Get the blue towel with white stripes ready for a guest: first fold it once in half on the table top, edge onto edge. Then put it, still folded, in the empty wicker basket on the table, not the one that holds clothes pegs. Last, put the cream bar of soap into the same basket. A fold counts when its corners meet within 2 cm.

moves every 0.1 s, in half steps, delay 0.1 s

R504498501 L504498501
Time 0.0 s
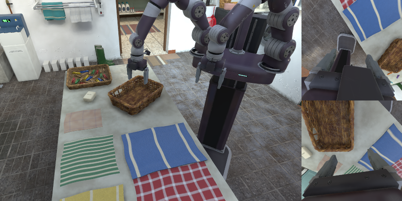C537 R486643487501600500588499452094e527532502 L571621443499600500412500548094e622519461

R502502501 L504502501
R502514501e500516500 L502514501e500516500
R502528501e500532500 L502530501e500534500
R504542501e500544500 L504544501e500546500
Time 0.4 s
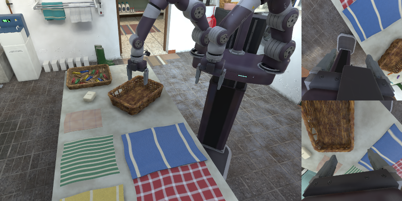C537 R486646487501600500588499452094e526533502 L571623443500600500412500548094e622521461

R504552501e496550499 L504552501e496548499
R504552501e496552499 L504552501e494548498
R502546501e498548499 L502546501e496546499
R502540501e500542500 L503542499e500544500
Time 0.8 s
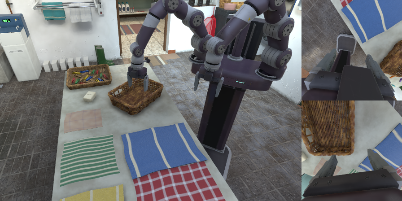C537 R486658487501600500588499452094e526545502 L571635443500600500412500548094e621533461

R504540499e500542500 L504540499e500544500
R504540499e500544500 L504542501e500544500
R502540501e500544500 L504542501e500544500
R502538501e502542501 L502540501e500544500
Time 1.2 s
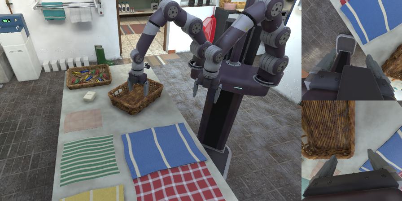C537 R486665487501600500588499452094e526552502 L571643443500600500412500548094e621540461

R502528501e506536502 L502528501e506540502
R502514501e504522501 L504514501
R504502501 L504502501
hold
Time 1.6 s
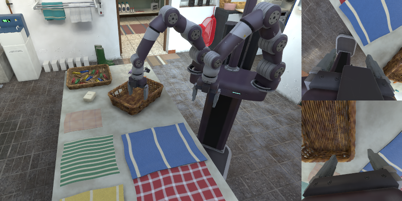C537 R486670487500600500588499452094e527559502 L571648443499600500412500548094e622547462

hold
hold
R522500493500486500496 L521500482
R544502484499468502489 L541500462
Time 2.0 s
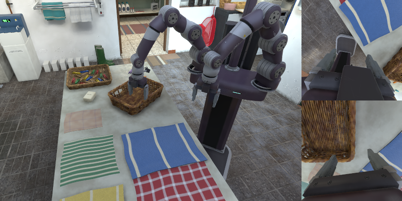C537 R486671487501600500588499452094e527559502 L571648443500600500412500548094e622547461

R569502474499452502500 L564498440
R581504470499442502494 L578498426
R586506467500438500500 L582498419
R588506468500436500493 L581498417
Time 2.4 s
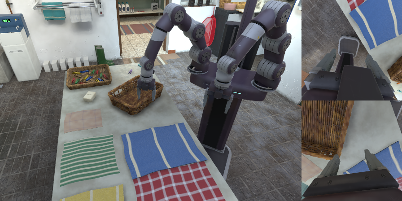C537 R503672481499600500600501492077e534555498 L587648428499600500412499548094e630544455

R588506468498436499500 L583500417
R588506468498436499493 L583498417
R588508468498436499500 L585498418498500499500
R588512468497436501495 L584498415
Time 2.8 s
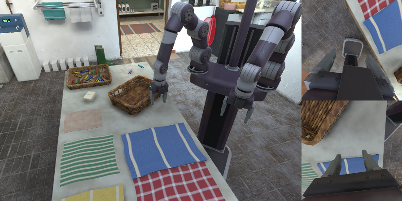C537 R518674475499600499595501532063e541553494 L601648413499600500412499548094e636544450

R591522467497436501500 L583500417
R593534466500438500497 L577500422
R596548464500442500500 L564500436
R593556466498446499500 L546498455
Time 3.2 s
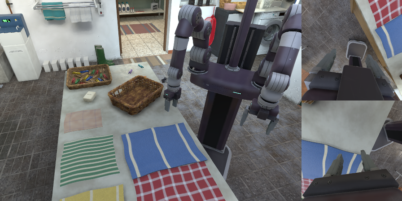C537 R539681467498600499568502574055e550557482 L619648395499600500412499548094e644546441

R577550475498458499500e536544447 L525498477e507500492
R556538482500470500500e534536465 Le500500494
R529520489499484502500
hold
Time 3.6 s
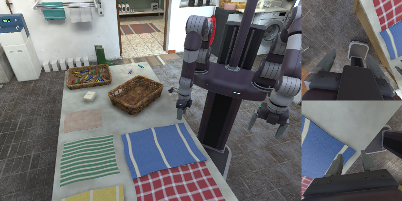C537 R551690463499600498549502587055e555563474 L622648392499600500412499548094e645546439

R502498501
R500498500500500500500
R502498501
hold
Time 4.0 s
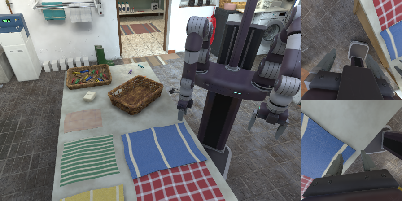C537 R552690463499600498548503588055e556564473 L622648392499600500412500548094e645546439

hold
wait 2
L501496503
hold
hold
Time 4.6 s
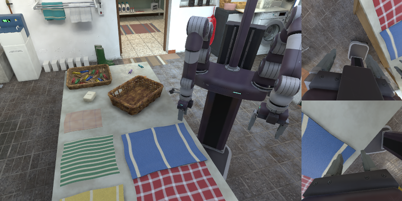C537 R552690463499600498548502588055e556564473 L622648392499600499412500548094e645546440

hold
R504518501e501520496 Le501500498
R508538501e502540490 Le501500498
R512548502
R509542503
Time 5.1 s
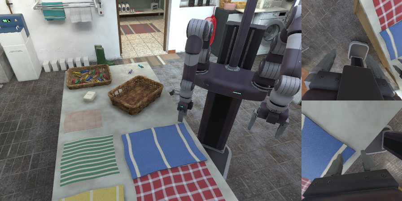C537 R552694463499600498548502588055e556568472 L622648392499600499412500548094e645546440

R506526502
hold
hold
hold
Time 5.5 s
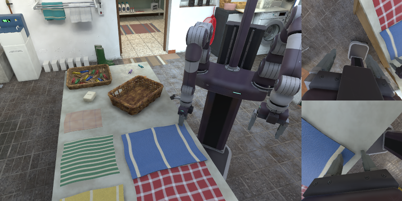C537 R553700463499600498548502588055e556573468 L622648392499600499412500548094e645546440

R501498503
hold
R501502503
R501504503498498499500
R499504502
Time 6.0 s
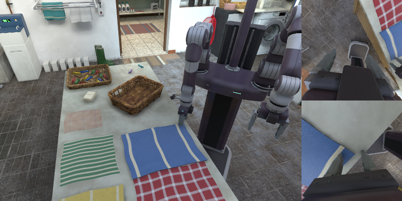C537 R554700463499600498548503588055e556573468 L622648392499600500412500548094e645546440

R500504500
R500504500
R500504500
hold
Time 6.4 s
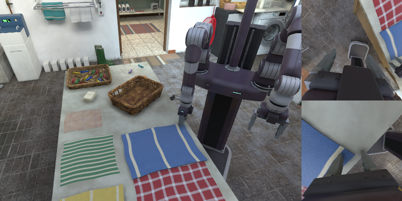C537 R553702463499600497548503588055e555575468 L622648392499600499412500548094e645546440

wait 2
R501500503
R501502503502502501500
R501504503
R501506503
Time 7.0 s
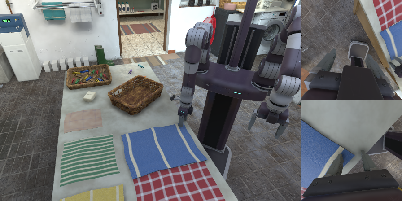C537 R553702463499600498548502588055e555575468 L622648392499600499412500548094e645546440

hold
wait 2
R500500500
R500502500
R500504500
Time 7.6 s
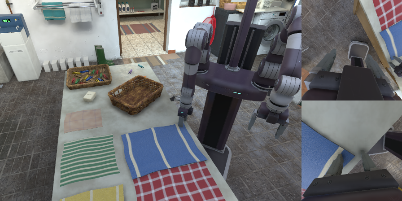C537 R553703463499600498548502588055e555576467 L622648392499600499412500548094e645546440

R499506502
hold
hold
R500504500500500500500
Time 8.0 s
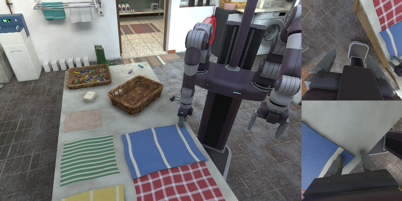C537 R553703463498600498548503588055e555577467 L622648392499600499412500548094e645546440

hold
hold
R500504500501500498489
R498504495
R496504494503500499489
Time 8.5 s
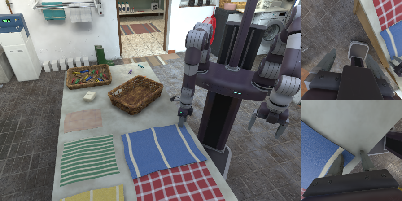C537 R553704462498600497548504587044e555577467 L622648392499600499412500548094e645546439

R495504492
R495504492503500499490
R493504489
R493504491501500498490
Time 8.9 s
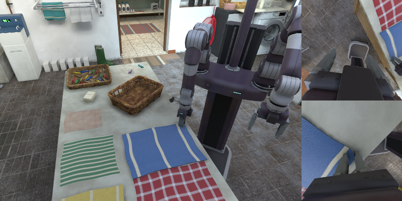C537 R552703460499600498548502588022e555577466 L622648392499600499412500548094e645546439

R493504489500500500490
R495504492500500500494
R493504491500500500494
R495504492
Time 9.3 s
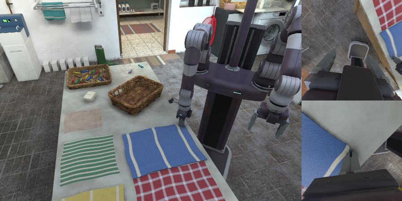C537 R551703458499600498548502588005e554577466 L622648392499600499412500548094e645546439

R496504494
hold
R498504499500500500490
hold
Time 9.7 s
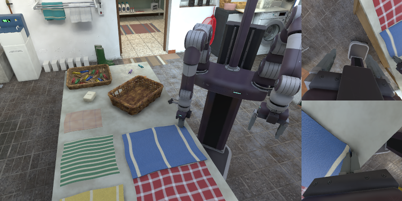C537 R550703457499600498548502588005e554577466 L622648392499600499412500548094e645546440

hold
R489476496500506500500e495480502 Le499500502
R478452490501512498500e490456505 Le500502500
R466428483503520499500e490438522
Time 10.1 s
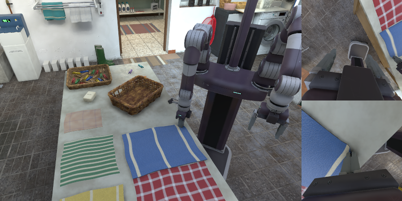C537 R550702456499600498549502587004e554576466 L622648392499600499412500548094e645546440

R456414480503526499500e493432536 Le499498497
R444410478503532499500
R438416478503536499500
R432422476502538501500
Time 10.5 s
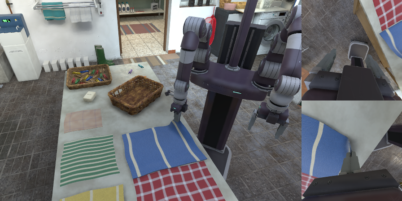C537 R541685452500600499564501577004e552563473 L622648392499600500412500548094e645545439

R429426474501538503500
R427438478502540501500
R424452481502540501500
R425470484500540500500
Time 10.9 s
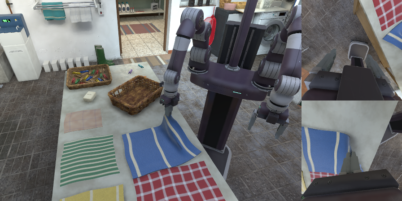C537 R527671447500600500582500557004e549556479 L622648392499600500412500548094e645545439

R427484484499540502500
R427494484499538502500
R424498485499538502500
R426506488499538502500
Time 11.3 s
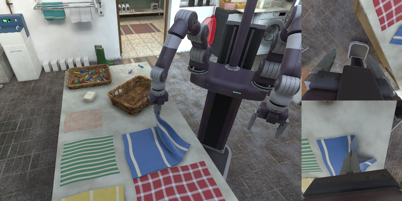C537 R511666443501600500595499532004e542559479 L622648392499600499412500548094e645545440

R428512489499540502500
R428520489499540504500
R429528491496538505500
R431538496496538505500
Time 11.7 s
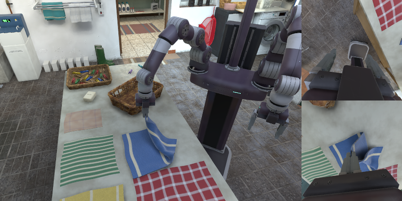C537 R496669440500600500600500505004e533567477 L622648392499600499412500548094e645545440

R432544499496538505500
R432550499496538505500
R435556498494538506500
R441566498493536508500
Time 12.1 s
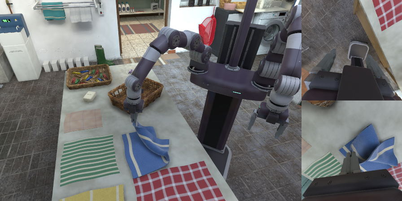C537 R481678439498600498597501478004e524579475 L622648392499600499412500548094e645545440

R447576500493532508500
R459570502493526508500
R472554501494518506500
R487528502496510505500
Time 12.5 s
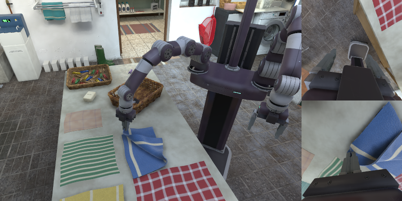C537 R470693438494600495590503456004e517594475 L622648392499600499412500548094e645545440

R497508501
hold
hold
hold
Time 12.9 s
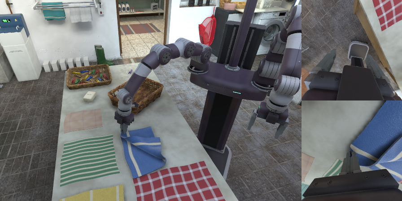C537 R468697438492599494588504452004e516597475 L622648392499600499412500548094e645545440

hold
R504504495
R506508489
R507510486
R509508488
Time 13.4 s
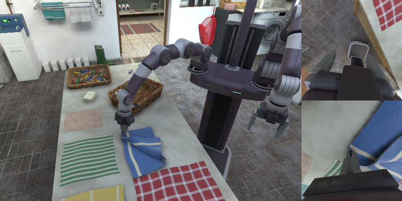C537 R468698437492599494588504452004e517598474 L622648392499600499412500548094e645545440

R505504493
R503500497
hold
hold
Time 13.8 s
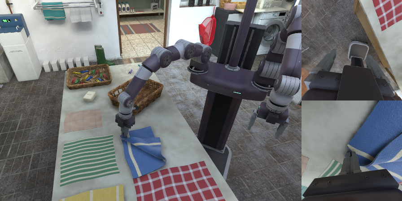C537 R469699435492599494588504452004e517600473 L622648392499600499412500548094e645545440

hold
hold
hold
R504496501
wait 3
R494496504500500500513
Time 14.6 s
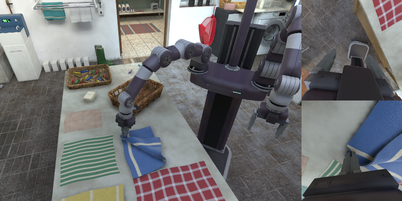C537 R469699435492599494588504452004e517600473 L622648392499600499412500548094e645545440

R488494510500500500524
R484492514
R483486513
R481476512
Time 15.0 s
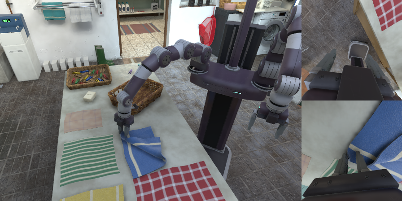C537 R467698437492600494588504452028e516600475 L622648392499600499412500548094e645545440

R481462512
R491438507
R508422503500504500504
R538436495500524500500
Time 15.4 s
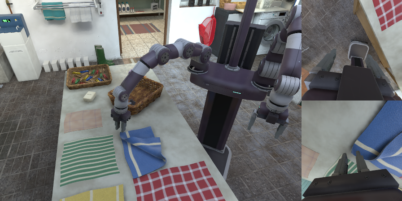C537 R463689438492599494588504452029e516592477 L622648392500600499412500548094e645545440

R567464490499546497503
R586488486499558496500
R593500485500562494503
R597504484500564494500
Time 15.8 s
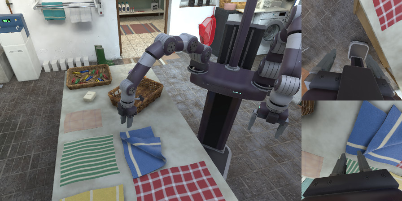C537 R475682437492600495572503430035e522584475 L622648392500600499412500548094e645545440

R597504484498564493504
R597504486498564493500
R597506486498564493503
R597506484500564494500
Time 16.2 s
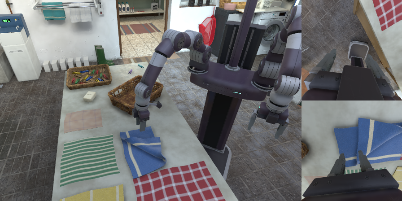C537 R494684434494600499533500406042e531578471 L622648392500600500412500548094e645545440

R597506484500564494503
R595508485498562493500
R591512490498556495500
R573522499499534496500
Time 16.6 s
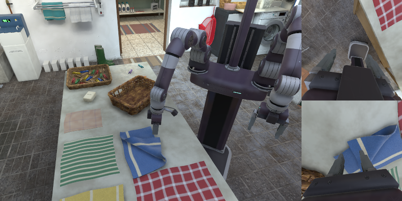C537 R514685430498600500488500401048e540574467 L622648392500600500412500548094e645545440

R553530506
R528522506499502497500
hold
hold
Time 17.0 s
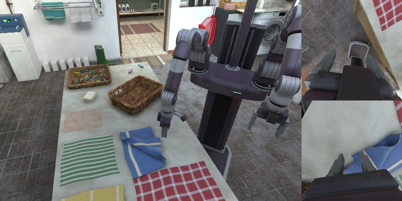C537 R525690431500600500473500404048e545575464 L622648392499600500412500548094e645545440

R501498503
R501500503500502500500
R494508504499508502500
R485516507497516501500
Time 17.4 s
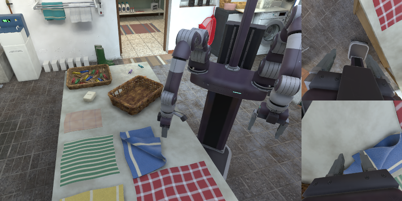C537 R525691431500600500472500404048e544575464 L622648392499600499412500548094e645545440

R475526510496526501500
R473534511495530502500
R482544508495520502500
R494548506
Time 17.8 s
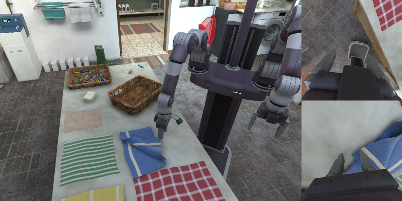C537 R520696432499600498457498410048e541580464 L622648392499600499412500548094e645545440

R499532504
hold
hold
hold
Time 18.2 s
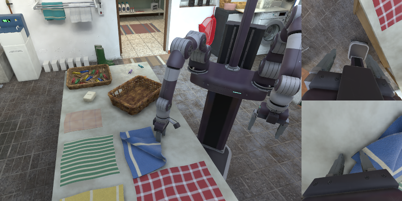C537 R519702433498600497454496411048e539585463 L622648392499600499412500548094e645545440

hold
hold
R501504503503500499500
hold
hold
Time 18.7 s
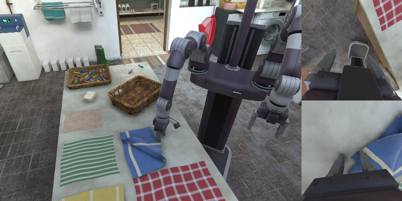C537 R519703433498600497454496411048e539585463 L622648392499600499412500548094e645545440

R503504503501500498500
hold
R502504501501500498488
R498504495
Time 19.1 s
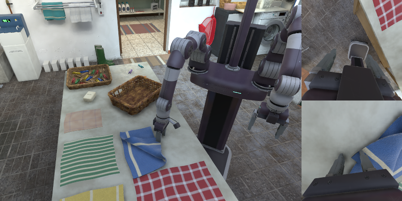C537 R519703433498600497454496411046e539585463 L622648392499600499412500548094e645545439

R496506494503500499488
R495504490
R497504490503500499490
R495506490
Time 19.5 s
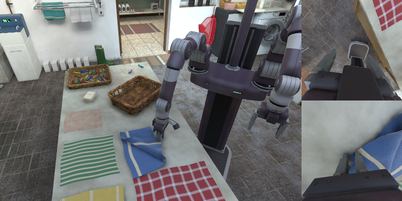C537 R518702431498600497454496412023e539586462 L622648392499600499412500548094e645545439

R495504490501500498493
R494504487501500498494
R496504492501498498495
R498506495
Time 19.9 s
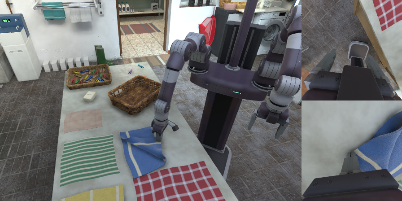C537 R517702428498600497453497412003e538587461 L622648392499600499412500548094e645545439

hold
R502504501500500500500
hold
hold
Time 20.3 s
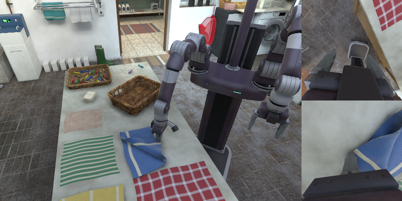C537 R517702427498600497454497411000e538588461 L622648392499600499412500548094e645545439

hold
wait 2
R501486503500500500510
R504472508500500500534
R509458516
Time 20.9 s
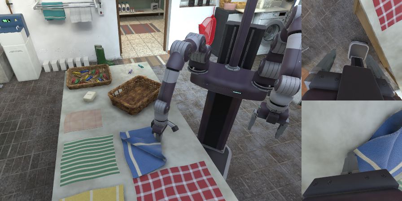C537 R517702428498600498454497411010e539587461 L622648392499600499412500548094e645545439

R515448524501500498513
R515454524
R511468521
R507484511500500500500
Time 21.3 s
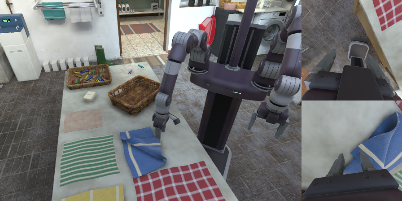C537 R519693431499600497454497411048e541578465 L622648392499600499412500548094e645545440

hold
hold
hold
R499500502500486500500
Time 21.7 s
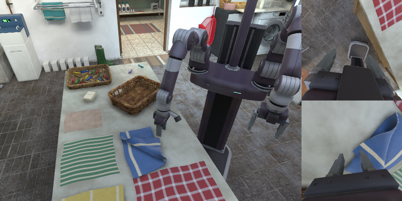C537 R519691433499600497454497411048e541576466 L622648392499600500412500548094e645545440

R497504501498472499500
R496508499498458499500
R495512496498448499500
R495514496497442501500
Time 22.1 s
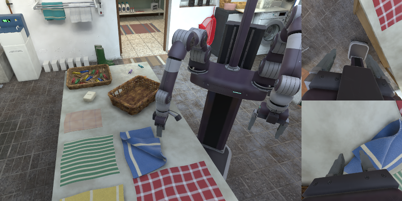C537 R519692432499600497470497405048e540577466 L622648392499600499412500548094e645545440

R494514498497440501500
R494512498497442501500
R496516499498446499500
R498532499498466499500
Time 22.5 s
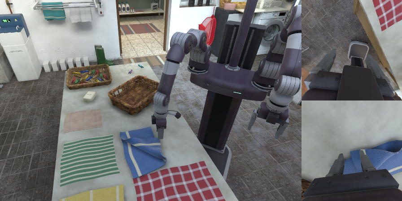C537 R517695431501600495512495401048e539580466 L622648392499600499412500548094e645545440

R498542499
R501532503500498500500
hold
hold
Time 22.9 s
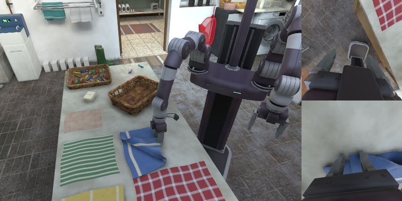C537 R517702431502600495527494404048e537586464 L622648392499600499412500548094e645545440

hold
hold
R500502500499500502500
R500504500
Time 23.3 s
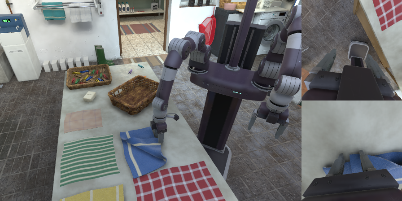C537 R517702431502600494527494404048e537586464 L622648392499600499412500548094e645545440

R502504501
R502504501500502500500
hold
R502504501500500500487
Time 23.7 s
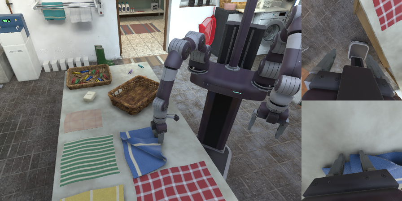C537 R517703431501600494526494404047e537586464 L622648392499600499412500548094e645545440

R503504497
R505504493500500500485
R506504489
R506504489503500499490
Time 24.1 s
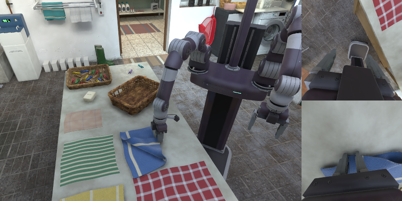C537 R517703430501600493527493404024e537586463 L622648392499600499412500548094e645545439

R504506489503500499490
R505504487501500498491
R505504487500500500492
R504504489
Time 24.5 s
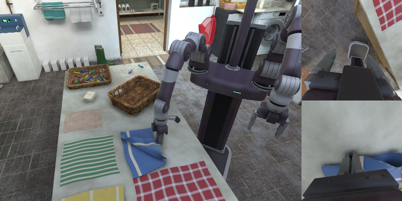C537 R518703427501600494526494404009e538587462 L622648392499600499412500548094e645545439

R503504492500500500495 L499498502
hold
hold
hold
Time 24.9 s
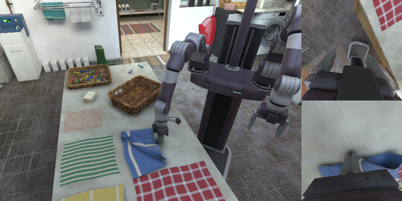C537 R518703425501600494526494404003e539588461 L622648392499600499412500548094e645545439

hold
hold
R501476492504508499500
R501452479507516498500
R497436467507526498500
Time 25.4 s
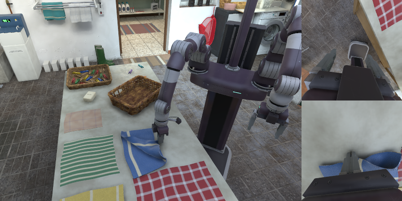C537 R518698423501600496521496402003e540585461 L622648392499600500412500548094e645545440

R495432462506532500500
R493438461502536501500
R492452463496538501500
R490460464493540502500
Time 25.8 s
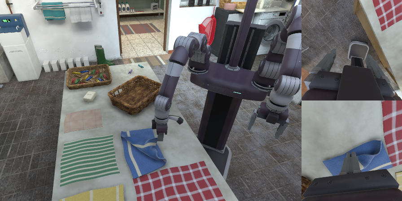C537 R517687416500600498500498400003e542582460 L622648392499600499412500548094e645545440

R488462464493538502500
R488466464493538502500
R488470462490538503500
R486478463490538503500
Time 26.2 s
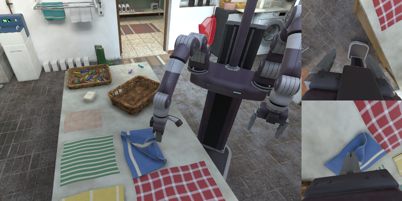C537 R515680408498600494472493404003e543580460 L622648392499600499412500548094e645545440

R482484462491538501500
R481490463487538500500
R481494465485536501500
R478498467483536500500
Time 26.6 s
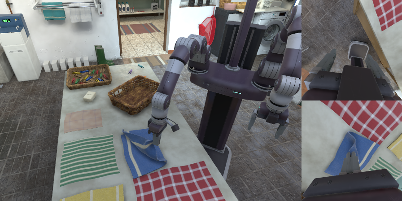C537 R511677400495599487447487416003e543583458 L622648392499600499412500548094e645545440

R477504464483536500500
R477510464484536498500
R475512463484536498500
R474512465483536500500
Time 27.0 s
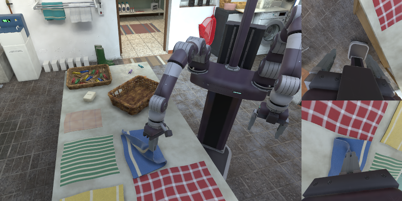C537 R506679391492597478425479438003e540589456 L622648392499600499412500548094e645545440

R474512465483536500500
R476516468483536500500
R476520468483536500500
R478526467481534500500
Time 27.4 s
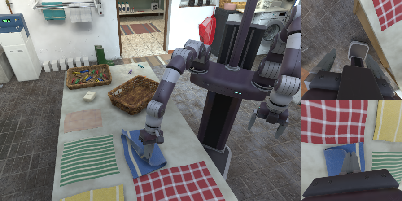C537 R501682385486595471413474459003e540594455 L622648392499600499412500548094e645545440

R479534465478532501500
R483544466477530500500
R486550467475528499500
R488542474479524499500
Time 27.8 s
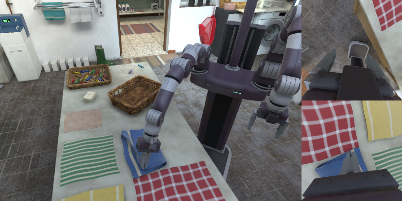C537 R496692376479589460405471487003e539607453 L622648392499600499412500548094e645545440

R492530482485516501500
R496514492491508501500
hold
hold
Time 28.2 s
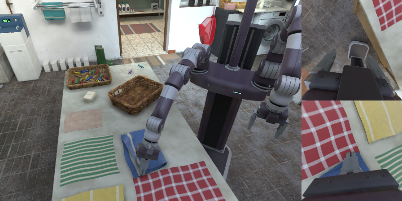C537 R495696374475586456404471497002e539612452 L622648392499600499412500548094e645545440

hold
R502500501
hold
hold
R501496503
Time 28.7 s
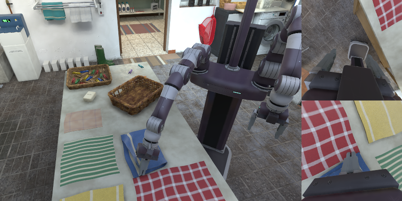C537 R495696374475586456404471497002e539613452 L622648392499600500412500548094e645545440

R501498504
R495506507
R491514507
R492512505
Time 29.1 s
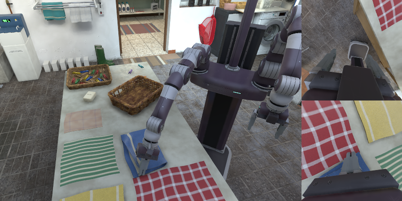C537 R494697374475586456404471497002e539613452 L622648392499600499412500548094e645545440

hold
hold
hold
hold
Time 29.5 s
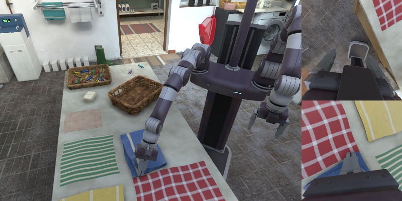C537 R493698374475586456404471497002e538615453 L622648392499600499412500548094e645545440

R492498504500500500514
R484496503500500500525
R480492501
R478486501
R476472502
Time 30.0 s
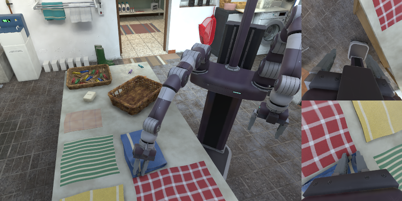C537 R490698374476586456404471496027e537617453 L622648392499600500412500548094e645545440

R477460504
R487440508500496500500
R497432520504490501507
R501448543509470505500
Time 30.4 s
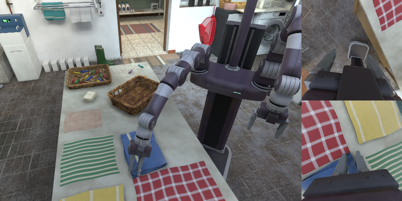C537 R486690375476586456404471495027e535613454 L622648392499600500412500548094e645545440

R506478566517450506512
R506498579521440507500
R505502580521438507506
R504504582521438507500
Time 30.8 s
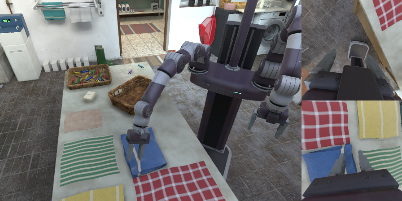C537 R486684388486590458414468460047e530597461 L622648392499600500412500548094e645545440

R505504585521438507505
R505504587521438507500
R505502587521438507506
R503502586521438507500
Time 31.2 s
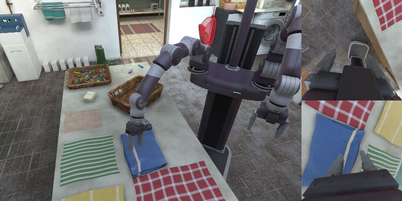C537 R486685405497594467443471423058e527591467 L622648392499600500412500548094e645545440

R503504586521438507506
R503504586521438507500
R503502586523438508506
R501502585523438508500
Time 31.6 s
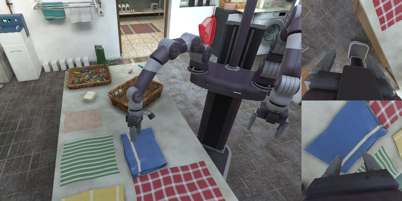C537 R486686420502597478478479405063e525588471 L622648392499600500412500548094e645545440

R502502584521440507500
R501502566517450506500
R501500549513464505500
R501500528508482503500
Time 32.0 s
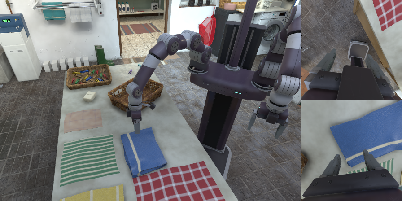C537 R486686436502600491519491402069e525584475 L622648392499600500412500548094e645545440

R501498509504494501503
hold
R502498501
hold
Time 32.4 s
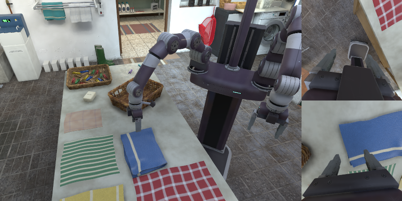C537 R486686439501600495527495404072e525583476 L622648392499600499412500548094e645545440

hold
R502498477494494504493
R501498449490486511482
R501500426486480516500
R500498411481476518490
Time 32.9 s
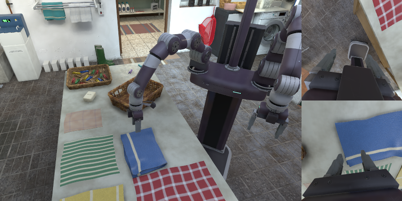C537 R486686432497600491534492406054e527585473 L622648392500600499412500548094e645545440

R499500404478474520500
R499500402479474522490
R499502402481474523500
R500502400480474525490
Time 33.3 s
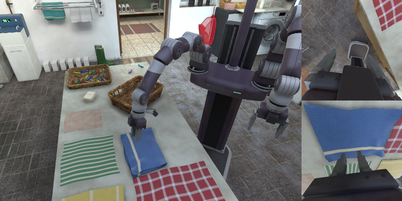C537 R486687415488597478549486414035e529588468 L622648392499600499412500548094e645545440

R501506403480474527500
R501506403482476527491
R501506403482476527500
R501510404482476525496
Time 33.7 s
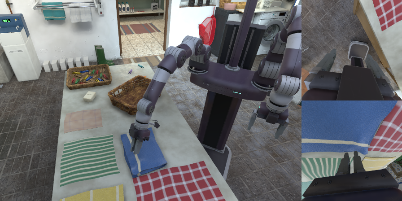C537 R486688394476590463566487426016e533596461 L622648392499600499412500548094e645545440

R503522422486482521500
R503532444490488516500
R503534467
R503532486
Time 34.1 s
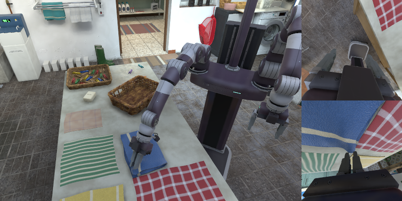C537 R486694377469582451577491437012e536612455 L622648392499600499412500548094e645545440

R502528494
R503524497
R503514499
R502498501
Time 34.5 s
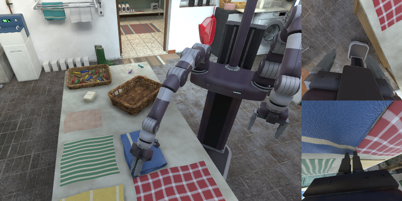C537 R486700375469581451577491437012e536618455 L622648392499600499412500548094e645545440

R504472506
R507446511
R510432519
R515436524
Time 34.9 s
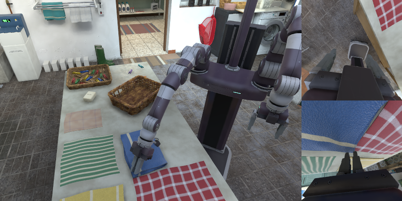C537 R487695376469581450577491437012e536612455 L622648392500600500412500548094e645545440

R510460519
hold
R501498503
hold
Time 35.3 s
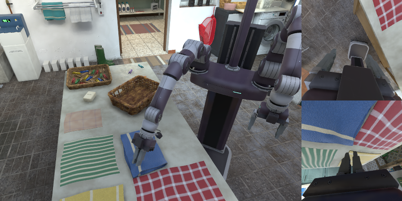C537 R489686379469581450577491437012e537601457 L622648392499600499412500548094e645545440

R502498507500500500509
R499500538505508493500
R497502573512518483514
R493504608520528475500
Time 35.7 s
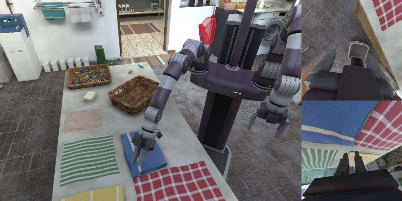C537 R488687381469582452576491436021e537600457 L622648392499600500412500548094e645545440

R493506631524534468515
R493506642526536465500
R494506645526536465514
R494508645527538465500
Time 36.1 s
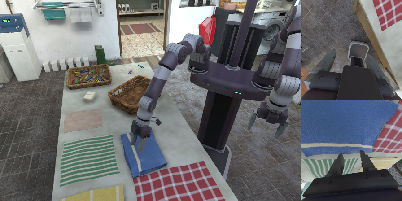C537 R487688406479593471558488419050e532590465 L622648392499600500412500548094e645545440

R496506639527536467508
R497502614523530472500
R499500585516522478500
R500500547511512487500
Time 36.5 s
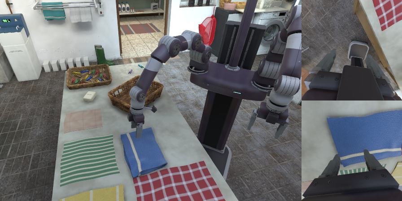C537 R485690433496599490534492406072e526586473 L622648392499600500412500548094e645545440

R502500518
hold
hold
R487500483499502504500
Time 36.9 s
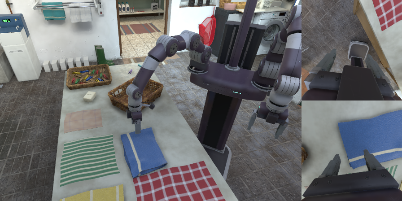C537 R485690439502600495529495404072e524586475 L622648392499600499412500548094e645545440

R471504464497502509500
R455510443497500514500
R447516436496500516500
R452528451
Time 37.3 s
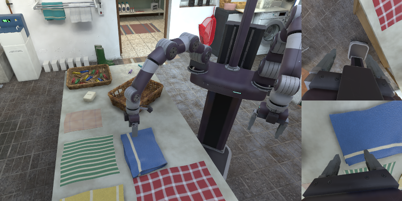C537 R480691432496600494528495404072e523592472 L622648392499600499412500548094e645545440

R465538474497502508500
R477534494
R486524503
R489518507
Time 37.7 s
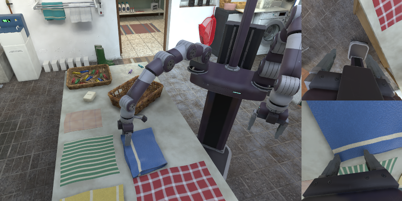C537 R472698425491599493528495404072e520605469 L622648392499600499412500548094e645545440

R491516507
R496512505
R499500504
R501480503
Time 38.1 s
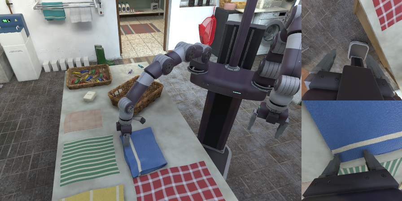C537 R470701426491599492528495404072e519608469 L622648392499600499412500548094e645545440

R504460506
R520448520501500496500
R542452536503500492500
R558470551502500488500
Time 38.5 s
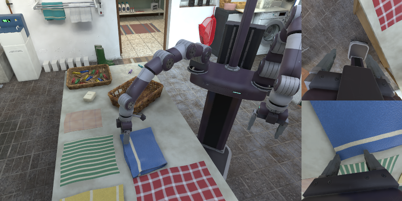C537 R471695427492599493528495404072e520601471 L622648392500600500412500548094e645545440

R564488557503500486500
R556498550504500489500
R542500536503500492500
R525498520502500494500
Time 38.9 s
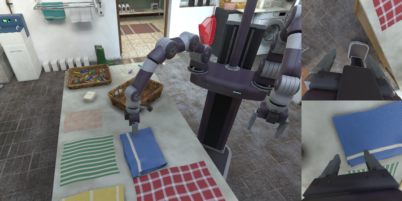C537 R482692438499600494527495404072e523588475 L622648392499600500412500548094e645545440

R512498509
hold
hold
R500518500
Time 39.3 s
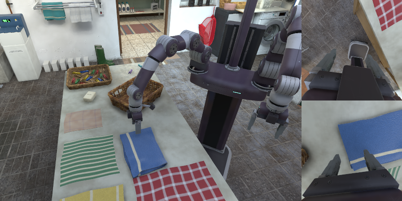C537 R485692440501600495527495404072e523587476 L622648392499600500412500548094e645545440

R500540500500498500500
R500550500
R500544500
R500526500
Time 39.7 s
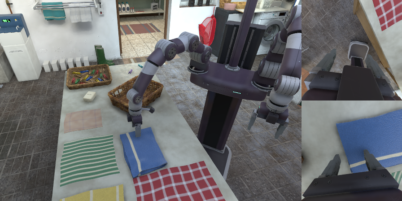C537 R485699440502600495528495404072e522592474 L622648392499600499412500548094e645545440

hold
hold
hold
hold
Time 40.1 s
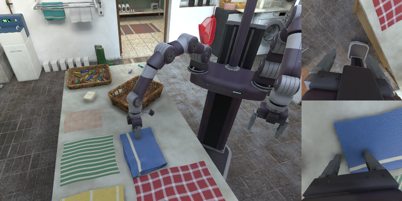C537 R485702440501600495528495404072e521595474 L622648392499600499412500548094e645545440

hold
R502500501
R502502501
R502504501
hold
R503502499500500500489
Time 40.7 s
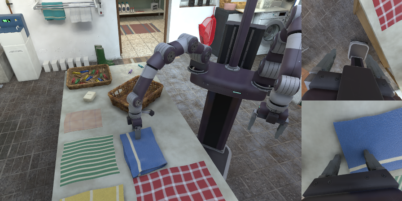C537 R485702440501600495528495404072e521596474 L622648392499600499412500548094e645545440

R504502495
R505502491500500500490
R506502489
R506502489502500501490
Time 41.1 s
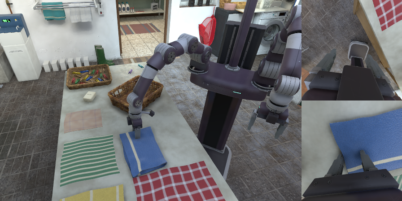C537 R485702439501600494528494404051e521596473 L622648392499600499412500548094e645545440

R506504489
R506504489501500498490
R506504489
R506506489500500500490
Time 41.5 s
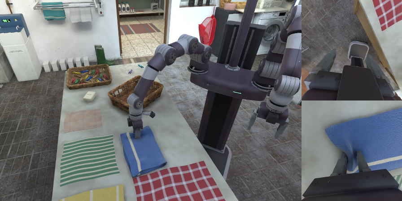C537 R486702436502600495528494404031e522597472 L622648392499600499412500548094e645545440

R507506488
R506504489502500501490
R506504489
R506506489500500500492
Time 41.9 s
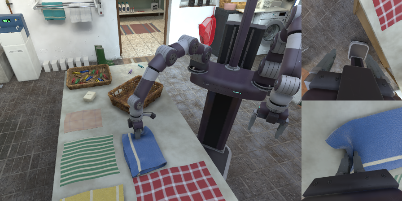C537 R487702433502600495528495404015e523598470 L622648392499600499412500548094e645545439

R507506488500500500492
R505506491500500500494
R504506495500500500495
R503506499500500500495
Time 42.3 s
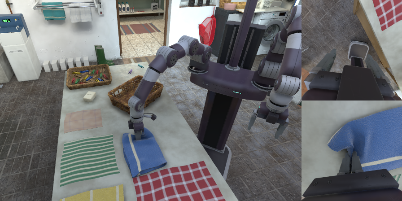C537 R487702431501600495528495404010e523598469 L622648392499600499412500548094e645545439

R503506499501500498495
R503506499501500498495
R502506501
hold
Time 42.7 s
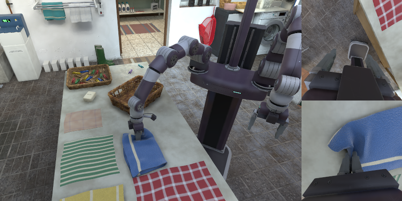C537 R487702431502600495528495404009e523598469 L622648392499600499412500548094e645545439

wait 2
R504484495499500502500
R506466489501498503500
R507444481502498505500
R508424477502500505500
R510404472497502508500
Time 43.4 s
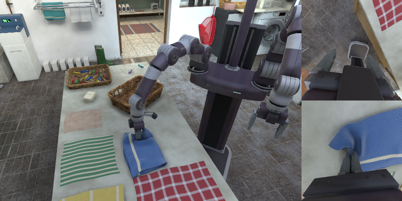C537 R488696429500600496529496404007e526594469 L622648392500600500412500548094e645545440

R512394468495502509500
R512390462490502509500
R511390459486504510500
R511392459481504510500
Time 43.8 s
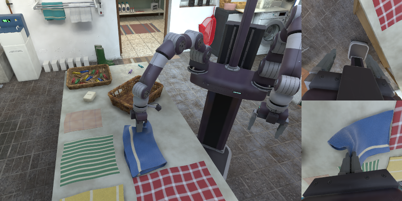C537 R490676422493599492528494404007e532579470 L622648392500600499412500548094e645545440

R513392458481504512500
R512390460481504512500
R511390464481504510500
R506388477481504512500
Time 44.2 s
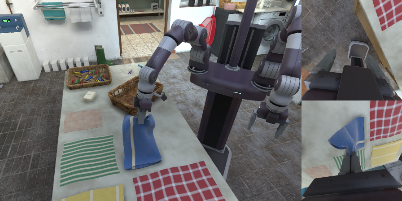C537 R493650413483596477525482405007e542564475 L622648392500600500412500548094e645545440

R500386494481508512500
R492392523482518508500
R482404549489528502500
R473418573492532499500
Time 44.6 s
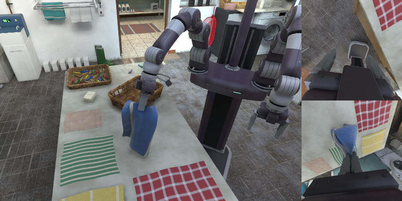C537 R493631412475591468521473406007e547555482 L622648392499600500412500548094e645545440

R469432587494532498500
R468444595494532498500
R467450598494532498500
R464458604496530499500
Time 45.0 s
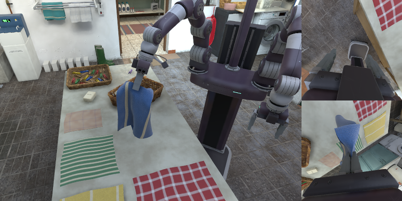C537 R486614431468590469496466406006e553545497 L622648392499600500412500548094e645545440

R465464609498530499500
R464474610500530500500
R464484612502528501500
R462494612504526499500
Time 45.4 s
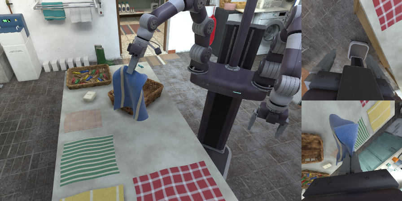C537 R479608450463589473479464409006e555542504 L622648392499600500412500548094e645545439

R462498612504524499500
R463504614504524501500
R463504614504526501500
R464504610504526501500
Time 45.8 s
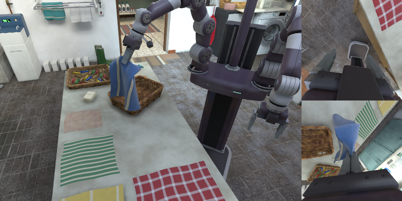C537 R471607472459589481464465413006e556541511 L622648392499600500412500548094e645545439

R466504605504524499500
R471506592503520499500
R477504575502516501500
R485502554502512501500
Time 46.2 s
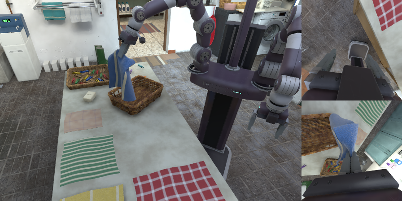C537 R463608493456589489451466420006e553541515 L622648392499600500412500548094e645545439

R491500537504508501500
R497500520
hold
R503498503500502500500
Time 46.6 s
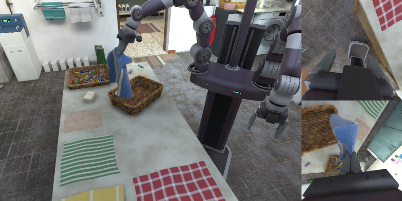C537 R460609501455589492446466423006e552541516 L622648392499600499412500548094e644545439

hold
hold
R502498501
hold
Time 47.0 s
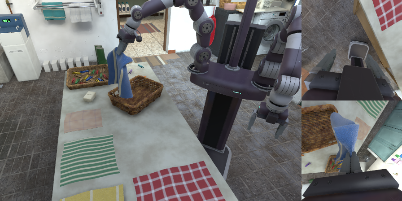C537 R460609501455589493446466423006e552541516 L622648392500600499412500548094e644545439

hold
hold
hold
hold
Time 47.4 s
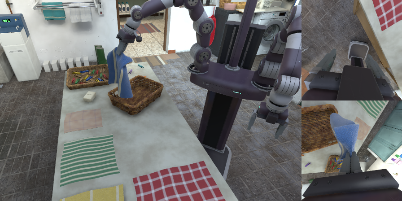C537 R460609501455589493446467423006e552541516 L622648392500600499412500548094e644545439

hold
hold
hold
hold
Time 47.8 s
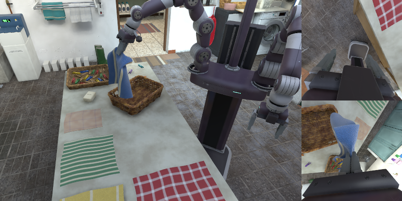C537 R460609501455589493446467423006e552541516 L622648392500600499412500548094e644545439

hold
hold
hold
hold
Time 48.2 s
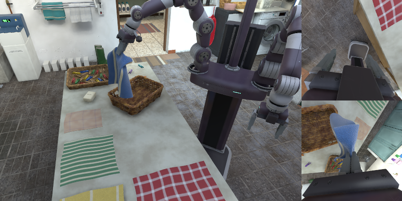C537 R460609501455589493446467423006e552541516 L622648392500600499412500548094e644545439

hold
hold
hold
hold
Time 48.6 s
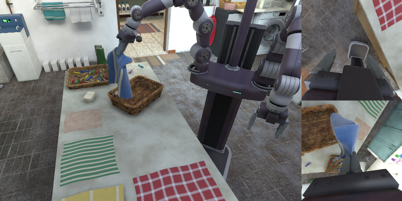C537 R460609501455589493446467423006e552541516 L622648392500600499412500548094e644545439

hold
hold
hold
hold
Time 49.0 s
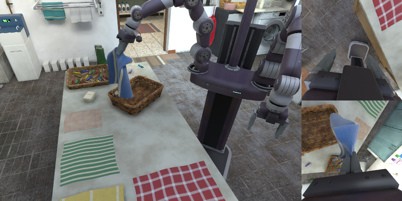C537 R460609501455589493446467423006e552541516 L622648392500600499412500548094e644545439

hold
R504524501501500492500
R506554500501500485500
R507578498503502480500
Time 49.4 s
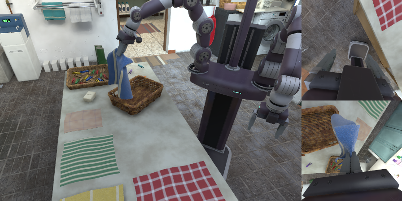C537 R461612501459591493445469423006e551542516 L622648392499600499412500548094e644545439

R508588501504502478500
R512592507504500476500
R516590514503500475500
R523586523504502476500
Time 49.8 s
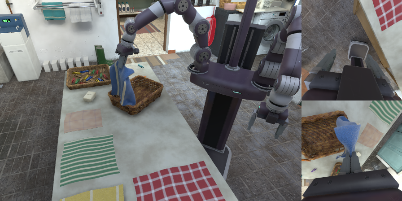C537 R462631501474596496440481422006e541547514 L622648392499600499412500548094e645545439

R530582530504500478500
R533578538503500480500
R538574543504500484500
R541572547503500486500
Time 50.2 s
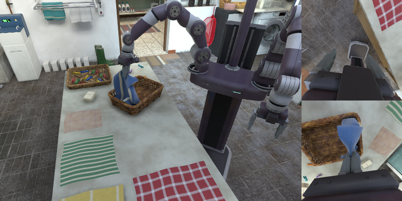C537 R467649508490599498438492422006e532554515 L622648392499600499412500548094e645545439

R542566547502500490500
R544564550502500490500
R546564550503500492500
R545562552502500494500
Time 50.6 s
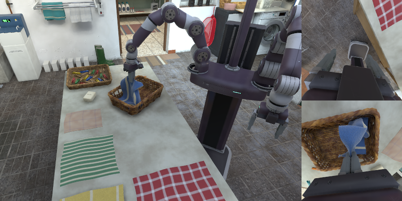C537 R475663518497600499438498422006e528558519 L622648392499600499412500548094e645545439

R545560552501500496500
R547558553
R547558553501500498500
R547558553
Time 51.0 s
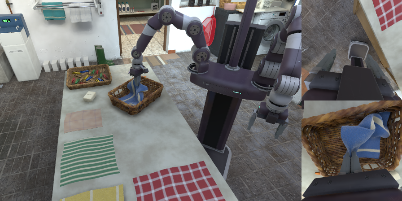C537 R484677529500600500438500422006e525563525 L622648392500600500412500548094e644545439

R544558554
R545560552
R544560550
R536550541
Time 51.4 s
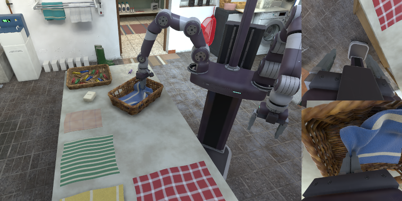C537 R493690540500600500437500422006e523570533 L622648392499600499412500548094e644545439

R527540531
R515522518
R506506506
hold
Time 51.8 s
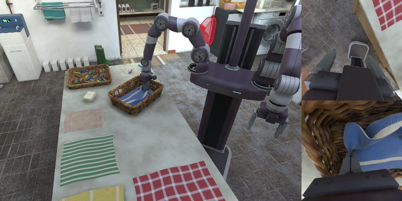C537 R497697546500600500438500422006e521575538 L622648392499600499412500548094e645545439

hold
hold
R502496501500500500519
R502492501500500500528
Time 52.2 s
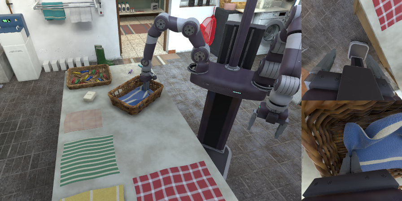C537 R497697545500600500437500422025e521575538 L622648392500600499412500548094e644545439

R502484501
R502472501
R502444501
R502412501
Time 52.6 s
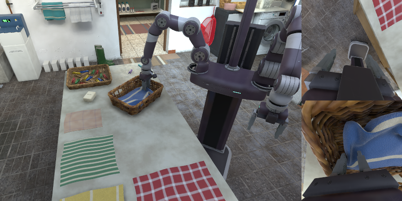C537 R497693545500600500437500422034e523573538 L622648392500600499412500548094e644545439

R501390498
R494382494500500500511
R484384479
R474394467501500498516
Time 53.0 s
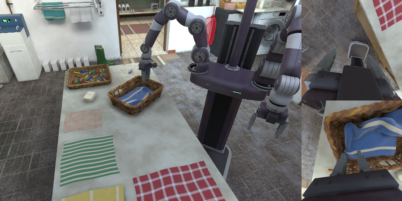C537 R496671544499600500437500422034e533558534 L622648392500600499412500548094e644545439

R472416466
R478440473
R488468485
R498488495
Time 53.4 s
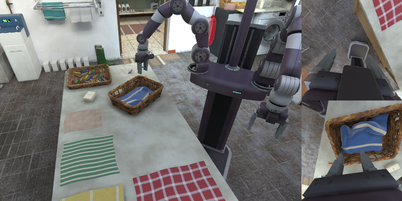C537 R491655538500600501438501422050e540550528 L622648392500600499412500548094e644545439

hold
hold
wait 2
R496506499500484500500
R488514498498466499497
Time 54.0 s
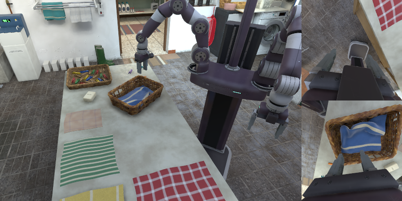C537 R491655538500600500438500421050e540550528 L622648392499600499412500548094e644545439

R481520495498450499500
R477524494500440500500
R475528493500434500500
R475528493498434499500
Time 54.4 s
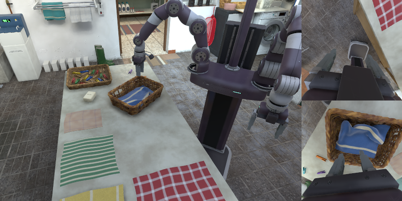C537 R486660536501600500472500404047e535553528 L622648392499600499412500548094e645545439

R475526493497434501500
R477526494499434502497
R479528494499434502500
R479530494500434500500
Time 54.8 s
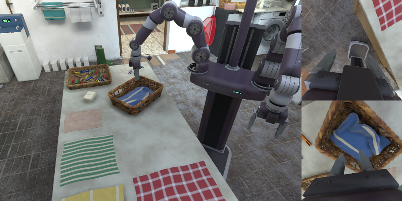C537 R481666535501600499520499402044e529559528 L622648392499600499412500548094e645545439

R478534496498436499500
R479546499498438499500
R482574504499444502500
R483598507499452502500
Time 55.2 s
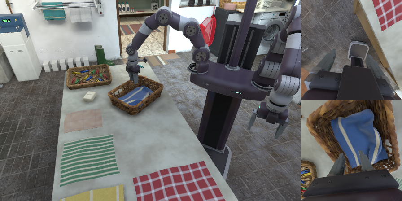C537 R476675534502600499562498421044e522565529 L622648392499600499412500548094e645545439

R489596507499468502500
R496582505499482502500
R501566503
R504554501
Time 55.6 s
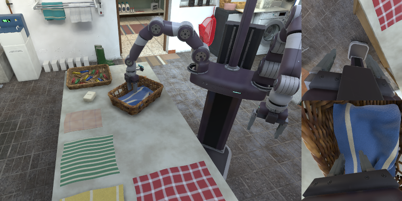C537 R473694535503600499577497436044e513580530 L622648392500600499412500548094e645545439

R504530501
hold
hold
R502500501
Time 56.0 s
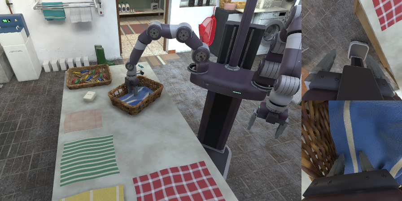C537 R473700535502600499577498436044e511585531 L622648392499600499412500548094e645545439

R502502501501500503500
hold
R502502501
hold
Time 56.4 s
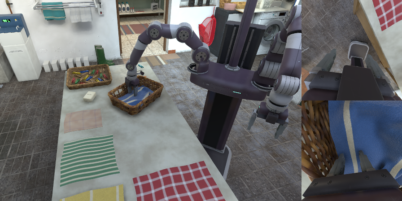C537 R473700535501600499577499436044e511585531 L622648392500600499412500548094e644545439

hold
R502504501
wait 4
R502504501498500499500
R502506501497500497500
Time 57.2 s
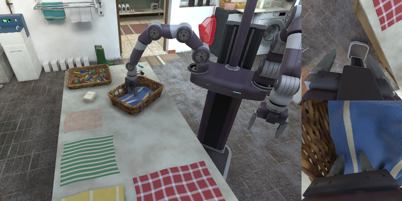C537 R473701535501600499577498436044e511586531 L622648392499600499412500548094e644545439

R502506501496502494500
R502506501496502494500
R502506501497500497500
hold
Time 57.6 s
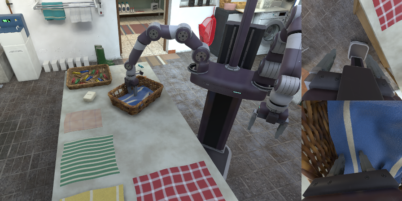C537 R473701535505600496576493436044e510587532 L622648392499600499412500548094e644545439

hold
R504504501500500500490
R507506498
R511506493500500500490
R514504490500500500490
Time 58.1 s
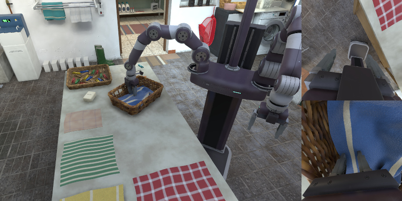C537 R473701535505600496576494436035e510587532 L622648392499600499412500548094e644545439

R517504489500500500490
R517506489498500499490
R516506491498500499490
R516504491501500498490
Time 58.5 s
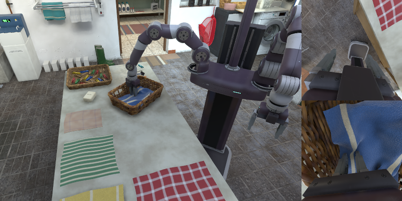C537 R475701533504600495577494436018e511586531 L622648392499600499412500548094e644545439

R514504490501500498491
R513506494498502499492
R510506497498502499500
hold
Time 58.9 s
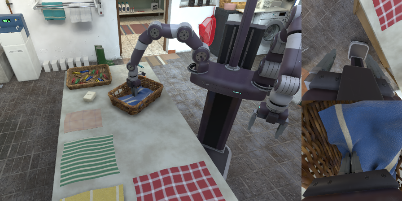C537 R477701532504600495576494436008e511585530 L622648392499600499412500548094e644545439

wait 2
R506502500 L502496501
R506492500e498492499 L502486501e500488500
R504478499e498476499 L502472501e501472498
R504460499e498462499 L502458501e501458498
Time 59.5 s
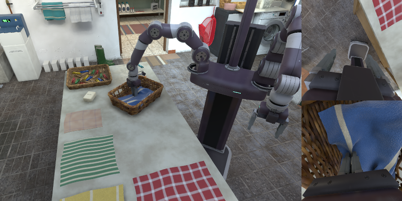C537 R477700532505600495576493436008e511584530 L622647392500600499412500548094e645545440

R504446501500500500495e503450499 L504448501e501452503
R504442501e503446499 L504444499e503452503
R502448501e501452498 L504450501e502456501
R500454500e500458500 L504456501e500458500
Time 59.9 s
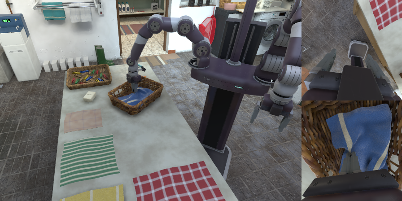C537 R477690532505600495576493436004e511574530 L622637392499600499412500548094e645535440

R502456501e500460500 L502458501e501458498
R502454501e500456500 L502456501e500458500
R502456501e500458500 L504458501e500458500
R504456501e500458500 L504458501e501458498
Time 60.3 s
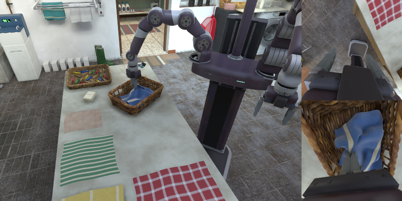C537 R477681532505600495576493435004e511565530 L622627392500600499412500548094e645526440

R504456501e500458500 L504458501e499458497
R502454501e498458499 L504456501e499458497
R502462501e496462499 L504462501e499460496
R502474501e496472501 L502474501e496466492
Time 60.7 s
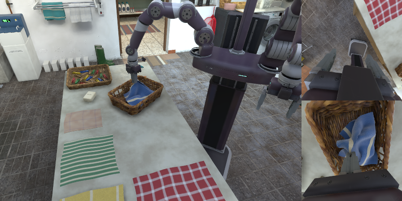C537 R477672532505600495576493435004e511556530 L622619392500600499412500548094e645517440

hold
hold
L504498499
hold
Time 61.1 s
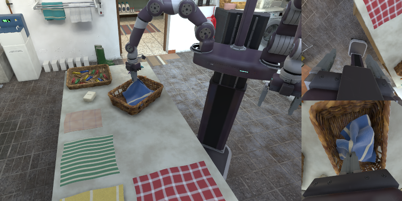C537 R477669532505600495576493435004e511553530 L622616392500600500412500548094e644513439

hold
R504496501
hold
R504482499
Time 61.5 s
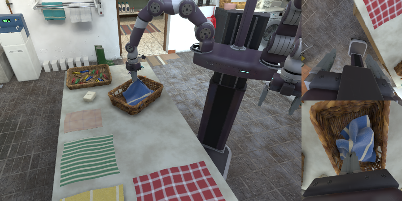C537 R477669532505600495576493435004e511553530 L622615392500600499412500548094e645513439

R505462498502500501500
R506438496503498503500
R509418493
R510400491501500503500
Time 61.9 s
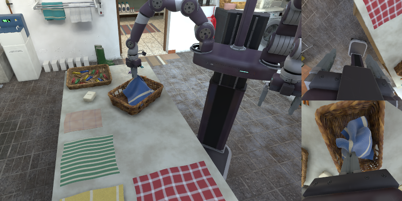C537 R478660531503600497577495436004e514547529 L622615392500600499412500548094e645513439

R510390491504500501500
R512384491504500501500
R512382490504500501500
R516382485503498503500
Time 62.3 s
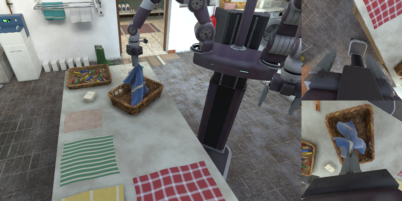C537 R480638529501600499576499436004e524531526 L622615392500600499412500548094e644513439

R520384480505498504500
R527388472507496509500
R532392465512492513500
R536398458514490516500
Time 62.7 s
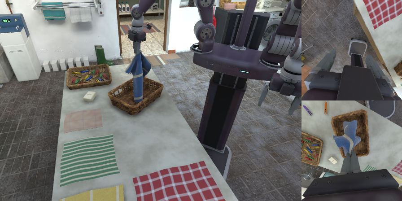C537 R484615524495600503578506438004e539517522 L622615392500600499412500548094e644513439

R542404449514488516500
R547420436510482514500e586460484 Le500502500
R552444425505474508500e574468490
R557470414501466503500e554476492 Le500502500
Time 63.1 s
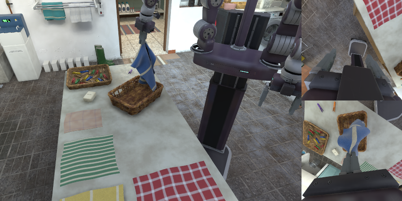C537 R493597512482598511582521447003e560507518 L622615392500600499412500548094e644513439

R560490405500462500500e541486493
R564500400499460497500e532492494
R566506400497460497500e522492493 Le500502500
R571508402497460497500
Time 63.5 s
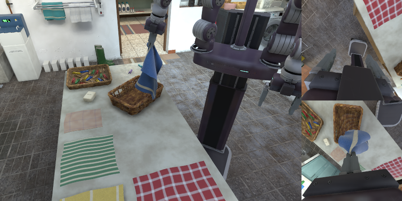C537 R506595493479598508593522471003e569504516 L622615392500600499412500548094e645513439

R578508407497460497500
R586510416498466493500
R594512423498474489500
R598516429498478487500
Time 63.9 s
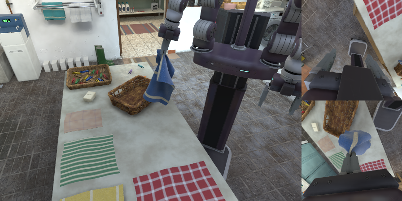C537 R522597475480598503598520495003e573503515 L622615392500600499412500548094e645513440

R602516435499478485500
R605518440499480485500
R606518443499480485500
R608516443500480483500
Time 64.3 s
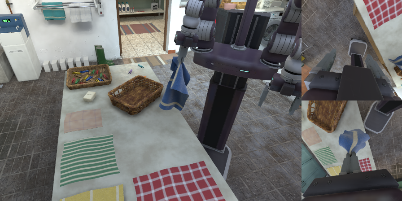C537 R543601462488599501599512509003e574503512 L622615392500600499412500548094e645513440

R608516443500480483500
R606520447499482485500
R604524453498484487500
R593526466499486491500
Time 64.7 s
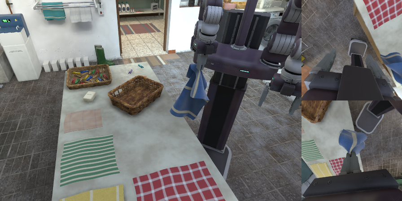C537 R564605451497600501597503523003e575505505 L622616392500600499412500548094e645513440

R578526477498490495500
R558522487
R541516492499498497500
R523508496
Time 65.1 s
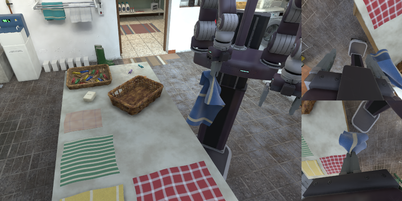C537 R579610446499600500596501528003e578507498 L622615392499600499412500548094e645513440

hold
hold
hold
hold
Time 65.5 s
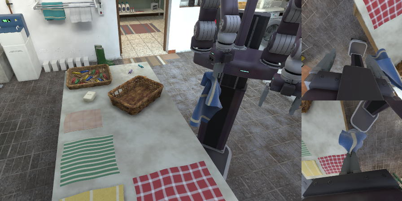C537 R580611445500600500596500528003e579507496 L622616392499600500412500548094e645513440

R501498503500498500500
R501498504
R499500504
hold
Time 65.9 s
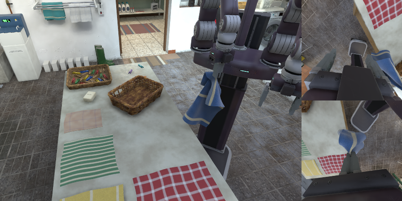C537 R580611445500600500596500529003e579507496 L622616392499600500412500548094e645513440

hold
hold
hold
hold
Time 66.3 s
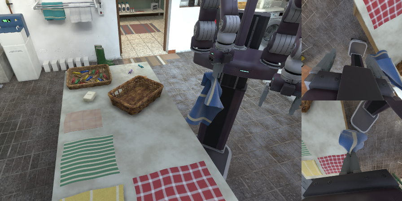C537 R580611445500600500596500529003e579507496 L622616392499600500412500548094e645513440

hold
hold
hold
hold
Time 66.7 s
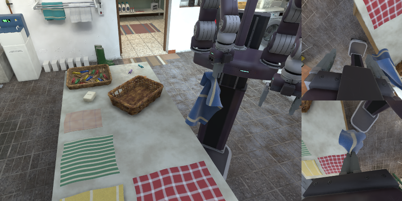C537 R580611445500600500596500529003e579507496 L622616392499600500412500548094e645513440

hold
hold
hold
hold
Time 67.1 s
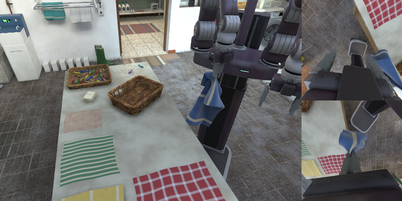C537 R580611445500600500596500529003e579507496 L622616392499600500412500548094e645513440

hold
hold
hold
hold
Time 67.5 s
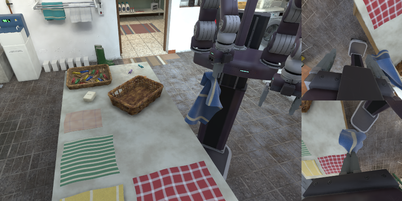C537 R580611445500600500596500529003e579507496 L622616392499600500412500548094e645513440

hold
hold
hold
hold
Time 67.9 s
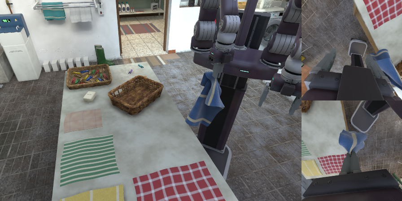C537 R580611445500600500596500529003e579507496 L622616392499600500412500548094e645513440

hold
hold
hold
hold
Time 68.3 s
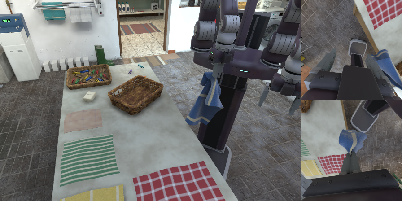C537 R580611445500600500596500529003e579507496 L622616392499600500412500548094e645513440

hold
hold
hold
hold
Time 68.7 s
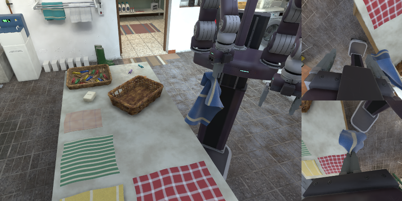C537 R580611445500600500596500529003e579507496 L622616392499600500412500548094e645513440

hold
hold
hold
hold
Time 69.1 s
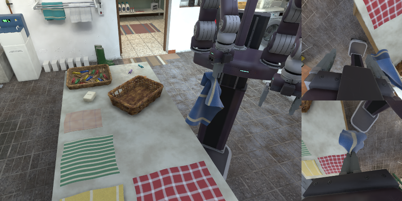C537 R580611445500600500596500529003e579507496 L622616392499600500412500548094e645513440

hold
hold
hold
hold
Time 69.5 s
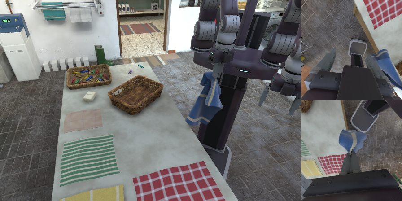C537 R580611445500600500596500529003e579507496 L622616392499600500412500548094e645513440

hold
hold
hold
hold
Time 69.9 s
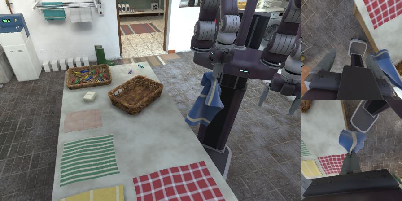C537 R580611445500600500596500529003e579507496 L622616392499600500412500548094e645513440

hold
hold
hold
hold
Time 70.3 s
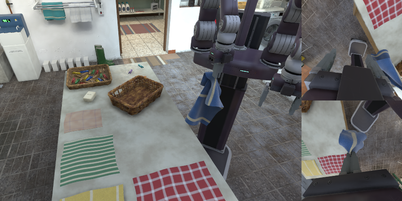C537 R580611445500600500596500529003e579507496 L622616392499600500412500548094e645513440

hold
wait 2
R495496502500508500500 L496498505499498504500
R489494500498516499500 L492498505495498507500
R481494500498522499500 L487500508492496510500
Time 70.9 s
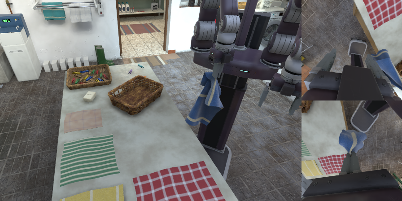C537 R579611445500600500597500525003e579507497 L622616392498600499412499547094e645513440

R475494499498528499500 L482500508491494514500
R471492498498534499500 L478498507488492515500
R469490497498538499500 L478498507488492517500
R467490499497540501500 L477500511487494519500
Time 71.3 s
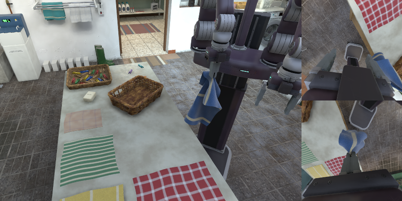C537 R575610444500600499600500507003e577507497 L618616393490599492410494544094e646512443

R467492499497540501500 L477498511487494519500
R467492497496540501500 L478498509488492517500
R467492497496538501500 L476498508488492517500
R467490497497538501500 L477498511487492519500
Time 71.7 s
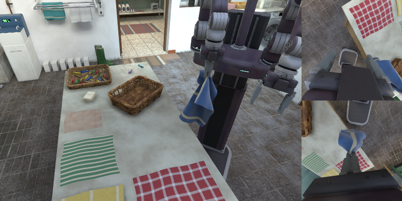C537 R568608443500600497598499479003e575507497 L613616394479596482409487540094e647510447

R467492497498540499500 L478498509487492519500
R469492497498540499500 L480498510488494517500
R469492497496538501500 L477496511489494517497
R467492497496538501500 L473496516494494521500
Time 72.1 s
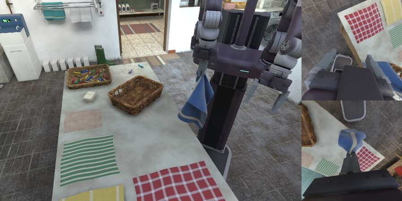C537 R560607442499600495586498449003e573507497 L608616396467590471409479536094e649512452

R467494499496540499500e494498500 L469498521500498523494e515526524
R467494497498540499500e494498498 L467498522504500525500e510524519
R467494497497538501500e494498498 L465498521506498525497e508522513
R468496495497538501500e491500495 L464498523506498525500e505518510
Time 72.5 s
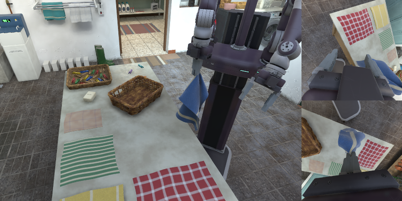C537 R554606441499600494571496429003e571507497 L602616399456584470412466535087e651516456

R467496497496540499500e491500495 L466498524504500525497e501512503
R467496497496540499500e489502496 L466496524503500527500e499510497
R467494497496538499500e491502497 L466496524503500527497e496508494
R469496497496538501500e491502495 L466496524506498525500e496510494
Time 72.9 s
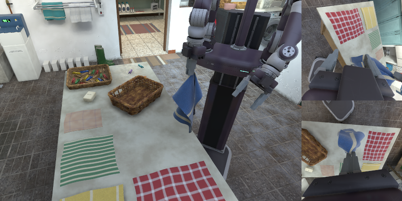C537 R547605440498600492548494412003e569507496 L595616403442576472420450533081e651519457

R469496497496540501500e491502495 L467494522506498525497e493510495
R467496497496540499500e487504495 L468494523504498525500e492510493
R467496497496538499500e487506495 L468494524504500523497e489508490
R467496497496538499500e487504495 L466494528510500520500e484504486
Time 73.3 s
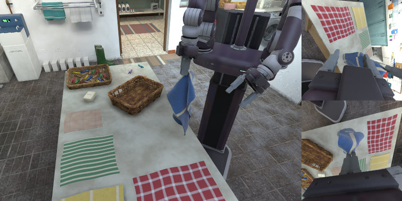C537 R540605438496599491521492403003e566508495 L588616407429566473429436530075e649521456

R467498497496538499500e488504493 L464492529515500516500e479498482
R469498497496540499500e486504493 L463492531518500515500e477496481
R470498495496540499500e487504495 L463492531518500515495e476498483
R470498495496538501500e487504495 L465490532518500515500
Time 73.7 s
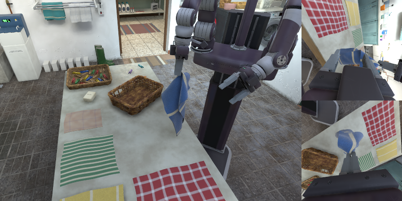C537 R533605437495599490493490401003e563509493 L580615413422559479438425523072e646521453

R467498497494538500500e485506495 L465490532518502515500
R469498497494538498500e485506495 L465490532518502515500
R469498497494538498500e485506495 L465490532518500515495
R469498497496538499500e486506493 L466488530519500513500
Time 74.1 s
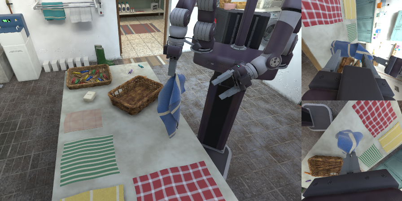C537 R526605436494599488466487407003e560510492 L572613419416552486446417513067e641522452

R469498497496538499500e486506493 L466488530519500513500
R474498497496534499500e487506495 L472490526514502514500
R479498499496528501500e491506497 L479492522513500511500
R487498500497520501500 L486492516510500508500
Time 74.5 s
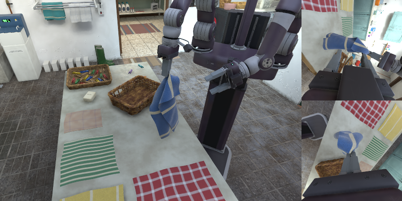C537 R519605435492599488442486420003e557511490 L565611425411546492454411502062e638523451

R491498501498512499500 L490494511506500506497
R497498501498506499500 L495496507501502503497
hold
L501498503500500500500
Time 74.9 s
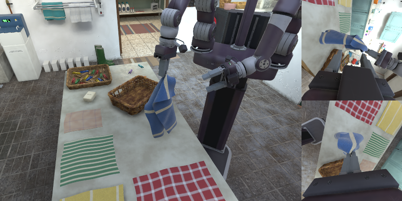C537 R517605435491599487434485426003e556512490 L562610427410542494458409497059e636524451

R502496501
hold
hold
hold
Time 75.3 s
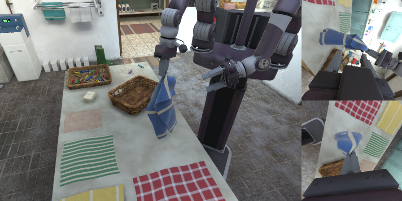C537 R517605435491599487434484426003e556512490 L562610427410542494458409497059e636524451

hold
hold
R504498501 L504498501
hold
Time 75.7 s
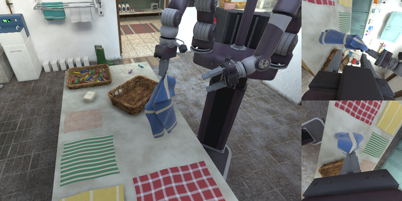C537 R517605435491599487434484426003e556512490 L562610427410542494458409497059e636524451

R504498501
hold
hold
hold
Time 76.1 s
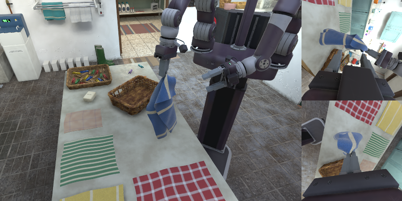C537 R517605434491599487434484426003e556512490 L562610427410542494458409497059e636524451

hold
hold
hold
hold
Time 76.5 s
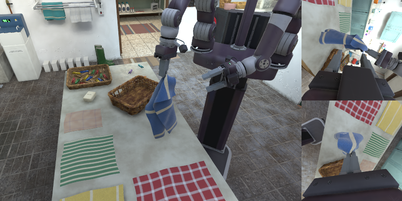C537 R517605434491599487434484426003e556512490 L562610427410542494458409497059e636524451

hold
hold
hold
hold
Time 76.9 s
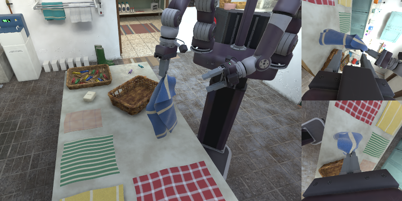C537 R517605434491599487434484426003e556512490 L562610427410542494458409497059e636524451

hold
hold
hold
hold
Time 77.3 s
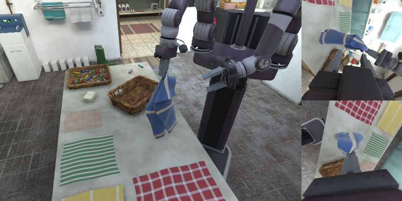C537 R517605434491599487434484426003e556512490 L562610427410542494458409497059e636524451

hold
hold
hold
hold
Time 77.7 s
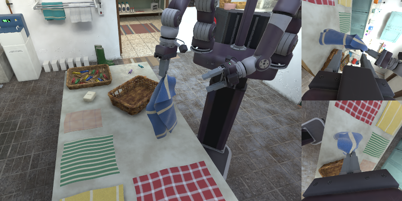C537 R517605434491599487434484426003e556512490 L562610427410542494458409497059e636524451

hold
hold
hold
R495496502499506502500 L491500501505498504500
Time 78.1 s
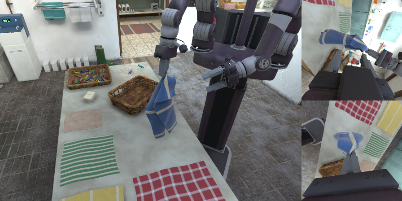C537 R517605434491599487434484426003e556512490 L562610427410542494458409497059e636524451

R488494504497512501500 L478502503511496506497
R478492507496516501500 L463504503516494508500
R471490509496520501500e495498502 L451502506520492509496e475524499
R466490511496526501500e488500504 L442502507526490511500e475534506
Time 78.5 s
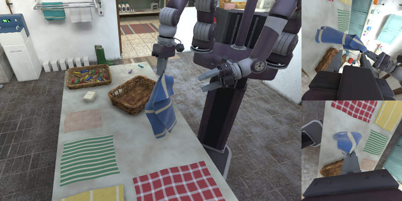C537 R514604435490598486428483432003e556512490 L556611427408539495462408488052e633526450

R464488512494528500500e486502503 L436504507529488513497e474540508
R462488512493528502500e487502506 L436504507531488513500e472544507
R464488510495528502500e490504505 L438502505533488514500
R469490508495526502500e495502502 L447502506532488516500e476544506
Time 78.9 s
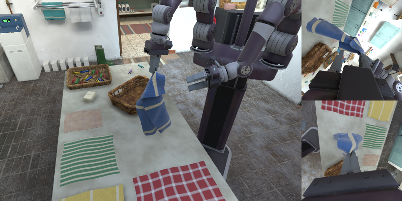C537 R505602437486598485415480451003e553512492 L540612428405530495473411463049e626536451

R472488507495522502500e496498501 L451502506532486516495e480544510
R474490508496520501500e494496500 L456502505531486515500e480542510
R474490508494520500500e492498499 L456502503531488513500e478540507
R476492508494520500500e493498502 L458504504529488513500e480540508
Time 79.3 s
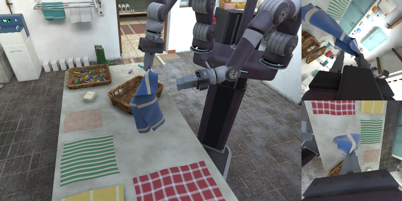C537 R498600438484597483409479465003e550512492 L530613429403521493487420442044e621545453

R478492507496518501500e495498502 L463502503528490512497e484538509
R483492507497514501500e494500500 L469500504524490511500e488534509
R485492505497512501500e495500502 L476500502520492509500e493530508
R490494503497510501500 L485500501514494507500e495524507
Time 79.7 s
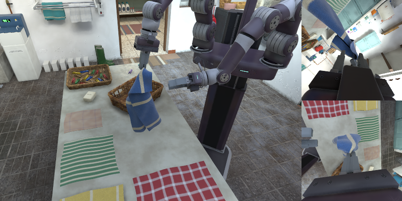C537 R494599440482597483405478476003e549512492 L522614429402515490497431428041e619552455

R497496503e498506499 L490500503509496505500e498516506
Le499508504
R502496501 L502496501
hold
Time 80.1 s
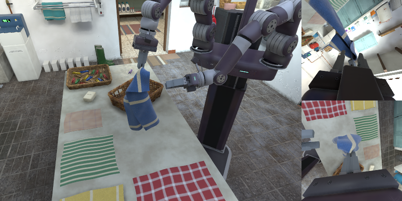C537 R493599440481597483405477478003e549513493 L520614430402514489499434425041e618554455

hold
hold
R504496501
hold
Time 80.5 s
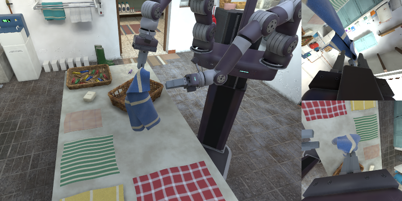C537 R493599440481597483405478478003e549513493 L520614430402514489500434425041e618554455

R504494499500502500500 L504496501
R504496499
hold
hold
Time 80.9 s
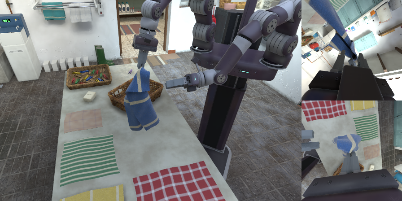C537 R493598440481597483405478479003e549513492 L520614430402514489500434425041e618554455

hold
hold
hold
R504496501
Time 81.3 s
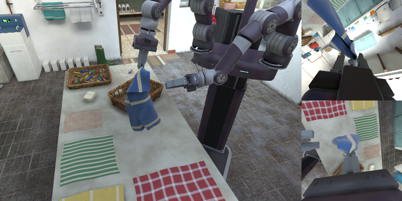C537 R493598440481597483405478479003e549513492 L520614430402514489500434425041e618554455

hold
hold
hold
hold
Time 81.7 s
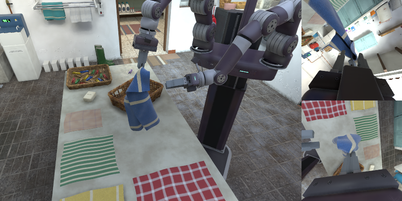C537 R493598440481597483405478479003e549513493 L520614430402514489500434425041e618554455

hold
hold
hold
hold
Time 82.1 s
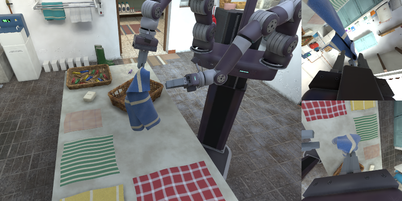C537 R493598440481597483405478479003e549513493 L520614430402514489500434425041e618554455

hold
hold
hold
hold
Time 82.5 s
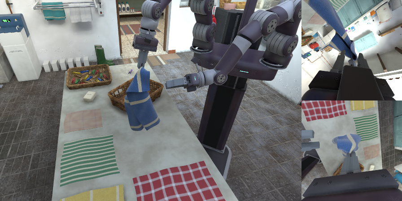C537 R493598440481597483405478479003e549513493 L520614430402514489500434425041e618554455

hold
hold
L484500498500500500497
Re497500501 L461504496500500500496e485528499
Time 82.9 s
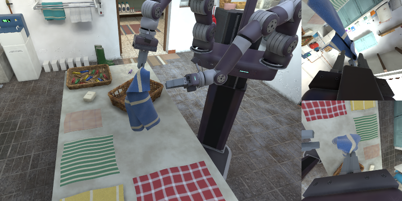C537 R493598440481597483405478479003e549513493 L520614430402514489500434425040e618554455

Re497500501 L446506495e482542502
Re497500501 L446506495e478542501
L446504495
L446504495500500500497
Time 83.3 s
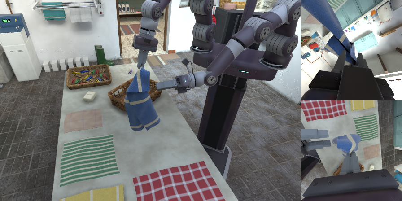C537 R493598440481597483405478479003e549513493 L507615428402514489499434425037e612562455

L452504498
L460504498
L478502501
hold
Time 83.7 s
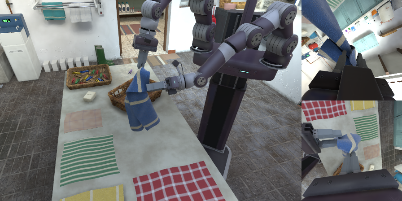C537 R493598440481597483405478479003e549513493 L498616427402514489499434425034e607567454

L504496501
L504496501500500500484
hold
hold
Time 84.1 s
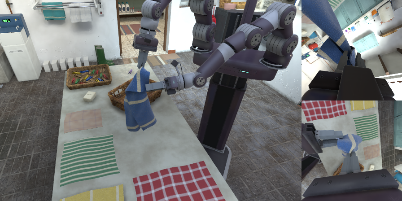C537 R493598440481597483405478479003e549513493 L498616427402514489499434425018e607567454

hold
L504498501499500502491
L504498501499500502491
L504498501500500500497
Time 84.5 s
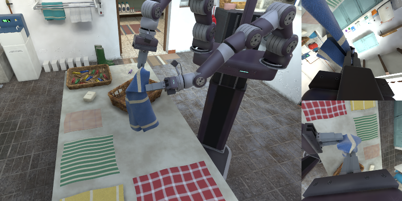C537 R493598440481597483405478479003e549513493 L498616427402513489500434425008e607567454

hold
hold
L503496499500500500503
L503496499500500500495
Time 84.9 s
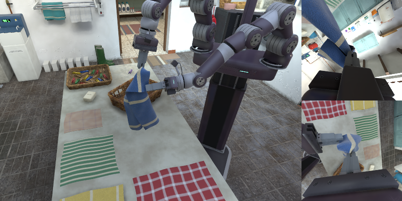C537 R493598440481597483405478479003e549513493 L498616427402514489499434425004e607567454

L504498501
hold
hold
hold
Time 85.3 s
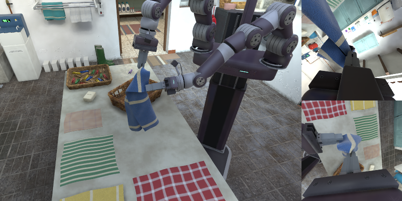C537 R493598440481597483405478479003e549513493 L498616427402514489499434425003e607567454

hold
hold
hold
hold
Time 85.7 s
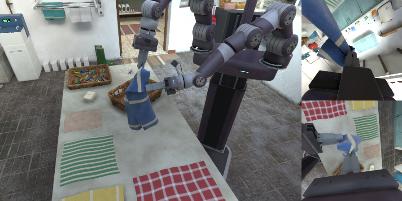C537 R493598440481597483405478479003e549513493 L498616427402514489499434425003e607567454

hold
hold
hold
hold
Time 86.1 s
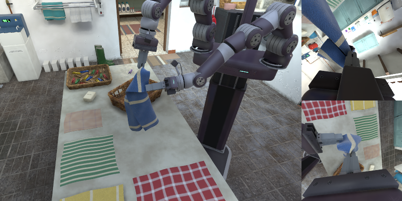C537 R493598440481597483405478479003e549513493 L498616427402514489499434425003e607567454

hold
hold
hold
hold
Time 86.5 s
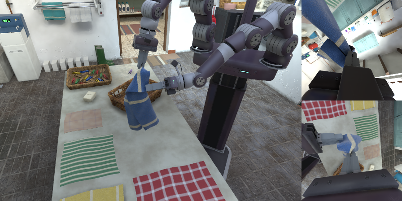C537 R493598440481597483405478479003e549513493 L498616427402514489499434425003e607567454

hold
hold
hold
hold
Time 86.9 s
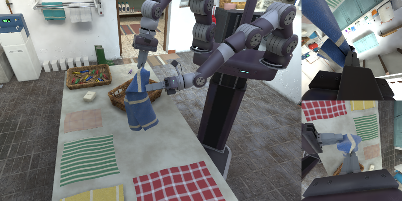C537 R493598440481597483405478479003e549513493 L498616427402514489499434425003e607567454

hold
hold
hold
hold
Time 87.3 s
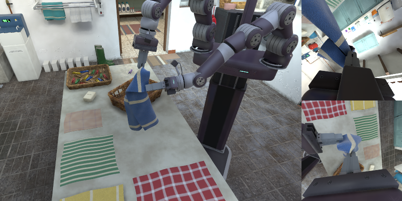C537 R493598440481597483405478479003e549513493 L498616427402514489499434425003e607567454

hold
hold
hold
hold
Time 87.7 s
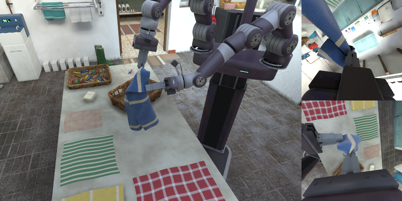C537 R493598440481597483405478479003e549513493 L498616427402514489499434425003e607567454

hold
R501494503492502499500 L503484492495500496500
R498488506485506499500 L504468482490502492500
R497482509480510497500 L505450474485504488500
R494478511476510496500 L505440470480506484500
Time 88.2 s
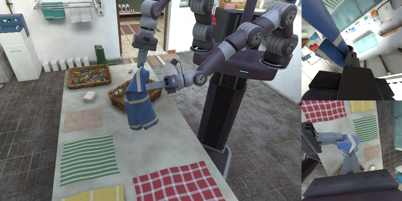C537 R492598440481596479404477482003e549512494 L498613425402516489497432427003e607565453

R494478506470512495500 L505430463477508481500
R494478500468514495500 L504426459475508480500
R496480488466514494500 L503424456476508479500
R496484477466514494500 L503424456474508478500
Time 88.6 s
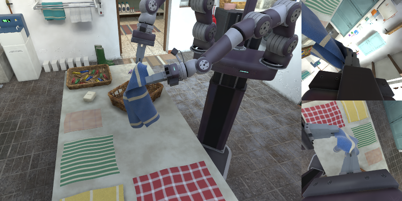C537 R490594441482590461403478494003e550510500 L498600418404526490485422439003e609553450

R499488468466516494500 L506426455472508477500
R500490464468514495521 L504432459473506480500
R502492477479508499500 L506454472483504488500
R503494492491502501516 L505476487
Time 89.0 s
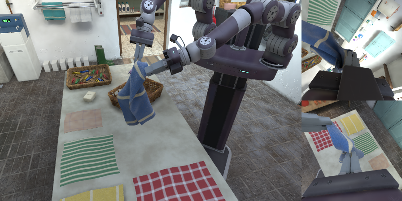C537 R489591434481579441402484510024e549510501 L498584408409540488468415457003e608537446

L505486498
R506498500498502499508 L505488498498502499500
R508500496488506498500 L505482491488504491500
R510504497476510496500 L506476483479506482500
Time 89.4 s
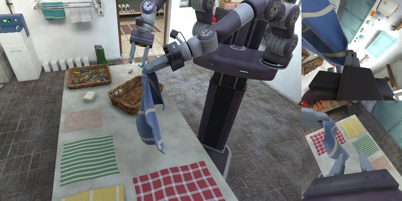C537 R489591433480577439402484512043e550510502 L499582406410542489466415459003e608535445

R518520519472510494500 L508472477475506480500
R529538542472510494500 L509472476476506483500
R537554550474510495500 L511474476480506484500
R539568540476510496500 L512478479482504485500
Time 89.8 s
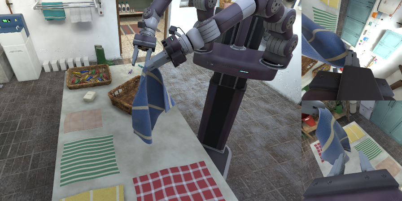C537 R492595437478566428403490521043e550511504 L499577402415550485455415473003e608532444

R533578514478510496500 L511484483485504488500
R529580491482508498500 L507490488488502491500
R523572483485506499500 L505494491491502495500
R521558484490504498500 L506496496495502496500
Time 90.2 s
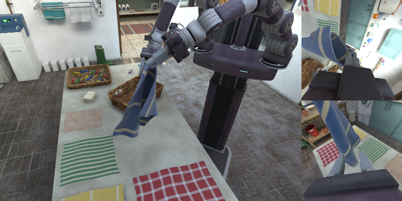C537 R498611441474555420404497529043e544520503 L501574398419556482447417484003e607533443

R516540491492504499500 L507494498497502497500
R513524494494502500500
L506496500498500499500
R504502499
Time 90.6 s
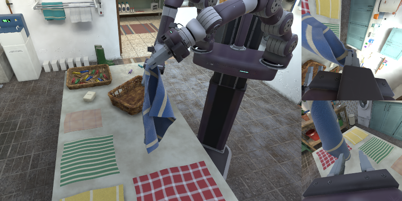C537 R500621438472550418405499532043e539528499 L501574397420557481444418486003e607533443

L504498501
hold
hold
hold
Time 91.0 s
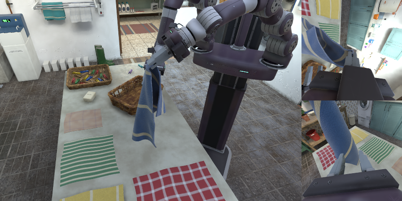C537 R501621438472550418405500532043e538528499 L501574397420557481444418487003e607533443

hold
hold
hold
hold
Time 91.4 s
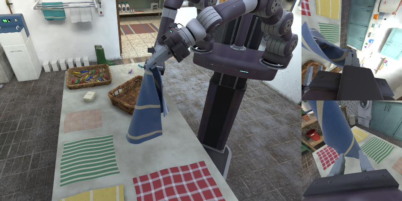C537 R501621438472550418405500532043e538528499 L501574397420557481444418487003e607533443

hold
hold
hold
hold
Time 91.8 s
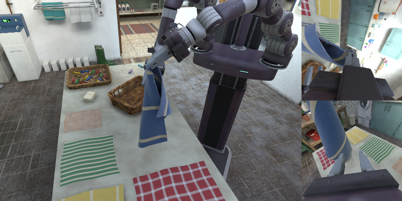C537 R501621438472550418405500532043e538528499 L501574397420557481444418487003e607533443

hold
hold
hold
hold
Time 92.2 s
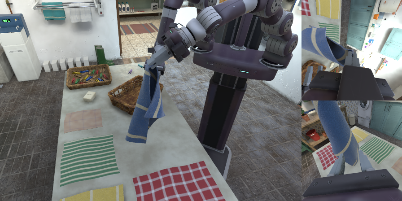C537 R501621438472550418405500532043e538528499 L501574397420557481444418487003e607533443

hold
hold
hold
hold
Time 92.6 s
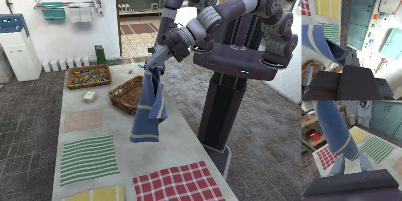C537 R501621438472550418405500532043e538528499 L501574397420557481444418487003e607533443

hold
hold
hold
hold
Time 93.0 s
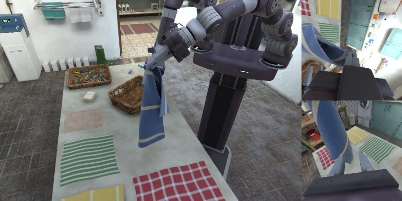C537 R501621438472550418405500532043e538528499 L501574397420557481444418487003e607533443

hold
hold
hold
hold
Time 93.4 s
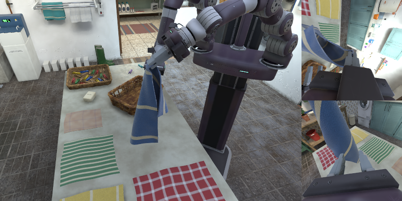C537 R501621438472550418405500532043e538528499 L501574397420557481444418487003e607533443

hold
hold
hold
hold
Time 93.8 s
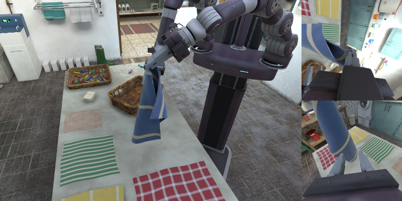C537 R501621438472550418405500532043e538528499 L501574397420557481444418487003e607533443

hold
hold
hold
hold
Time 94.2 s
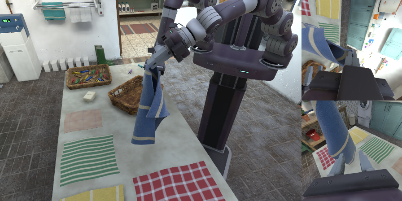C537 R501621438472550418405500532043e538528499 L501574397420557481444418487003e607533443

hold
hold
hold
hold
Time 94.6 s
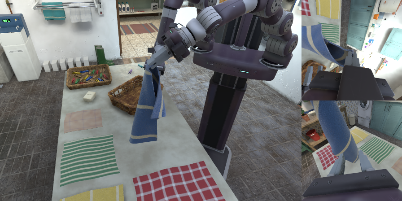C537 R501621438472550418405500532043e538528499 L501574397420557481444418487003e607533443

hold
hold
hold
hold
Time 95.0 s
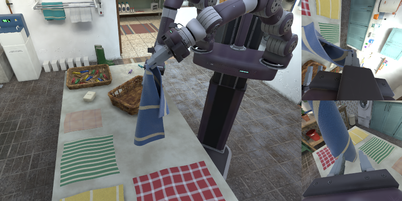C537 R501621438472550418405500532043e538528499 L501574397420557481444418487003e607533443

hold
hold
hold
hold
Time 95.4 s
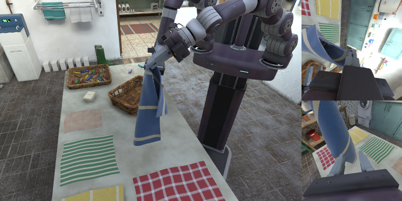C537 R501621438472550418405500532043e538528499 L501574397420557481444418487003e607533443

hold
hold
hold
hold
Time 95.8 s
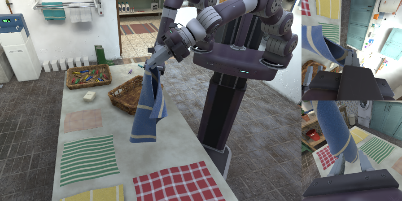C537 R501621438472550418405500532043e538528499 L501574397420557481444418487003e607533443

hold
hold
hold
hold
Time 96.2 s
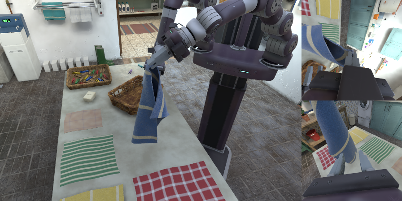C537 R501621438472550418405500532043e538528499 L501574397420557481444418487003e607533443

hold
hold
hold
hold
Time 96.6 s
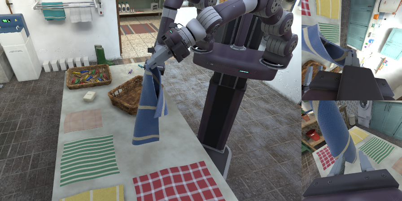C537 R501621438472550418405500532043e538528499 L501574397420557481444418487003e607533443

hold
hold
L504496501494504498500
L504496501488510498500
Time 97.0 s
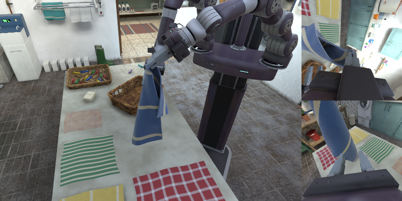C537 R501621438472550418405500532043e538528499 L501574397420557481444418487003e607533443

L504498501482514496500
L504498501479518494500
L504498501473520492500
L504498501471522492500
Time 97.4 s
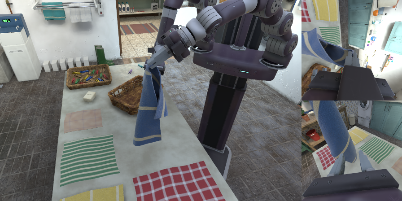C537 R501621438472550418405500532043e538528499 L501574397421558482441419501003e607533443

L506498502471522492500
L506498502471524492500
L504496501471524492500
L504498501472522490500
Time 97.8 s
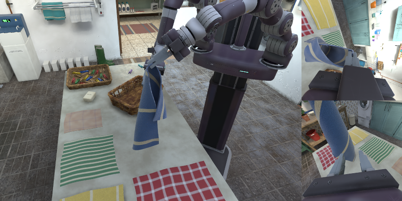C537 R501621438472550418405500532043e538528499 L501574397421559482438426528003e606533443

L504498501469522491500
L504498501469524491500
L504496501471524492500
L504498499471522492500
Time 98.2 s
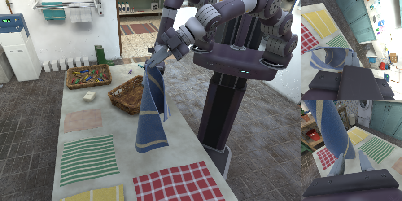C537 R501621438472550418405500532043e538528499 L501574397422561482440439553003e606534443

L504498499471522492500
L504498501471524492500
L504496501471524492500
L504496501470524494500
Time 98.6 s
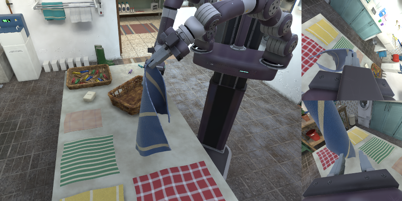C537 R501621438472550418405500532043e538528499 L501574397424562482448456573003e605535443

L506498502470524494500
L506498502471524492500
L504496501471524492500
L504498501471524492500
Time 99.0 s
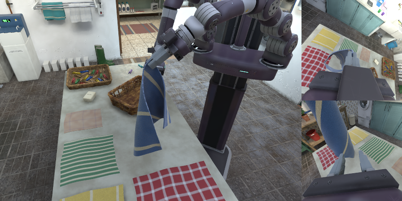C537 R501621438472550418405500532043e538528499 L501574397424563482460476588003e605535443

L504498501473524492500
L504496501473524492500
L504496501472524494500
L504498501472524494500
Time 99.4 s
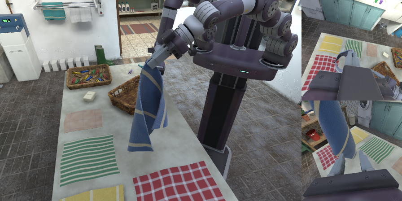C537 R501621438472550418405500532043e538528499 L501573397425564483475497597003e605536442

L504498501475520493500
L504498501481516495500
L504498501486512497500
L504498501491508497500
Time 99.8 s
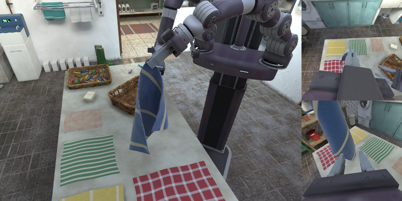C537 R501621438472550418405500532043e538528499 L501574397425564482491517598003e604536442

L504498501494504498500
L504498501
hold
hold
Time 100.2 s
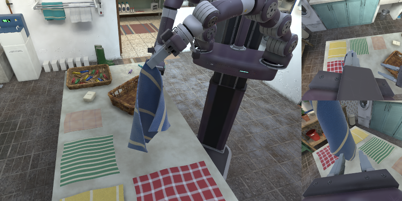C537 R501621438472550418405500532043e538528499 L501574397426565482494520598003e604537442

hold
hold
hold
hold
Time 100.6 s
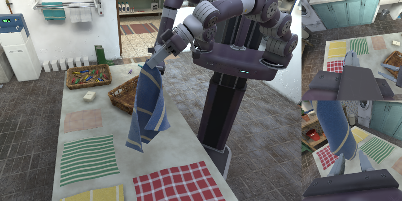C537 R501621438472550418405500532043e538528499 L501574397426565482494520598003e604537442

hold
hold
hold
hold
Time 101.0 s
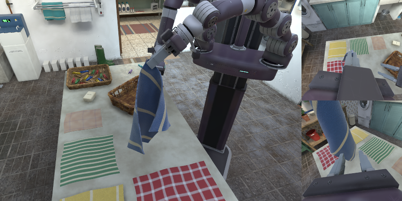C537 R501621438472550418405500532043e538528499 L501574397426565482494520598003e604537442

hold
hold
hold
hold
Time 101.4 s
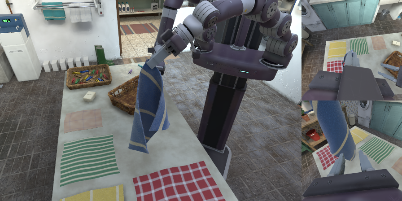C537 R501621438472550418405500532043e538528499 L501574397426565482494520598003e604537442

hold
hold
hold
hold
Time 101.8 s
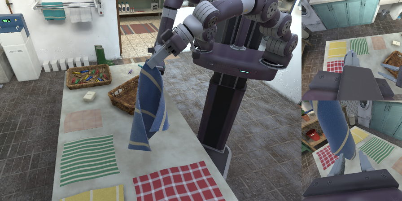C537 R501621438472550418405500532043e538528499 L501574397426565482494520598003e604537442

hold
hold
hold
hold
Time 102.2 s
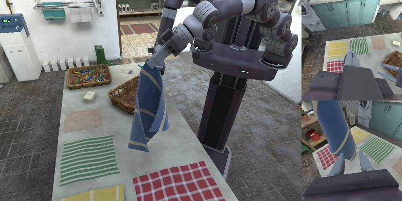C537 R501621438472550418405500532043e538528499 L501574397426565482494520598003e604537442

hold
hold
hold
hold
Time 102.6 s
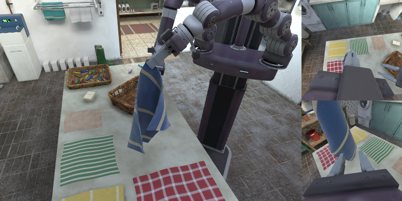C537 R501621438472550418405500532043e538528499 L501574397426565482494520598003e604537442

hold
hold
hold
hold
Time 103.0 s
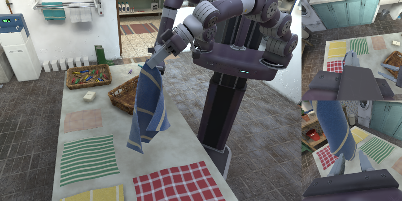C537 R501621438472550418405500532043e538528499 L501574397426565482494520598003e604537442

hold
hold
hold
hold
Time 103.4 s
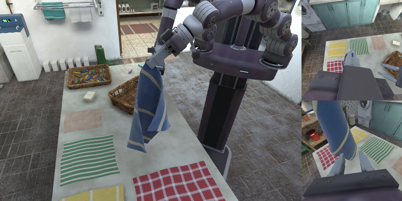C537 R501621438472550418405500532043e538528499 L501574397426565482494520598003e604537442

hold
hold
hold
hold
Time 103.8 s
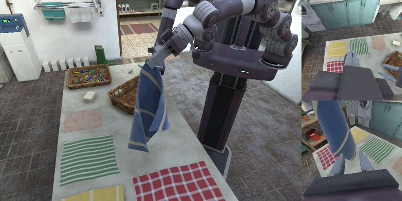C537 R501621438472550418405500532043e538528499 L501574397426565482494520598003e604537442

hold
hold
hold
hold
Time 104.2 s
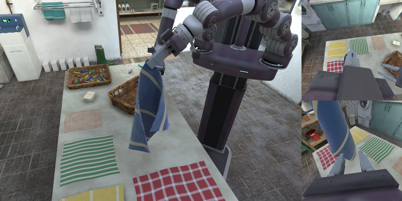C537 R501621438472550418405500532043e538528499 L501574397426565482494520598003e604537442

hold
hold
hold
hold
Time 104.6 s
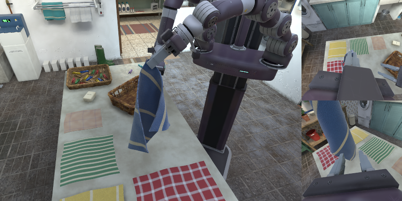C537 R501621438472550418405500532043e538528499 L501574397426565482494520598003e604537442

hold
hold
hold
hold
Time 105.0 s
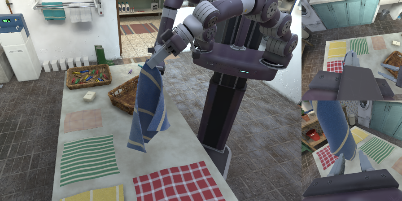C537 R501621438472550418405500532043e538528499 L501574397426565482494520598003e604537442

hold
hold
hold
hold
hold
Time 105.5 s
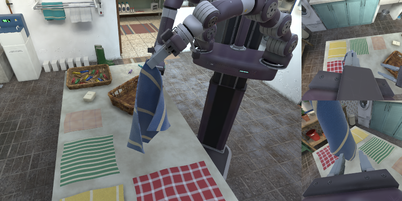C537 R501621438472550418405500532043e538528499 L501574397426565482494520598003e604537442

hold
hold
hold
hold
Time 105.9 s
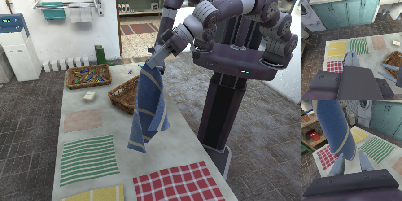C537 R501621438472550418405500532043e538528499 L501574397426565482494520598003e604537442

hold
hold
hold
hold
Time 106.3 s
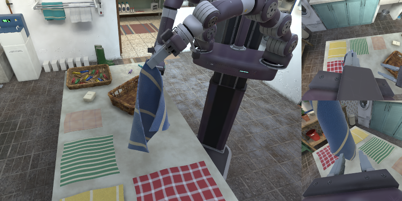C537 R501621438472550418405500532043e538528499 L501574397426565482494520598003e604537442

hold
hold
R512498496500498500500 L520498499497504497500
R522500491500494500500 L536498496492510493500
R533502486500490500500 L550498492489516490500
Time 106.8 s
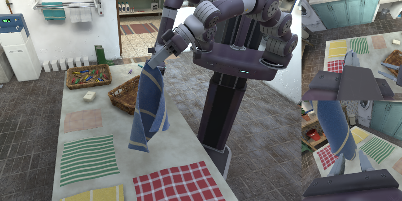C537 R502621437473550418405500531043e539528498 L503574397426565483496521598003e605536442

R538502484500488500500 L559500489486518484500
R544504480500486500500 L569500487485520482500
R548504479500484500500 L578502486482522481500
R551504478498482499500 L582502485480524480500
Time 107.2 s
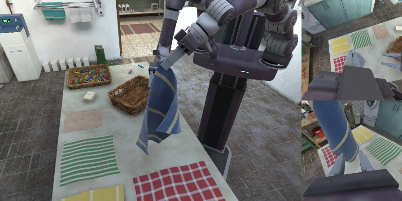C537 R511623433482550415402500521043e540529495 L517574394432572485514532594003e613528442

R552504479498482499500 L584502486480526478500
R553504477500482500500 L584502486480526478500
R553506477500484500500 L584502486480526478500
R553506477500482500500 L581502487480524478500
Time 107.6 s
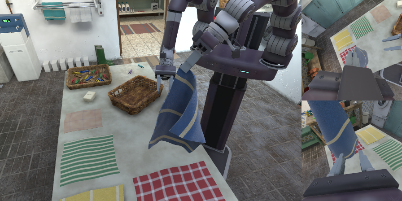C537 R520624428492550414400500510043e541530493 L531575391439578486533541585003e619523442

R552504479500482500500 L581502489480524478500
R552504479500482500500 L576502491480524478500
R555506477500482500500 L573502492480526478500
R555506477498482499500 L572504494480526478500
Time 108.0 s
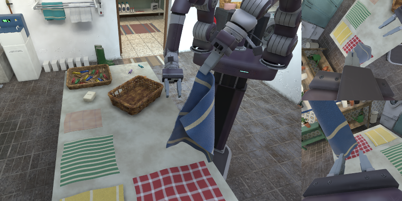C537 R532626423504550414400500496043e544531488 L549576389450585484556546569003e628517444

R555504477498482499500 L572504496480524478500
R556504480500484500500 L570502495480524478500
R556504480500484500500 L569502497480526478500
R556504480500482500500 L572502496480526478500
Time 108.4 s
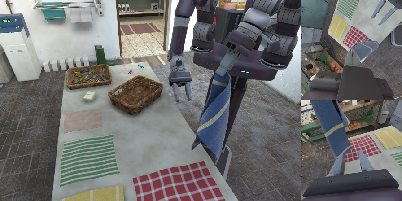C537 R542627419513550414401500485043e546532484 L561577388458589480571545554003e632514447

R554506479500482500500 L572502496480524478500
R549504482500484500500 L565502498482522479500
R544504484498486499500 L558502498483520481500
R537502486499488497500 L547502498485518484500
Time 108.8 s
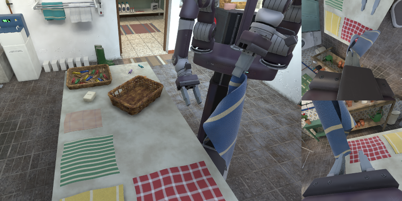C537 R552628414523550416404500474043e550533480 L575578387468591475585540535003e638510451

R531502490501490498500 L539500497488514487500
R522500493500492500500 L528500499493510491500
R515500495 L521500501496506494500
R509500499
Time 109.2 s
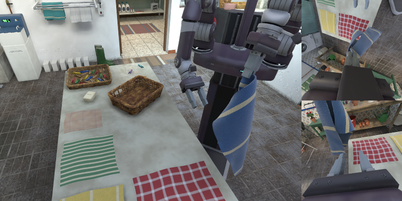C537 R558629412529550418406500467043e552535477 L582578386472591471590535524003e642509453

L506498502499502497500
R501498503
hold
hold
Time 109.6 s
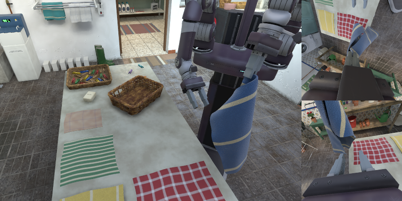C537 R559629411529550418406500467043e552535477 L583578386473592470591534523003e642509454

hold
R499498502 L501498503
R499500502
hold
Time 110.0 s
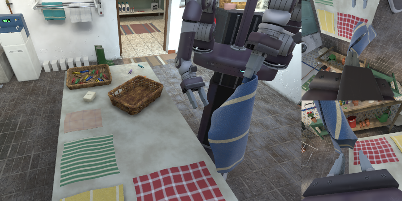C537 R558629411529550418406500467043e552535477 L582578386473592470591534523003e642509454

hold
R501498503 L501498503
hold
hold
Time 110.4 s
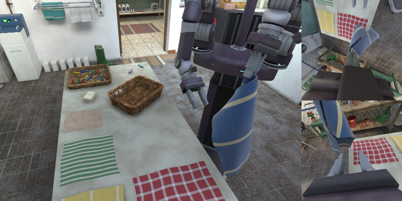C537 R558629411529550418406500467043e552535477 L582578386473592470591534523003e642509454

hold
hold
hold
hold
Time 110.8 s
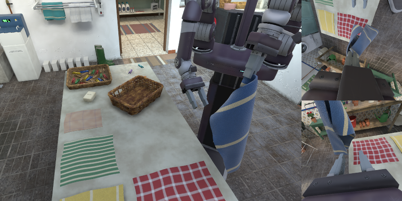C537 R558629411529550418406500467043e552535477 L582578386473592470591534523003e642509454

hold
hold
hold
hold
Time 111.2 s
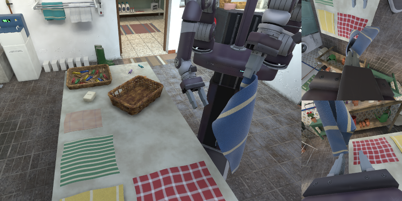C537 R558629411529550418406500467043e552535477 L582578386473592470591534523003e642509454

hold
hold
hold
hold
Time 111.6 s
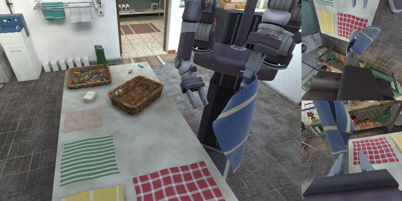C537 R558629411529550418406500467043e552535477 L582578386473592470591534523003e642509454

hold
hold
hold
hold
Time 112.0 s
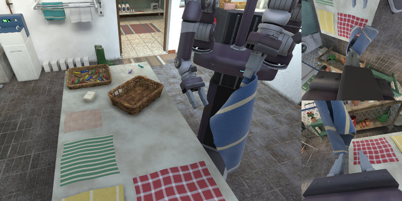C537 R558629411529550418406500467043e552535477 L582578386473592470591534523003e642509454

hold
hold
hold
hold
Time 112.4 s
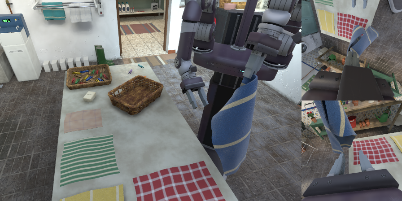C537 R558629411529550418406500467043e552535477 L582578386473592470591534523003e642509454

hold
hold
hold
hold
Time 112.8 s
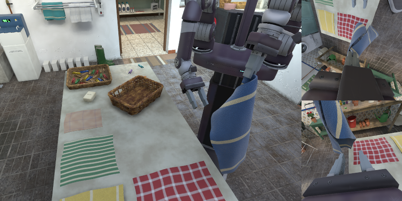C537 R558629411529550418406500467043e552535477 L582578386473592470591534523003e642509454

hold
hold
hold
hold
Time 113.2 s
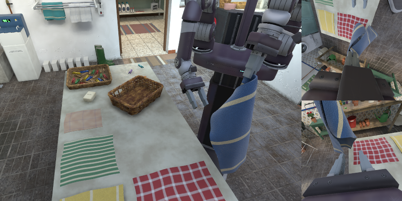C537 R558629411529550418406500467043e552535477 L582578386473592470591534523003e642509454

hold
hold
hold
hold
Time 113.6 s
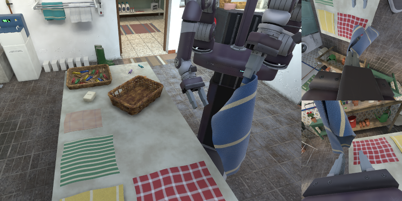C537 R558629411529550418406500467043e552535477 L582578386473592470591534523003e642509454

hold
hold
hold
hold
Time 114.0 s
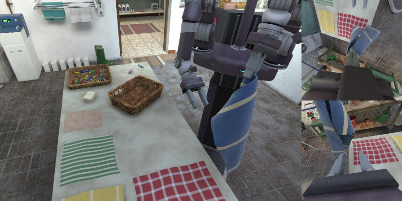C537 R558629411529550418406500467043e552535477 L582578386473592470591534523003e642509454

hold
hold
hold
hold
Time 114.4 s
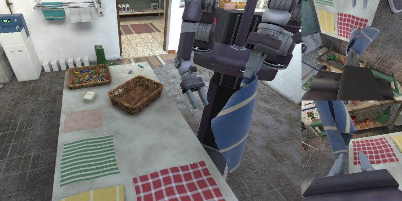C537 R558629411529550418406500467043e552535477 L582578386473592470591534523003e642509454

hold
hold
hold
hold
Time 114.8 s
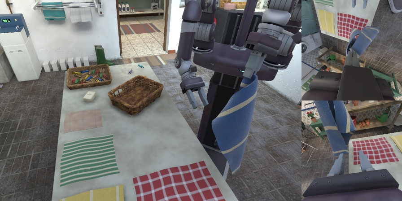C537 R558629411529550418406500467043e552535477 L582578386473592470591534523003e642509454

hold
hold
hold
hold
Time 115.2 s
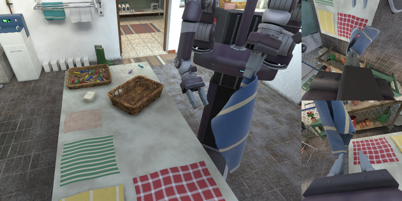C537 R558629411529550418406500467043e552535477 L582578386473592470591534523003e642509454

hold
hold
hold
hold
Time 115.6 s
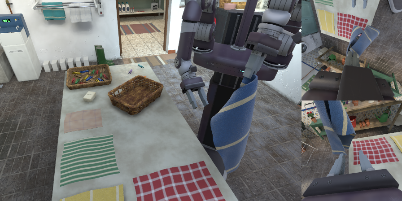C537 R558629411529550418406500467043e552535477 L582578386473592470591534523003e642509454

hold
hold
hold
hold
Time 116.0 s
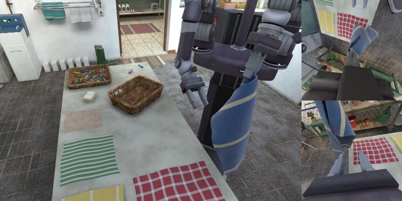C537 R558629411529550418406500467043e552535477 L582578386473592470591534523003e642509454

hold
hold
hold
hold
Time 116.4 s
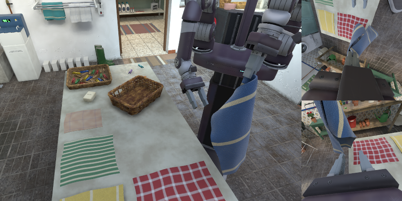C537 R558629411529550418406500467043e552535477 L582578386473592470591534523003e642509454

hold
hold
hold
hold
hold
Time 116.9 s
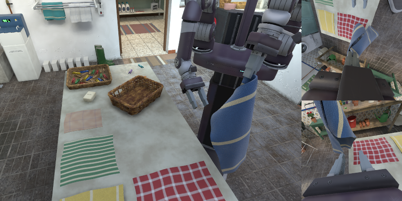C537 R558629411529550418406500467043e552535477 L582578386473592470591534523003e642509454

hold
hold
hold
hold
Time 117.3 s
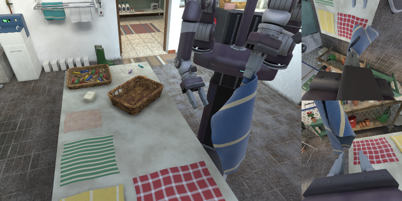C537 R558629411529550418406500467043e552535477 L582578386473592470591534523003e642509454

hold
hold
hold
hold
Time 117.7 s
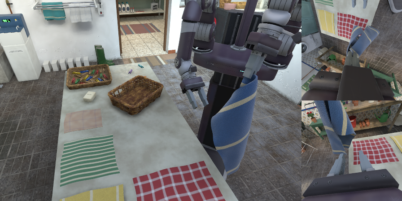C537 R558629411529550418406500467043e552535477 L582578386473592470591534523003e642509454

hold
hold
hold
hold
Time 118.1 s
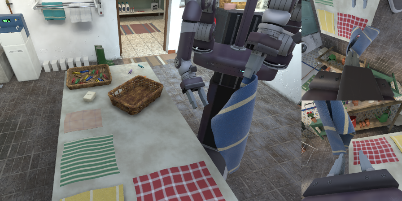C537 R558629411529550418406500467043e552535477 L582578386473592470591534523003e642509454

hold
hold
hold
hold
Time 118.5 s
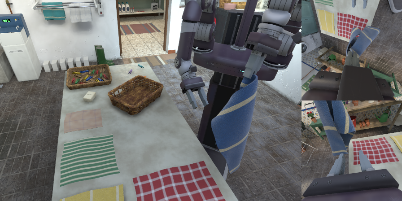C537 R558629411529550418406500467043e552535477 L582578386473592470591534523003e642509454

hold
R499504502495486513500 L501498503500502500500
R497508501492472527500 L502498505500506500500
R496514501488460540500 L502498507500510500500
R496516501484452550500 L504498508498512499500
R496520501483448553500 L503498510500512500500
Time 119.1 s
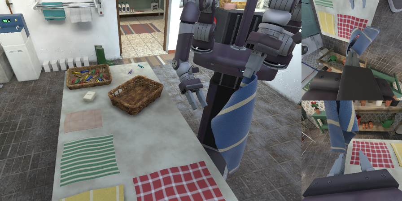C537 R558631411534551421414483452043e550537476 L582578387472592471592534519003e642509454

R495520502482448555500 L503498510500512500500
R496520501482448555500 L503498510500512500500
R497520501481446553500 L503498510499512502500
R498522499478444549500 L503498510499512502500
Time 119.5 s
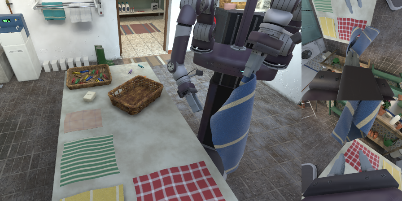C537 R556636411541556428451447431043e547540476 L583579388470592474593534512003e643508454

R498522499477444547500 L503498510500514500500
R500524500477444547500 L504498508500514500500
R501522498475444546500 L504496508500512500500
R504522499475444546500 L505498510500512500500
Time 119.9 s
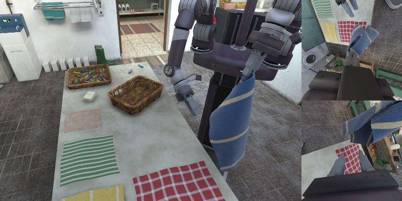C537 R556641410548560436503426432043e546545474 L583579390467591476594535503003e644508455

R505522498473444546500 L503498510500512500500
R507522498470444542500 L503498510500512500500
R510522497469442538500 L504498508500512500500
R512522496468440535500 L502498507500510500500
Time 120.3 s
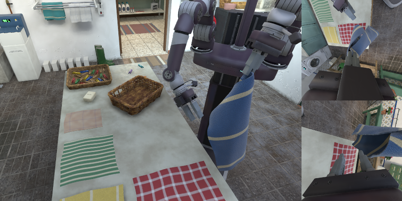C537 R557646410552564444551424459043e545549472 L583579391465591479594534495003e645508455

R512520496466440535500 L502498507500510500500
R512520496466442536500 L504498508500510500500
R514520497466442536500 L503498510500510500500
R518522498464440534500 L504496508500508500500
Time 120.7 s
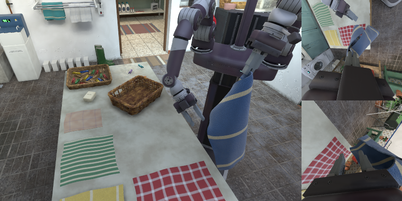C537 R559651408557566452577437505043e546555469 L583579393464592482593534488003e645508455

R518524496463440531500 L504498508500508500500
R520524492460440528500 L502498505499508502500
R522524491459440526500
R526524492459442526500 L503498503500504500500
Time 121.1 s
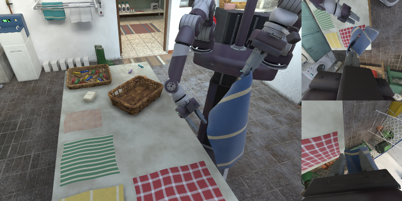C537 R563656407561567459576463554043e547562467 L584578394463591484592535482003e646508455

R525524494461444524500 L502498505500504500500
R520520497467454520500 L502498505500504500500
R513514498476466515500
R507506498487482508500 L501498504500502500500
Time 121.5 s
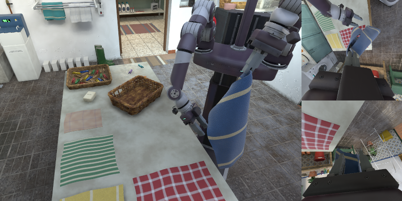C537 R568661405565568466551494586043e549568464 L584578394462591485592535480003e646507455

hold
L501498503
hold
hold
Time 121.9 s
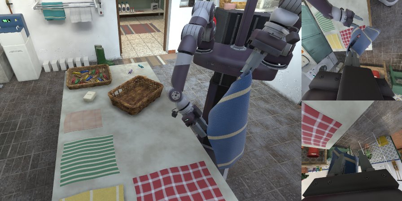C537 R569662405566568467544501590043e549570464 L584578394462591486592535479003e646507455

hold
hold
hold
R501498503
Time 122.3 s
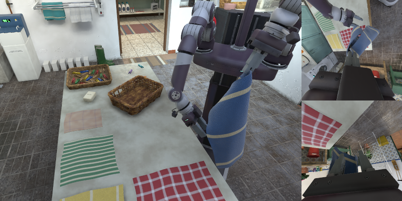C537 R569662405566568467545501590043e549570464 L584579394462591486592535479003e646508455

hold
hold
hold
hold
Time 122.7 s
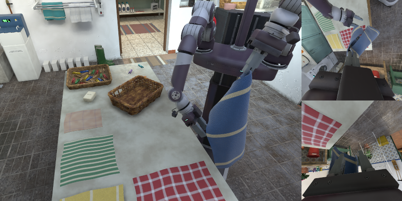C537 R569662405565568467545501590043e549570464 L584579394462591486592535479003e646508455

hold
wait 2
R523496500
R546496495500500500495
R560496492
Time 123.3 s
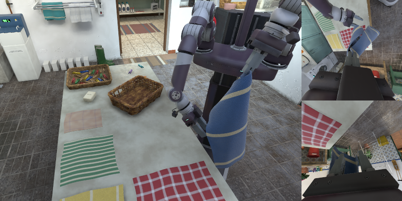C537 R570662405566568467545501589043e550569464 L584579394462591486592535479003e646508455

R562496486500500500491
R559496485
R549498482500500500497
R541498481
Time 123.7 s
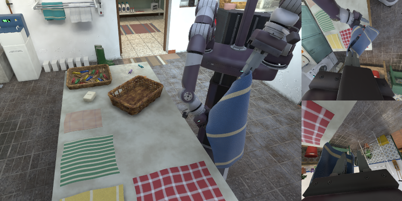C537 R583662402565568467545500590033e558568462 L584578394462591486592535479003e646508455

R534498483
R520498490
hold
hold
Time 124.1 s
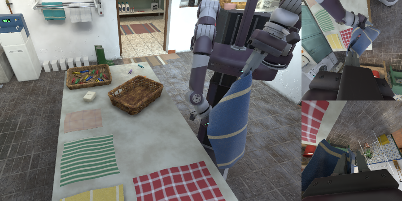C537 R590662399565568467544500590030e562569460 L584579394462591486592535479003e646508455

R501498504500500500480
hold
R501498503
R500498500500500500497
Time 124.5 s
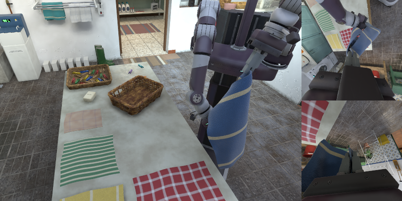C537 R590662399566568467544500590010e562569460 L584579394462591486592535479003e646508455

hold
hold
hold
hold
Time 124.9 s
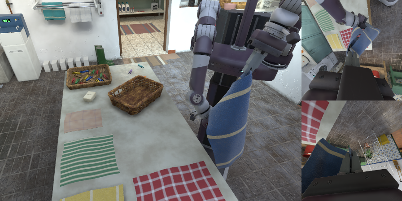C537 R590662399566568468544500590008e562569460 L584579394462591486592535479003e646508455

hold
hold
hold
hold
hold
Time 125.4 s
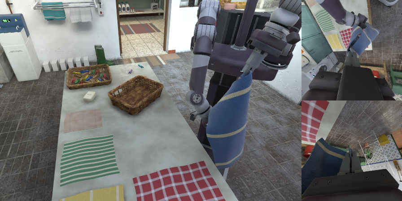C537 R590662399566568467544500590008e562569460 L584579394462591486592535479003e646508455

hold
hold
hold
hold
hold
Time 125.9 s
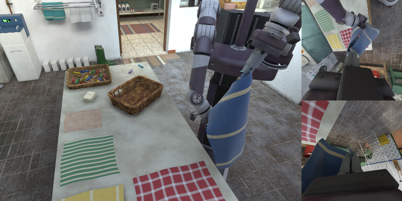C537 R590662399566568467544500590008e562569460 L584579394462591486592535479003e646508455

hold
hold
hold
hold
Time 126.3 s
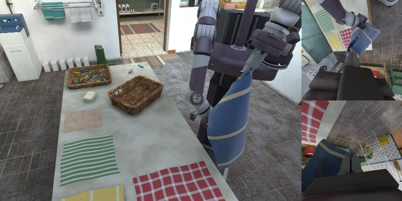C537 R590662399566568467544500590008e562569460 L584579394462591486592535479003e646508455

hold
hold
hold
hold
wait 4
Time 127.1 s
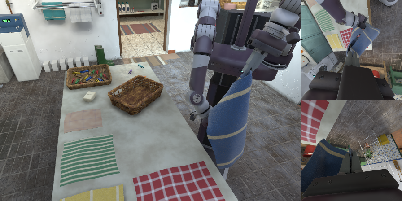C537 R590662399566568467544500590008e562569460 L584579394462591486592535479003e646508455

hold
hold
hold
hold
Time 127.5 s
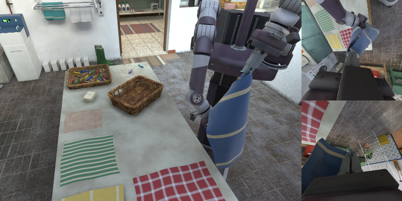C537 R590662399566568467544500590008e562569460 L584579394462591486592535479003e646508455

hold
hold
hold
hold
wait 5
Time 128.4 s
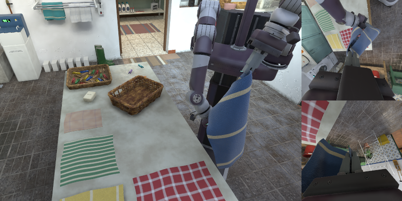C537 R590662399566568467544500590008e562569460 L584579394462591486592535479003e646508455

hold
hold
hold
hold
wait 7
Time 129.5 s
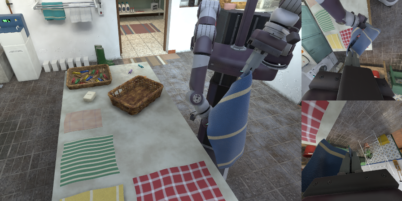C537 R590662399566568467544500590008e562569460 L584579394462591486592535479003e646508455

hold
hold
hold
hold
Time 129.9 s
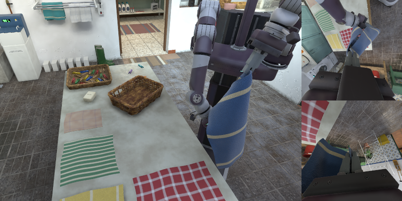C537 R590662399566568467544500590008e562569460 L584579394462591486592535479003e646508455

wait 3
R488494509501500504500 L502498505502494501500
R474488514501500509500 L504498506505486504500
R458482517502498513500e485466505 L506496506509480505500e501500503
R448480520503498516500 L506496506512474507500e504496499
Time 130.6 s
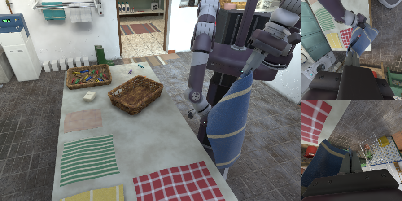C537 R585660401562572468544502590008e560565461 L584578395461591486592537489003e647507456

R441478523504498518500 L508498507514470507500e506496502
R435476526505498521500e491480507 L508498507516468508500e506494502
R435476527504498523500e485460518 L508498507516466508500e503500499
R435474527504498523500 L508496507516466508500
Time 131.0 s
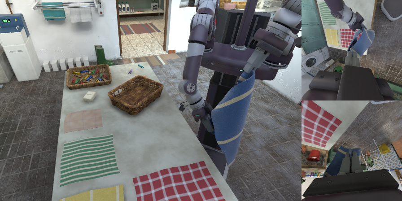C537 R571656405551581471543506590008e557557465 L586578396459590487590542514003e648506457

R435474527504498523500 L507498509516466508500
R433472527504498523500 L505498508516466508500
R430472528506496524500 L502504511516468508500
R425470530508496526500 L500508517518470509500
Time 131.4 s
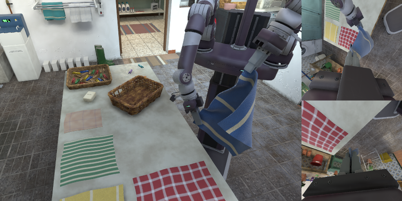C537 R559651410540588473541509591008e555550468 L587578397457589487582544537003e649506458

R422468533507494528500 L496512524522472510500
R419466535508494531500 L490516528524472511500
R419464535508494531500 L488520532524472511500
R418462534508496531500 L487520531524472511500
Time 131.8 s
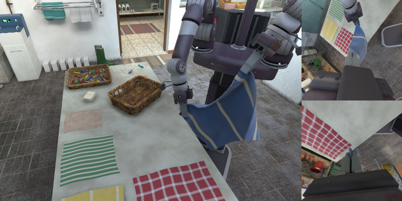C537 R541644418521596479535513593008e552541473 L585582402452588493566541562003e649506459

R419464537509494529500 L487518529524472511500
R418466538509494529500 L488518528524472511500
R418466538508494531500 L488520528524472511500
R417468540510496531500 L485524531524474511500
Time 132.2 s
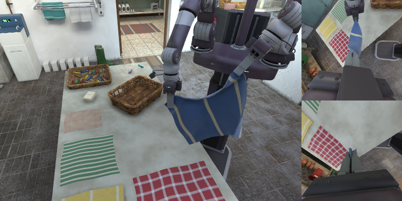C537 R526638424504599484529514595008e551536477 L582586407447585497551535579003e649507459

R417470542510494531500 L475540546523478508500
R415474546512494532500 L464558559523480508500
R414476550513494530500 L457568567523482508500
R413478552513494530500 L457570567523482508500
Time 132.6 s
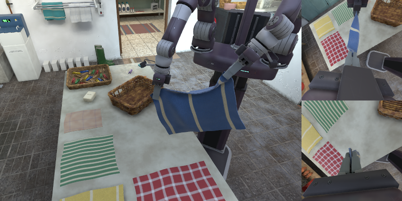C537 R508633433483598491522513597008e550533481 L575596417442582502535523591003e647508458

R413480553513494530500 L457568567521482507500
R415482552511494529500 L457568567521482507500
R421488552511494527500 L455566567519484507500
R427494550510494525500 L452566563514488507500
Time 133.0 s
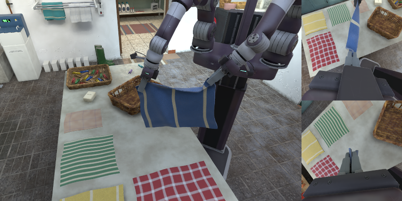C537 R490629444465594497516509598008e547532485 L565611430438578506522510597003e639514456

R430500547510496520500 L448564562511490506500
R434504546508496518500 L449560560509492505500
R445506542507496515500 L454552556507494505500
R455504535506498513500 L461544548505494504500
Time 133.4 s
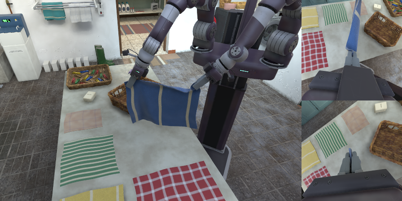C537 R475630453453588501511505599008e543535488 L554625442435576508515503599003e630525458

R468502524505498510500 L473530535503496503500
R479500516504498508500 L484518522503498503500
R491498507 L494508511
L501502504
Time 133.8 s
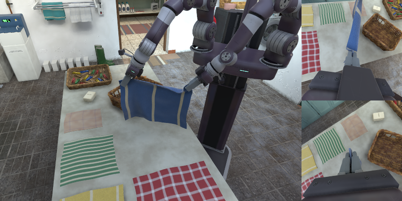C537 R468631458448585503510503599008e540537489 L548631449434575508512500599003e625532460

L501498503500500500500
hold
hold
hold
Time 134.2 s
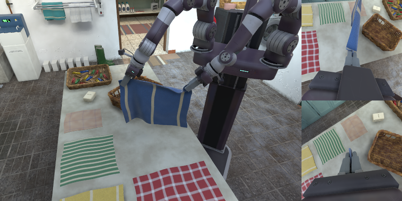C537 R468631458447585503510502599008e540538489 L548631449434575508512500599003e625533460

hold
L504498499
R506496500
L504498499
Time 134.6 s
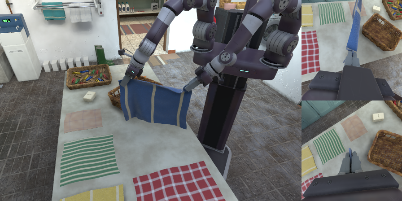C537 R468631458447585503510502599008e540538489 L548631449434575508512500599003e625533460

hold
R502498501
hold
hold
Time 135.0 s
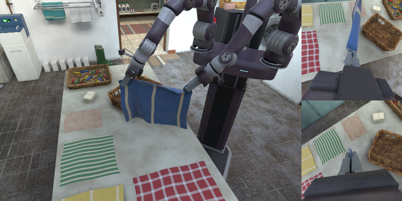C537 R469631458447585503510502599008e540537489 L548631449434575508512500599003e625533460

hold
hold
hold
hold
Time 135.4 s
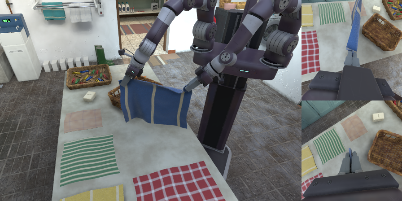C537 R468631458447585503510502599008e540537489 L548631449434575508512500599003e625533460

hold
hold
hold
hold
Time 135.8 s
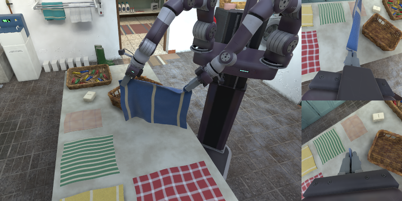C537 R468631458447585503510502599008e540537489 L548631449434575508512500599003e625533460

hold
hold
hold
hold
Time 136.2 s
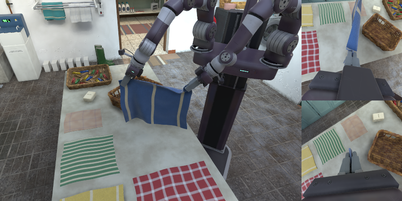C537 R468631458447585503510502599008e540537489 L548631449434575508512500599003e625533460

hold
hold
hold
hold
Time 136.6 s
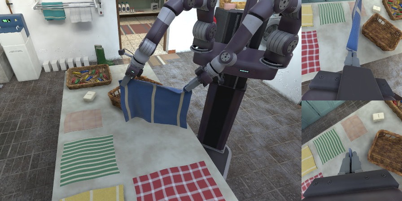C537 R468631458447585503510502599008e540537489 L548631449434575508512500599003e625533460

hold
hold
hold
hold
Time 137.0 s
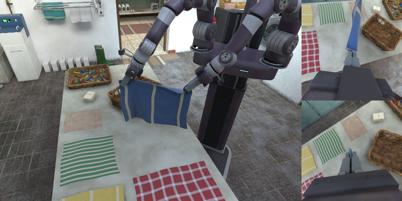C537 R468631458447585503510502599008e540537489 L548631449434575508512500599003e625533460

hold
hold
hold
hold
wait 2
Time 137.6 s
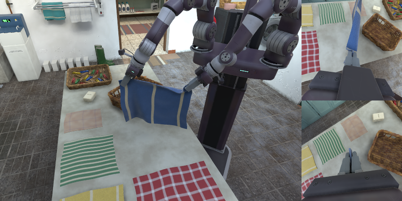C537 R468631458447585503510502599008e540537489 L548631449434575508512500599003e625533460

hold
R495508496502496501500 L495508513500492500500
R488520491502490501500 L487524525500486500500
R484540486502486501500 L485546524504480499500
R485554477500486500500 L488560515510476502500
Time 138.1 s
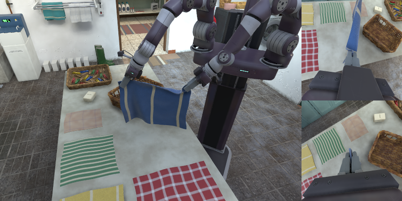C537 R467634456447585502506501600008e537541488 L546635452434575504505500600003e624538463

R493560466500488500500 L498564493516472502500
R503554456 L508558471522472499500
R508544450497496501500 L514548456526474499500
R510534444496496501500 L514538450525474501500
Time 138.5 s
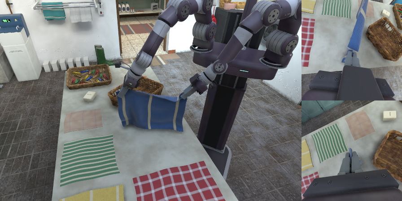C537 R465645450447585499499501600008e534549483 L545646450433575501489489599003e622547462

R510530444496496501500 L512532449525472501500
R512530445496496501500 L511530451526472499500
R512530445493496502500 L511530451526472499500
R510532442491496501500 L512530449524470498500
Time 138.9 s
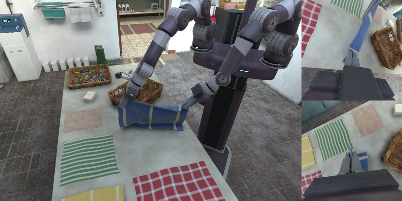C537 R466653438447585496497503600008e533557477 L547654440433575503471471591003e617552454

R511532440489494500500 L512528449522470497500
R510532442491494501500 L512528449520470497500
R512532443490494503500 L512530449523470496500
R512534443489494502500 L512530449523470496500
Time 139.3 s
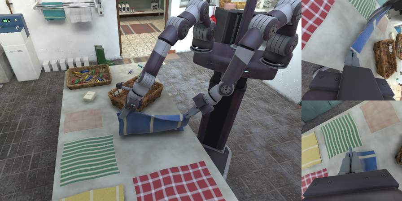C537 R468660426447584489494509599008e533566471 L548661429434575502452457577003e614556446

R513536441489494502500 L510530448522470497500
R513538441489492500500 L510530448520470497500
R513538441487492500500 L511528446520468497500
R511540440485492501500 L513528447518468498500
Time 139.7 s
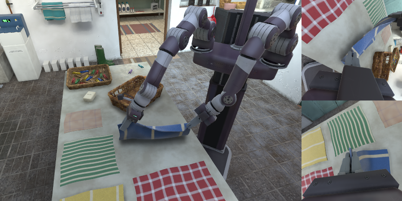C537 R470669414448583481489515598008e534576466 L550668418436577501437447556003e613562437

R513542441485492501500 L512530449518468498500
R513542441485492499500 L512530449518468496500
R515544442485494499500 L511528446518466496500
R514548443485494501500 L511528446516466497500
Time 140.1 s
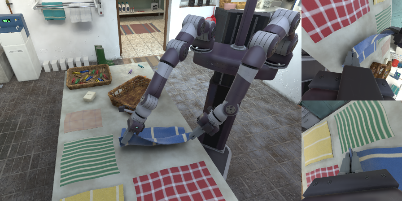C537 R472678401449581471485525596008e534588462 L552674407438579497425442533003e612568430

R513546447485494501500 L510526448513468498500
R513542453485496499500 L510524455511470498500
R510532465487496500500 L508518465510476497500
R508522477491496501500 L506512477505484498500
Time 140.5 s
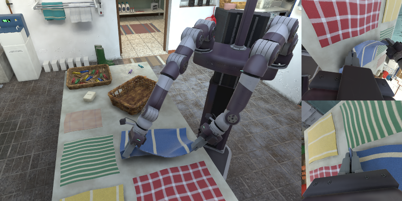C537 R475689389452578461482534592008e536607459 L554681395441580492419441506003e612574424

R504508489 L506504489503492499500
R503500497
R502496501497500501500
hold
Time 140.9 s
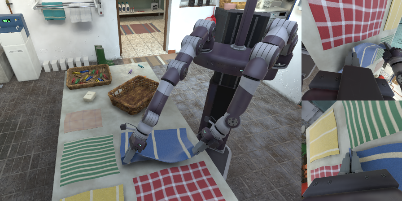C537 R475691386452577458480537591008e537611460 L555682392442581490418442500003e612575423

L502498501
hold
hold
R504494506
hold
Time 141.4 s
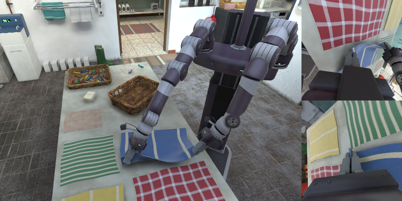C537 R475692386452577458480537591008e537611460 L555682392442581490418442500003e612575423

R504494506
hold
hold
hold
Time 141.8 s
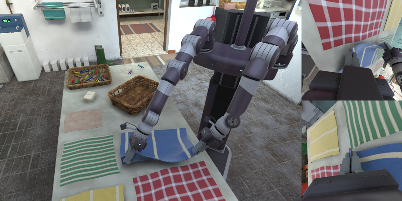C537 R475691386452577458480537591008e537610460 L555682392442581490418442500003e612575423

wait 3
R505498504
R509510510
R512522513500500500511
R512520513
R509512510500500500517
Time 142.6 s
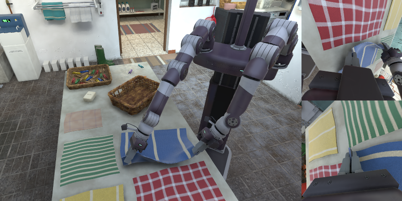C537 R476695388452577458480537591019e537613461 L555682392442581490418442500003e612575423

hold
R503494503
R505484508
R509474516500500500506
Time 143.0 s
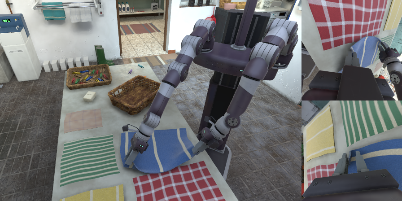C537 R477696388452577458480537591027e538613461 L555682392442581490418442500003e612575423

R517454530
R524436540
R535430551500508494503
R548442562498526482500
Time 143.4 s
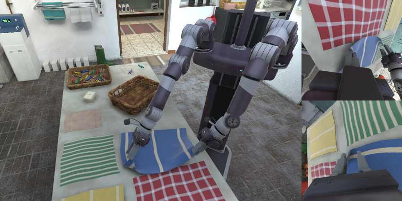C537 R479688393451576458480538591033e539602465 L555682392442581491418442500003e612575423

R561456567497542473500
R569470568496552469500
R575480568498556465505
R578482566498556463500
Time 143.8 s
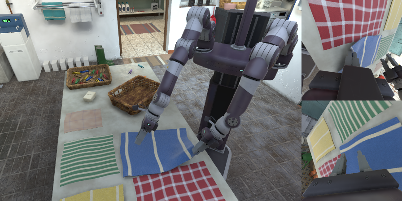C537 R490678406454583467510541590036e546586471 L555682392442581491418442500003e612575423

R580482567498556463500
R580480567498558463500
R581484565497558463504
R582488562496556464500
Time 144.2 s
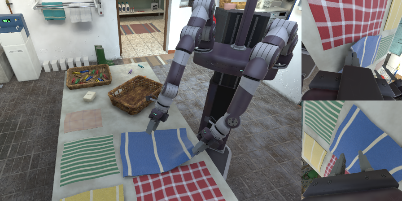C537 R508674421468593482559534573045e552570475 L555682392442581491418442500003e612575423

R586498561498554465500
R591510560501552468500
R598524559503548474500
R605540557506542479500
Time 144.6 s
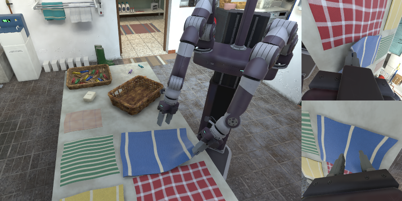C537 R523674432482598488585521548045e555564478 L555682392442581491418442500003e612575423

R608554554506538483500
R609562552508536484500
R596558545507532486500
R576544536506526489500
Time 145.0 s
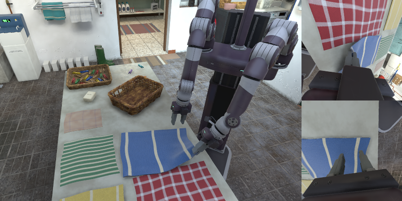C537 R544684443492600496597509523045e562567478 L555682392442581490418442500003e612575423

R551528523503516492500
R526512511502508494500
hold
hold
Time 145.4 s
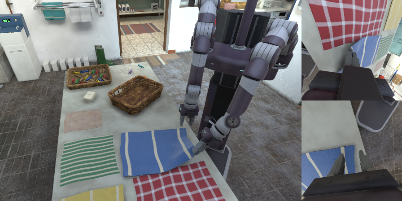C537 R555691448497600500599503510045e565571477 L555682392442581490418442500003e612575423

hold
hold
R501500503
R500502500
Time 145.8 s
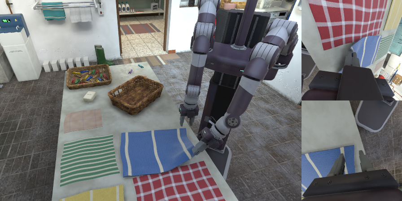C537 R555691448498600500600502510045e565571477 L555682392442581490418442500003e612575423

hold
hold
hold
R502520505e495514483
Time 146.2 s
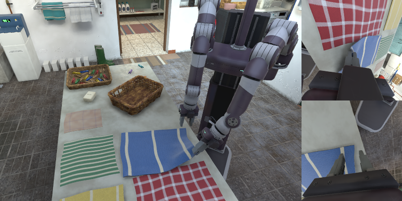C537 R555692448498600500600502510045e565571476 L555682392442581490418442500003e612575423

R504542508497500501500e492530476
R503552510
R502546507
R502526505e494522481
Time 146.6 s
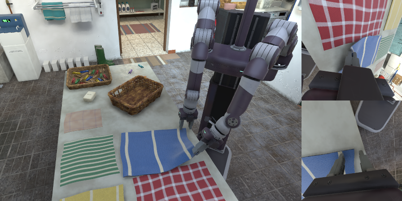C537 R555700449497600500600503510045e564577473 L555682392442581490418442500003e612575423

R503508503e495506483
Re498500493
hold
hold
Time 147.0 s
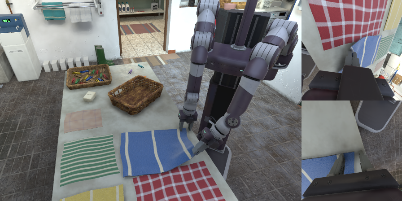C537 R556703449497600499600503510045e563579471 L555682392442581491418442500003e612575423

hold
R501502503
R501504503
R501504503
R501504503
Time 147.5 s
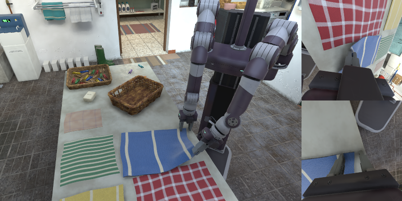C537 R556703449497600499600503510044e563580471 L555682392442581490418442500003e612575423

R501504503
R499504502503500499490
R493504502
R489504502500500500482
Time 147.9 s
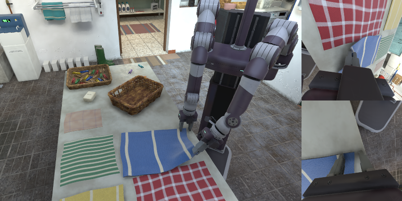C537 R555703449497600499599503510041e563580470 L555682392442581490418442500003e612575423

R487504502
R489504502501500498490
R487504502501500498490
R487504502500500500490
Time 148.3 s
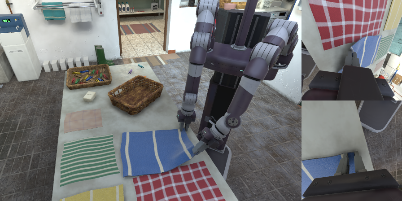C537 R553703449497600499600503509020e561580470 L555682392442581490419442500003e612575423

R485504501500500500490
R487506502502500501491
R493504502502500501492
R499504504500500500493
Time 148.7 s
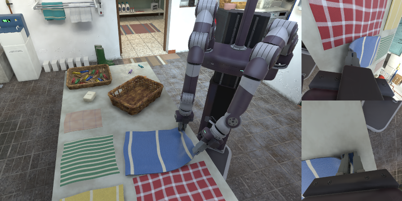C537 R550703449497600499600503510014e559580470 L555682392442581490418442500003e612575423

R499506502500500500495
R499504502500500500495
R501504503502500501495
hold
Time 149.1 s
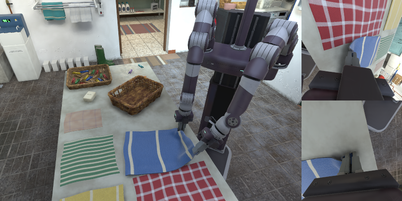C537 R550703449497600499600503510009e559580470 L555682392442581490418442500003e612575423

hold
hold
hold
R504496501500500500510
R506492502500500500512
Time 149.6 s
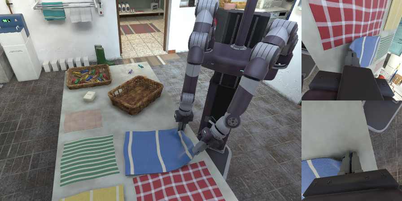C537 R550703449497600500599503509008e559580470 L555682392442581490418442500003e612575423

R508488503501498498500
R508484503501494498507
R508484503500480500500
R505484504500464500511
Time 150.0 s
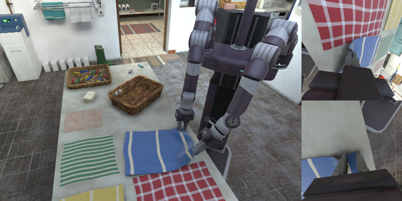C537 R551701449497600500599503511027e560578470 L555682392442581491418442500003e612575423

R505482504500450500500
R505478504500442500511
R506478506501438498500e501478503
R507478505501440498505
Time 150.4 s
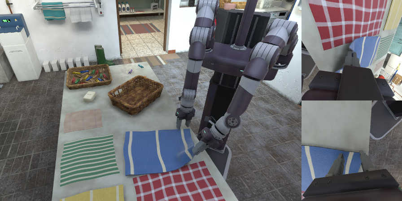C537 R552697450498600499590503543049e560574470 L555682392442581491418442500003e612575423

R507484505500452500500
R505488504500466500500
R503492503500480500500
hold
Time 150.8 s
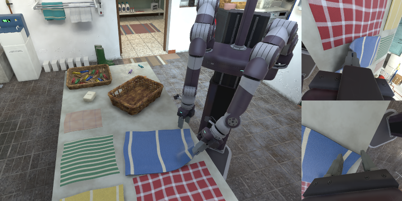C537 R553694451499600498570502572054e560570471 L555682392442581490418442500003e612575423

hold
hold
R515504499
R531510496500502500497
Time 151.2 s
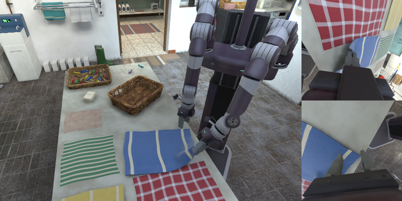C537 R553694450499600498567502574054e560570471 L555682392442581490418442500003e612575423

R543522494
R543534494
R529538498
R513532500
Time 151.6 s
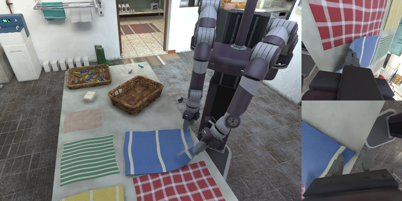C537 R561699449499600499568502573051e565574468 L555682392442581490418442500003e612575423

R504518501
hold
R501500503499500502500
hold
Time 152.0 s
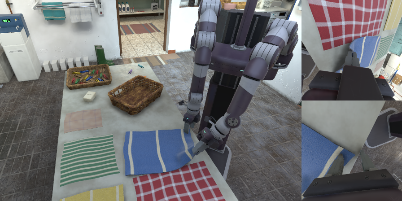C537 R561703449498600499568502573051e566578468 L555682392442581490418442500003e612575423

hold
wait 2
R500500500
R502502501498500499500
R502504501
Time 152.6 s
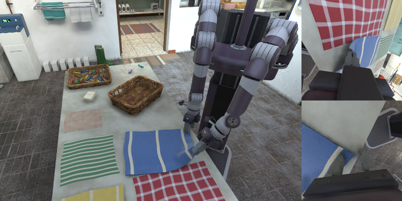C537 R561703449498600498568503573051e566579468 L555682392442581490418442500003e612575423

R501504503
hold
R499504502501500498490
R496504499
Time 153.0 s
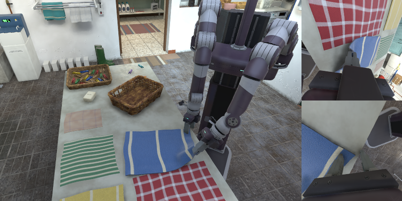C537 R561703449498600497568503573051e566579468 L555682392442581490418442500003e612575423

R495504496502500501481
R493502495502500501500
R493504495502500501490
R492504493
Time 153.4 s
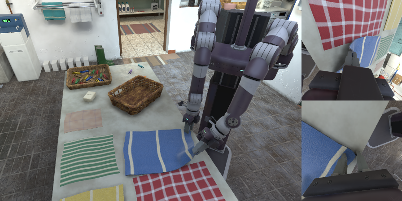C537 R560703447498600497568503573021e565579467 L555682392442581490418442500003e612575423

R492504493501500498490
R490504492
R491504495500500500495
R490504492500500500495
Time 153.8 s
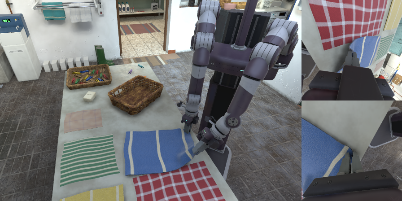C537 R558703446499600498568503573004e564579466 L555682392442581490418442500003e612575423

R492504493
R494504494
hold
hold
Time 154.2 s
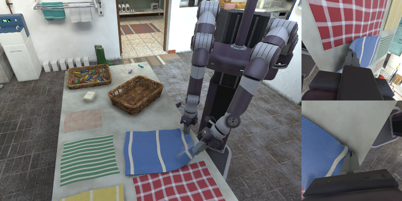C537 R557703444499600498568502573004e563579465 L555682392442581490418442500003e612575423

hold
R499492504 L501490504500498500500
R498478506498502499500 L502482507501496498500
R497462509496504499500 L503476510499496496500
R497452514494504498500 L505470510499496496500
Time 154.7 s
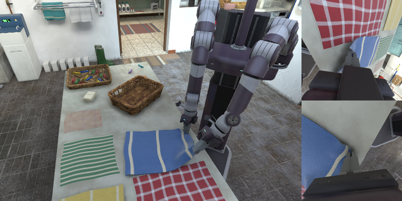C537 R557700445499600497569503573004e562577465 L555680393443582490418443499003e612574423

R495446515495506496500 L506466513502494494500
R494442517496508494500 L508464513503494492500
R493430521492510493500 L508458513503494491500
R490420526490512492500 L510450512503492491500
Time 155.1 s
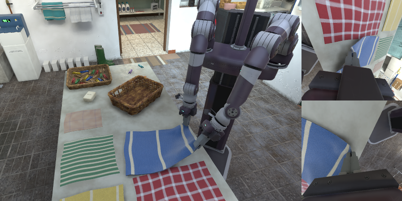C537 R555689448502600493572503569003e562567472 L556673395447584488416447495003e611566426

R490414528490514492500 L512446515504490489500
R492412529491514490500 L511446517504490489500
R490412526489514490500 L512446515507490488500
R490412526489514490500 L510444512507492488500
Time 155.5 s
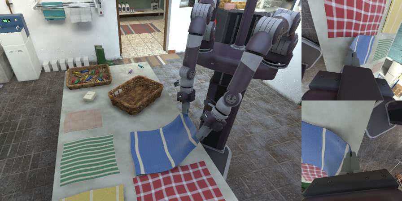C537 R553671453507598484579504562003e562553487 L558662398454588487413453488003e610554428

R492410523491514490500 L512440513507492488500
R494408521493514491500e485408512 L514436516504492489500e500462506
R496408518493514489500e477402498 L514428516503492491500e510470514
R496408516495514490500 L515420512503492491500
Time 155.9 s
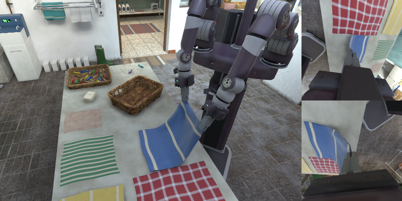C537 R551652457512596475585504553003e562537497 L560649400462592488410460481003e610540431

R498408512493512491500 L519418513504492489500
R498406512493512491500 L519418513504494489500
R498406512493514489500 L517420511504494489500
R497406509495514490500e493412508 L516418508503494491500e515476516
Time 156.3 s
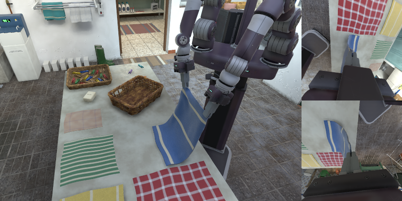C537 R550633460515593468589501545003e564521505 L563633403468594489409467476003e615528437

R498408506496510492500e500418511 L513416505503494492500e518482515
R499412504496510492500 L511412504502496494500
R501420504498508493500 L512420507
R502432507500506494500 L512432509499500497500
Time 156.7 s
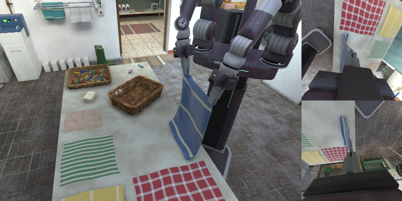C537 R549614461517591463593498537003e568507510 L564615404473596490408471473003e622519444

R502450505499504496500 L509450505
R501466503 L504468501501500498500
L503484499
R500494500
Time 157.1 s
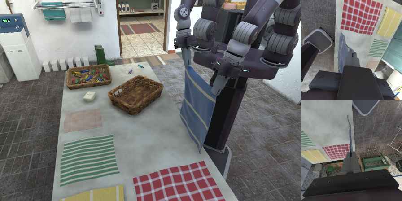C537 R549605462518591463594496535003e574503516 L566607405474596489408472473003e626515447

hold
R504498501500502500500
R503498503
hold
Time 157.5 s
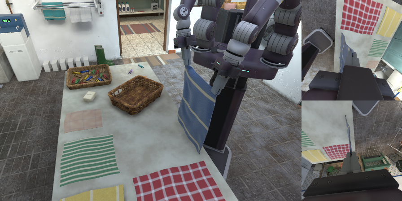C537 R549605462518591463594495534003e574503517 L566606404474596490408472473003e626514447

hold
R502498501
hold
hold
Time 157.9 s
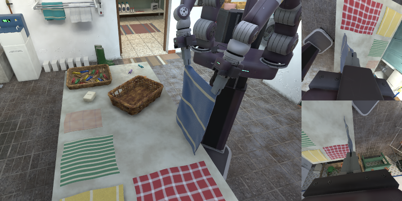C537 R549605462518591463594495534003e574503517 L566606404474596490408472473003e626514447

hold
hold
hold
hold
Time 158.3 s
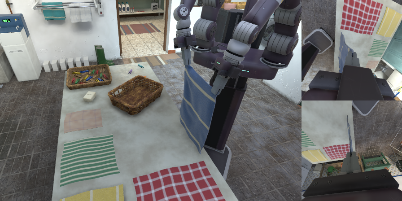C537 R549605462518591463594495534003e574503517 L566606404474596490408472473003e626514447

hold
hold
hold
hold
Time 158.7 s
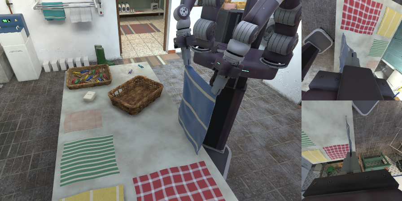C537 R549605462518591463594495534003e574503517 L566606404474596490408472473003e626514447

hold
hold
hold
hold
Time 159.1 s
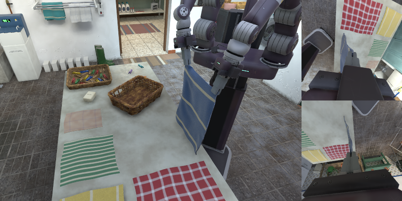C537 R549605462518591463594495534003e574503517 L566606404474596490408472473003e626514447

hold
hold
hold
hold
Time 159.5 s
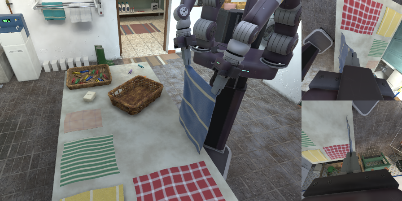C537 R549605462518591463594495534003e574503517 L566606404474596490408472473003e626514447

hold
hold
hold
hold
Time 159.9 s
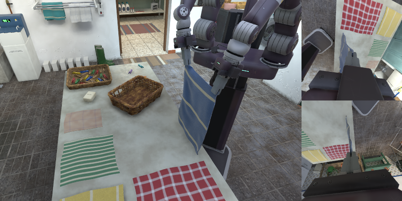C537 R549605462518591463594495534003e574503517 L566606404474596490408472473003e626514447

hold
hold
hold
hold
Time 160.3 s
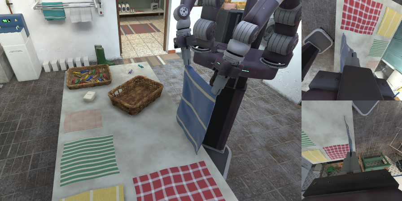C537 R549605462518591463594495534003e574503517 L566606404474596490408472473003e626514447

hold
hold
hold
hold
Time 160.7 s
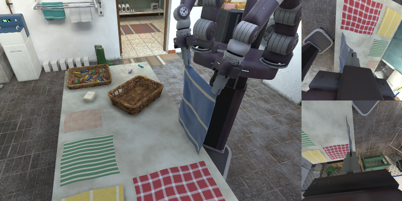C537 R549605462518591463594495534003e574503517 L566606404474596490408472473003e626514447

hold
R500514500 L499516502
R497532501498500499500e471506475 L496534501
R486550497e452512461 L484552496501502503500
R474558495e440520455 L471562492500502506500
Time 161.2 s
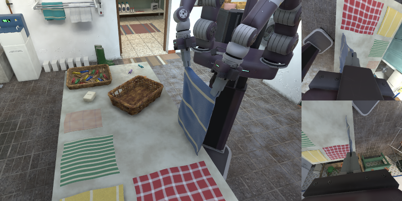C537 R549608462518591462594495534003e571504514 L565610404474596490408472473003e625516446

R453556489499500502500 L453560487498500510500
R437550486499500504500 L438550484496500511500
R431546484498500506500 L430546481496500511500
R430544483498502506500 L430546481495498513500
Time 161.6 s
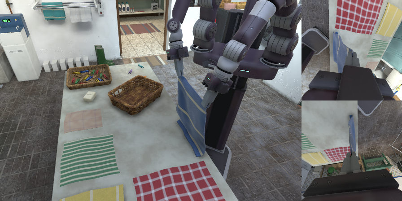C537 R539620459518591462594496535003e558509505 L556622402469595489409468474003e617525441

R430544483498502506500 L430544481494500517500
R430544483498502506500 L430544481493500519500
R430546483498502506500 L431544479493500519500
R430546483498502506500 L431546479493500521500
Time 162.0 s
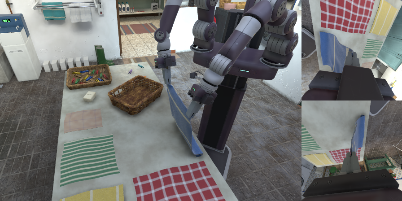C537 R524629455516590460594498534003e544518498 L541632397461591486412459475003e608536437

R432548482498502506500 L431548479493500521500
R432548482497502508500 L433548480493498521500
R434552483499500508500 L434550483492498523500
R438554484499500508500 L436552483492500523500
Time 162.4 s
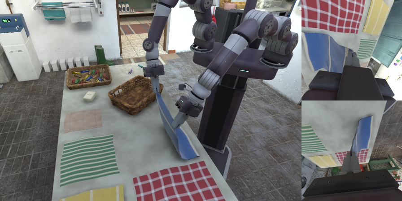C537 R509640451513590459594501533003e532528493 L526643393450585482418447477003e601551434

R440556483497500508500 L438558482492500523500
R444558484497500508500 L443558481493500521500
R453560487499500508500 L452558485493500519500
R463556491498500510500 L462554488494500517500
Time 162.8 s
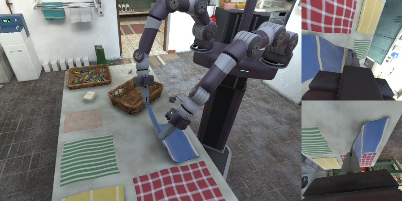C537 R497652447510590459594505534003e523541490 L514655389439576478426436480003e596571433

R475544493 L475544493495500513500
R484530496498500506500 L484530496497500509500
R494514500 L492512499
L500502500
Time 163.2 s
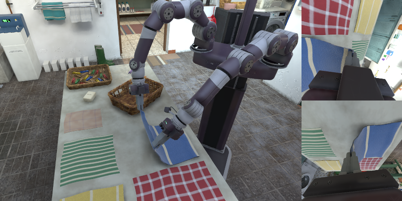C537 R490663445506590458593509535003e518551488 L507665387433571476432429482003e596588433

hold
R503496499501500503500
hold
hold
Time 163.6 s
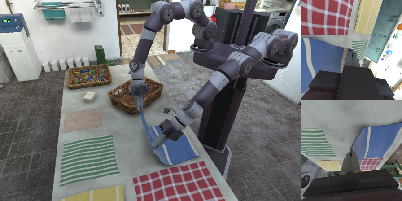C537 R490663445505591458593511535003e518552488 L507666387433570476432429482003e596589433

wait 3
R504496501
hold
hold
R504498501
hold
hold
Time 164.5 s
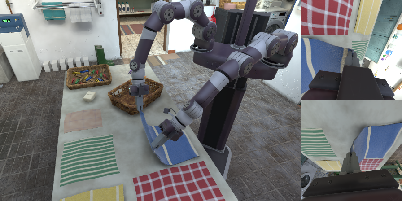C537 R490663445505591458593511535003e519552488 L507666387433570476432429482003e596589433

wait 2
R514486503 L515484505501500498500
R527474508499500497500 L529472508502500494500
R540458512499500496500 L542458513504500489500
R550450516 L551448516505500485500
R558438517502502494500 L562436518507500481500
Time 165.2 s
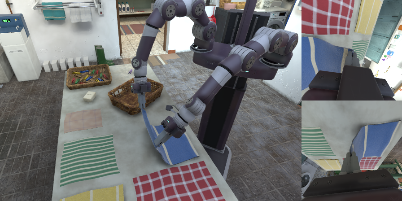C537 R494659447506590458593509534003e521547489 L511661388435573477430431481003e597580433

R566434517503502492500 L572432520508500477500
R570430519503500492500 L575428521508500477500
R572430520503498492500 L577430522507500479500
R574428518503498492500 L579430522507500481500
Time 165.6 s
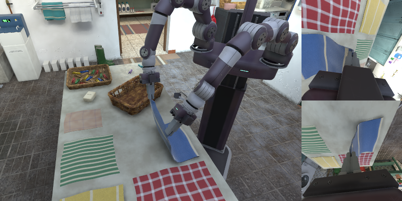C537 R507646450509591459594506533003e531533492 L523648392445582481421442478003e599557434

R574428518503500492500 L579430522507500481500
R576430519505500493500 L577430522507500481500
R576432519505498491500 L577432522507500481500
R574432518503498491500 L575432521506498483500
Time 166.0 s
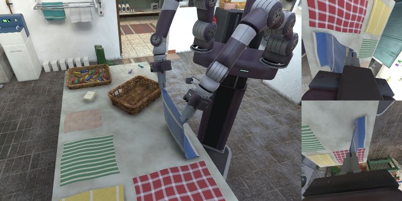C537 R521631454513591461594501533003e544520497 L538634396456588484415453476003e607538437

R576432519503498491500 L577432522506500483500
R578434520507500492500 L579434522506500483500
R580438520510498491500 L581436523506500483500
R584440522513498488500 L585440524505500485500
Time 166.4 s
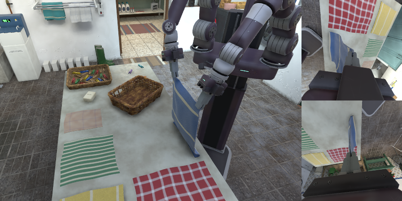C537 R539616459518592464594495534003e562507507 L556619402466593488410464474003e620521443

R585446522513498488500 L587446525505500485500
R587460523512498490500 L589458526505500487500
R585472524512498491500 L587472525503500491500
R575484523510498495500 L577486523503500492500
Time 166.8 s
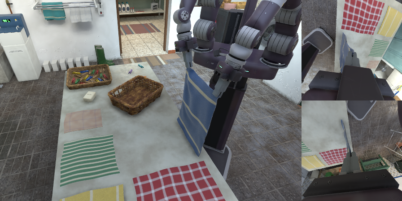C537 R554607463524593472593486534003e572503514 L571609406473596490408472473003e629514448

R563494519508498496500 L563494519
R547498513505498498500 L547498513
R531498509 L531500509
R515498505503500499500 L517500506
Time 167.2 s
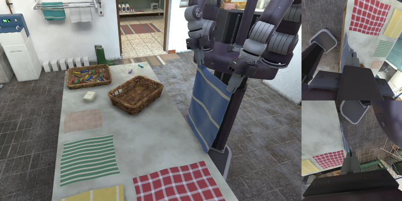C537 R567606467526594477593483534003e578503520 L584608410476597491407474473003e636509452

L506498502501500498500
L502498501
hold
R502498501
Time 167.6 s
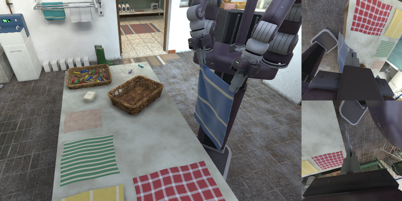C537 R569606468526594478593482533003e579502521 L586608410477597492407475472003e637509452

R502498501
hold
L500500500
hold
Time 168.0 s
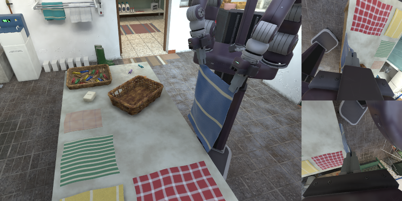C537 R569606467526594478592482533003e579502521 L586608410477597492407475472003e637509452

hold
hold
hold
hold
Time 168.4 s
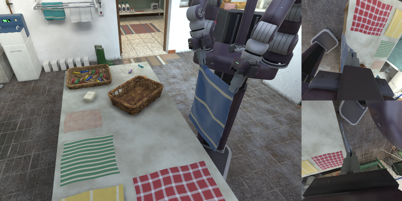C537 R569606467526594478592482533003e579502521 L585608410477597492407475472003e637509452

hold
hold
hold
hold
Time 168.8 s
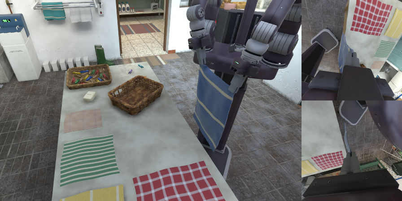C537 R569606467526594478592482533003e579502521 L585608410477597492407475472003e637509452

hold
hold
hold
hold
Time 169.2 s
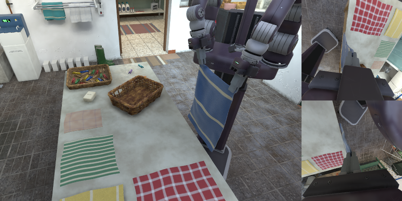C537 R569606467526594478592482533003e579502521 L585608410477597492407475472003e637509452

hold
hold
hold
hold
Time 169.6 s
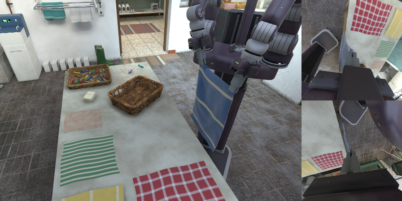C537 R569606467526594478592482533003e579502521 L585608410477597492407475472003e637509452

hold
hold
hold
hold
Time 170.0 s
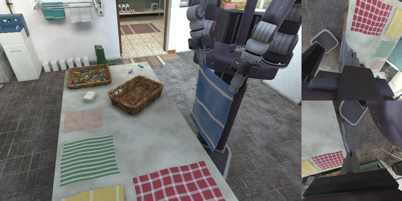C537 R569606467526594478592482533003e579502521 L585608410477597492407475472003e637509452

hold
hold
hold
hold
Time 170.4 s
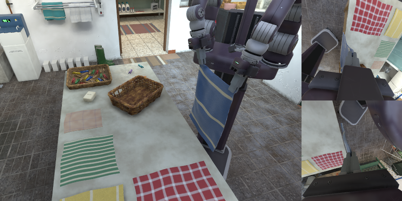C537 R569606467526594478592482533003e579502521 L585608410477597492407475472003e637509452

hold
hold
hold
hold
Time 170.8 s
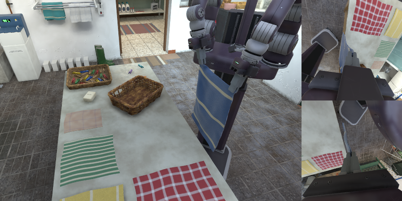C537 R569606467526594478592482533003e579502521 L585608410477597492407475472003e637509452

hold
hold
hold
hold
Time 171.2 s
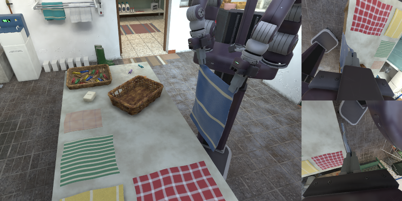C537 R569606467526594478592482533003e579502521 L585608410477597492407475472003e637509452

hold
hold
hold
hold
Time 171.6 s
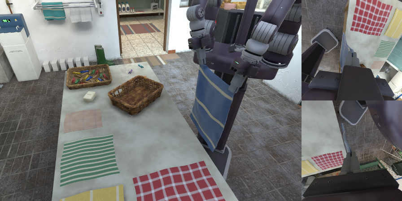C537 R569606467526594478592482533003e579502521 L585608410477597492407475472003e637509452

hold
hold
hold
hold
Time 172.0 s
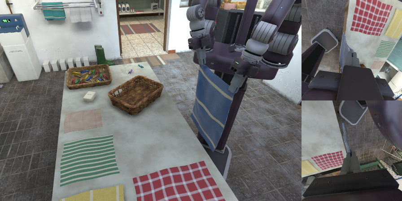C537 R569606467526594478592482533003e579502521 L585608410477597492407475472003e637509452

hold
hold
R502516501 L499516502
R499536502498500499500 L499536502
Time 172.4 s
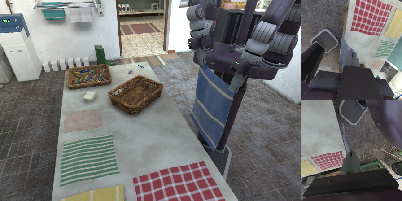C537 R569606467526594478593482533003e579502521 L585608410477597491407475472003e637509452

R496556501496500499500 L496556501
R488564498496500499500 L489564496
R464552493493500502500e453518447 L464554489
R439532486489500507500 L440534485499500502500
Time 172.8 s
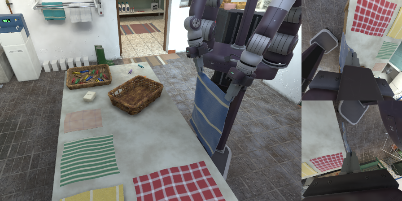C537 R565619467527593476592482534003e570506510 L582621409477597492407476472003e629515446

R424518481487500508500 L424518481499500504500
R420512480487502508500 L422510480498500506500
R420510480488502509500 L420510480497500508500
R422512480490502509500 L421512478496502511500
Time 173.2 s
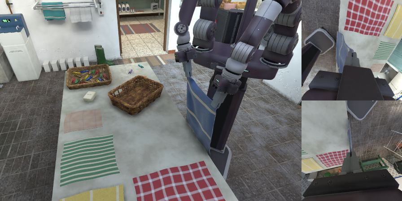C537 R551622462524592468593488535003e563509506 L568624405475597491407474472003e622520442

R420516480492502510500 L421514478495500513500
R420518480493502508500 L423516478495500515500
R422520480494502506500 L423520478494500517500
R422524480495502507500 L423524478494500517500
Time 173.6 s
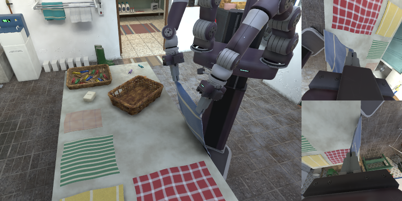C537 R532627457519591462594495535003e551515501 L549629400466593488410464474003e611531438

R425528479497502508500 L425526479494500517500
R426530480497502508500 L427528478493500519500
R426532480497502508500 L429532479493500521500
R428534480497502508500 L431536479492500523500
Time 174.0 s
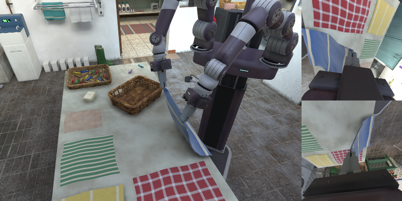C537 R517634453515591461594499534003e540523496 L533636395456588485415453475003e604543436

R430538481 L432538482492500523500
R431542484498502506500e445546480 L433542480492500523500
R434546483497502508500 L435544481491500524500
R437548481497500508500 L437548481491500524500
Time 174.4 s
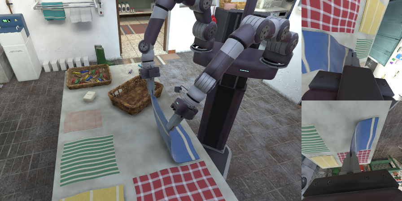C537 R504642450513591460594501534003e531531493 L521644391446582481421442478003e600554434

R440552483499500508500 L440552483491500524500
R448556485498500510500 L446556485491500524500
R459558489497500509500 L458556487493500521500
R469556493497500509500 L469556491495500515500
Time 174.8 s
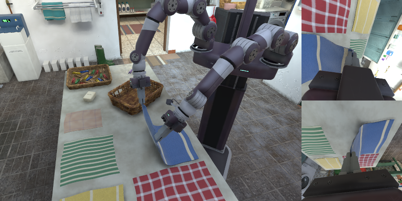C537 R492654446509591459594506534003e522543490 L509656388434571476431430481003e596575433

R481546495499500508500 L481544495496500511500
R487532495500500506500 L488532498497500509500
R494514498 L496514499
hold
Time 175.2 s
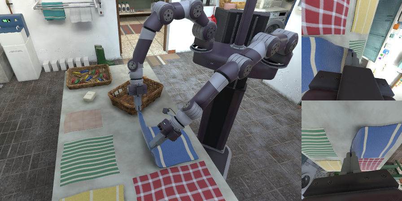C537 R488663445506591458593510535003e518552488 L504666387430567475436425483003e596592434

hold
hold
hold
hold
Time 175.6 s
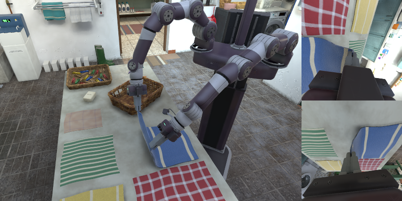C537 R488663445505591458593510534003e518553488 L504665387429566475436425483003e597594434

hold
L506496500
Le501498498
hold
hold
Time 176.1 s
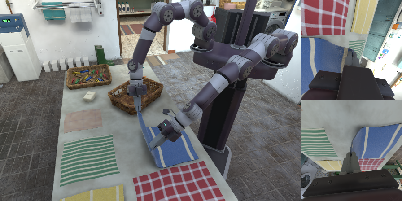C537 R487663445505591458593510534003e518553488 L504665386429566475436425483003e597593434

hold
hold
hold
hold
L504496501
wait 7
R518496504504498506500 L517494506502500501500
R533494510510496512500 L533492510
R553490513517492519500 L550490514503500499500
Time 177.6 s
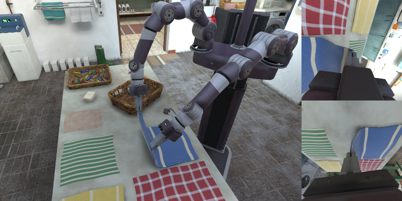C537 R489663445503592460593512535003e519552488 L506665387429566475436425483003e597593434

R564490517522490523500 L562490516503502497500
R571494521525488524500 L568492518506502496500
R573500522525488524500 L570498519506500496500
R577508522518482519500 L572508520504500495500
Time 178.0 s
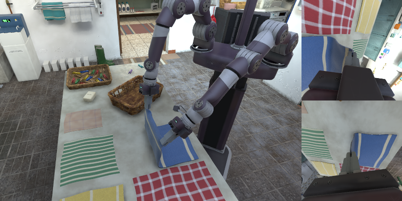C537 R502662449491596474587520544003e530545484 L518664390430568478435427481003e605587436

R584516522510478512500e539502497 L574518520e542488513
R583524524506476506500 L574526520
R587534525506474506500e537516509 L571530521501500498500e538502512
R578538524501474509500 L565532519
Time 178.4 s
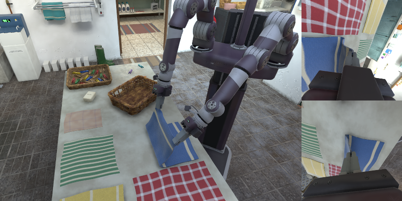C537 R518666453485597480578524558003e542545483 L532668394431570478433428481003e615585440

R565536521498478512500 L558534515501500498500
R562542518493478514500 L554540515
R561548514486476516500 L554546515
R557556514475474523500 L551552512
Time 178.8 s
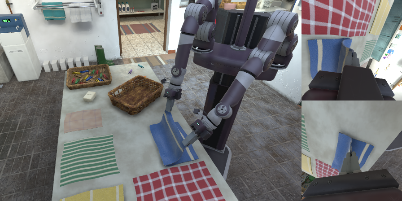C537 R533676457483596480564527572003e557556490 L546677398432570478432429480003e624591444

R554560515461474526500e477556445 L545552510e500506487
R573568499448470521500 L541554511
R600580481446468508500 L538556507
R575560499467482503500 L531550507
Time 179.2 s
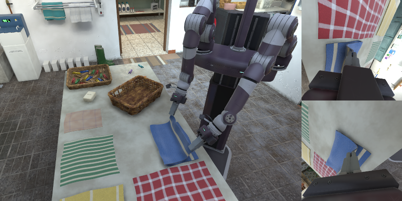C537 R540688460472588461547548574003e556564484 L553688400432571479432429480003e625593442

R524532509486492510500 L523532506
R514520509492496505500e496542477 L514518507e491502488
hold
L500500500
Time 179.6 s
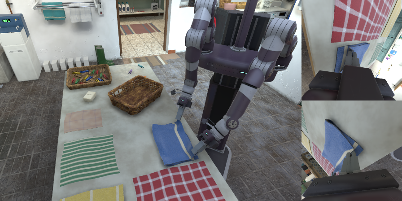C537 R545694461470582451541557571003e556579477 L557694400432570479433429480003e626598441

hold
hold
hold
R502500501
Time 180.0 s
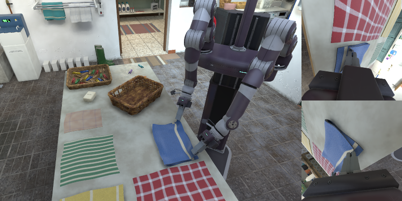C537 R545694461470582451541557571003e556579477 L557694400432570479432429480003e626598441

L499498502
R500500500
hold
hold
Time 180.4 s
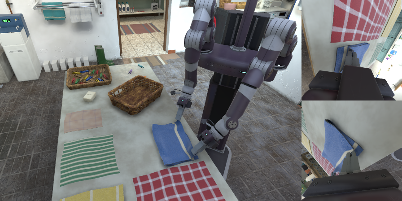C537 R545694461470582451541557571003e556580477 L556694400432570479432429480003e626598441

R501500503 L502500501
R496512505e491516495 L504510501e500500500
R492522505 L506522500
R491524507 L504524499
R494520506 L503518499
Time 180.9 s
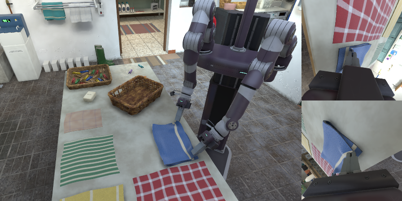C537 R544697461470582451541557571004e554583477 L557697401432571479432429480003e625600441

R496514505e483520488 L504512501e490504488
R497506503499500502512e483514483 L503506503500500500513e488496487
R497502501 Le491494490
R499500497 L500498500
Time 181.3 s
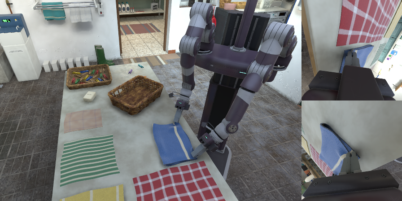C537 R542700462469582451541558571008e551587476 L557700400432570479432429480010e624601439

R499496497 L498496499
R499492496 L497494501e492492493
R499490497 L499490502
R501488503 L504488501
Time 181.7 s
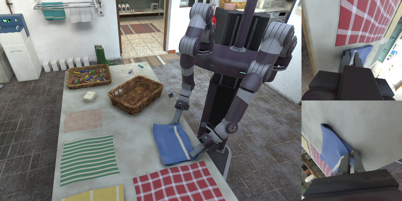C537 R542700462469582451541558571016e551586475 L557699400432571479432429480016e623600438

R505484508 L511486504
R510478512501500498500 L519480507
R513472517506500496500 L523474508
R510468519511500493504 L524472509500500500504
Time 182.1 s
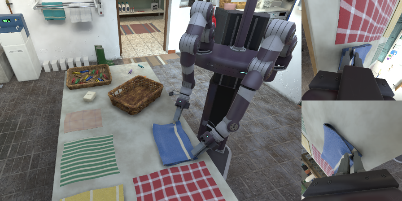C537 R543697463470582451541557571016e551583476 L559697401432571479432429480016e624596438

R510462514516500491500 L523466506
R509458512522500487504 L519458505500500500504
R506458506525500484500 L511458504
R502466505527500484500 L505466504
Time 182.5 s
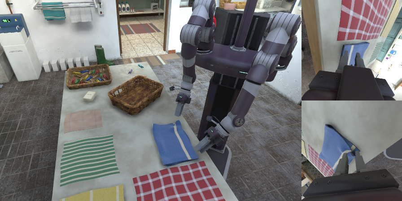C537 R545689466475589461544546577024e550571475 L563690402432570478432429480024e627589439

R501480503519500490500e493460491 L501480503
Re494486494 L500492500e482480479
R500498500
hold
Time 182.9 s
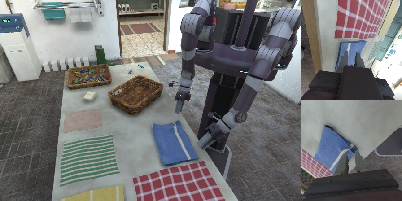C537 R545684466482594472548533582024e550562474 L564685402432571479432429480024e625583438

hold
hold
hold
R502498494503492499497 L520484499500500494504
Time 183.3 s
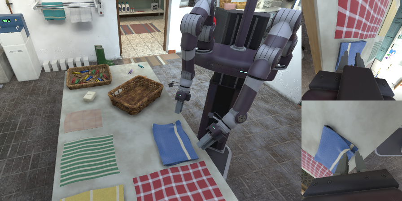C537 R545684467482594472548533582024e550562474 L564685402432571479432429480024e625583438

R502500488507484498495 L539466497502502484510
R502500482509476499500 L559448496503502475500
R505498481511470498496 L572440496505502470506
R504498478513468498500 L581438493503504467500
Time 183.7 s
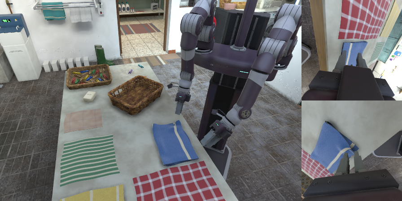C537 R545685464486596475539529587019e549561473 L571679402439577480425436480034e627573437

R504498478513468498497 L587440489504504465503
R504500476513468498500 L590444486504506465500
R504500476513468498497 L592450482505508468503
R503500475513468498500 L595454479505508468500
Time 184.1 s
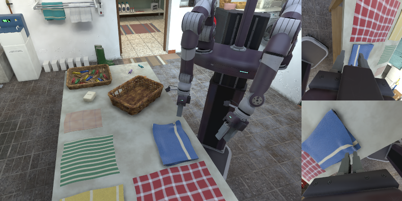C537 R546685459492598482518520596012e550559470 L588667400458589483412455482043e631553434

R504498478513470498500 L595458477505508470503
R502498482511472498500 L586464480506508472500
R502498484510474497500 L576470483505506474500
R502500484510476497492 L569474487504506478500
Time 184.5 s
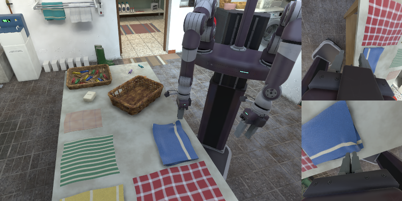C537 R547685454497600491494509599008e551559466 L608657395478597489404476486049e633535422

R502498482511474498500 L557478491502504482500
R502498482511474498500 L543486494501504485500
R503500486509478499500 L524494498
R503500492504486499500
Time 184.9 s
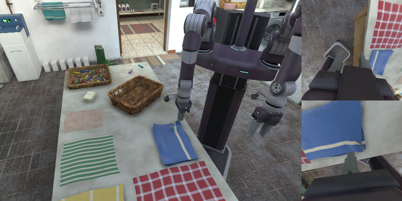C537 R547685450500600498478502598000e550558460 L618653392488599491401487489049e635531419

L504500506
R500498500500498500500
hold
R501500503
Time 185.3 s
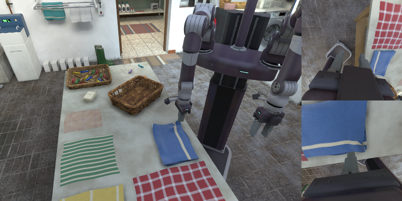C537 R547685449500600500471500596000e550559457 L619653392489599491401488489049e635531419

hold
R501498503
R501506504
R502528511
R502548518
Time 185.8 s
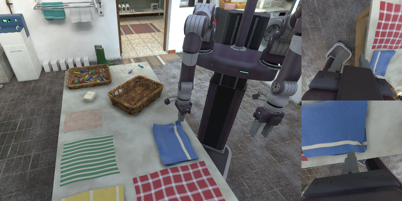C537 R547685449500600500472500596000e550559457 L619653392489599491401488489049e635531419

R504560523
R503556527
R500540530
R497522531
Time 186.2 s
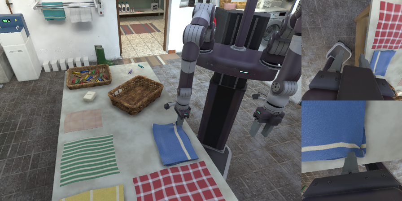C537 R547697453500600501472500596000e551571461 L619653392489599491401488489049e635531419

R498512529
R497508526
R497506525
R498504518
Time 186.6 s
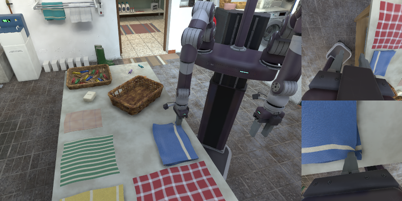C537 R547701459500600500472500596000e550575467 L619653392489599491401488489049e635531419

R498500510
R501500504
hold
hold
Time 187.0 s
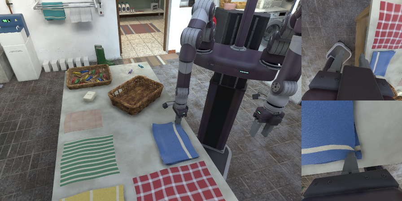C537 R546701461500600500472500596000e550575469 L619653392489599491401488489049e635531419

hold
hold
hold
R501500503
R501502503
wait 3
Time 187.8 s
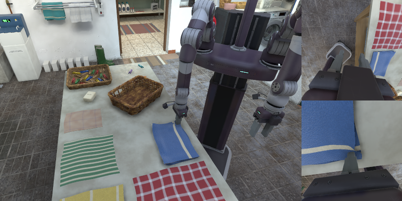C537 R546702461500600500472500596000e550576469 L619653392489599491401488489049e635531419

hold
R497476497501500498510
R491454490501500498540
R472444473500500500540
R455444458500498500530
R454452458
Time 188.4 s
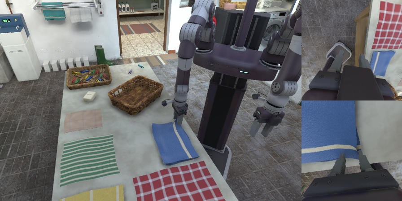C537 R544694458500600500472500596040e547568466 L619653392489599491401488489049e635531419

R465464468
R479480482
hold
hold
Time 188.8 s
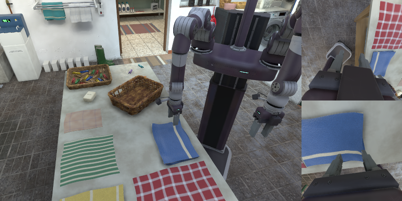C537 R536687451501600501471500596060e539560458 L619653392489599491401488489049e635531419

hold
R483508511494502500509
R467518520488502498516
R460520524486502497500
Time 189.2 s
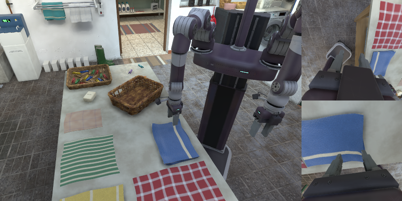C537 R535687452501600499471501596068e538561459 L619653392489599491401488489049e635531419

R465516521488502498500
R480508514
hold
hold
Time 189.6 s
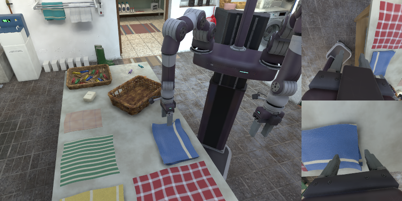C537 R527691456503600491473509596076e529565465 L619653392489599491401488489049e635531419

hold
R521500501
R544502501
R568504501e546506474
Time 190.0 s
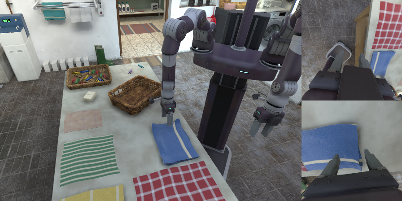C537 R530691455502600492472509596076e533565464 L619653392489599491401488489049e635531419

R580506501
R575510504
R558514504
R535522504
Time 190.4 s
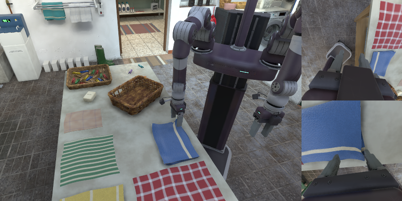C537 R545693456502600492473509596076e543567458 L619653392489599491401488489049e635531419

R515530505
R505532504
R503528503
R502516505
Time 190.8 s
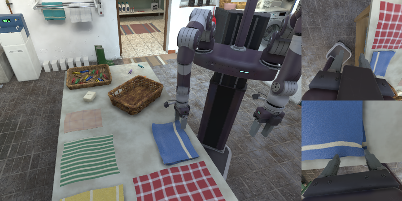C537 R548699456502600492473509596076e544572457 L619653392489599491401488489049e635531419

R501504503
hold
hold
hold
R499502502
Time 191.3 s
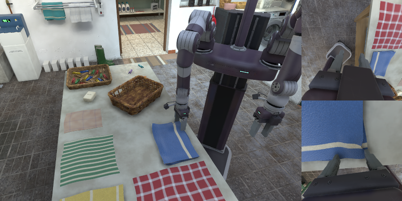C537 R548701456502600491472509596076e544575457 L619653392489599491401488489049e635531419

R501504503
R502504501
hold
R499502502
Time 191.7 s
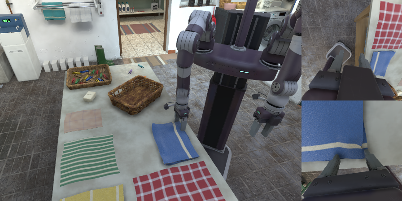C537 R548702456502600492472509596076e544575457 L619653392489599491401488489049e635531419

R501504503
hold
hold
hold
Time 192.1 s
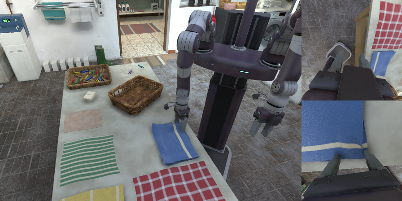C537 R548702456502600492472508596076e544575457 L619653392489599491401488489049e635531419

hold
R502504501
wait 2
R499480502
R495464502496502499500
R470458502
R442462500
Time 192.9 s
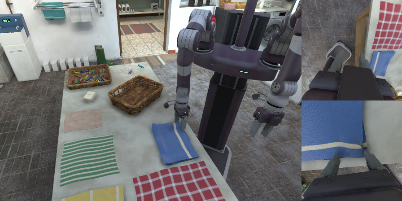C537 R548698456502600491473509596076e544572457 L619653392489599491401488489049e635531419

R423472500499500497500
R422482499
R434490500
R453492500
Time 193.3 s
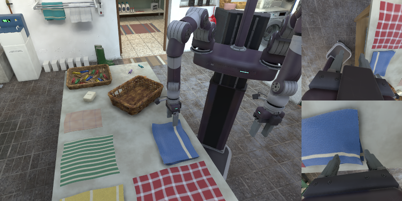C537 R534692456504599490473510596076e533566464 L619653392489599491401488489049e635531419

R477496500
hold
hold
hold
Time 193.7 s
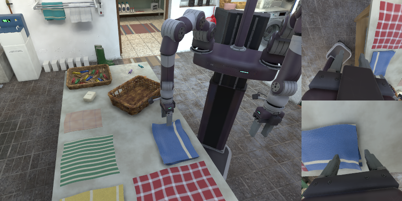C537 R527692456503599490473510596076e528565465 L619653392489599491401488489049e635531419

R527500501
R554504503501500503500
R578508503
R588510504
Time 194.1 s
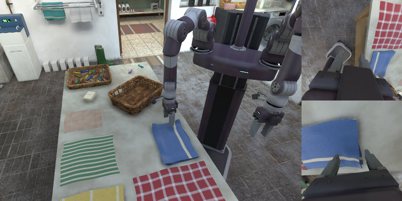C537 R532692456503600491473510596076e533566464 L619653392489599491401488489049e635531419

R575518506500498500500
R549528505
R524534504
R508532503
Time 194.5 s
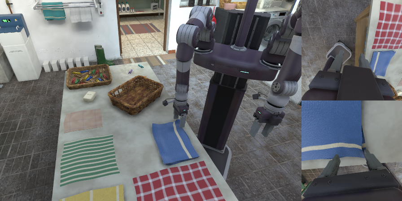C537 R547696456502600491472509596076e544570459 L619653392489599491401488489049e635531419

R501520503500500500500
hold
hold
hold
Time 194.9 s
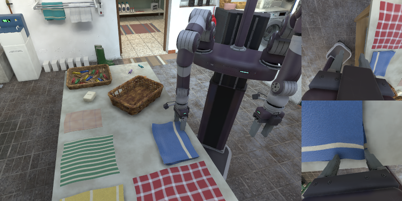C537 R548701456502600491472509596076e545575458 L619653392489599491401488489049e635531419

hold
R502502501
R502504501499500497500
R502506501
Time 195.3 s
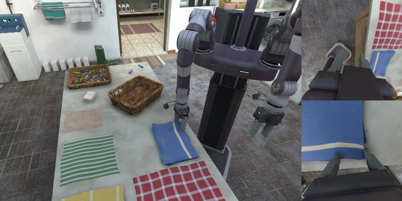C537 R548701456502600491472509596076e545575458 L619653392489599491401488489049e635531419

R500506500
R500506500
hold
hold
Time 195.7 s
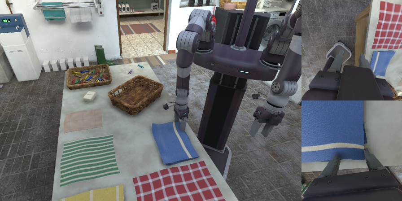C537 R548702456503600492472509596076e544576458 L619653392489599491401488489049e635531419

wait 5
R502506501
hold
hold
hold
R500504500
hold
hold
R499482502
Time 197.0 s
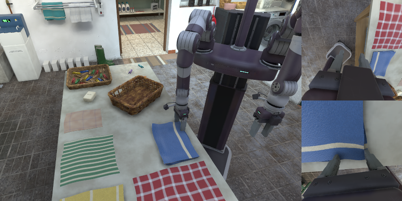C537 R548702456503600492472508596076e544576458 L619653392489599491401488489049e635531419

R493466502
R468460501
R442462500497500501500
R426472499
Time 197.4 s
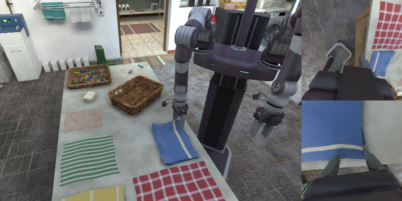C537 R544696456503600491472509596076e542570460 L619653392489599491401488489049e635531419

R424482498
R435488498
R454492498
R478496501
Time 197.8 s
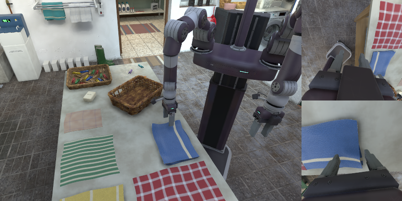C537 R528692456503600490472510596076e530566465 L619653392489599491401488489049e635531419

hold
R500496500
hold
hold
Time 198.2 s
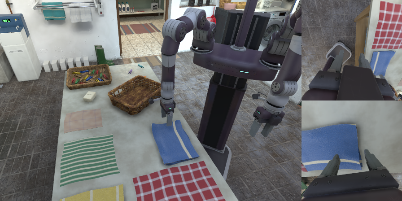C537 R527692456502600491472510596076e529566466 L619653392489599491401488489049e635531419

R502520501498500499497
R502542501
R504550501499500497500
R503542499
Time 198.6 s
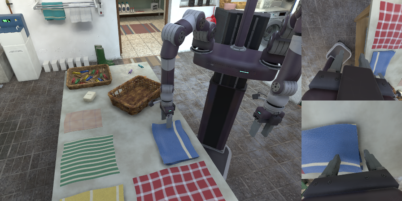C537 R527698455503599490472510596073e529570465 L619653392489599491401488489049e635531419

R502524501498500499500
hold
hold
hold
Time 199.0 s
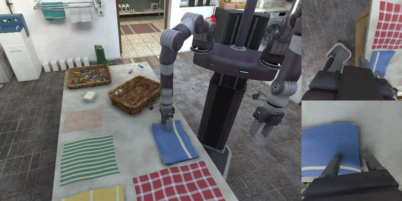C537 R527702455504599489472511595073e528576465 L619653392489599491401488489049e635531419

R502500501
R502502501499498502500
R502504501
R500502500
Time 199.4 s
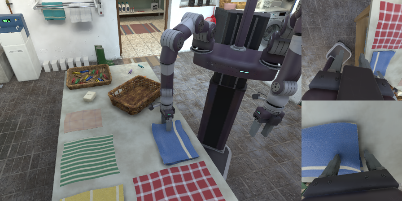C537 R528703455503599489472511595073e528576465 L619653392489599491401488489049e635531419

R502504501
hold
hold
R502504501
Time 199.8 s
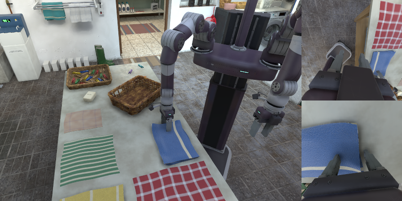C537 R528703455503599490472511595073e528577465 L619653392489599491401488489049e635531419

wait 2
R502504501500500500494
R503506499502500501500
R504506495502500501493
R505504493
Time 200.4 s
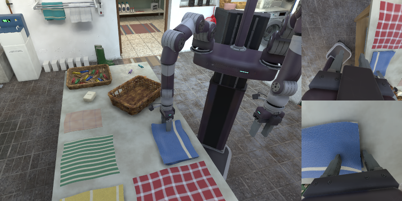C537 R528703455502600491472509595067e529577464 L619653392489599491401488489049e635531419

R505502491498500499492
R505502491496500499500
R505504493496500499492
R505504493496500499500
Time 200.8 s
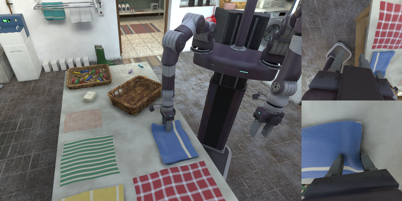C537 R528703453503599490472510595052e530577463 L619653392489599491401488489049e635531419

R504502495
hold
R503504497
hold
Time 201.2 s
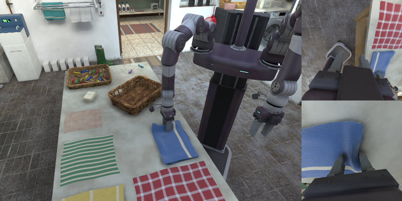C537 R528703452503599489472512595044e530577463 L619653392489599491401488489049e635531419

hold
R505504498498500499490
R507502492496500499500
R508502490495500496490
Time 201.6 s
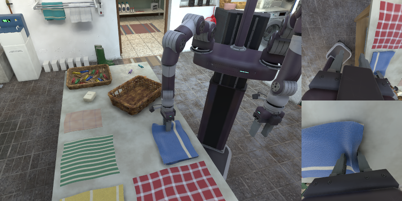C537 R529703451503599488472513595034e530577462 L619653392489599491401488489049e635531419

R508502490492500497500
R505504491492500497490
R505502491491500497500
R505502493492500497491
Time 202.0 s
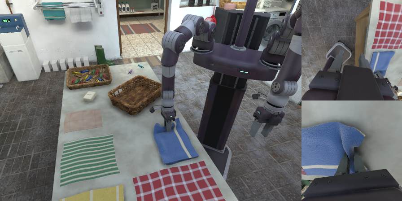C537 R529703449505598483472518594019e529577462 L619653392489599491401488489049e635531419

R504502495492500497491
R503502497496500499492
R503504497498500499492
R503504499500500500493
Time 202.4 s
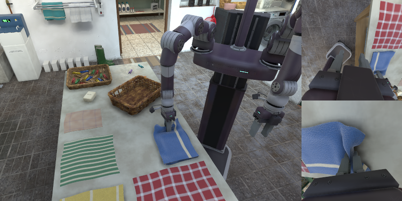C537 R530703448506598479472522593013e528578463 L619653392489599491401488489049e635531419

R502502501500500500493
R502504501500500500493
hold
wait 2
R501486496504500506500
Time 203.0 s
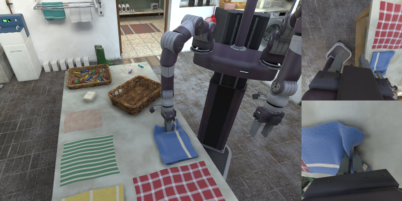C537 R530703448506597478472523593013e528578463 L619653392489599491401488489049e635531419

R503472491506502513500
R503456486510502520494
R504440484513502524494
R507418479511502517494
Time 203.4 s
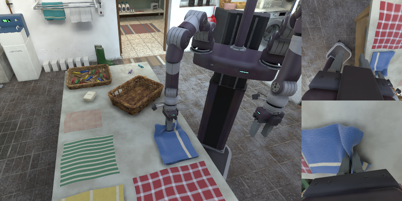C537 R530695445494599484471514595011e538569461 L619653392489599491401488489049e635531419

R511402474507504505500
R511394470505504498500
R507392469506504494500e523406506
R507392469506506494500e523408506 Le499500496
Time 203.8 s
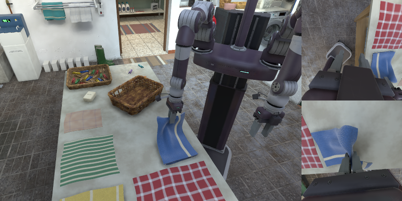C537 R532676440493599487473510596011e544555462 L619653392489599491401488489049e635531419

R506390470506508496500
R508392473506510496500
R507388475506512496500
R495390483506514496500
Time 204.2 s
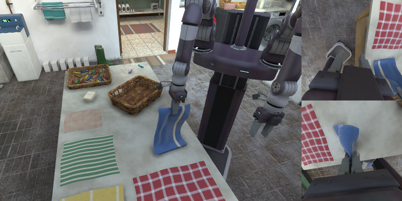C537 R534651433495600491481508598011e552533468 L619653392489599491401488489049e635531419

R478392496506518496500
R455404518503522497500
R435418538503526499500
R423434553502526501500
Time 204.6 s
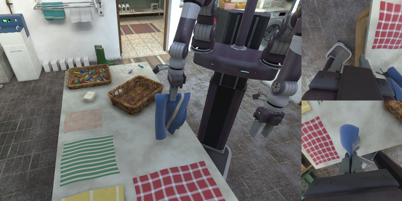C537 R528633434497600493492507599011e553524475 L619653392489599491401488489049e635531419

R418444562504524501500
R417450566504524501500
R416452567502526501500
R417458570501526503500
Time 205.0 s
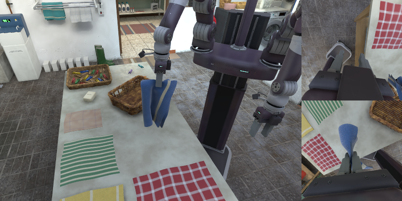C537 R510621447496600495512506599010e547518488 L619653392489599491401488489049e635531419

R416462574501526503500
R416470578501526503500
R419476581502526505500
R421484584502526507500
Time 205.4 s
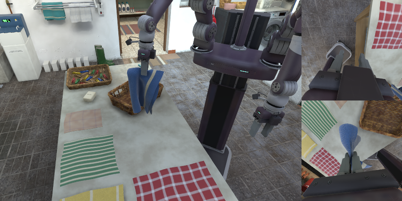C537 R494616460495600495527506596010e543516494 L619653392489599491401488489049e635531419

R424490587500526506500
R425496590500526506500
R426500592500528506500
R429502591499526508500
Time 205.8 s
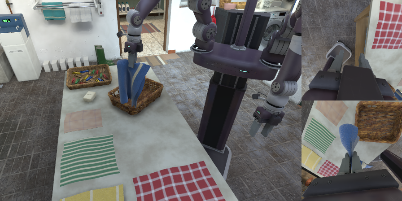C537 R478614477491599495543508590010e537517502 L619653392489599491401488489049e635531419

R433502586500524506500
R441500574500522506500
R452500561500518506500
R467500545502514505500
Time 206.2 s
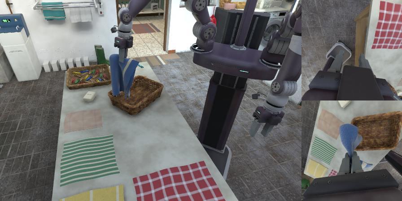C537 R465615493487599496556511582010e530521509 L619653392489599491401488489049e635531419

R480498531501510503500
R491498518501506503500
hold
hold
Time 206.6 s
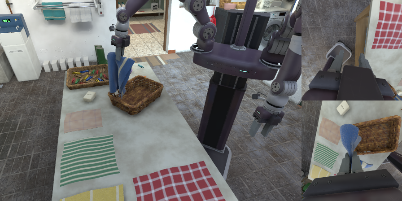C537 R460616498485599497560511579010e527522511 L619653392489599491401488489049e635531419

hold
hold
hold
hold
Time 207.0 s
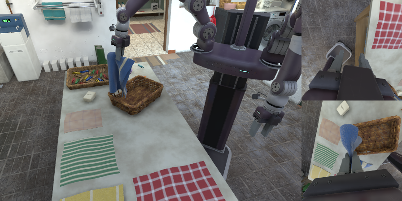C537 R460616498485599497561511579010e527522511 L619653392489599491401488489049e635531419

hold
hold
hold
hold
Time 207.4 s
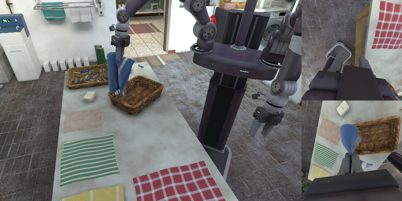C537 R460616498485599497561511579010e527522511 L619653392489599491401488489049e635531419

hold
hold
hold
hold
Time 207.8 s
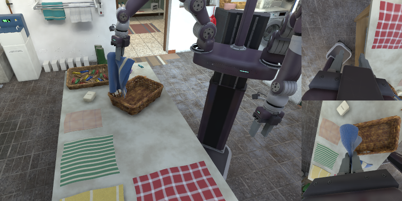C537 R460616498485599497561511579010e527522511 L619653392489599491401488489049e635531419

hold
hold
hold
hold
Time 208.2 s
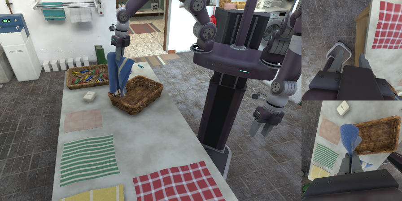C537 R460616498485599497561511579010e527522511 L619653392489599491401488489049e635531419

hold
hold
hold
hold
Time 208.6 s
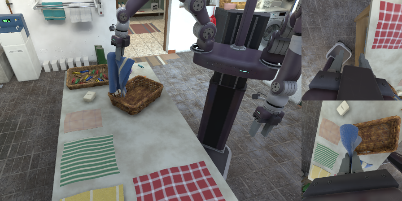C537 R460616498485599497561511579010e527522511 L619653392489599491401488489049e635531419

hold
R504522506499502496500
R507548509502502490500
R509570512503502486500
R510578514504502484500
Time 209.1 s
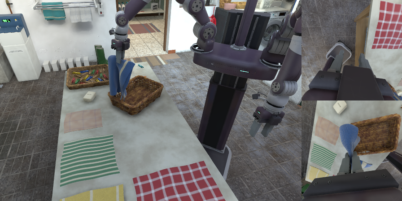C537 R461624500491600499562506578010e522528511 L619653392489599491401488489049e635531419

R510582514503500486500
R512580513502500490500
R522576521500500494500
R530570530
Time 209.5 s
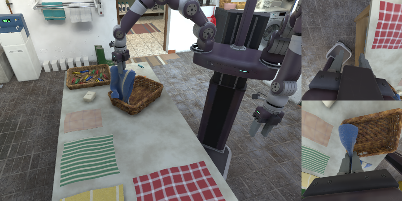C537 R463642503500600500562500578010e514538511 L619653392489599491401488489049e635531419

R534564540
R538560543
R542558547
R542556547
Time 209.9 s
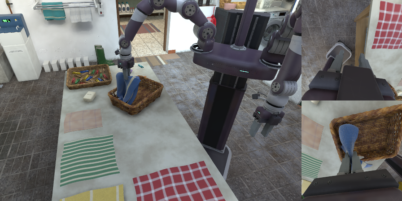C537 R469654510500600499562500578010e512542514 L619653392489599491401488489049e635531419

R541556547
R541556547
R542556547
R542556547
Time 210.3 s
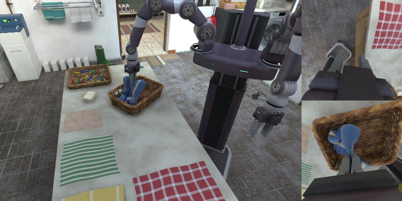C537 R477667520500600500562500578010e510547520 L619653392489599491401488489049e635531419

R542556549
R540556548500500500500
R541556547
R541556547
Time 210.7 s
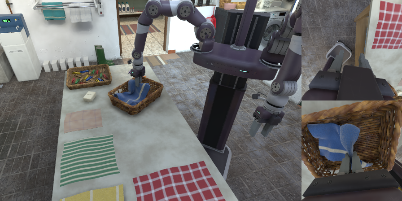C537 R485679530500600499562500578010e508555528 L619653392489599491401488489049e635531419

R539558546e489546541
R538558543
R531552537
R526540528
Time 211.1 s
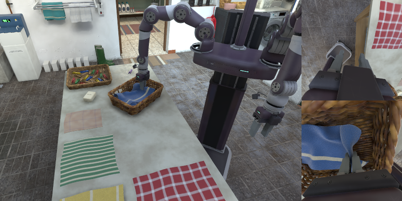C537 R492692540500600499562500578010e506565536 L619653392489599491401488489049e635531419

R515520516
R507506505
hold
hold
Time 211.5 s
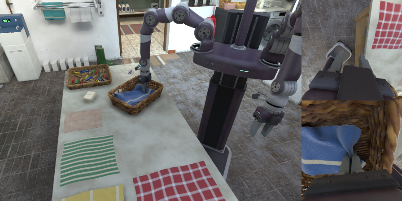C537 R494696543500600500562500578010e507570540 L619653392489599491401488489049e635531419

hold
R498480495
R491458488
R484436479500498500500
R479422471
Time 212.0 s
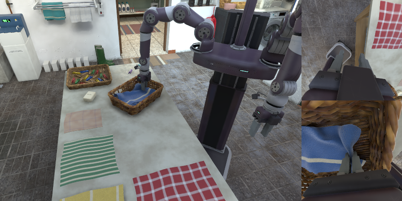C537 R493692541500600500562500578010e507567539 L619653392489599491401488489049e635531419

R474412465
R471408462501500498500
R469406461
R467406461
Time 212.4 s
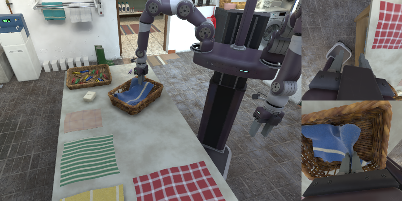C537 R488675534499600500562500579010e509552531 L619653392489599491401488489049e635531419

R468408459
R467408456
R467408456
R465408455
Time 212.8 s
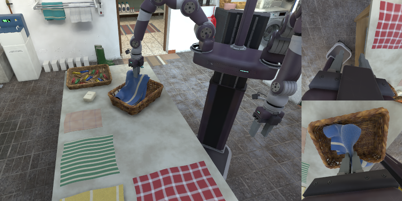C537 R481656525500600500562500579010e515538524 L619653392489599491401488489049e635531419

R463408455499500502500
R463408455500500506500
R464410453499500508500
R463412450497500508500
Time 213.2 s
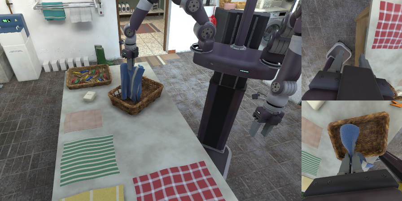C537 R473638516497600500561501579010e521529518 L619653392489599491401488489049e635531419

R459414449497500508500
R456420446497500509500
R449434435495500513500
R442452426495500515500
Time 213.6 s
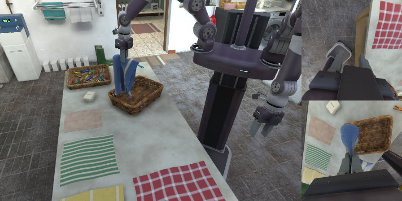C537 R464620505491600499561506579010e525523514 L619653392489599491401488489049e635531419

R437472420493500519500
R436492419493500521500
R451530435
R469564457497498501500
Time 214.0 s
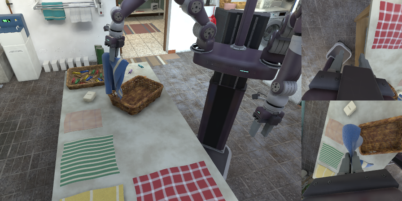C537 R452614488481598496560515578010e523526507 L619653392489599491401488489049e635531419

R484582479499498496500
R496580494500500494500
R504564501500500494500
R508544507502500494500
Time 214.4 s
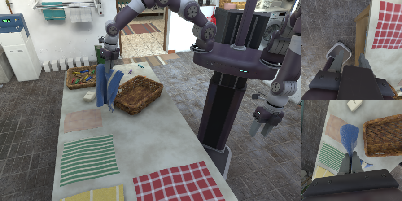C537 R447629482483598495560514579010e515538502 L619653392489599491401488489049e635531419

R517526519502500494500
R527516531503500492500
R539512546503500491500
R546514555504500489500
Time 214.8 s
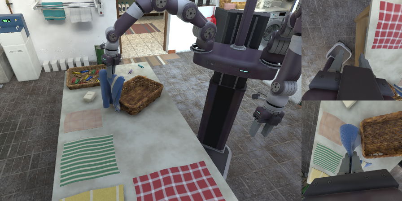C537 R449636485488599497561510579010e512541503 L619653392489599491401488489049e635531419

R551516559504500489500
R551516559504500489500
R551518559503500491500
R547516557503500492500
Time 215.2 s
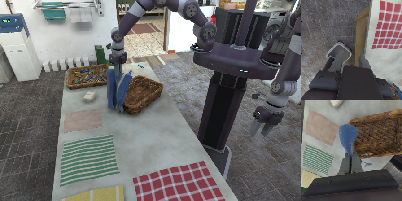C537 R459640497495600499561504579010e514538508 L619653392489599491401488489049e635531419

R547520557503500492500
R548526556502500494500
R545532552
R544536550501500498500
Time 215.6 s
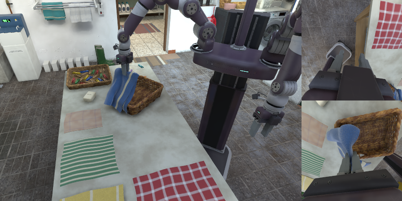C537 R468645509499600500561500579010e515537514 L619653392489599491401488489049e635531419

R541540547
R539544544
R536550541
R533554538
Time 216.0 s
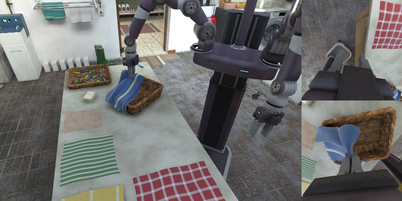C537 R475654519500600500561500579010e514539520 L619653392489599491401488489049e635531419

R530556534
R527554531
R523544525
R517532517
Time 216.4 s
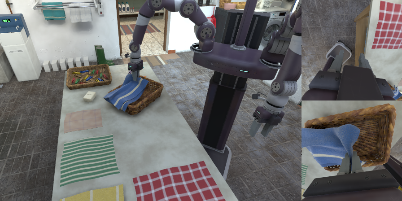C537 R481666526501600500562500579010e511546525 L619653392489599491401488489049e635531419

R511516510
hold
hold
hold
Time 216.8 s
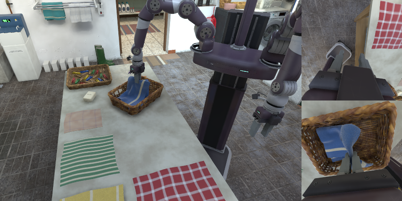C537 R483671529500600500561500579010e510549527 L619653392489599491401488489049e635531419

hold
hold
hold
hold
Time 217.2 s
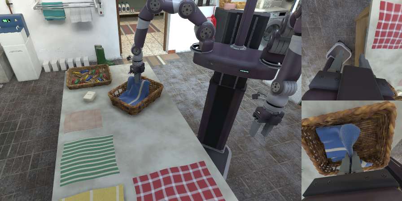C537 R483670529500600500561500579010e510549527 L619653392489599491401488489049e635531419

hold
hold
hold
hold
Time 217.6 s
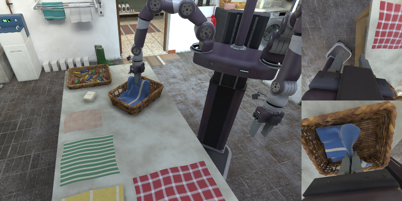C537 R483670529500600500561500579010e510549527 L619653392489599491401488489049e635531419

R514514514
R526530528
R535542538498500499500
R536546543
R536550541
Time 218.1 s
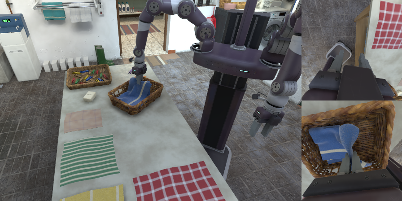C537 R487676533501600500561500579010e509553531 L619653392489599491401488489049e635531419

R535552538
R532556535
R527558531
R522554523
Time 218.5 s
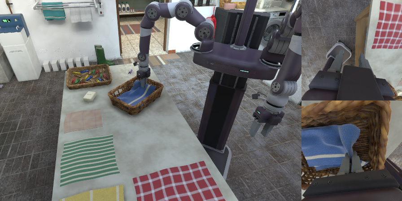C537 R493688541501600499561500579010e508563538 L619653392489599491401488489049e635531419

R515544516
R508524507e508526507
R503506503
R504498501
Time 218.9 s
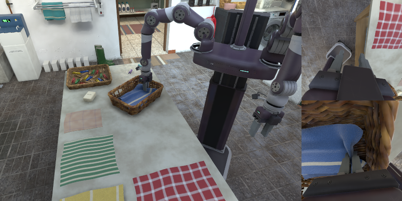C537 R496697545501600500561500579010e508572542 L619653392489599491401488489049e635531419

hold
hold
hold
hold
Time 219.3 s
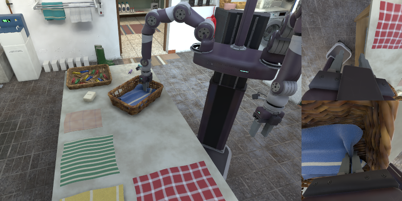C537 R496697545500600500561500579010e509572542 L619653392489599491401488489049e635531419

hold
R502496501499500502515
R502494501499500502526
R502488501
R502478501
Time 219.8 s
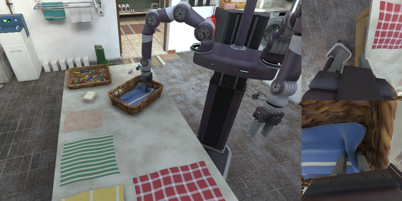C537 R496697545500600500561500579036e509572542 L619653392489599491401488489049e635531419

R502450501
R503422499500500500505
R497402486
R491398467500500500513
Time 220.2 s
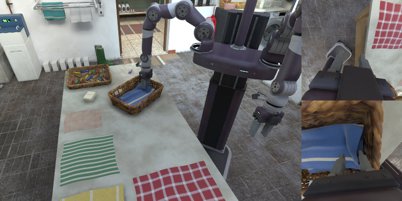C537 R496688545499600500561501579041e511562541 L619653392489599491401488489049e635531419

R482410443
R475428427499500497506
R478448432
R484466450
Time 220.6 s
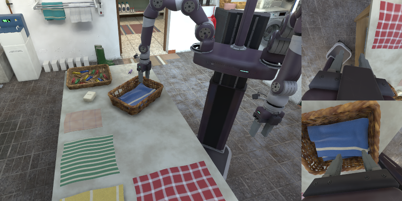C537 R493669534499600500561500579060e515546531 L619653392489599491401488489049e635531419

R492482474
hold
hold
R503498499
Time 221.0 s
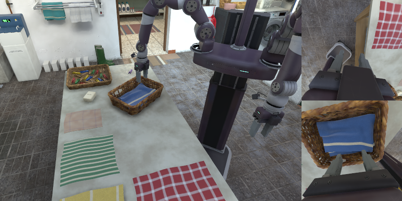C537 R490665528500600500561500579060e515543526 L619653392489599491401488489049e635531419

R501498496500502500500
R495500490500514500500
R489502483500528500500
R482506472500544500500
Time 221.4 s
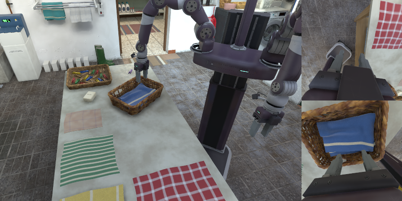C537 R489665526500600499567500575060e515544525 L619653392489599491401488489049e635531419

R479508465500556500503
R476508461501562503500
R474508461501562503500
R474506461499562502500
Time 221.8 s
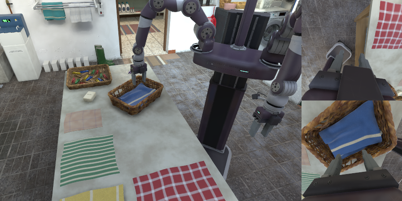C537 R484667519500600500590500543063e512547519 L619653392489599491401488489049e635531419

R476508461500562500500
R476510461500562500500
R476512461499562502500
R477516464499562502500
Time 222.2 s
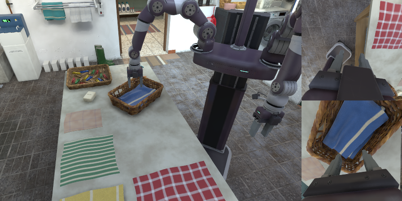C537 R479669511500600501600500505063e510550514 L619653392489599491401488489049e635531419

R476526466499562502500
R474552461499560502500
R473576456499558502500
R479574463499546502500
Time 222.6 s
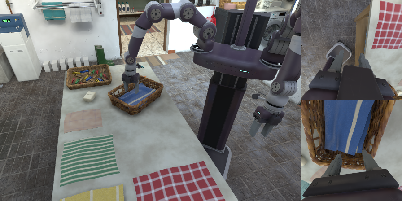C537 R474676503500600501592500461063e507558509 L619653392489599491401488489049e635531419

R485556476497534501500
R493528489497518501500
R501508498
hold
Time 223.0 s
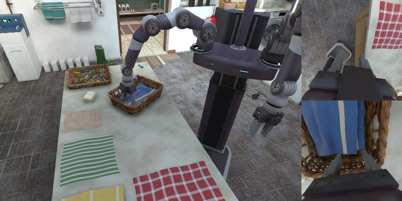C537 R470688497501600500579499438063e505571505 L619653392489599491401488489049e635531419

hold
R499520497501500503500
R498542495501500503497
R498550493501498503500
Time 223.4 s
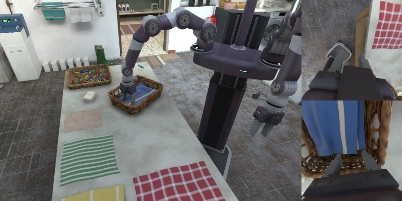C537 R470690497500600500579500438063e504573505 L619653392489599491401488489049e635531419

R498542493
R501524496
hold
hold
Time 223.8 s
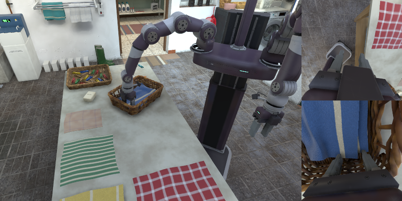C537 R469699496499600501579501439060e504582504 L619653392489599491401488489049e635531419

R502498501499500502500
R502498501
hold
hold
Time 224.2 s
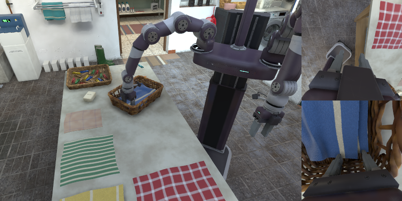C537 R469699496499600501579502439060e504582504 L619653392489599491401488489049e635531419

hold
hold
R502496501
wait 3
R504498501
R504502501500502500500
R502504501
R502504501
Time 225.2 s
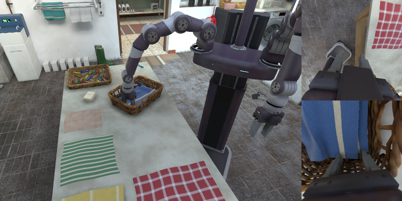C537 R469699496499600501579502438060e504582504 L619653392489599491401488489049e635531419

R502504501
R502504501
R502504501
R504504501
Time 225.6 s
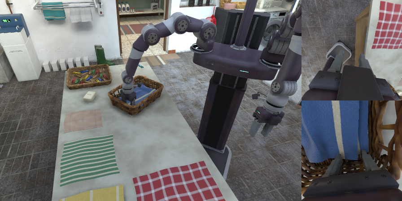C537 R469700496499600501578502438060e504583504 L619653392489599491401488489049e635531419

hold
hold
R502502501499500497500
R504502501498498495500
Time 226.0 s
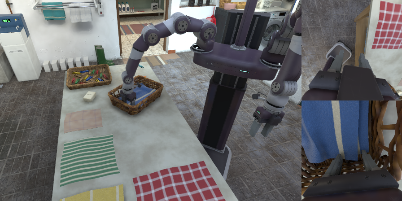C537 R469701496499600501578502438060e504584504 L619653392489599491401488489049e635531419

R501502503498498495493
R499502504
R498504506498500499492
R495504507
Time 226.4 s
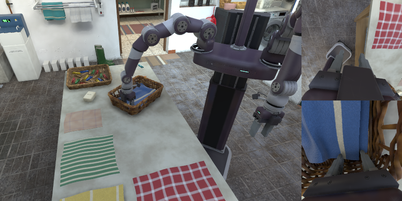C537 R468700496501600500579500439045e504584504 L619653392489599491401488489049e635531419

R495504507500500500493
R495504507
R498502506
hold
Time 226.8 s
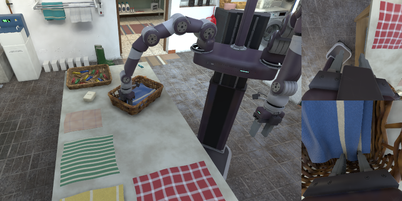C537 R467701497500600501579500439037e503585505 L619653392489599491401488489049e635531419

R501504504
hold
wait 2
R501502504498500499500
R501500504496502499495
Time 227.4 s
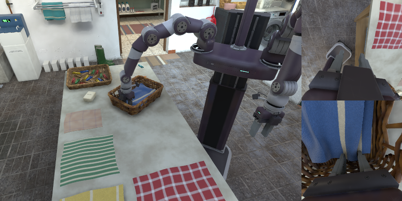C537 R467701497500600501579500439037e503585505 L619653392489599491401488489049e635531419

R500502506495502496500
R500502506497500497493
R498502506
R498504506499500497493
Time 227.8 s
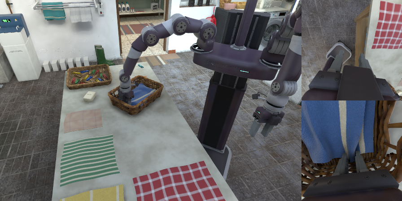C537 R466700498502600499579498438025e503585507 L619653392489599491401488489049e635531419

R495502507
R497502508
R498504506498500499500
hold
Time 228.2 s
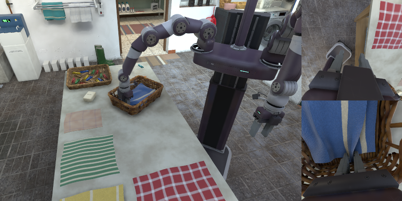C537 R465700499503600498579497439018e503586508 L619653392489599491401488489049e635531419

hold
R501502503498500499491
R499502504
R495504507498500499491
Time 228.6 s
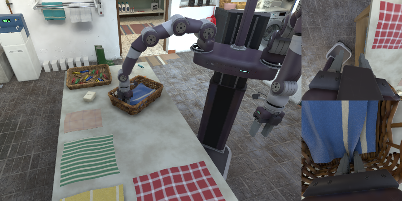C537 R465700499503600497579496439018e502587508 L619653392489599491401488489049e635531419

R497502508
R498502506
hold
R501502503500500500495
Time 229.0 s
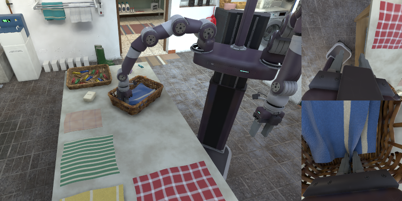C537 R464700500503600497579495439008e502587509 L619653392489599491401488489049e635531419

hold
hold
hold
hold
R509484499
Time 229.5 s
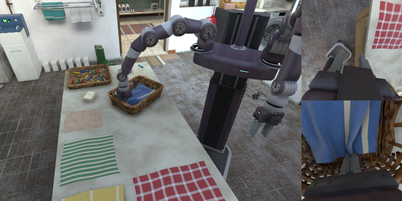C537 R463700500503600497579496439005e502587509 L619653392489599491401488489049e635531419

R518474496
R529474491503496503500
R534480489507492509500
R536490490510490512500
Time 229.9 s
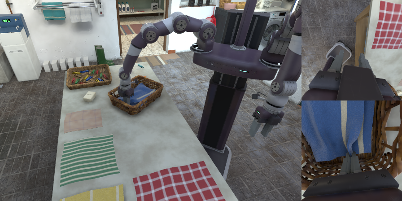C537 R467697499501600499580498440005e503582508 L619653392489599491401488489049e635531419

R533502491509490512500
R525512494
R516518497
hold
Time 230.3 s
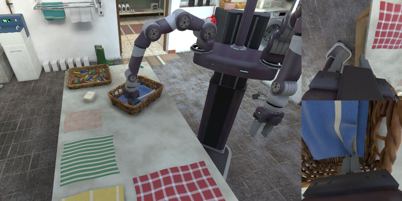C537 R473698497495600503583506444005e505578503 L619653392489599491401488489049e635531419

R504504501
R502498501
hold
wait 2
R508498496499498497513
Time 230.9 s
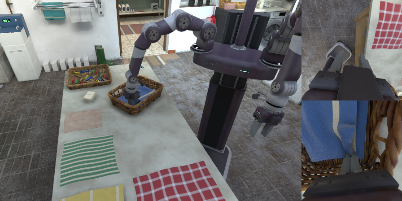C537 R473699497495600503583506444005e505579503 L619653392489599491401488489049e635531419

R513498492498498495527
R516494491496500494500
R513486494496500494500
R509476499
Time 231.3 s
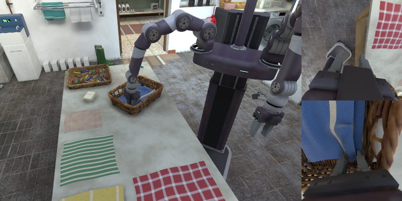C537 R475699496498600502583503445032e505579503 L619653392489599491401488489049e635531419

R506468502500500500513
R497458508500500500500
R489452513500500500511
R485454518
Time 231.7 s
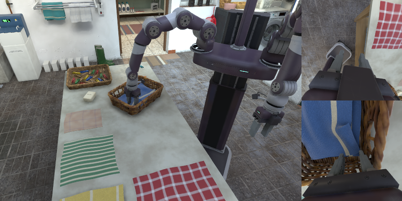C537 R475692497499600501584501445055e506571504 L619653392489599491401488489049e635531419

R488462517
R492476510
hold
hold
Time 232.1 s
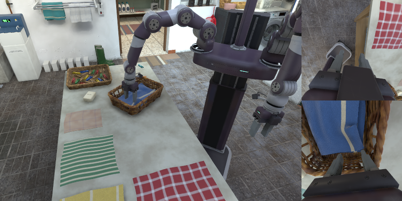C537 R473685499499600501583501445056e506567506 L619653392489599491401488489049e635531419

hold
R522492523500514500491
R542488549498530499476
R563484574498544499500
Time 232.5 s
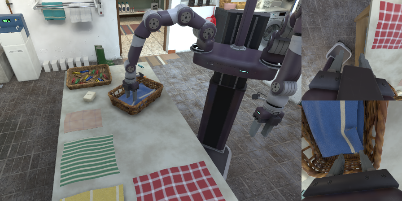C537 R475685502499600501580501440034e506566507 L619653392489599491401488489049e635531419

R577482587499552497486
R586486593501558498500
R590494592501560498490
R594502587500560500500
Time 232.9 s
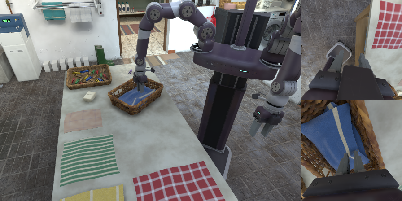C537 R490682520500600500551500414006e509559519 L619653392489599491401488489049e635531419

R592506582500556500494e530498570
R576508566501546498500e525504560
R556506546498532499500e508504548
R530502524500518500500e496502528
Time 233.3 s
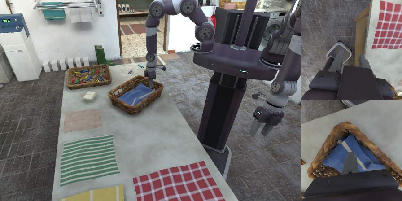C537 R507684537500600500515500401000e514557536 L619653392489599491401488489049e635531419

R512500509
hold
hold
R483498483500488500510
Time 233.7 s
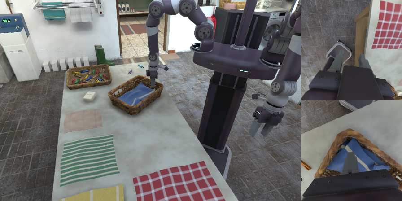C537 R509684538500600500512500401000e513558537 L619653392489599491401488489049e635531419

R462500465500474500528e474502465
R439500446500460500500
R426502435500450500518
R418500428500444500500e488516432
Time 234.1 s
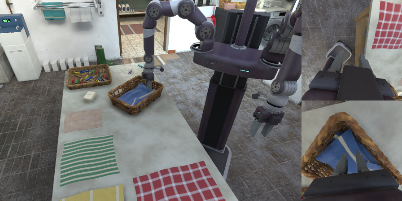C537 R499684529500600500533500405041e509558530 L619653392489599491401488489049e635531418

R416500425500442500518
R416500425500442500500
R420506428499446502505
R434534440497460501500
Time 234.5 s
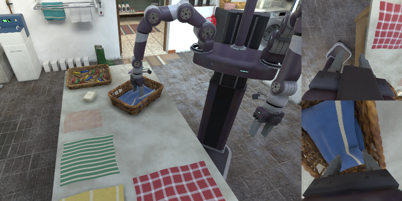C537 R481685513501600501568500426070e507562517 L619653392489599491401488489049e635531419

R452562455497474501500
R473568473499488502500
R488556487
R499532496
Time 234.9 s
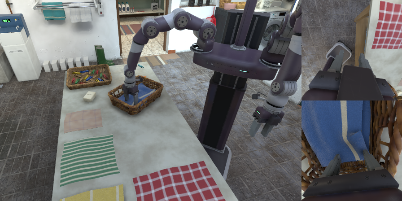C537 R472698504501600501579499438069e503579509 L619653392489599491401488489049e635531419

R502510501499500502500
hold
hold
hold
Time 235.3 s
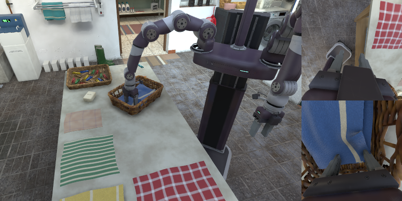C537 R472699504501600500579500439069e503580509 L619653392489599491401488489049e635531419

hold
hold
R501500503
hold
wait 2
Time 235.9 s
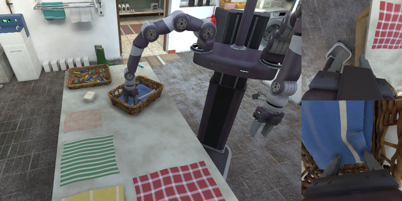C537 R472700504501600500579500439069e503581510 L619653392489599491401488489049e635531419

R502500501
R502502501499500502500
hold
R502502501
hold
R502502501
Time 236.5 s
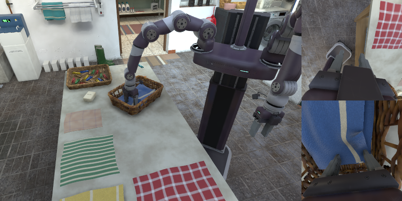C537 R472700504500600500579500439069e503581510 L619653392489599491401488489049e635531419

R500504500
R499504497
R496502492
R493504489
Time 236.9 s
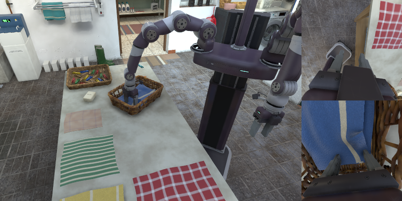C537 R472700504500600500579500438069e503581510 L619653392489599491401488489049e635531419

R491504488
R491504488
R493504489
hold
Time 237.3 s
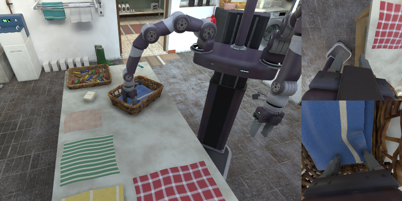C537 R470700502500600500579500438069e503582508 L619653392489599491401488489049e635531419

hold
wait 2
R502472501500500500497
R504446501500498500497
R512430509499488502500
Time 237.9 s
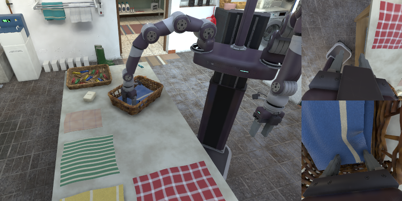C537 R470698501500600500579500439068e503581508 L619653392489599491401488489049e635531419

R525430520500474500500
R533444527500458500500
R538466531501446498500
R540480536501438498500
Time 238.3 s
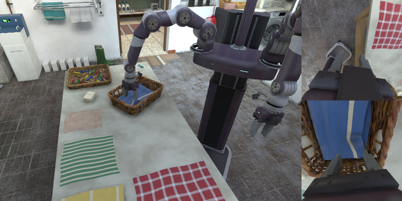C537 R473686505499600500588501453066e505566510 L619653392489599491401488489049e635531419

R542484536501436498500
R544484537500438500500
R543486539500438500500
R546488542501438498500
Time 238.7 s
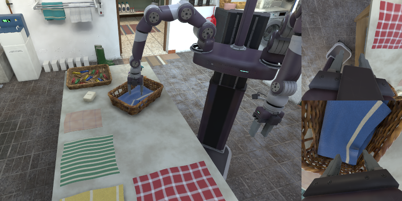C537 R481682512499600500600501496066e507560515 L619653392489599491401488489049e635531419

R550492544501438498497
R558494551500438500500
R564498557500438500500
R567500561500438500500
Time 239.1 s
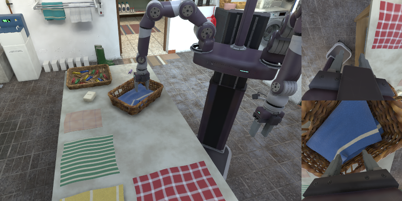C537 R491681522500600499592500540063e510556522 L619653392489599491401488489049e635531419

R566504558501440498496e522500551
R555504548501452498500
R539502533500466500500
R519500518500482500500
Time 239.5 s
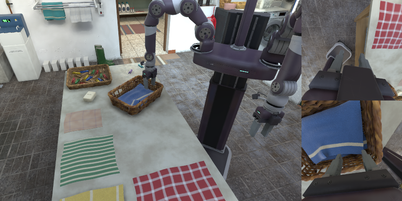C537 R505682534500600500566500575059e514556534 L619653392489599491401488489049e635531419

hold
hold
R500496500500500500500
hold
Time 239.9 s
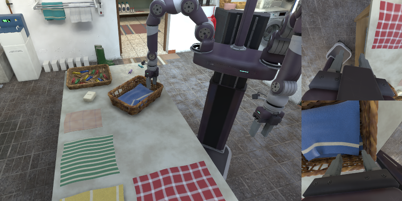C537 R506682536500600500562500579059e515556534 L619653392489599491401488489049e635531419

hold
R510516497500508500500e486516503
R517534493499516502496e480534503
R522554491499522502500
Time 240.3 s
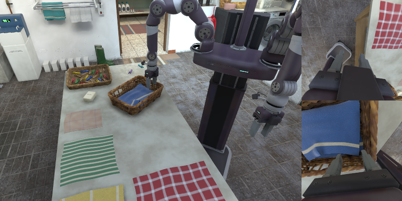C537 R507683535501600500563500578059e514557534 L619653392489599491401488489049e635531419

R524564494499522502500
R518562496500516500500
R509550499
R503528499
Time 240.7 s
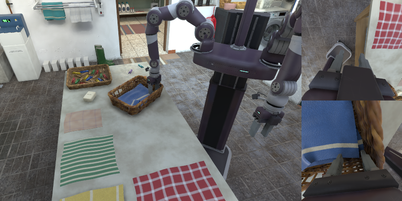C537 R511696534500600500574500568055e510569535 L619653392489599491401488489049e635531419

hold
R502498501
hold
hold
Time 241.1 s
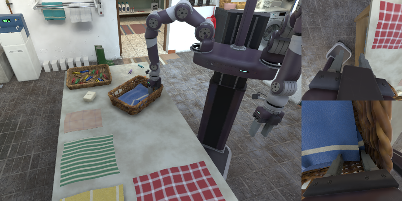C537 R511700534500600500574500567055e510573535 L619653392489599491401488489049e635531419

R504500501
hold
R502502501
R502502501
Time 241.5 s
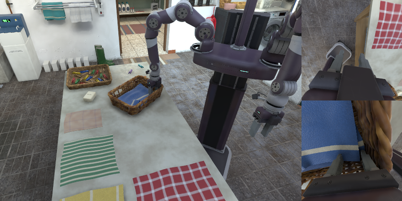C537 R511700534500600500574500567056e510573535 L619653392489599491401488489049e635531419

R504504501
R502502501500500500490
R499502497
R496500494500500500486
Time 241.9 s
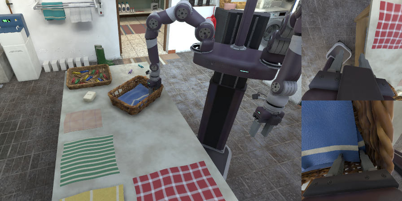C537 R511700534500600500574500567045e510574535 L619653392489599491401488489049e635531419

R495500492
R493502491503498499490
R492502493
R492502493503500499490
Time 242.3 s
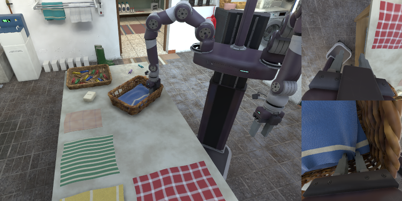C537 R509701532500600501573499568025e509574532 L619653392489599491401488489049e635531419

R490502492503500499490
R491502490501500498493
R489502490501500498493
R490502492
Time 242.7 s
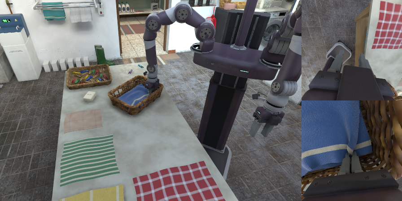C537 R507701530501600501574498568007e508574530 L619653392489599491401488489049e635531419

R494502494501500498500
hold
R500504500
hold
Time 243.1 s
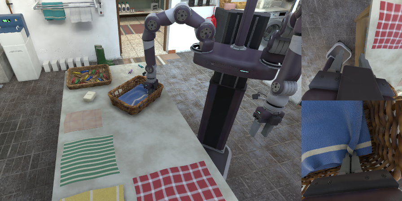C537 R506701529502600502574497567007e507574528 L619653392489599491401488489049e635531419

hold
R504492508499494502500
R505486515496488505500
R507490522497482503500
R506496524497478501500
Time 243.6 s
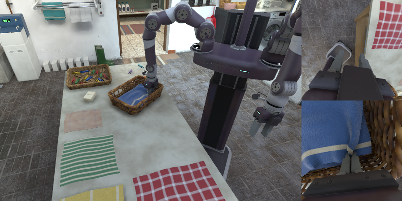C537 R506699530500600501571499570007e508573530 L619653392489599491401488489049e635531419

R504500518500482500500
R503504514500488500513
R507504511
R511500510500498500513
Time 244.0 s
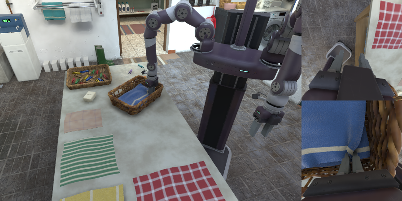C537 R506700534500600500562500579021e509573534 L619653392489599491401488489049e635531419

R512498513
R512498513500500500510
R510498512
R509494510
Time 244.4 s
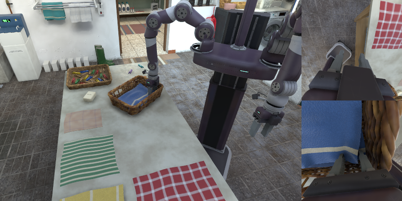C537 R508700537500600500561500579044e510573537 L619653392489599491401488489049e635531419

R506480506
R503462503
R502444501
R502436501
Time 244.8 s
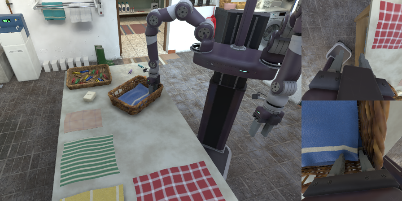C537 R509695538500600500561500579044e512566538 L619653392489599491401488489049e635531419

R502444501
R502460501
R502478501500500500500
hold
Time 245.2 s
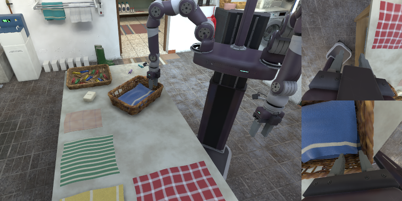C537 R509685538500600500561500579044e514559538 L619653392489599491401488489049e635531419

hold
hold
R503520492500500500476
R501540485500502500465
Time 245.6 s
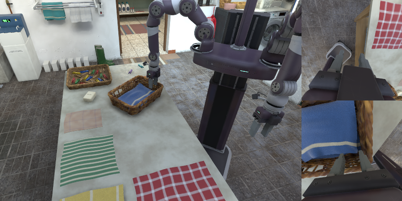C537 R509685538500600500561500579044e514558537 L619653392489599491401488489049e635531419

R501544485
R499538491
R501532496
R504528501
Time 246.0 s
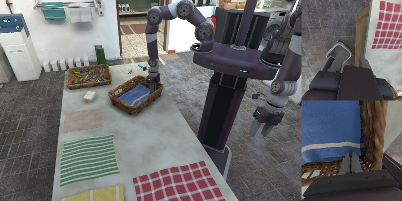C537 R509694535500600500562499579007e511566535 L619653392489599491401488489049e635531419

R506526502
R506524502
R504514501
hold
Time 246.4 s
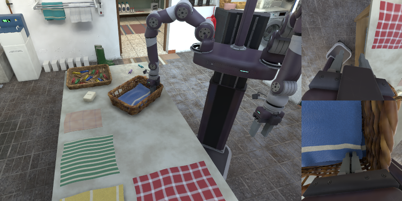C537 R509700536500600500562500579007e510572536 L619653392489599491401488489049e635531419

R502498501498500499497
hold
R502498501500500500508
hold
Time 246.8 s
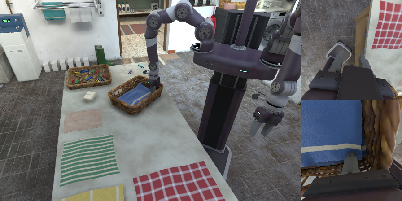C537 R509700536501600500562500579000e510573536 L619653392489599491401488489049e635531419

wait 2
R504500501
R502502501499500502500
R502504501
R502506501
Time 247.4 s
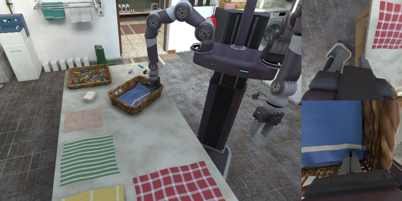C537 R509700536500600500562500579006e510573536 L619653392489599491401488489049e635531419

hold
R503504503
hold
R505504504
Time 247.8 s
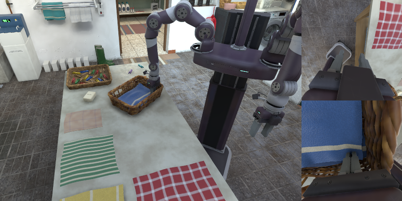C537 R509701536500600500562500579006e510574536 L619653392489599491401488489049e635531419

hold
hold
R505504504
hold
hold
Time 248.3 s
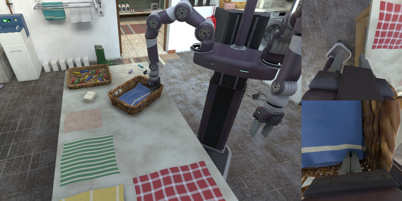C537 R509701536499600500562501579006e510574537 L619653392489599491401488489049e635531419

hold
R504478501
R502456501
R492432497501498498500
R486418493
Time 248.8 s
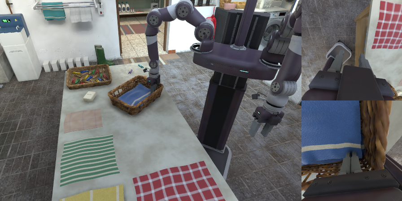C537 R509695536500600500562500579006e511570537 L619653392489599491401488489049e635531419

R482426491e503430486
R486448493e495450490
R492474497e496476494
R498490499e496492499
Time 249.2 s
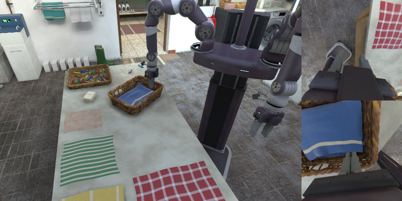C537 R506682534500600500561500579006e512556534 L619653392489599491401488489049e635531418

hold
hold
hold
hold
hold
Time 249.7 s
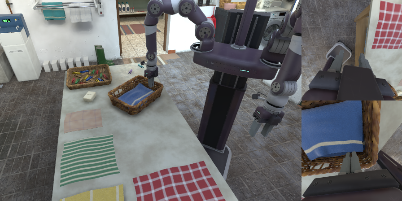C537 R506681534501600500561500579006e511555534 L619653392489599491401488489049e635531418

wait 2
R484474498501498504508 L504472501
R463448497502494507523 L502444501
R444424497503490510500e544444478 L502414501
R431410496505488510514 L504396501
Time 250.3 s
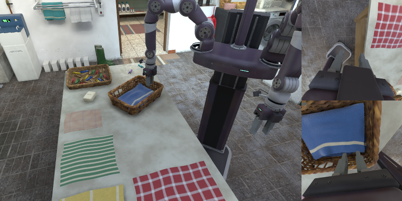C537 R501676534498600500560501580029e513550532 L619647392489599491401488489049e636526421

R425400496504486512500 L506384500
R420400497504486512516 L504388499
R412410496504486512500 L502410501
R403420492504486512512 L500436500
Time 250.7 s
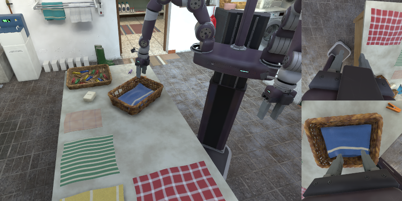C537 R486657533489599503552503586059e521537528 L619625392489599490401488489049e643513436

R391436490506484519500 L500466500
R382454491510484525510
R374474490511484529500
R371486492511484529511
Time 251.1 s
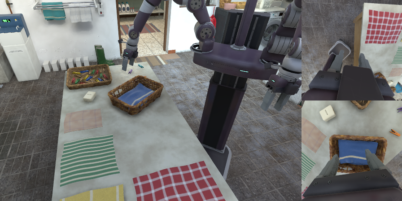C537 R464644531476597506541505591081e521534525 L619617392489599491401488489049e645510441

R371490492511484529500
R371486492511484529500 L504498501
R372478490511486529500
R376470491511488527500
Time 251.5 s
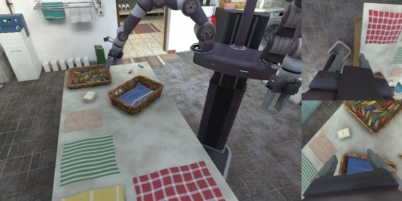C537 R437641529458590509530504595092e513543523 L619617392489599491401488489049e646510441

R379460493511492523500
R386456493509492522500
R408462495508494518500
R435472498505496515500
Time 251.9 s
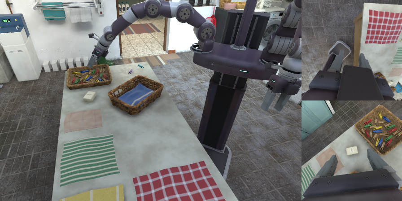C537 R411634526443582512522501597092e505555520 L619617392489599491401488489049e646510441

R466482500
R489492500
hold
R504498501
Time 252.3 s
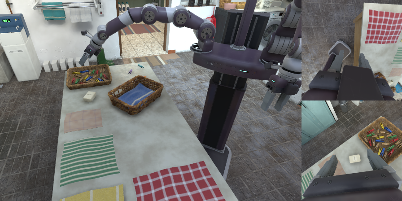C537 R402630526439578512520500598092e502561520 L619617392489599491401488489049e646510441

hold
hold
R502500501 L502502501
R502508501e500512500 L504508501e498510499
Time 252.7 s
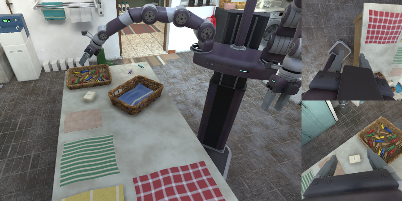C537 R402630526438578512520501598092e502561520 L619617392489599491401488489049e646510441

R504518501e500524500 L504520501e500522500
R504530501e500534500 L504530501e499534502
R504536501e500542500 L502540501e498542499
R504548499e498550499 L502548501e497546497
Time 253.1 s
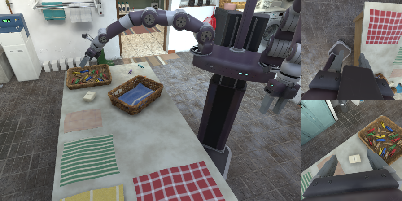C537 R402636526438578512520501598092e502565520 L619622392489599491401488489049e646514441

R502552501e498554499 L504554501e496548492
R502548501e498550499 L504548501e498546495
R504540501e500544500 L504542501e499544497
R504534501e500540500 L504538501e499542502
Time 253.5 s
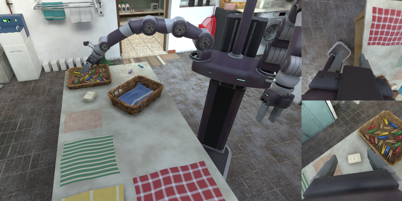C537 R402648526438578512520500598092e502577520 L619634392489599491401488489049e645526440

R504536501e500544500 L504540501e500544500
R504542501e500546500 L502542501e498544499
R503538499e500544500 L502540501e498542499
R504540499e500544500 L502542501e499542497
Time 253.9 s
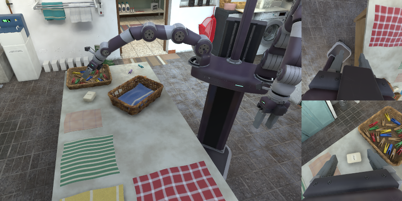C537 R402655526438578512520501598092e502584520 L619641392489599491401488489049e645533440

R502536501e500542500 L504540501e500542500
R504540501e500544500 L504540501e500544500
R504540501e500546500 L504540501e500544500
R502540501e500544500 L502542501e498544499
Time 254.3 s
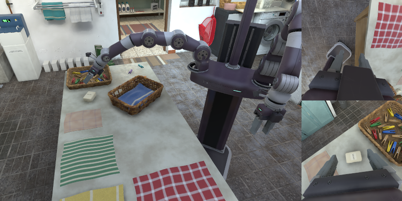C537 R402665526438578512520501598092e502595520 L619651392489599491401488489049e645544440

R502538501e498544499 L502540501e500544500
R504540501e500544500 L502542501e500544500
R502540501e500546500 L504542501e498544499
R504538501e500544500 L504540501e500542500
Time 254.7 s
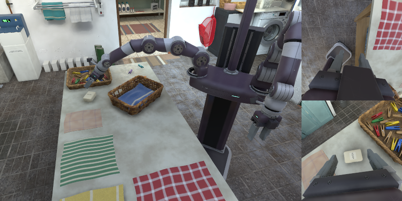C537 R402673526438578512520501598092e502602520 L619659392489599491401488489049e645550440

R503538499e500544500 L504540501e500542500
R502534501e500540500 L503538499e499542502
R504530501e502538501 L502530501e502540505
R504516501e502526501 L502518501e502528507
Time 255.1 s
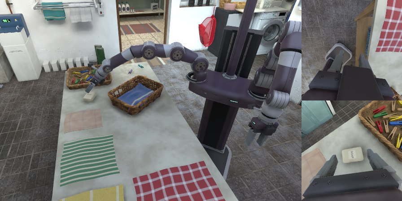C537 R402682526438578512520501598092e502612520 L619668392489599491401488489049e645561441

hold
hold
R502498501
hold
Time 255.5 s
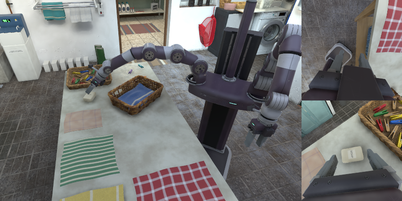C537 R402683526438578512520501598092e503613520 L619669392489599491401488489049e646563441

hold
R496520501502498501496
R488540498502496501500
R484550498500496500506
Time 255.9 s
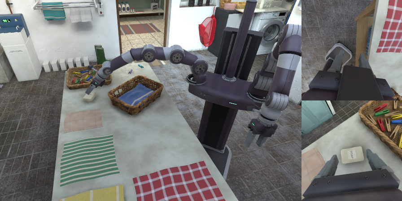C537 R401686526438578512519500598088e502615520 L619669392489599491401488489049e646563441

R485542499 L502500501
R491536501
R495530502
R497526503
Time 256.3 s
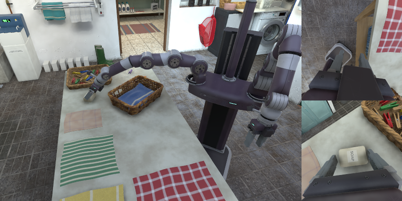C537 R398695525438578511518500598093e499627520 L619669392489599491401488489049e646563441

R497524503
R497522501
R497520501
hold
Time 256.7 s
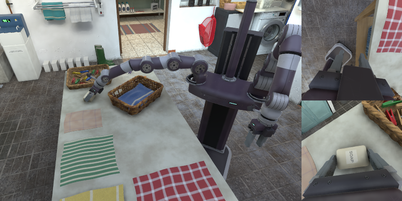C537 R397698526438577512518500598094e499635520 L619669392489599491401488489049e646563441

R502520501
hold
hold
R502518501499500497490
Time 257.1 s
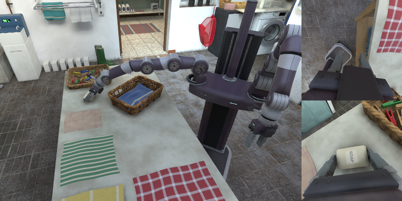C537 R396698526437577512518499598094e499636520 L619669392489599491401488489049e645563441

R502518501499500497490
R502516501498500499490
R502514501
R502512501
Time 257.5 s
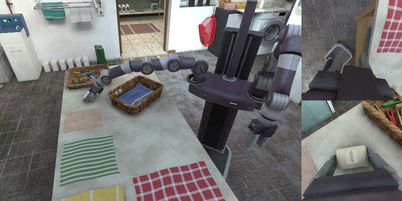C537 R396699526438577512518499598094e499636520 L619669392489599491401488489049e645563441

hold
R502510501
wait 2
R502506501
R502502501
R502500501
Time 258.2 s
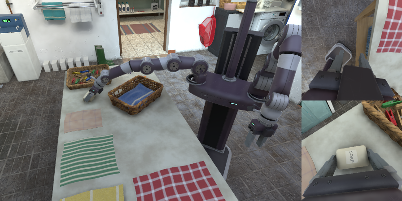C537 R396699526438577512518499598094e499636520 L619669392489599491401488489049e645563441

R502496501
hold
hold
R504496499500500500510
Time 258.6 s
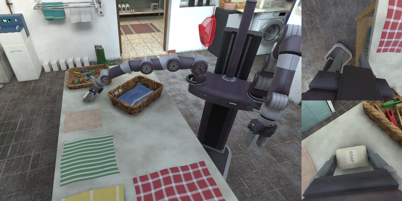C537 R396699526438578512518499598094e499635520 L619669392489599491401488489049e646563441

hold
hold
hold
R502492501
R502484501
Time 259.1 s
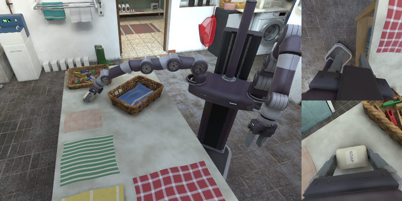C537 R396699526438578512518499598094e499635520 L619669392489599491401488489049e646563441

R504482501
hold
hold
hold
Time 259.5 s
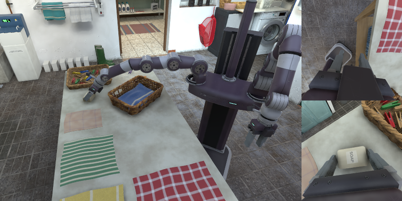C537 R396696526438578512518499598094e499633520 L619669392489599491401488489049e646563441

hold
R503502499
R503508499
R504510501
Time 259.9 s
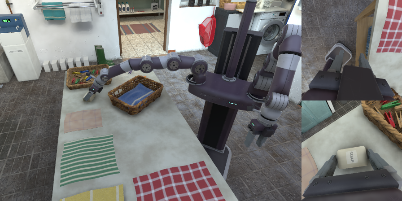C537 R396697526438578512518499598094e499633520 L619669392489599491401488489049e646563441

R504508501
R504504501
hold
hold
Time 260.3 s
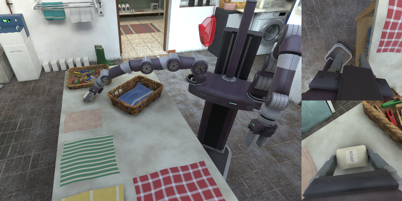C537 R396698526438577512518499598094e499635520 L619669392489599491401488489049e646563441

hold
R502502501498500499490
R502502501498500499490
R502502501499500502490
hold
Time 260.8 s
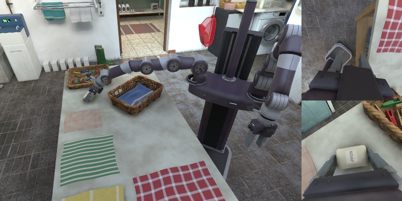C537 R396698526438578512518499598094e499636520 L619669392489599491401488489049e646563441

R504502499
hold
hold
R504502499498500499500
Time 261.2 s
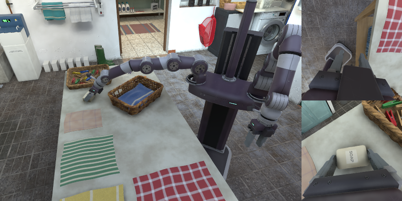C537 R396698526438577512518499598093e499635520 L619669392489599491401488489049e646563441

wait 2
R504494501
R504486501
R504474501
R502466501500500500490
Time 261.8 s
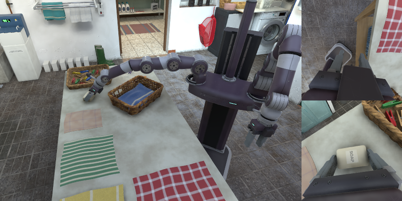C537 R396698526438578512518500598092e499634520 L619669392489599491401488489049e646563441

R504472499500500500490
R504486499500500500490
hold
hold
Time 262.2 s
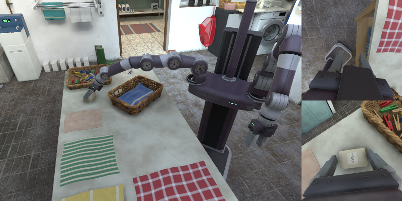C537 R396693525438578512518500598092e499630520 L619669392489599491401488489049e646563441

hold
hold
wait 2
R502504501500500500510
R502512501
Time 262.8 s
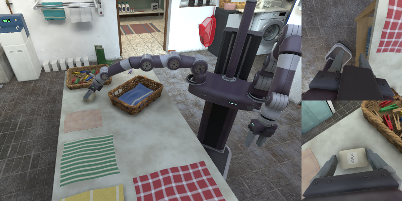C537 R396694526438578512518500598091e499630520 L619669392489599491401488489049e646563441

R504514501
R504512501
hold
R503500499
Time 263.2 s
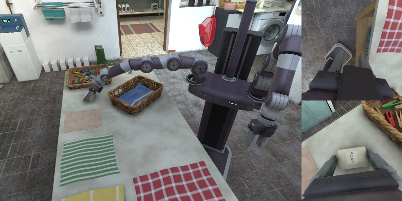C537 R396697526438578512518500598094e499633520 L619669392489599491401488489049e646563441

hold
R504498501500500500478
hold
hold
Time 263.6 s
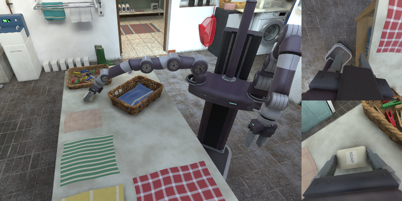C537 R396697526438578512518500598090e499633520 L619669392489599491401488489049e646563441

hold
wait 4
R506466500
R511432498
R514392497
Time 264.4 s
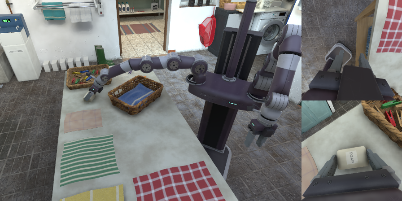C537 R397696526439578512518500598089e499631520 L619669392489599491401488489049e646563441

R522376497
R537370498
R558384498500498500500
R588418498500494500500
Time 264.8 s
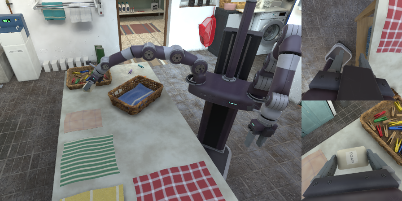C537 R401673525438578512518500598089e503609520 L619669392489599491401488489049e646563441

R615456499498492499500
R630484500499490497500
R634498500499490497500
R634506500499490497500
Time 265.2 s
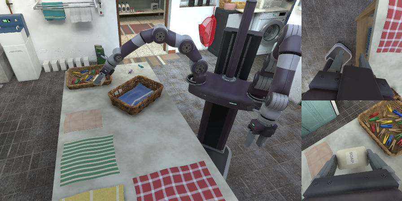C537 R422662525437577508513500599089e519584521 L619669392489599491401488489049e646563441

R632506499499490497500
R632506499501490498500
R633510497501492498500
R627528497499492497500
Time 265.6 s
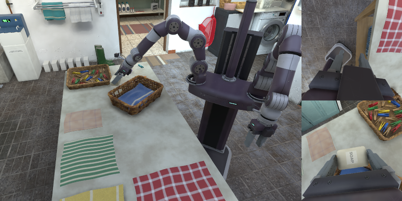C537 R452664526436577504505500600089e544574522 L619669392489599491401488489049e645563441

R611552498499492497500
R573586499e535554502 Le500500500
R536608500e490572503 Le500500500
R514598503e465560502
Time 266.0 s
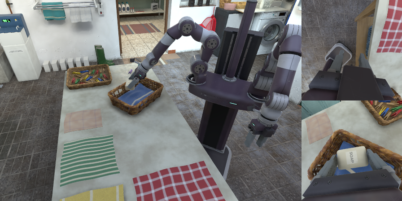C537 R470674525437577501501500600089e553579522 L619669392489599491401488489049e645563441

R506572502e476550502 Le501502503
R504536501
hold
hold
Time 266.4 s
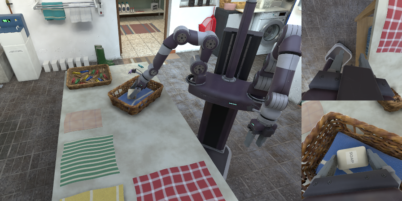C537 R472691526437578501501500600089e548589523 L619669392489599491401488489049e646563441

hold
hold
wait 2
R500498500
hold
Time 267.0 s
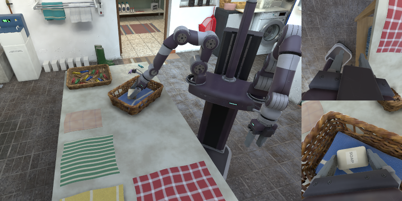C537 R472691526437578501501500600089e548589523 L619669392489599491401488489049e646563441

hold
hold
R502498501
R502504501499502502500
R502508501497502501500
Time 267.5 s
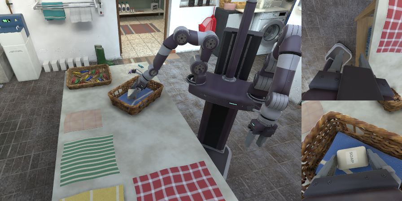C537 R471691525437578501501500600089e548589523 L619669392489599491401488489049e646563441

R504508501497502501500
R502508501
R502508501
R502508501
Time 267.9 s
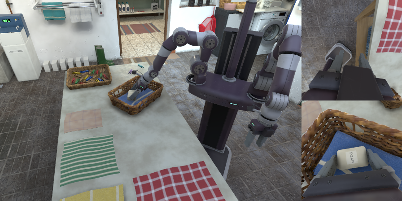C537 R471694526437577501502501600089e546591523 L619669392489599491401488489049e646563441

R502496501
R502496501
hold
hold
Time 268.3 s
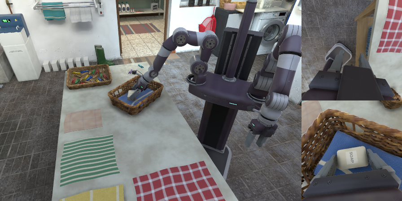C537 R471693526437577501502501600089e547591523 L619669392489599491401488489049e646563441

hold
hold
R502498501500500500510
hold
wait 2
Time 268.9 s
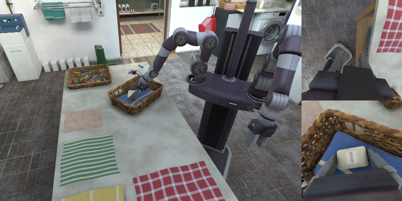C537 R471693526437577501502501600094e547591523 L619669392489599491401488489049e646563441

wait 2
R502494501
R502468501498502499500e502472501 Le500500500
R502438501498504499500e513450498 Le500500500
R505416504496510494500e529436496 Le500500500
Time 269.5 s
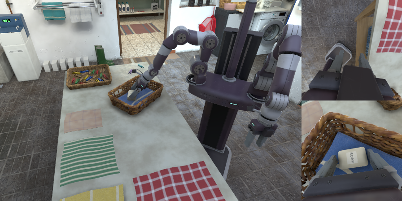C537 R471689526437578501503502600094e547589523 L619669392489599491401488489049e646563441

R509408503493516485500e527426495 Le500500500
R514416507488526474500e501414496 Le500500500
R520432509487536466500e488424498 Le500500500
R526446511485540459500
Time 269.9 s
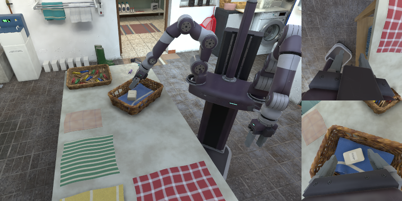C537 R475671527450587505522507597094e550570522 L619669392489599491401488489049e646563441

R534448512485542454500
R543450511484540452500
R549454511484538450500
R543464509487532455500
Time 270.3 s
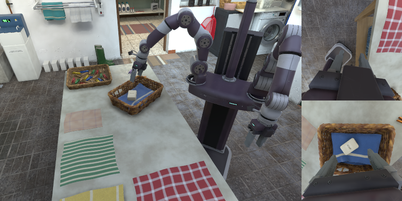C537 R483660529483598504550506587094e549565523 L619669392489599491401488489049e646563441

R533474508491524465500
R520484503495514479500
R510492502497506490500
hold
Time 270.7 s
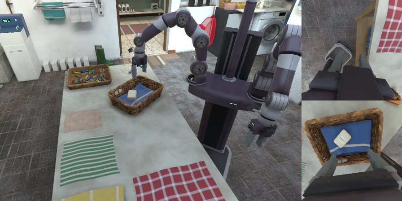C537 R487657529499600500560500580094e547565524 L619669392489599491401488489049e646563441

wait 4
R504498501
hold
hold
R516494486
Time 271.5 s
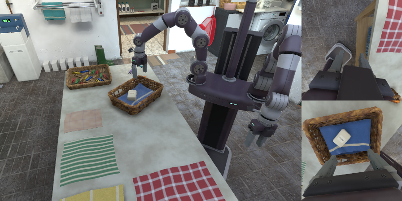C537 R487657529500600500560500580094e547566524 L619669392489599491401488489049e646563441

R529490472
R541484457
R548482449
R542484455e534476487 Le500500500
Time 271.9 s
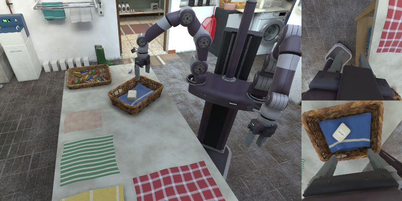C537 R493655523500600500560500580094e551564522 L619669392489599491401488489049e646563441

R531488469e524480492
R516492485e512490496
Re504498499
R502498501
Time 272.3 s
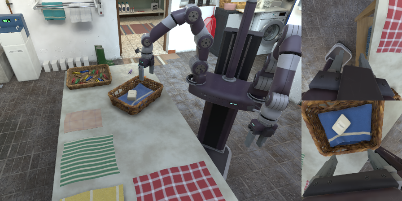C537 R499653517500600500560500580094e557560520 L619669392489599491401488489049e646563441

hold
R502498501500498500500
hold
hold
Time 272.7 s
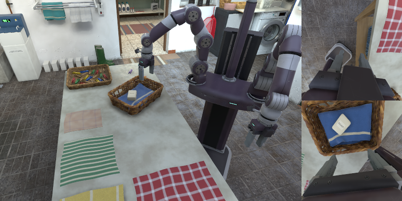C537 R498653517500600500559500581094e557560520 L619669392489599491401488489049e646563441

hold
hold
hold
hold
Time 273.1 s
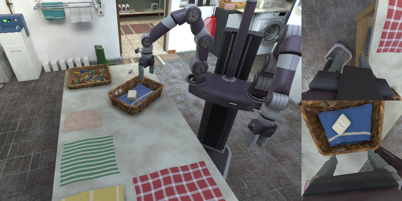C537 R499653517500600500559500581094e557560520 L619669392489599491401488489049e646563441

hold
hold
hold
hold
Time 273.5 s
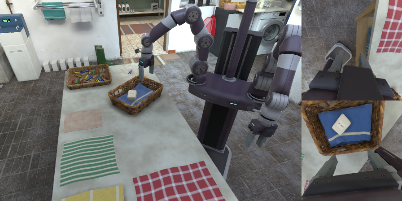C537 R499653517500600500559500581094e557560520 L619669392489599491401488489049e646563441

done
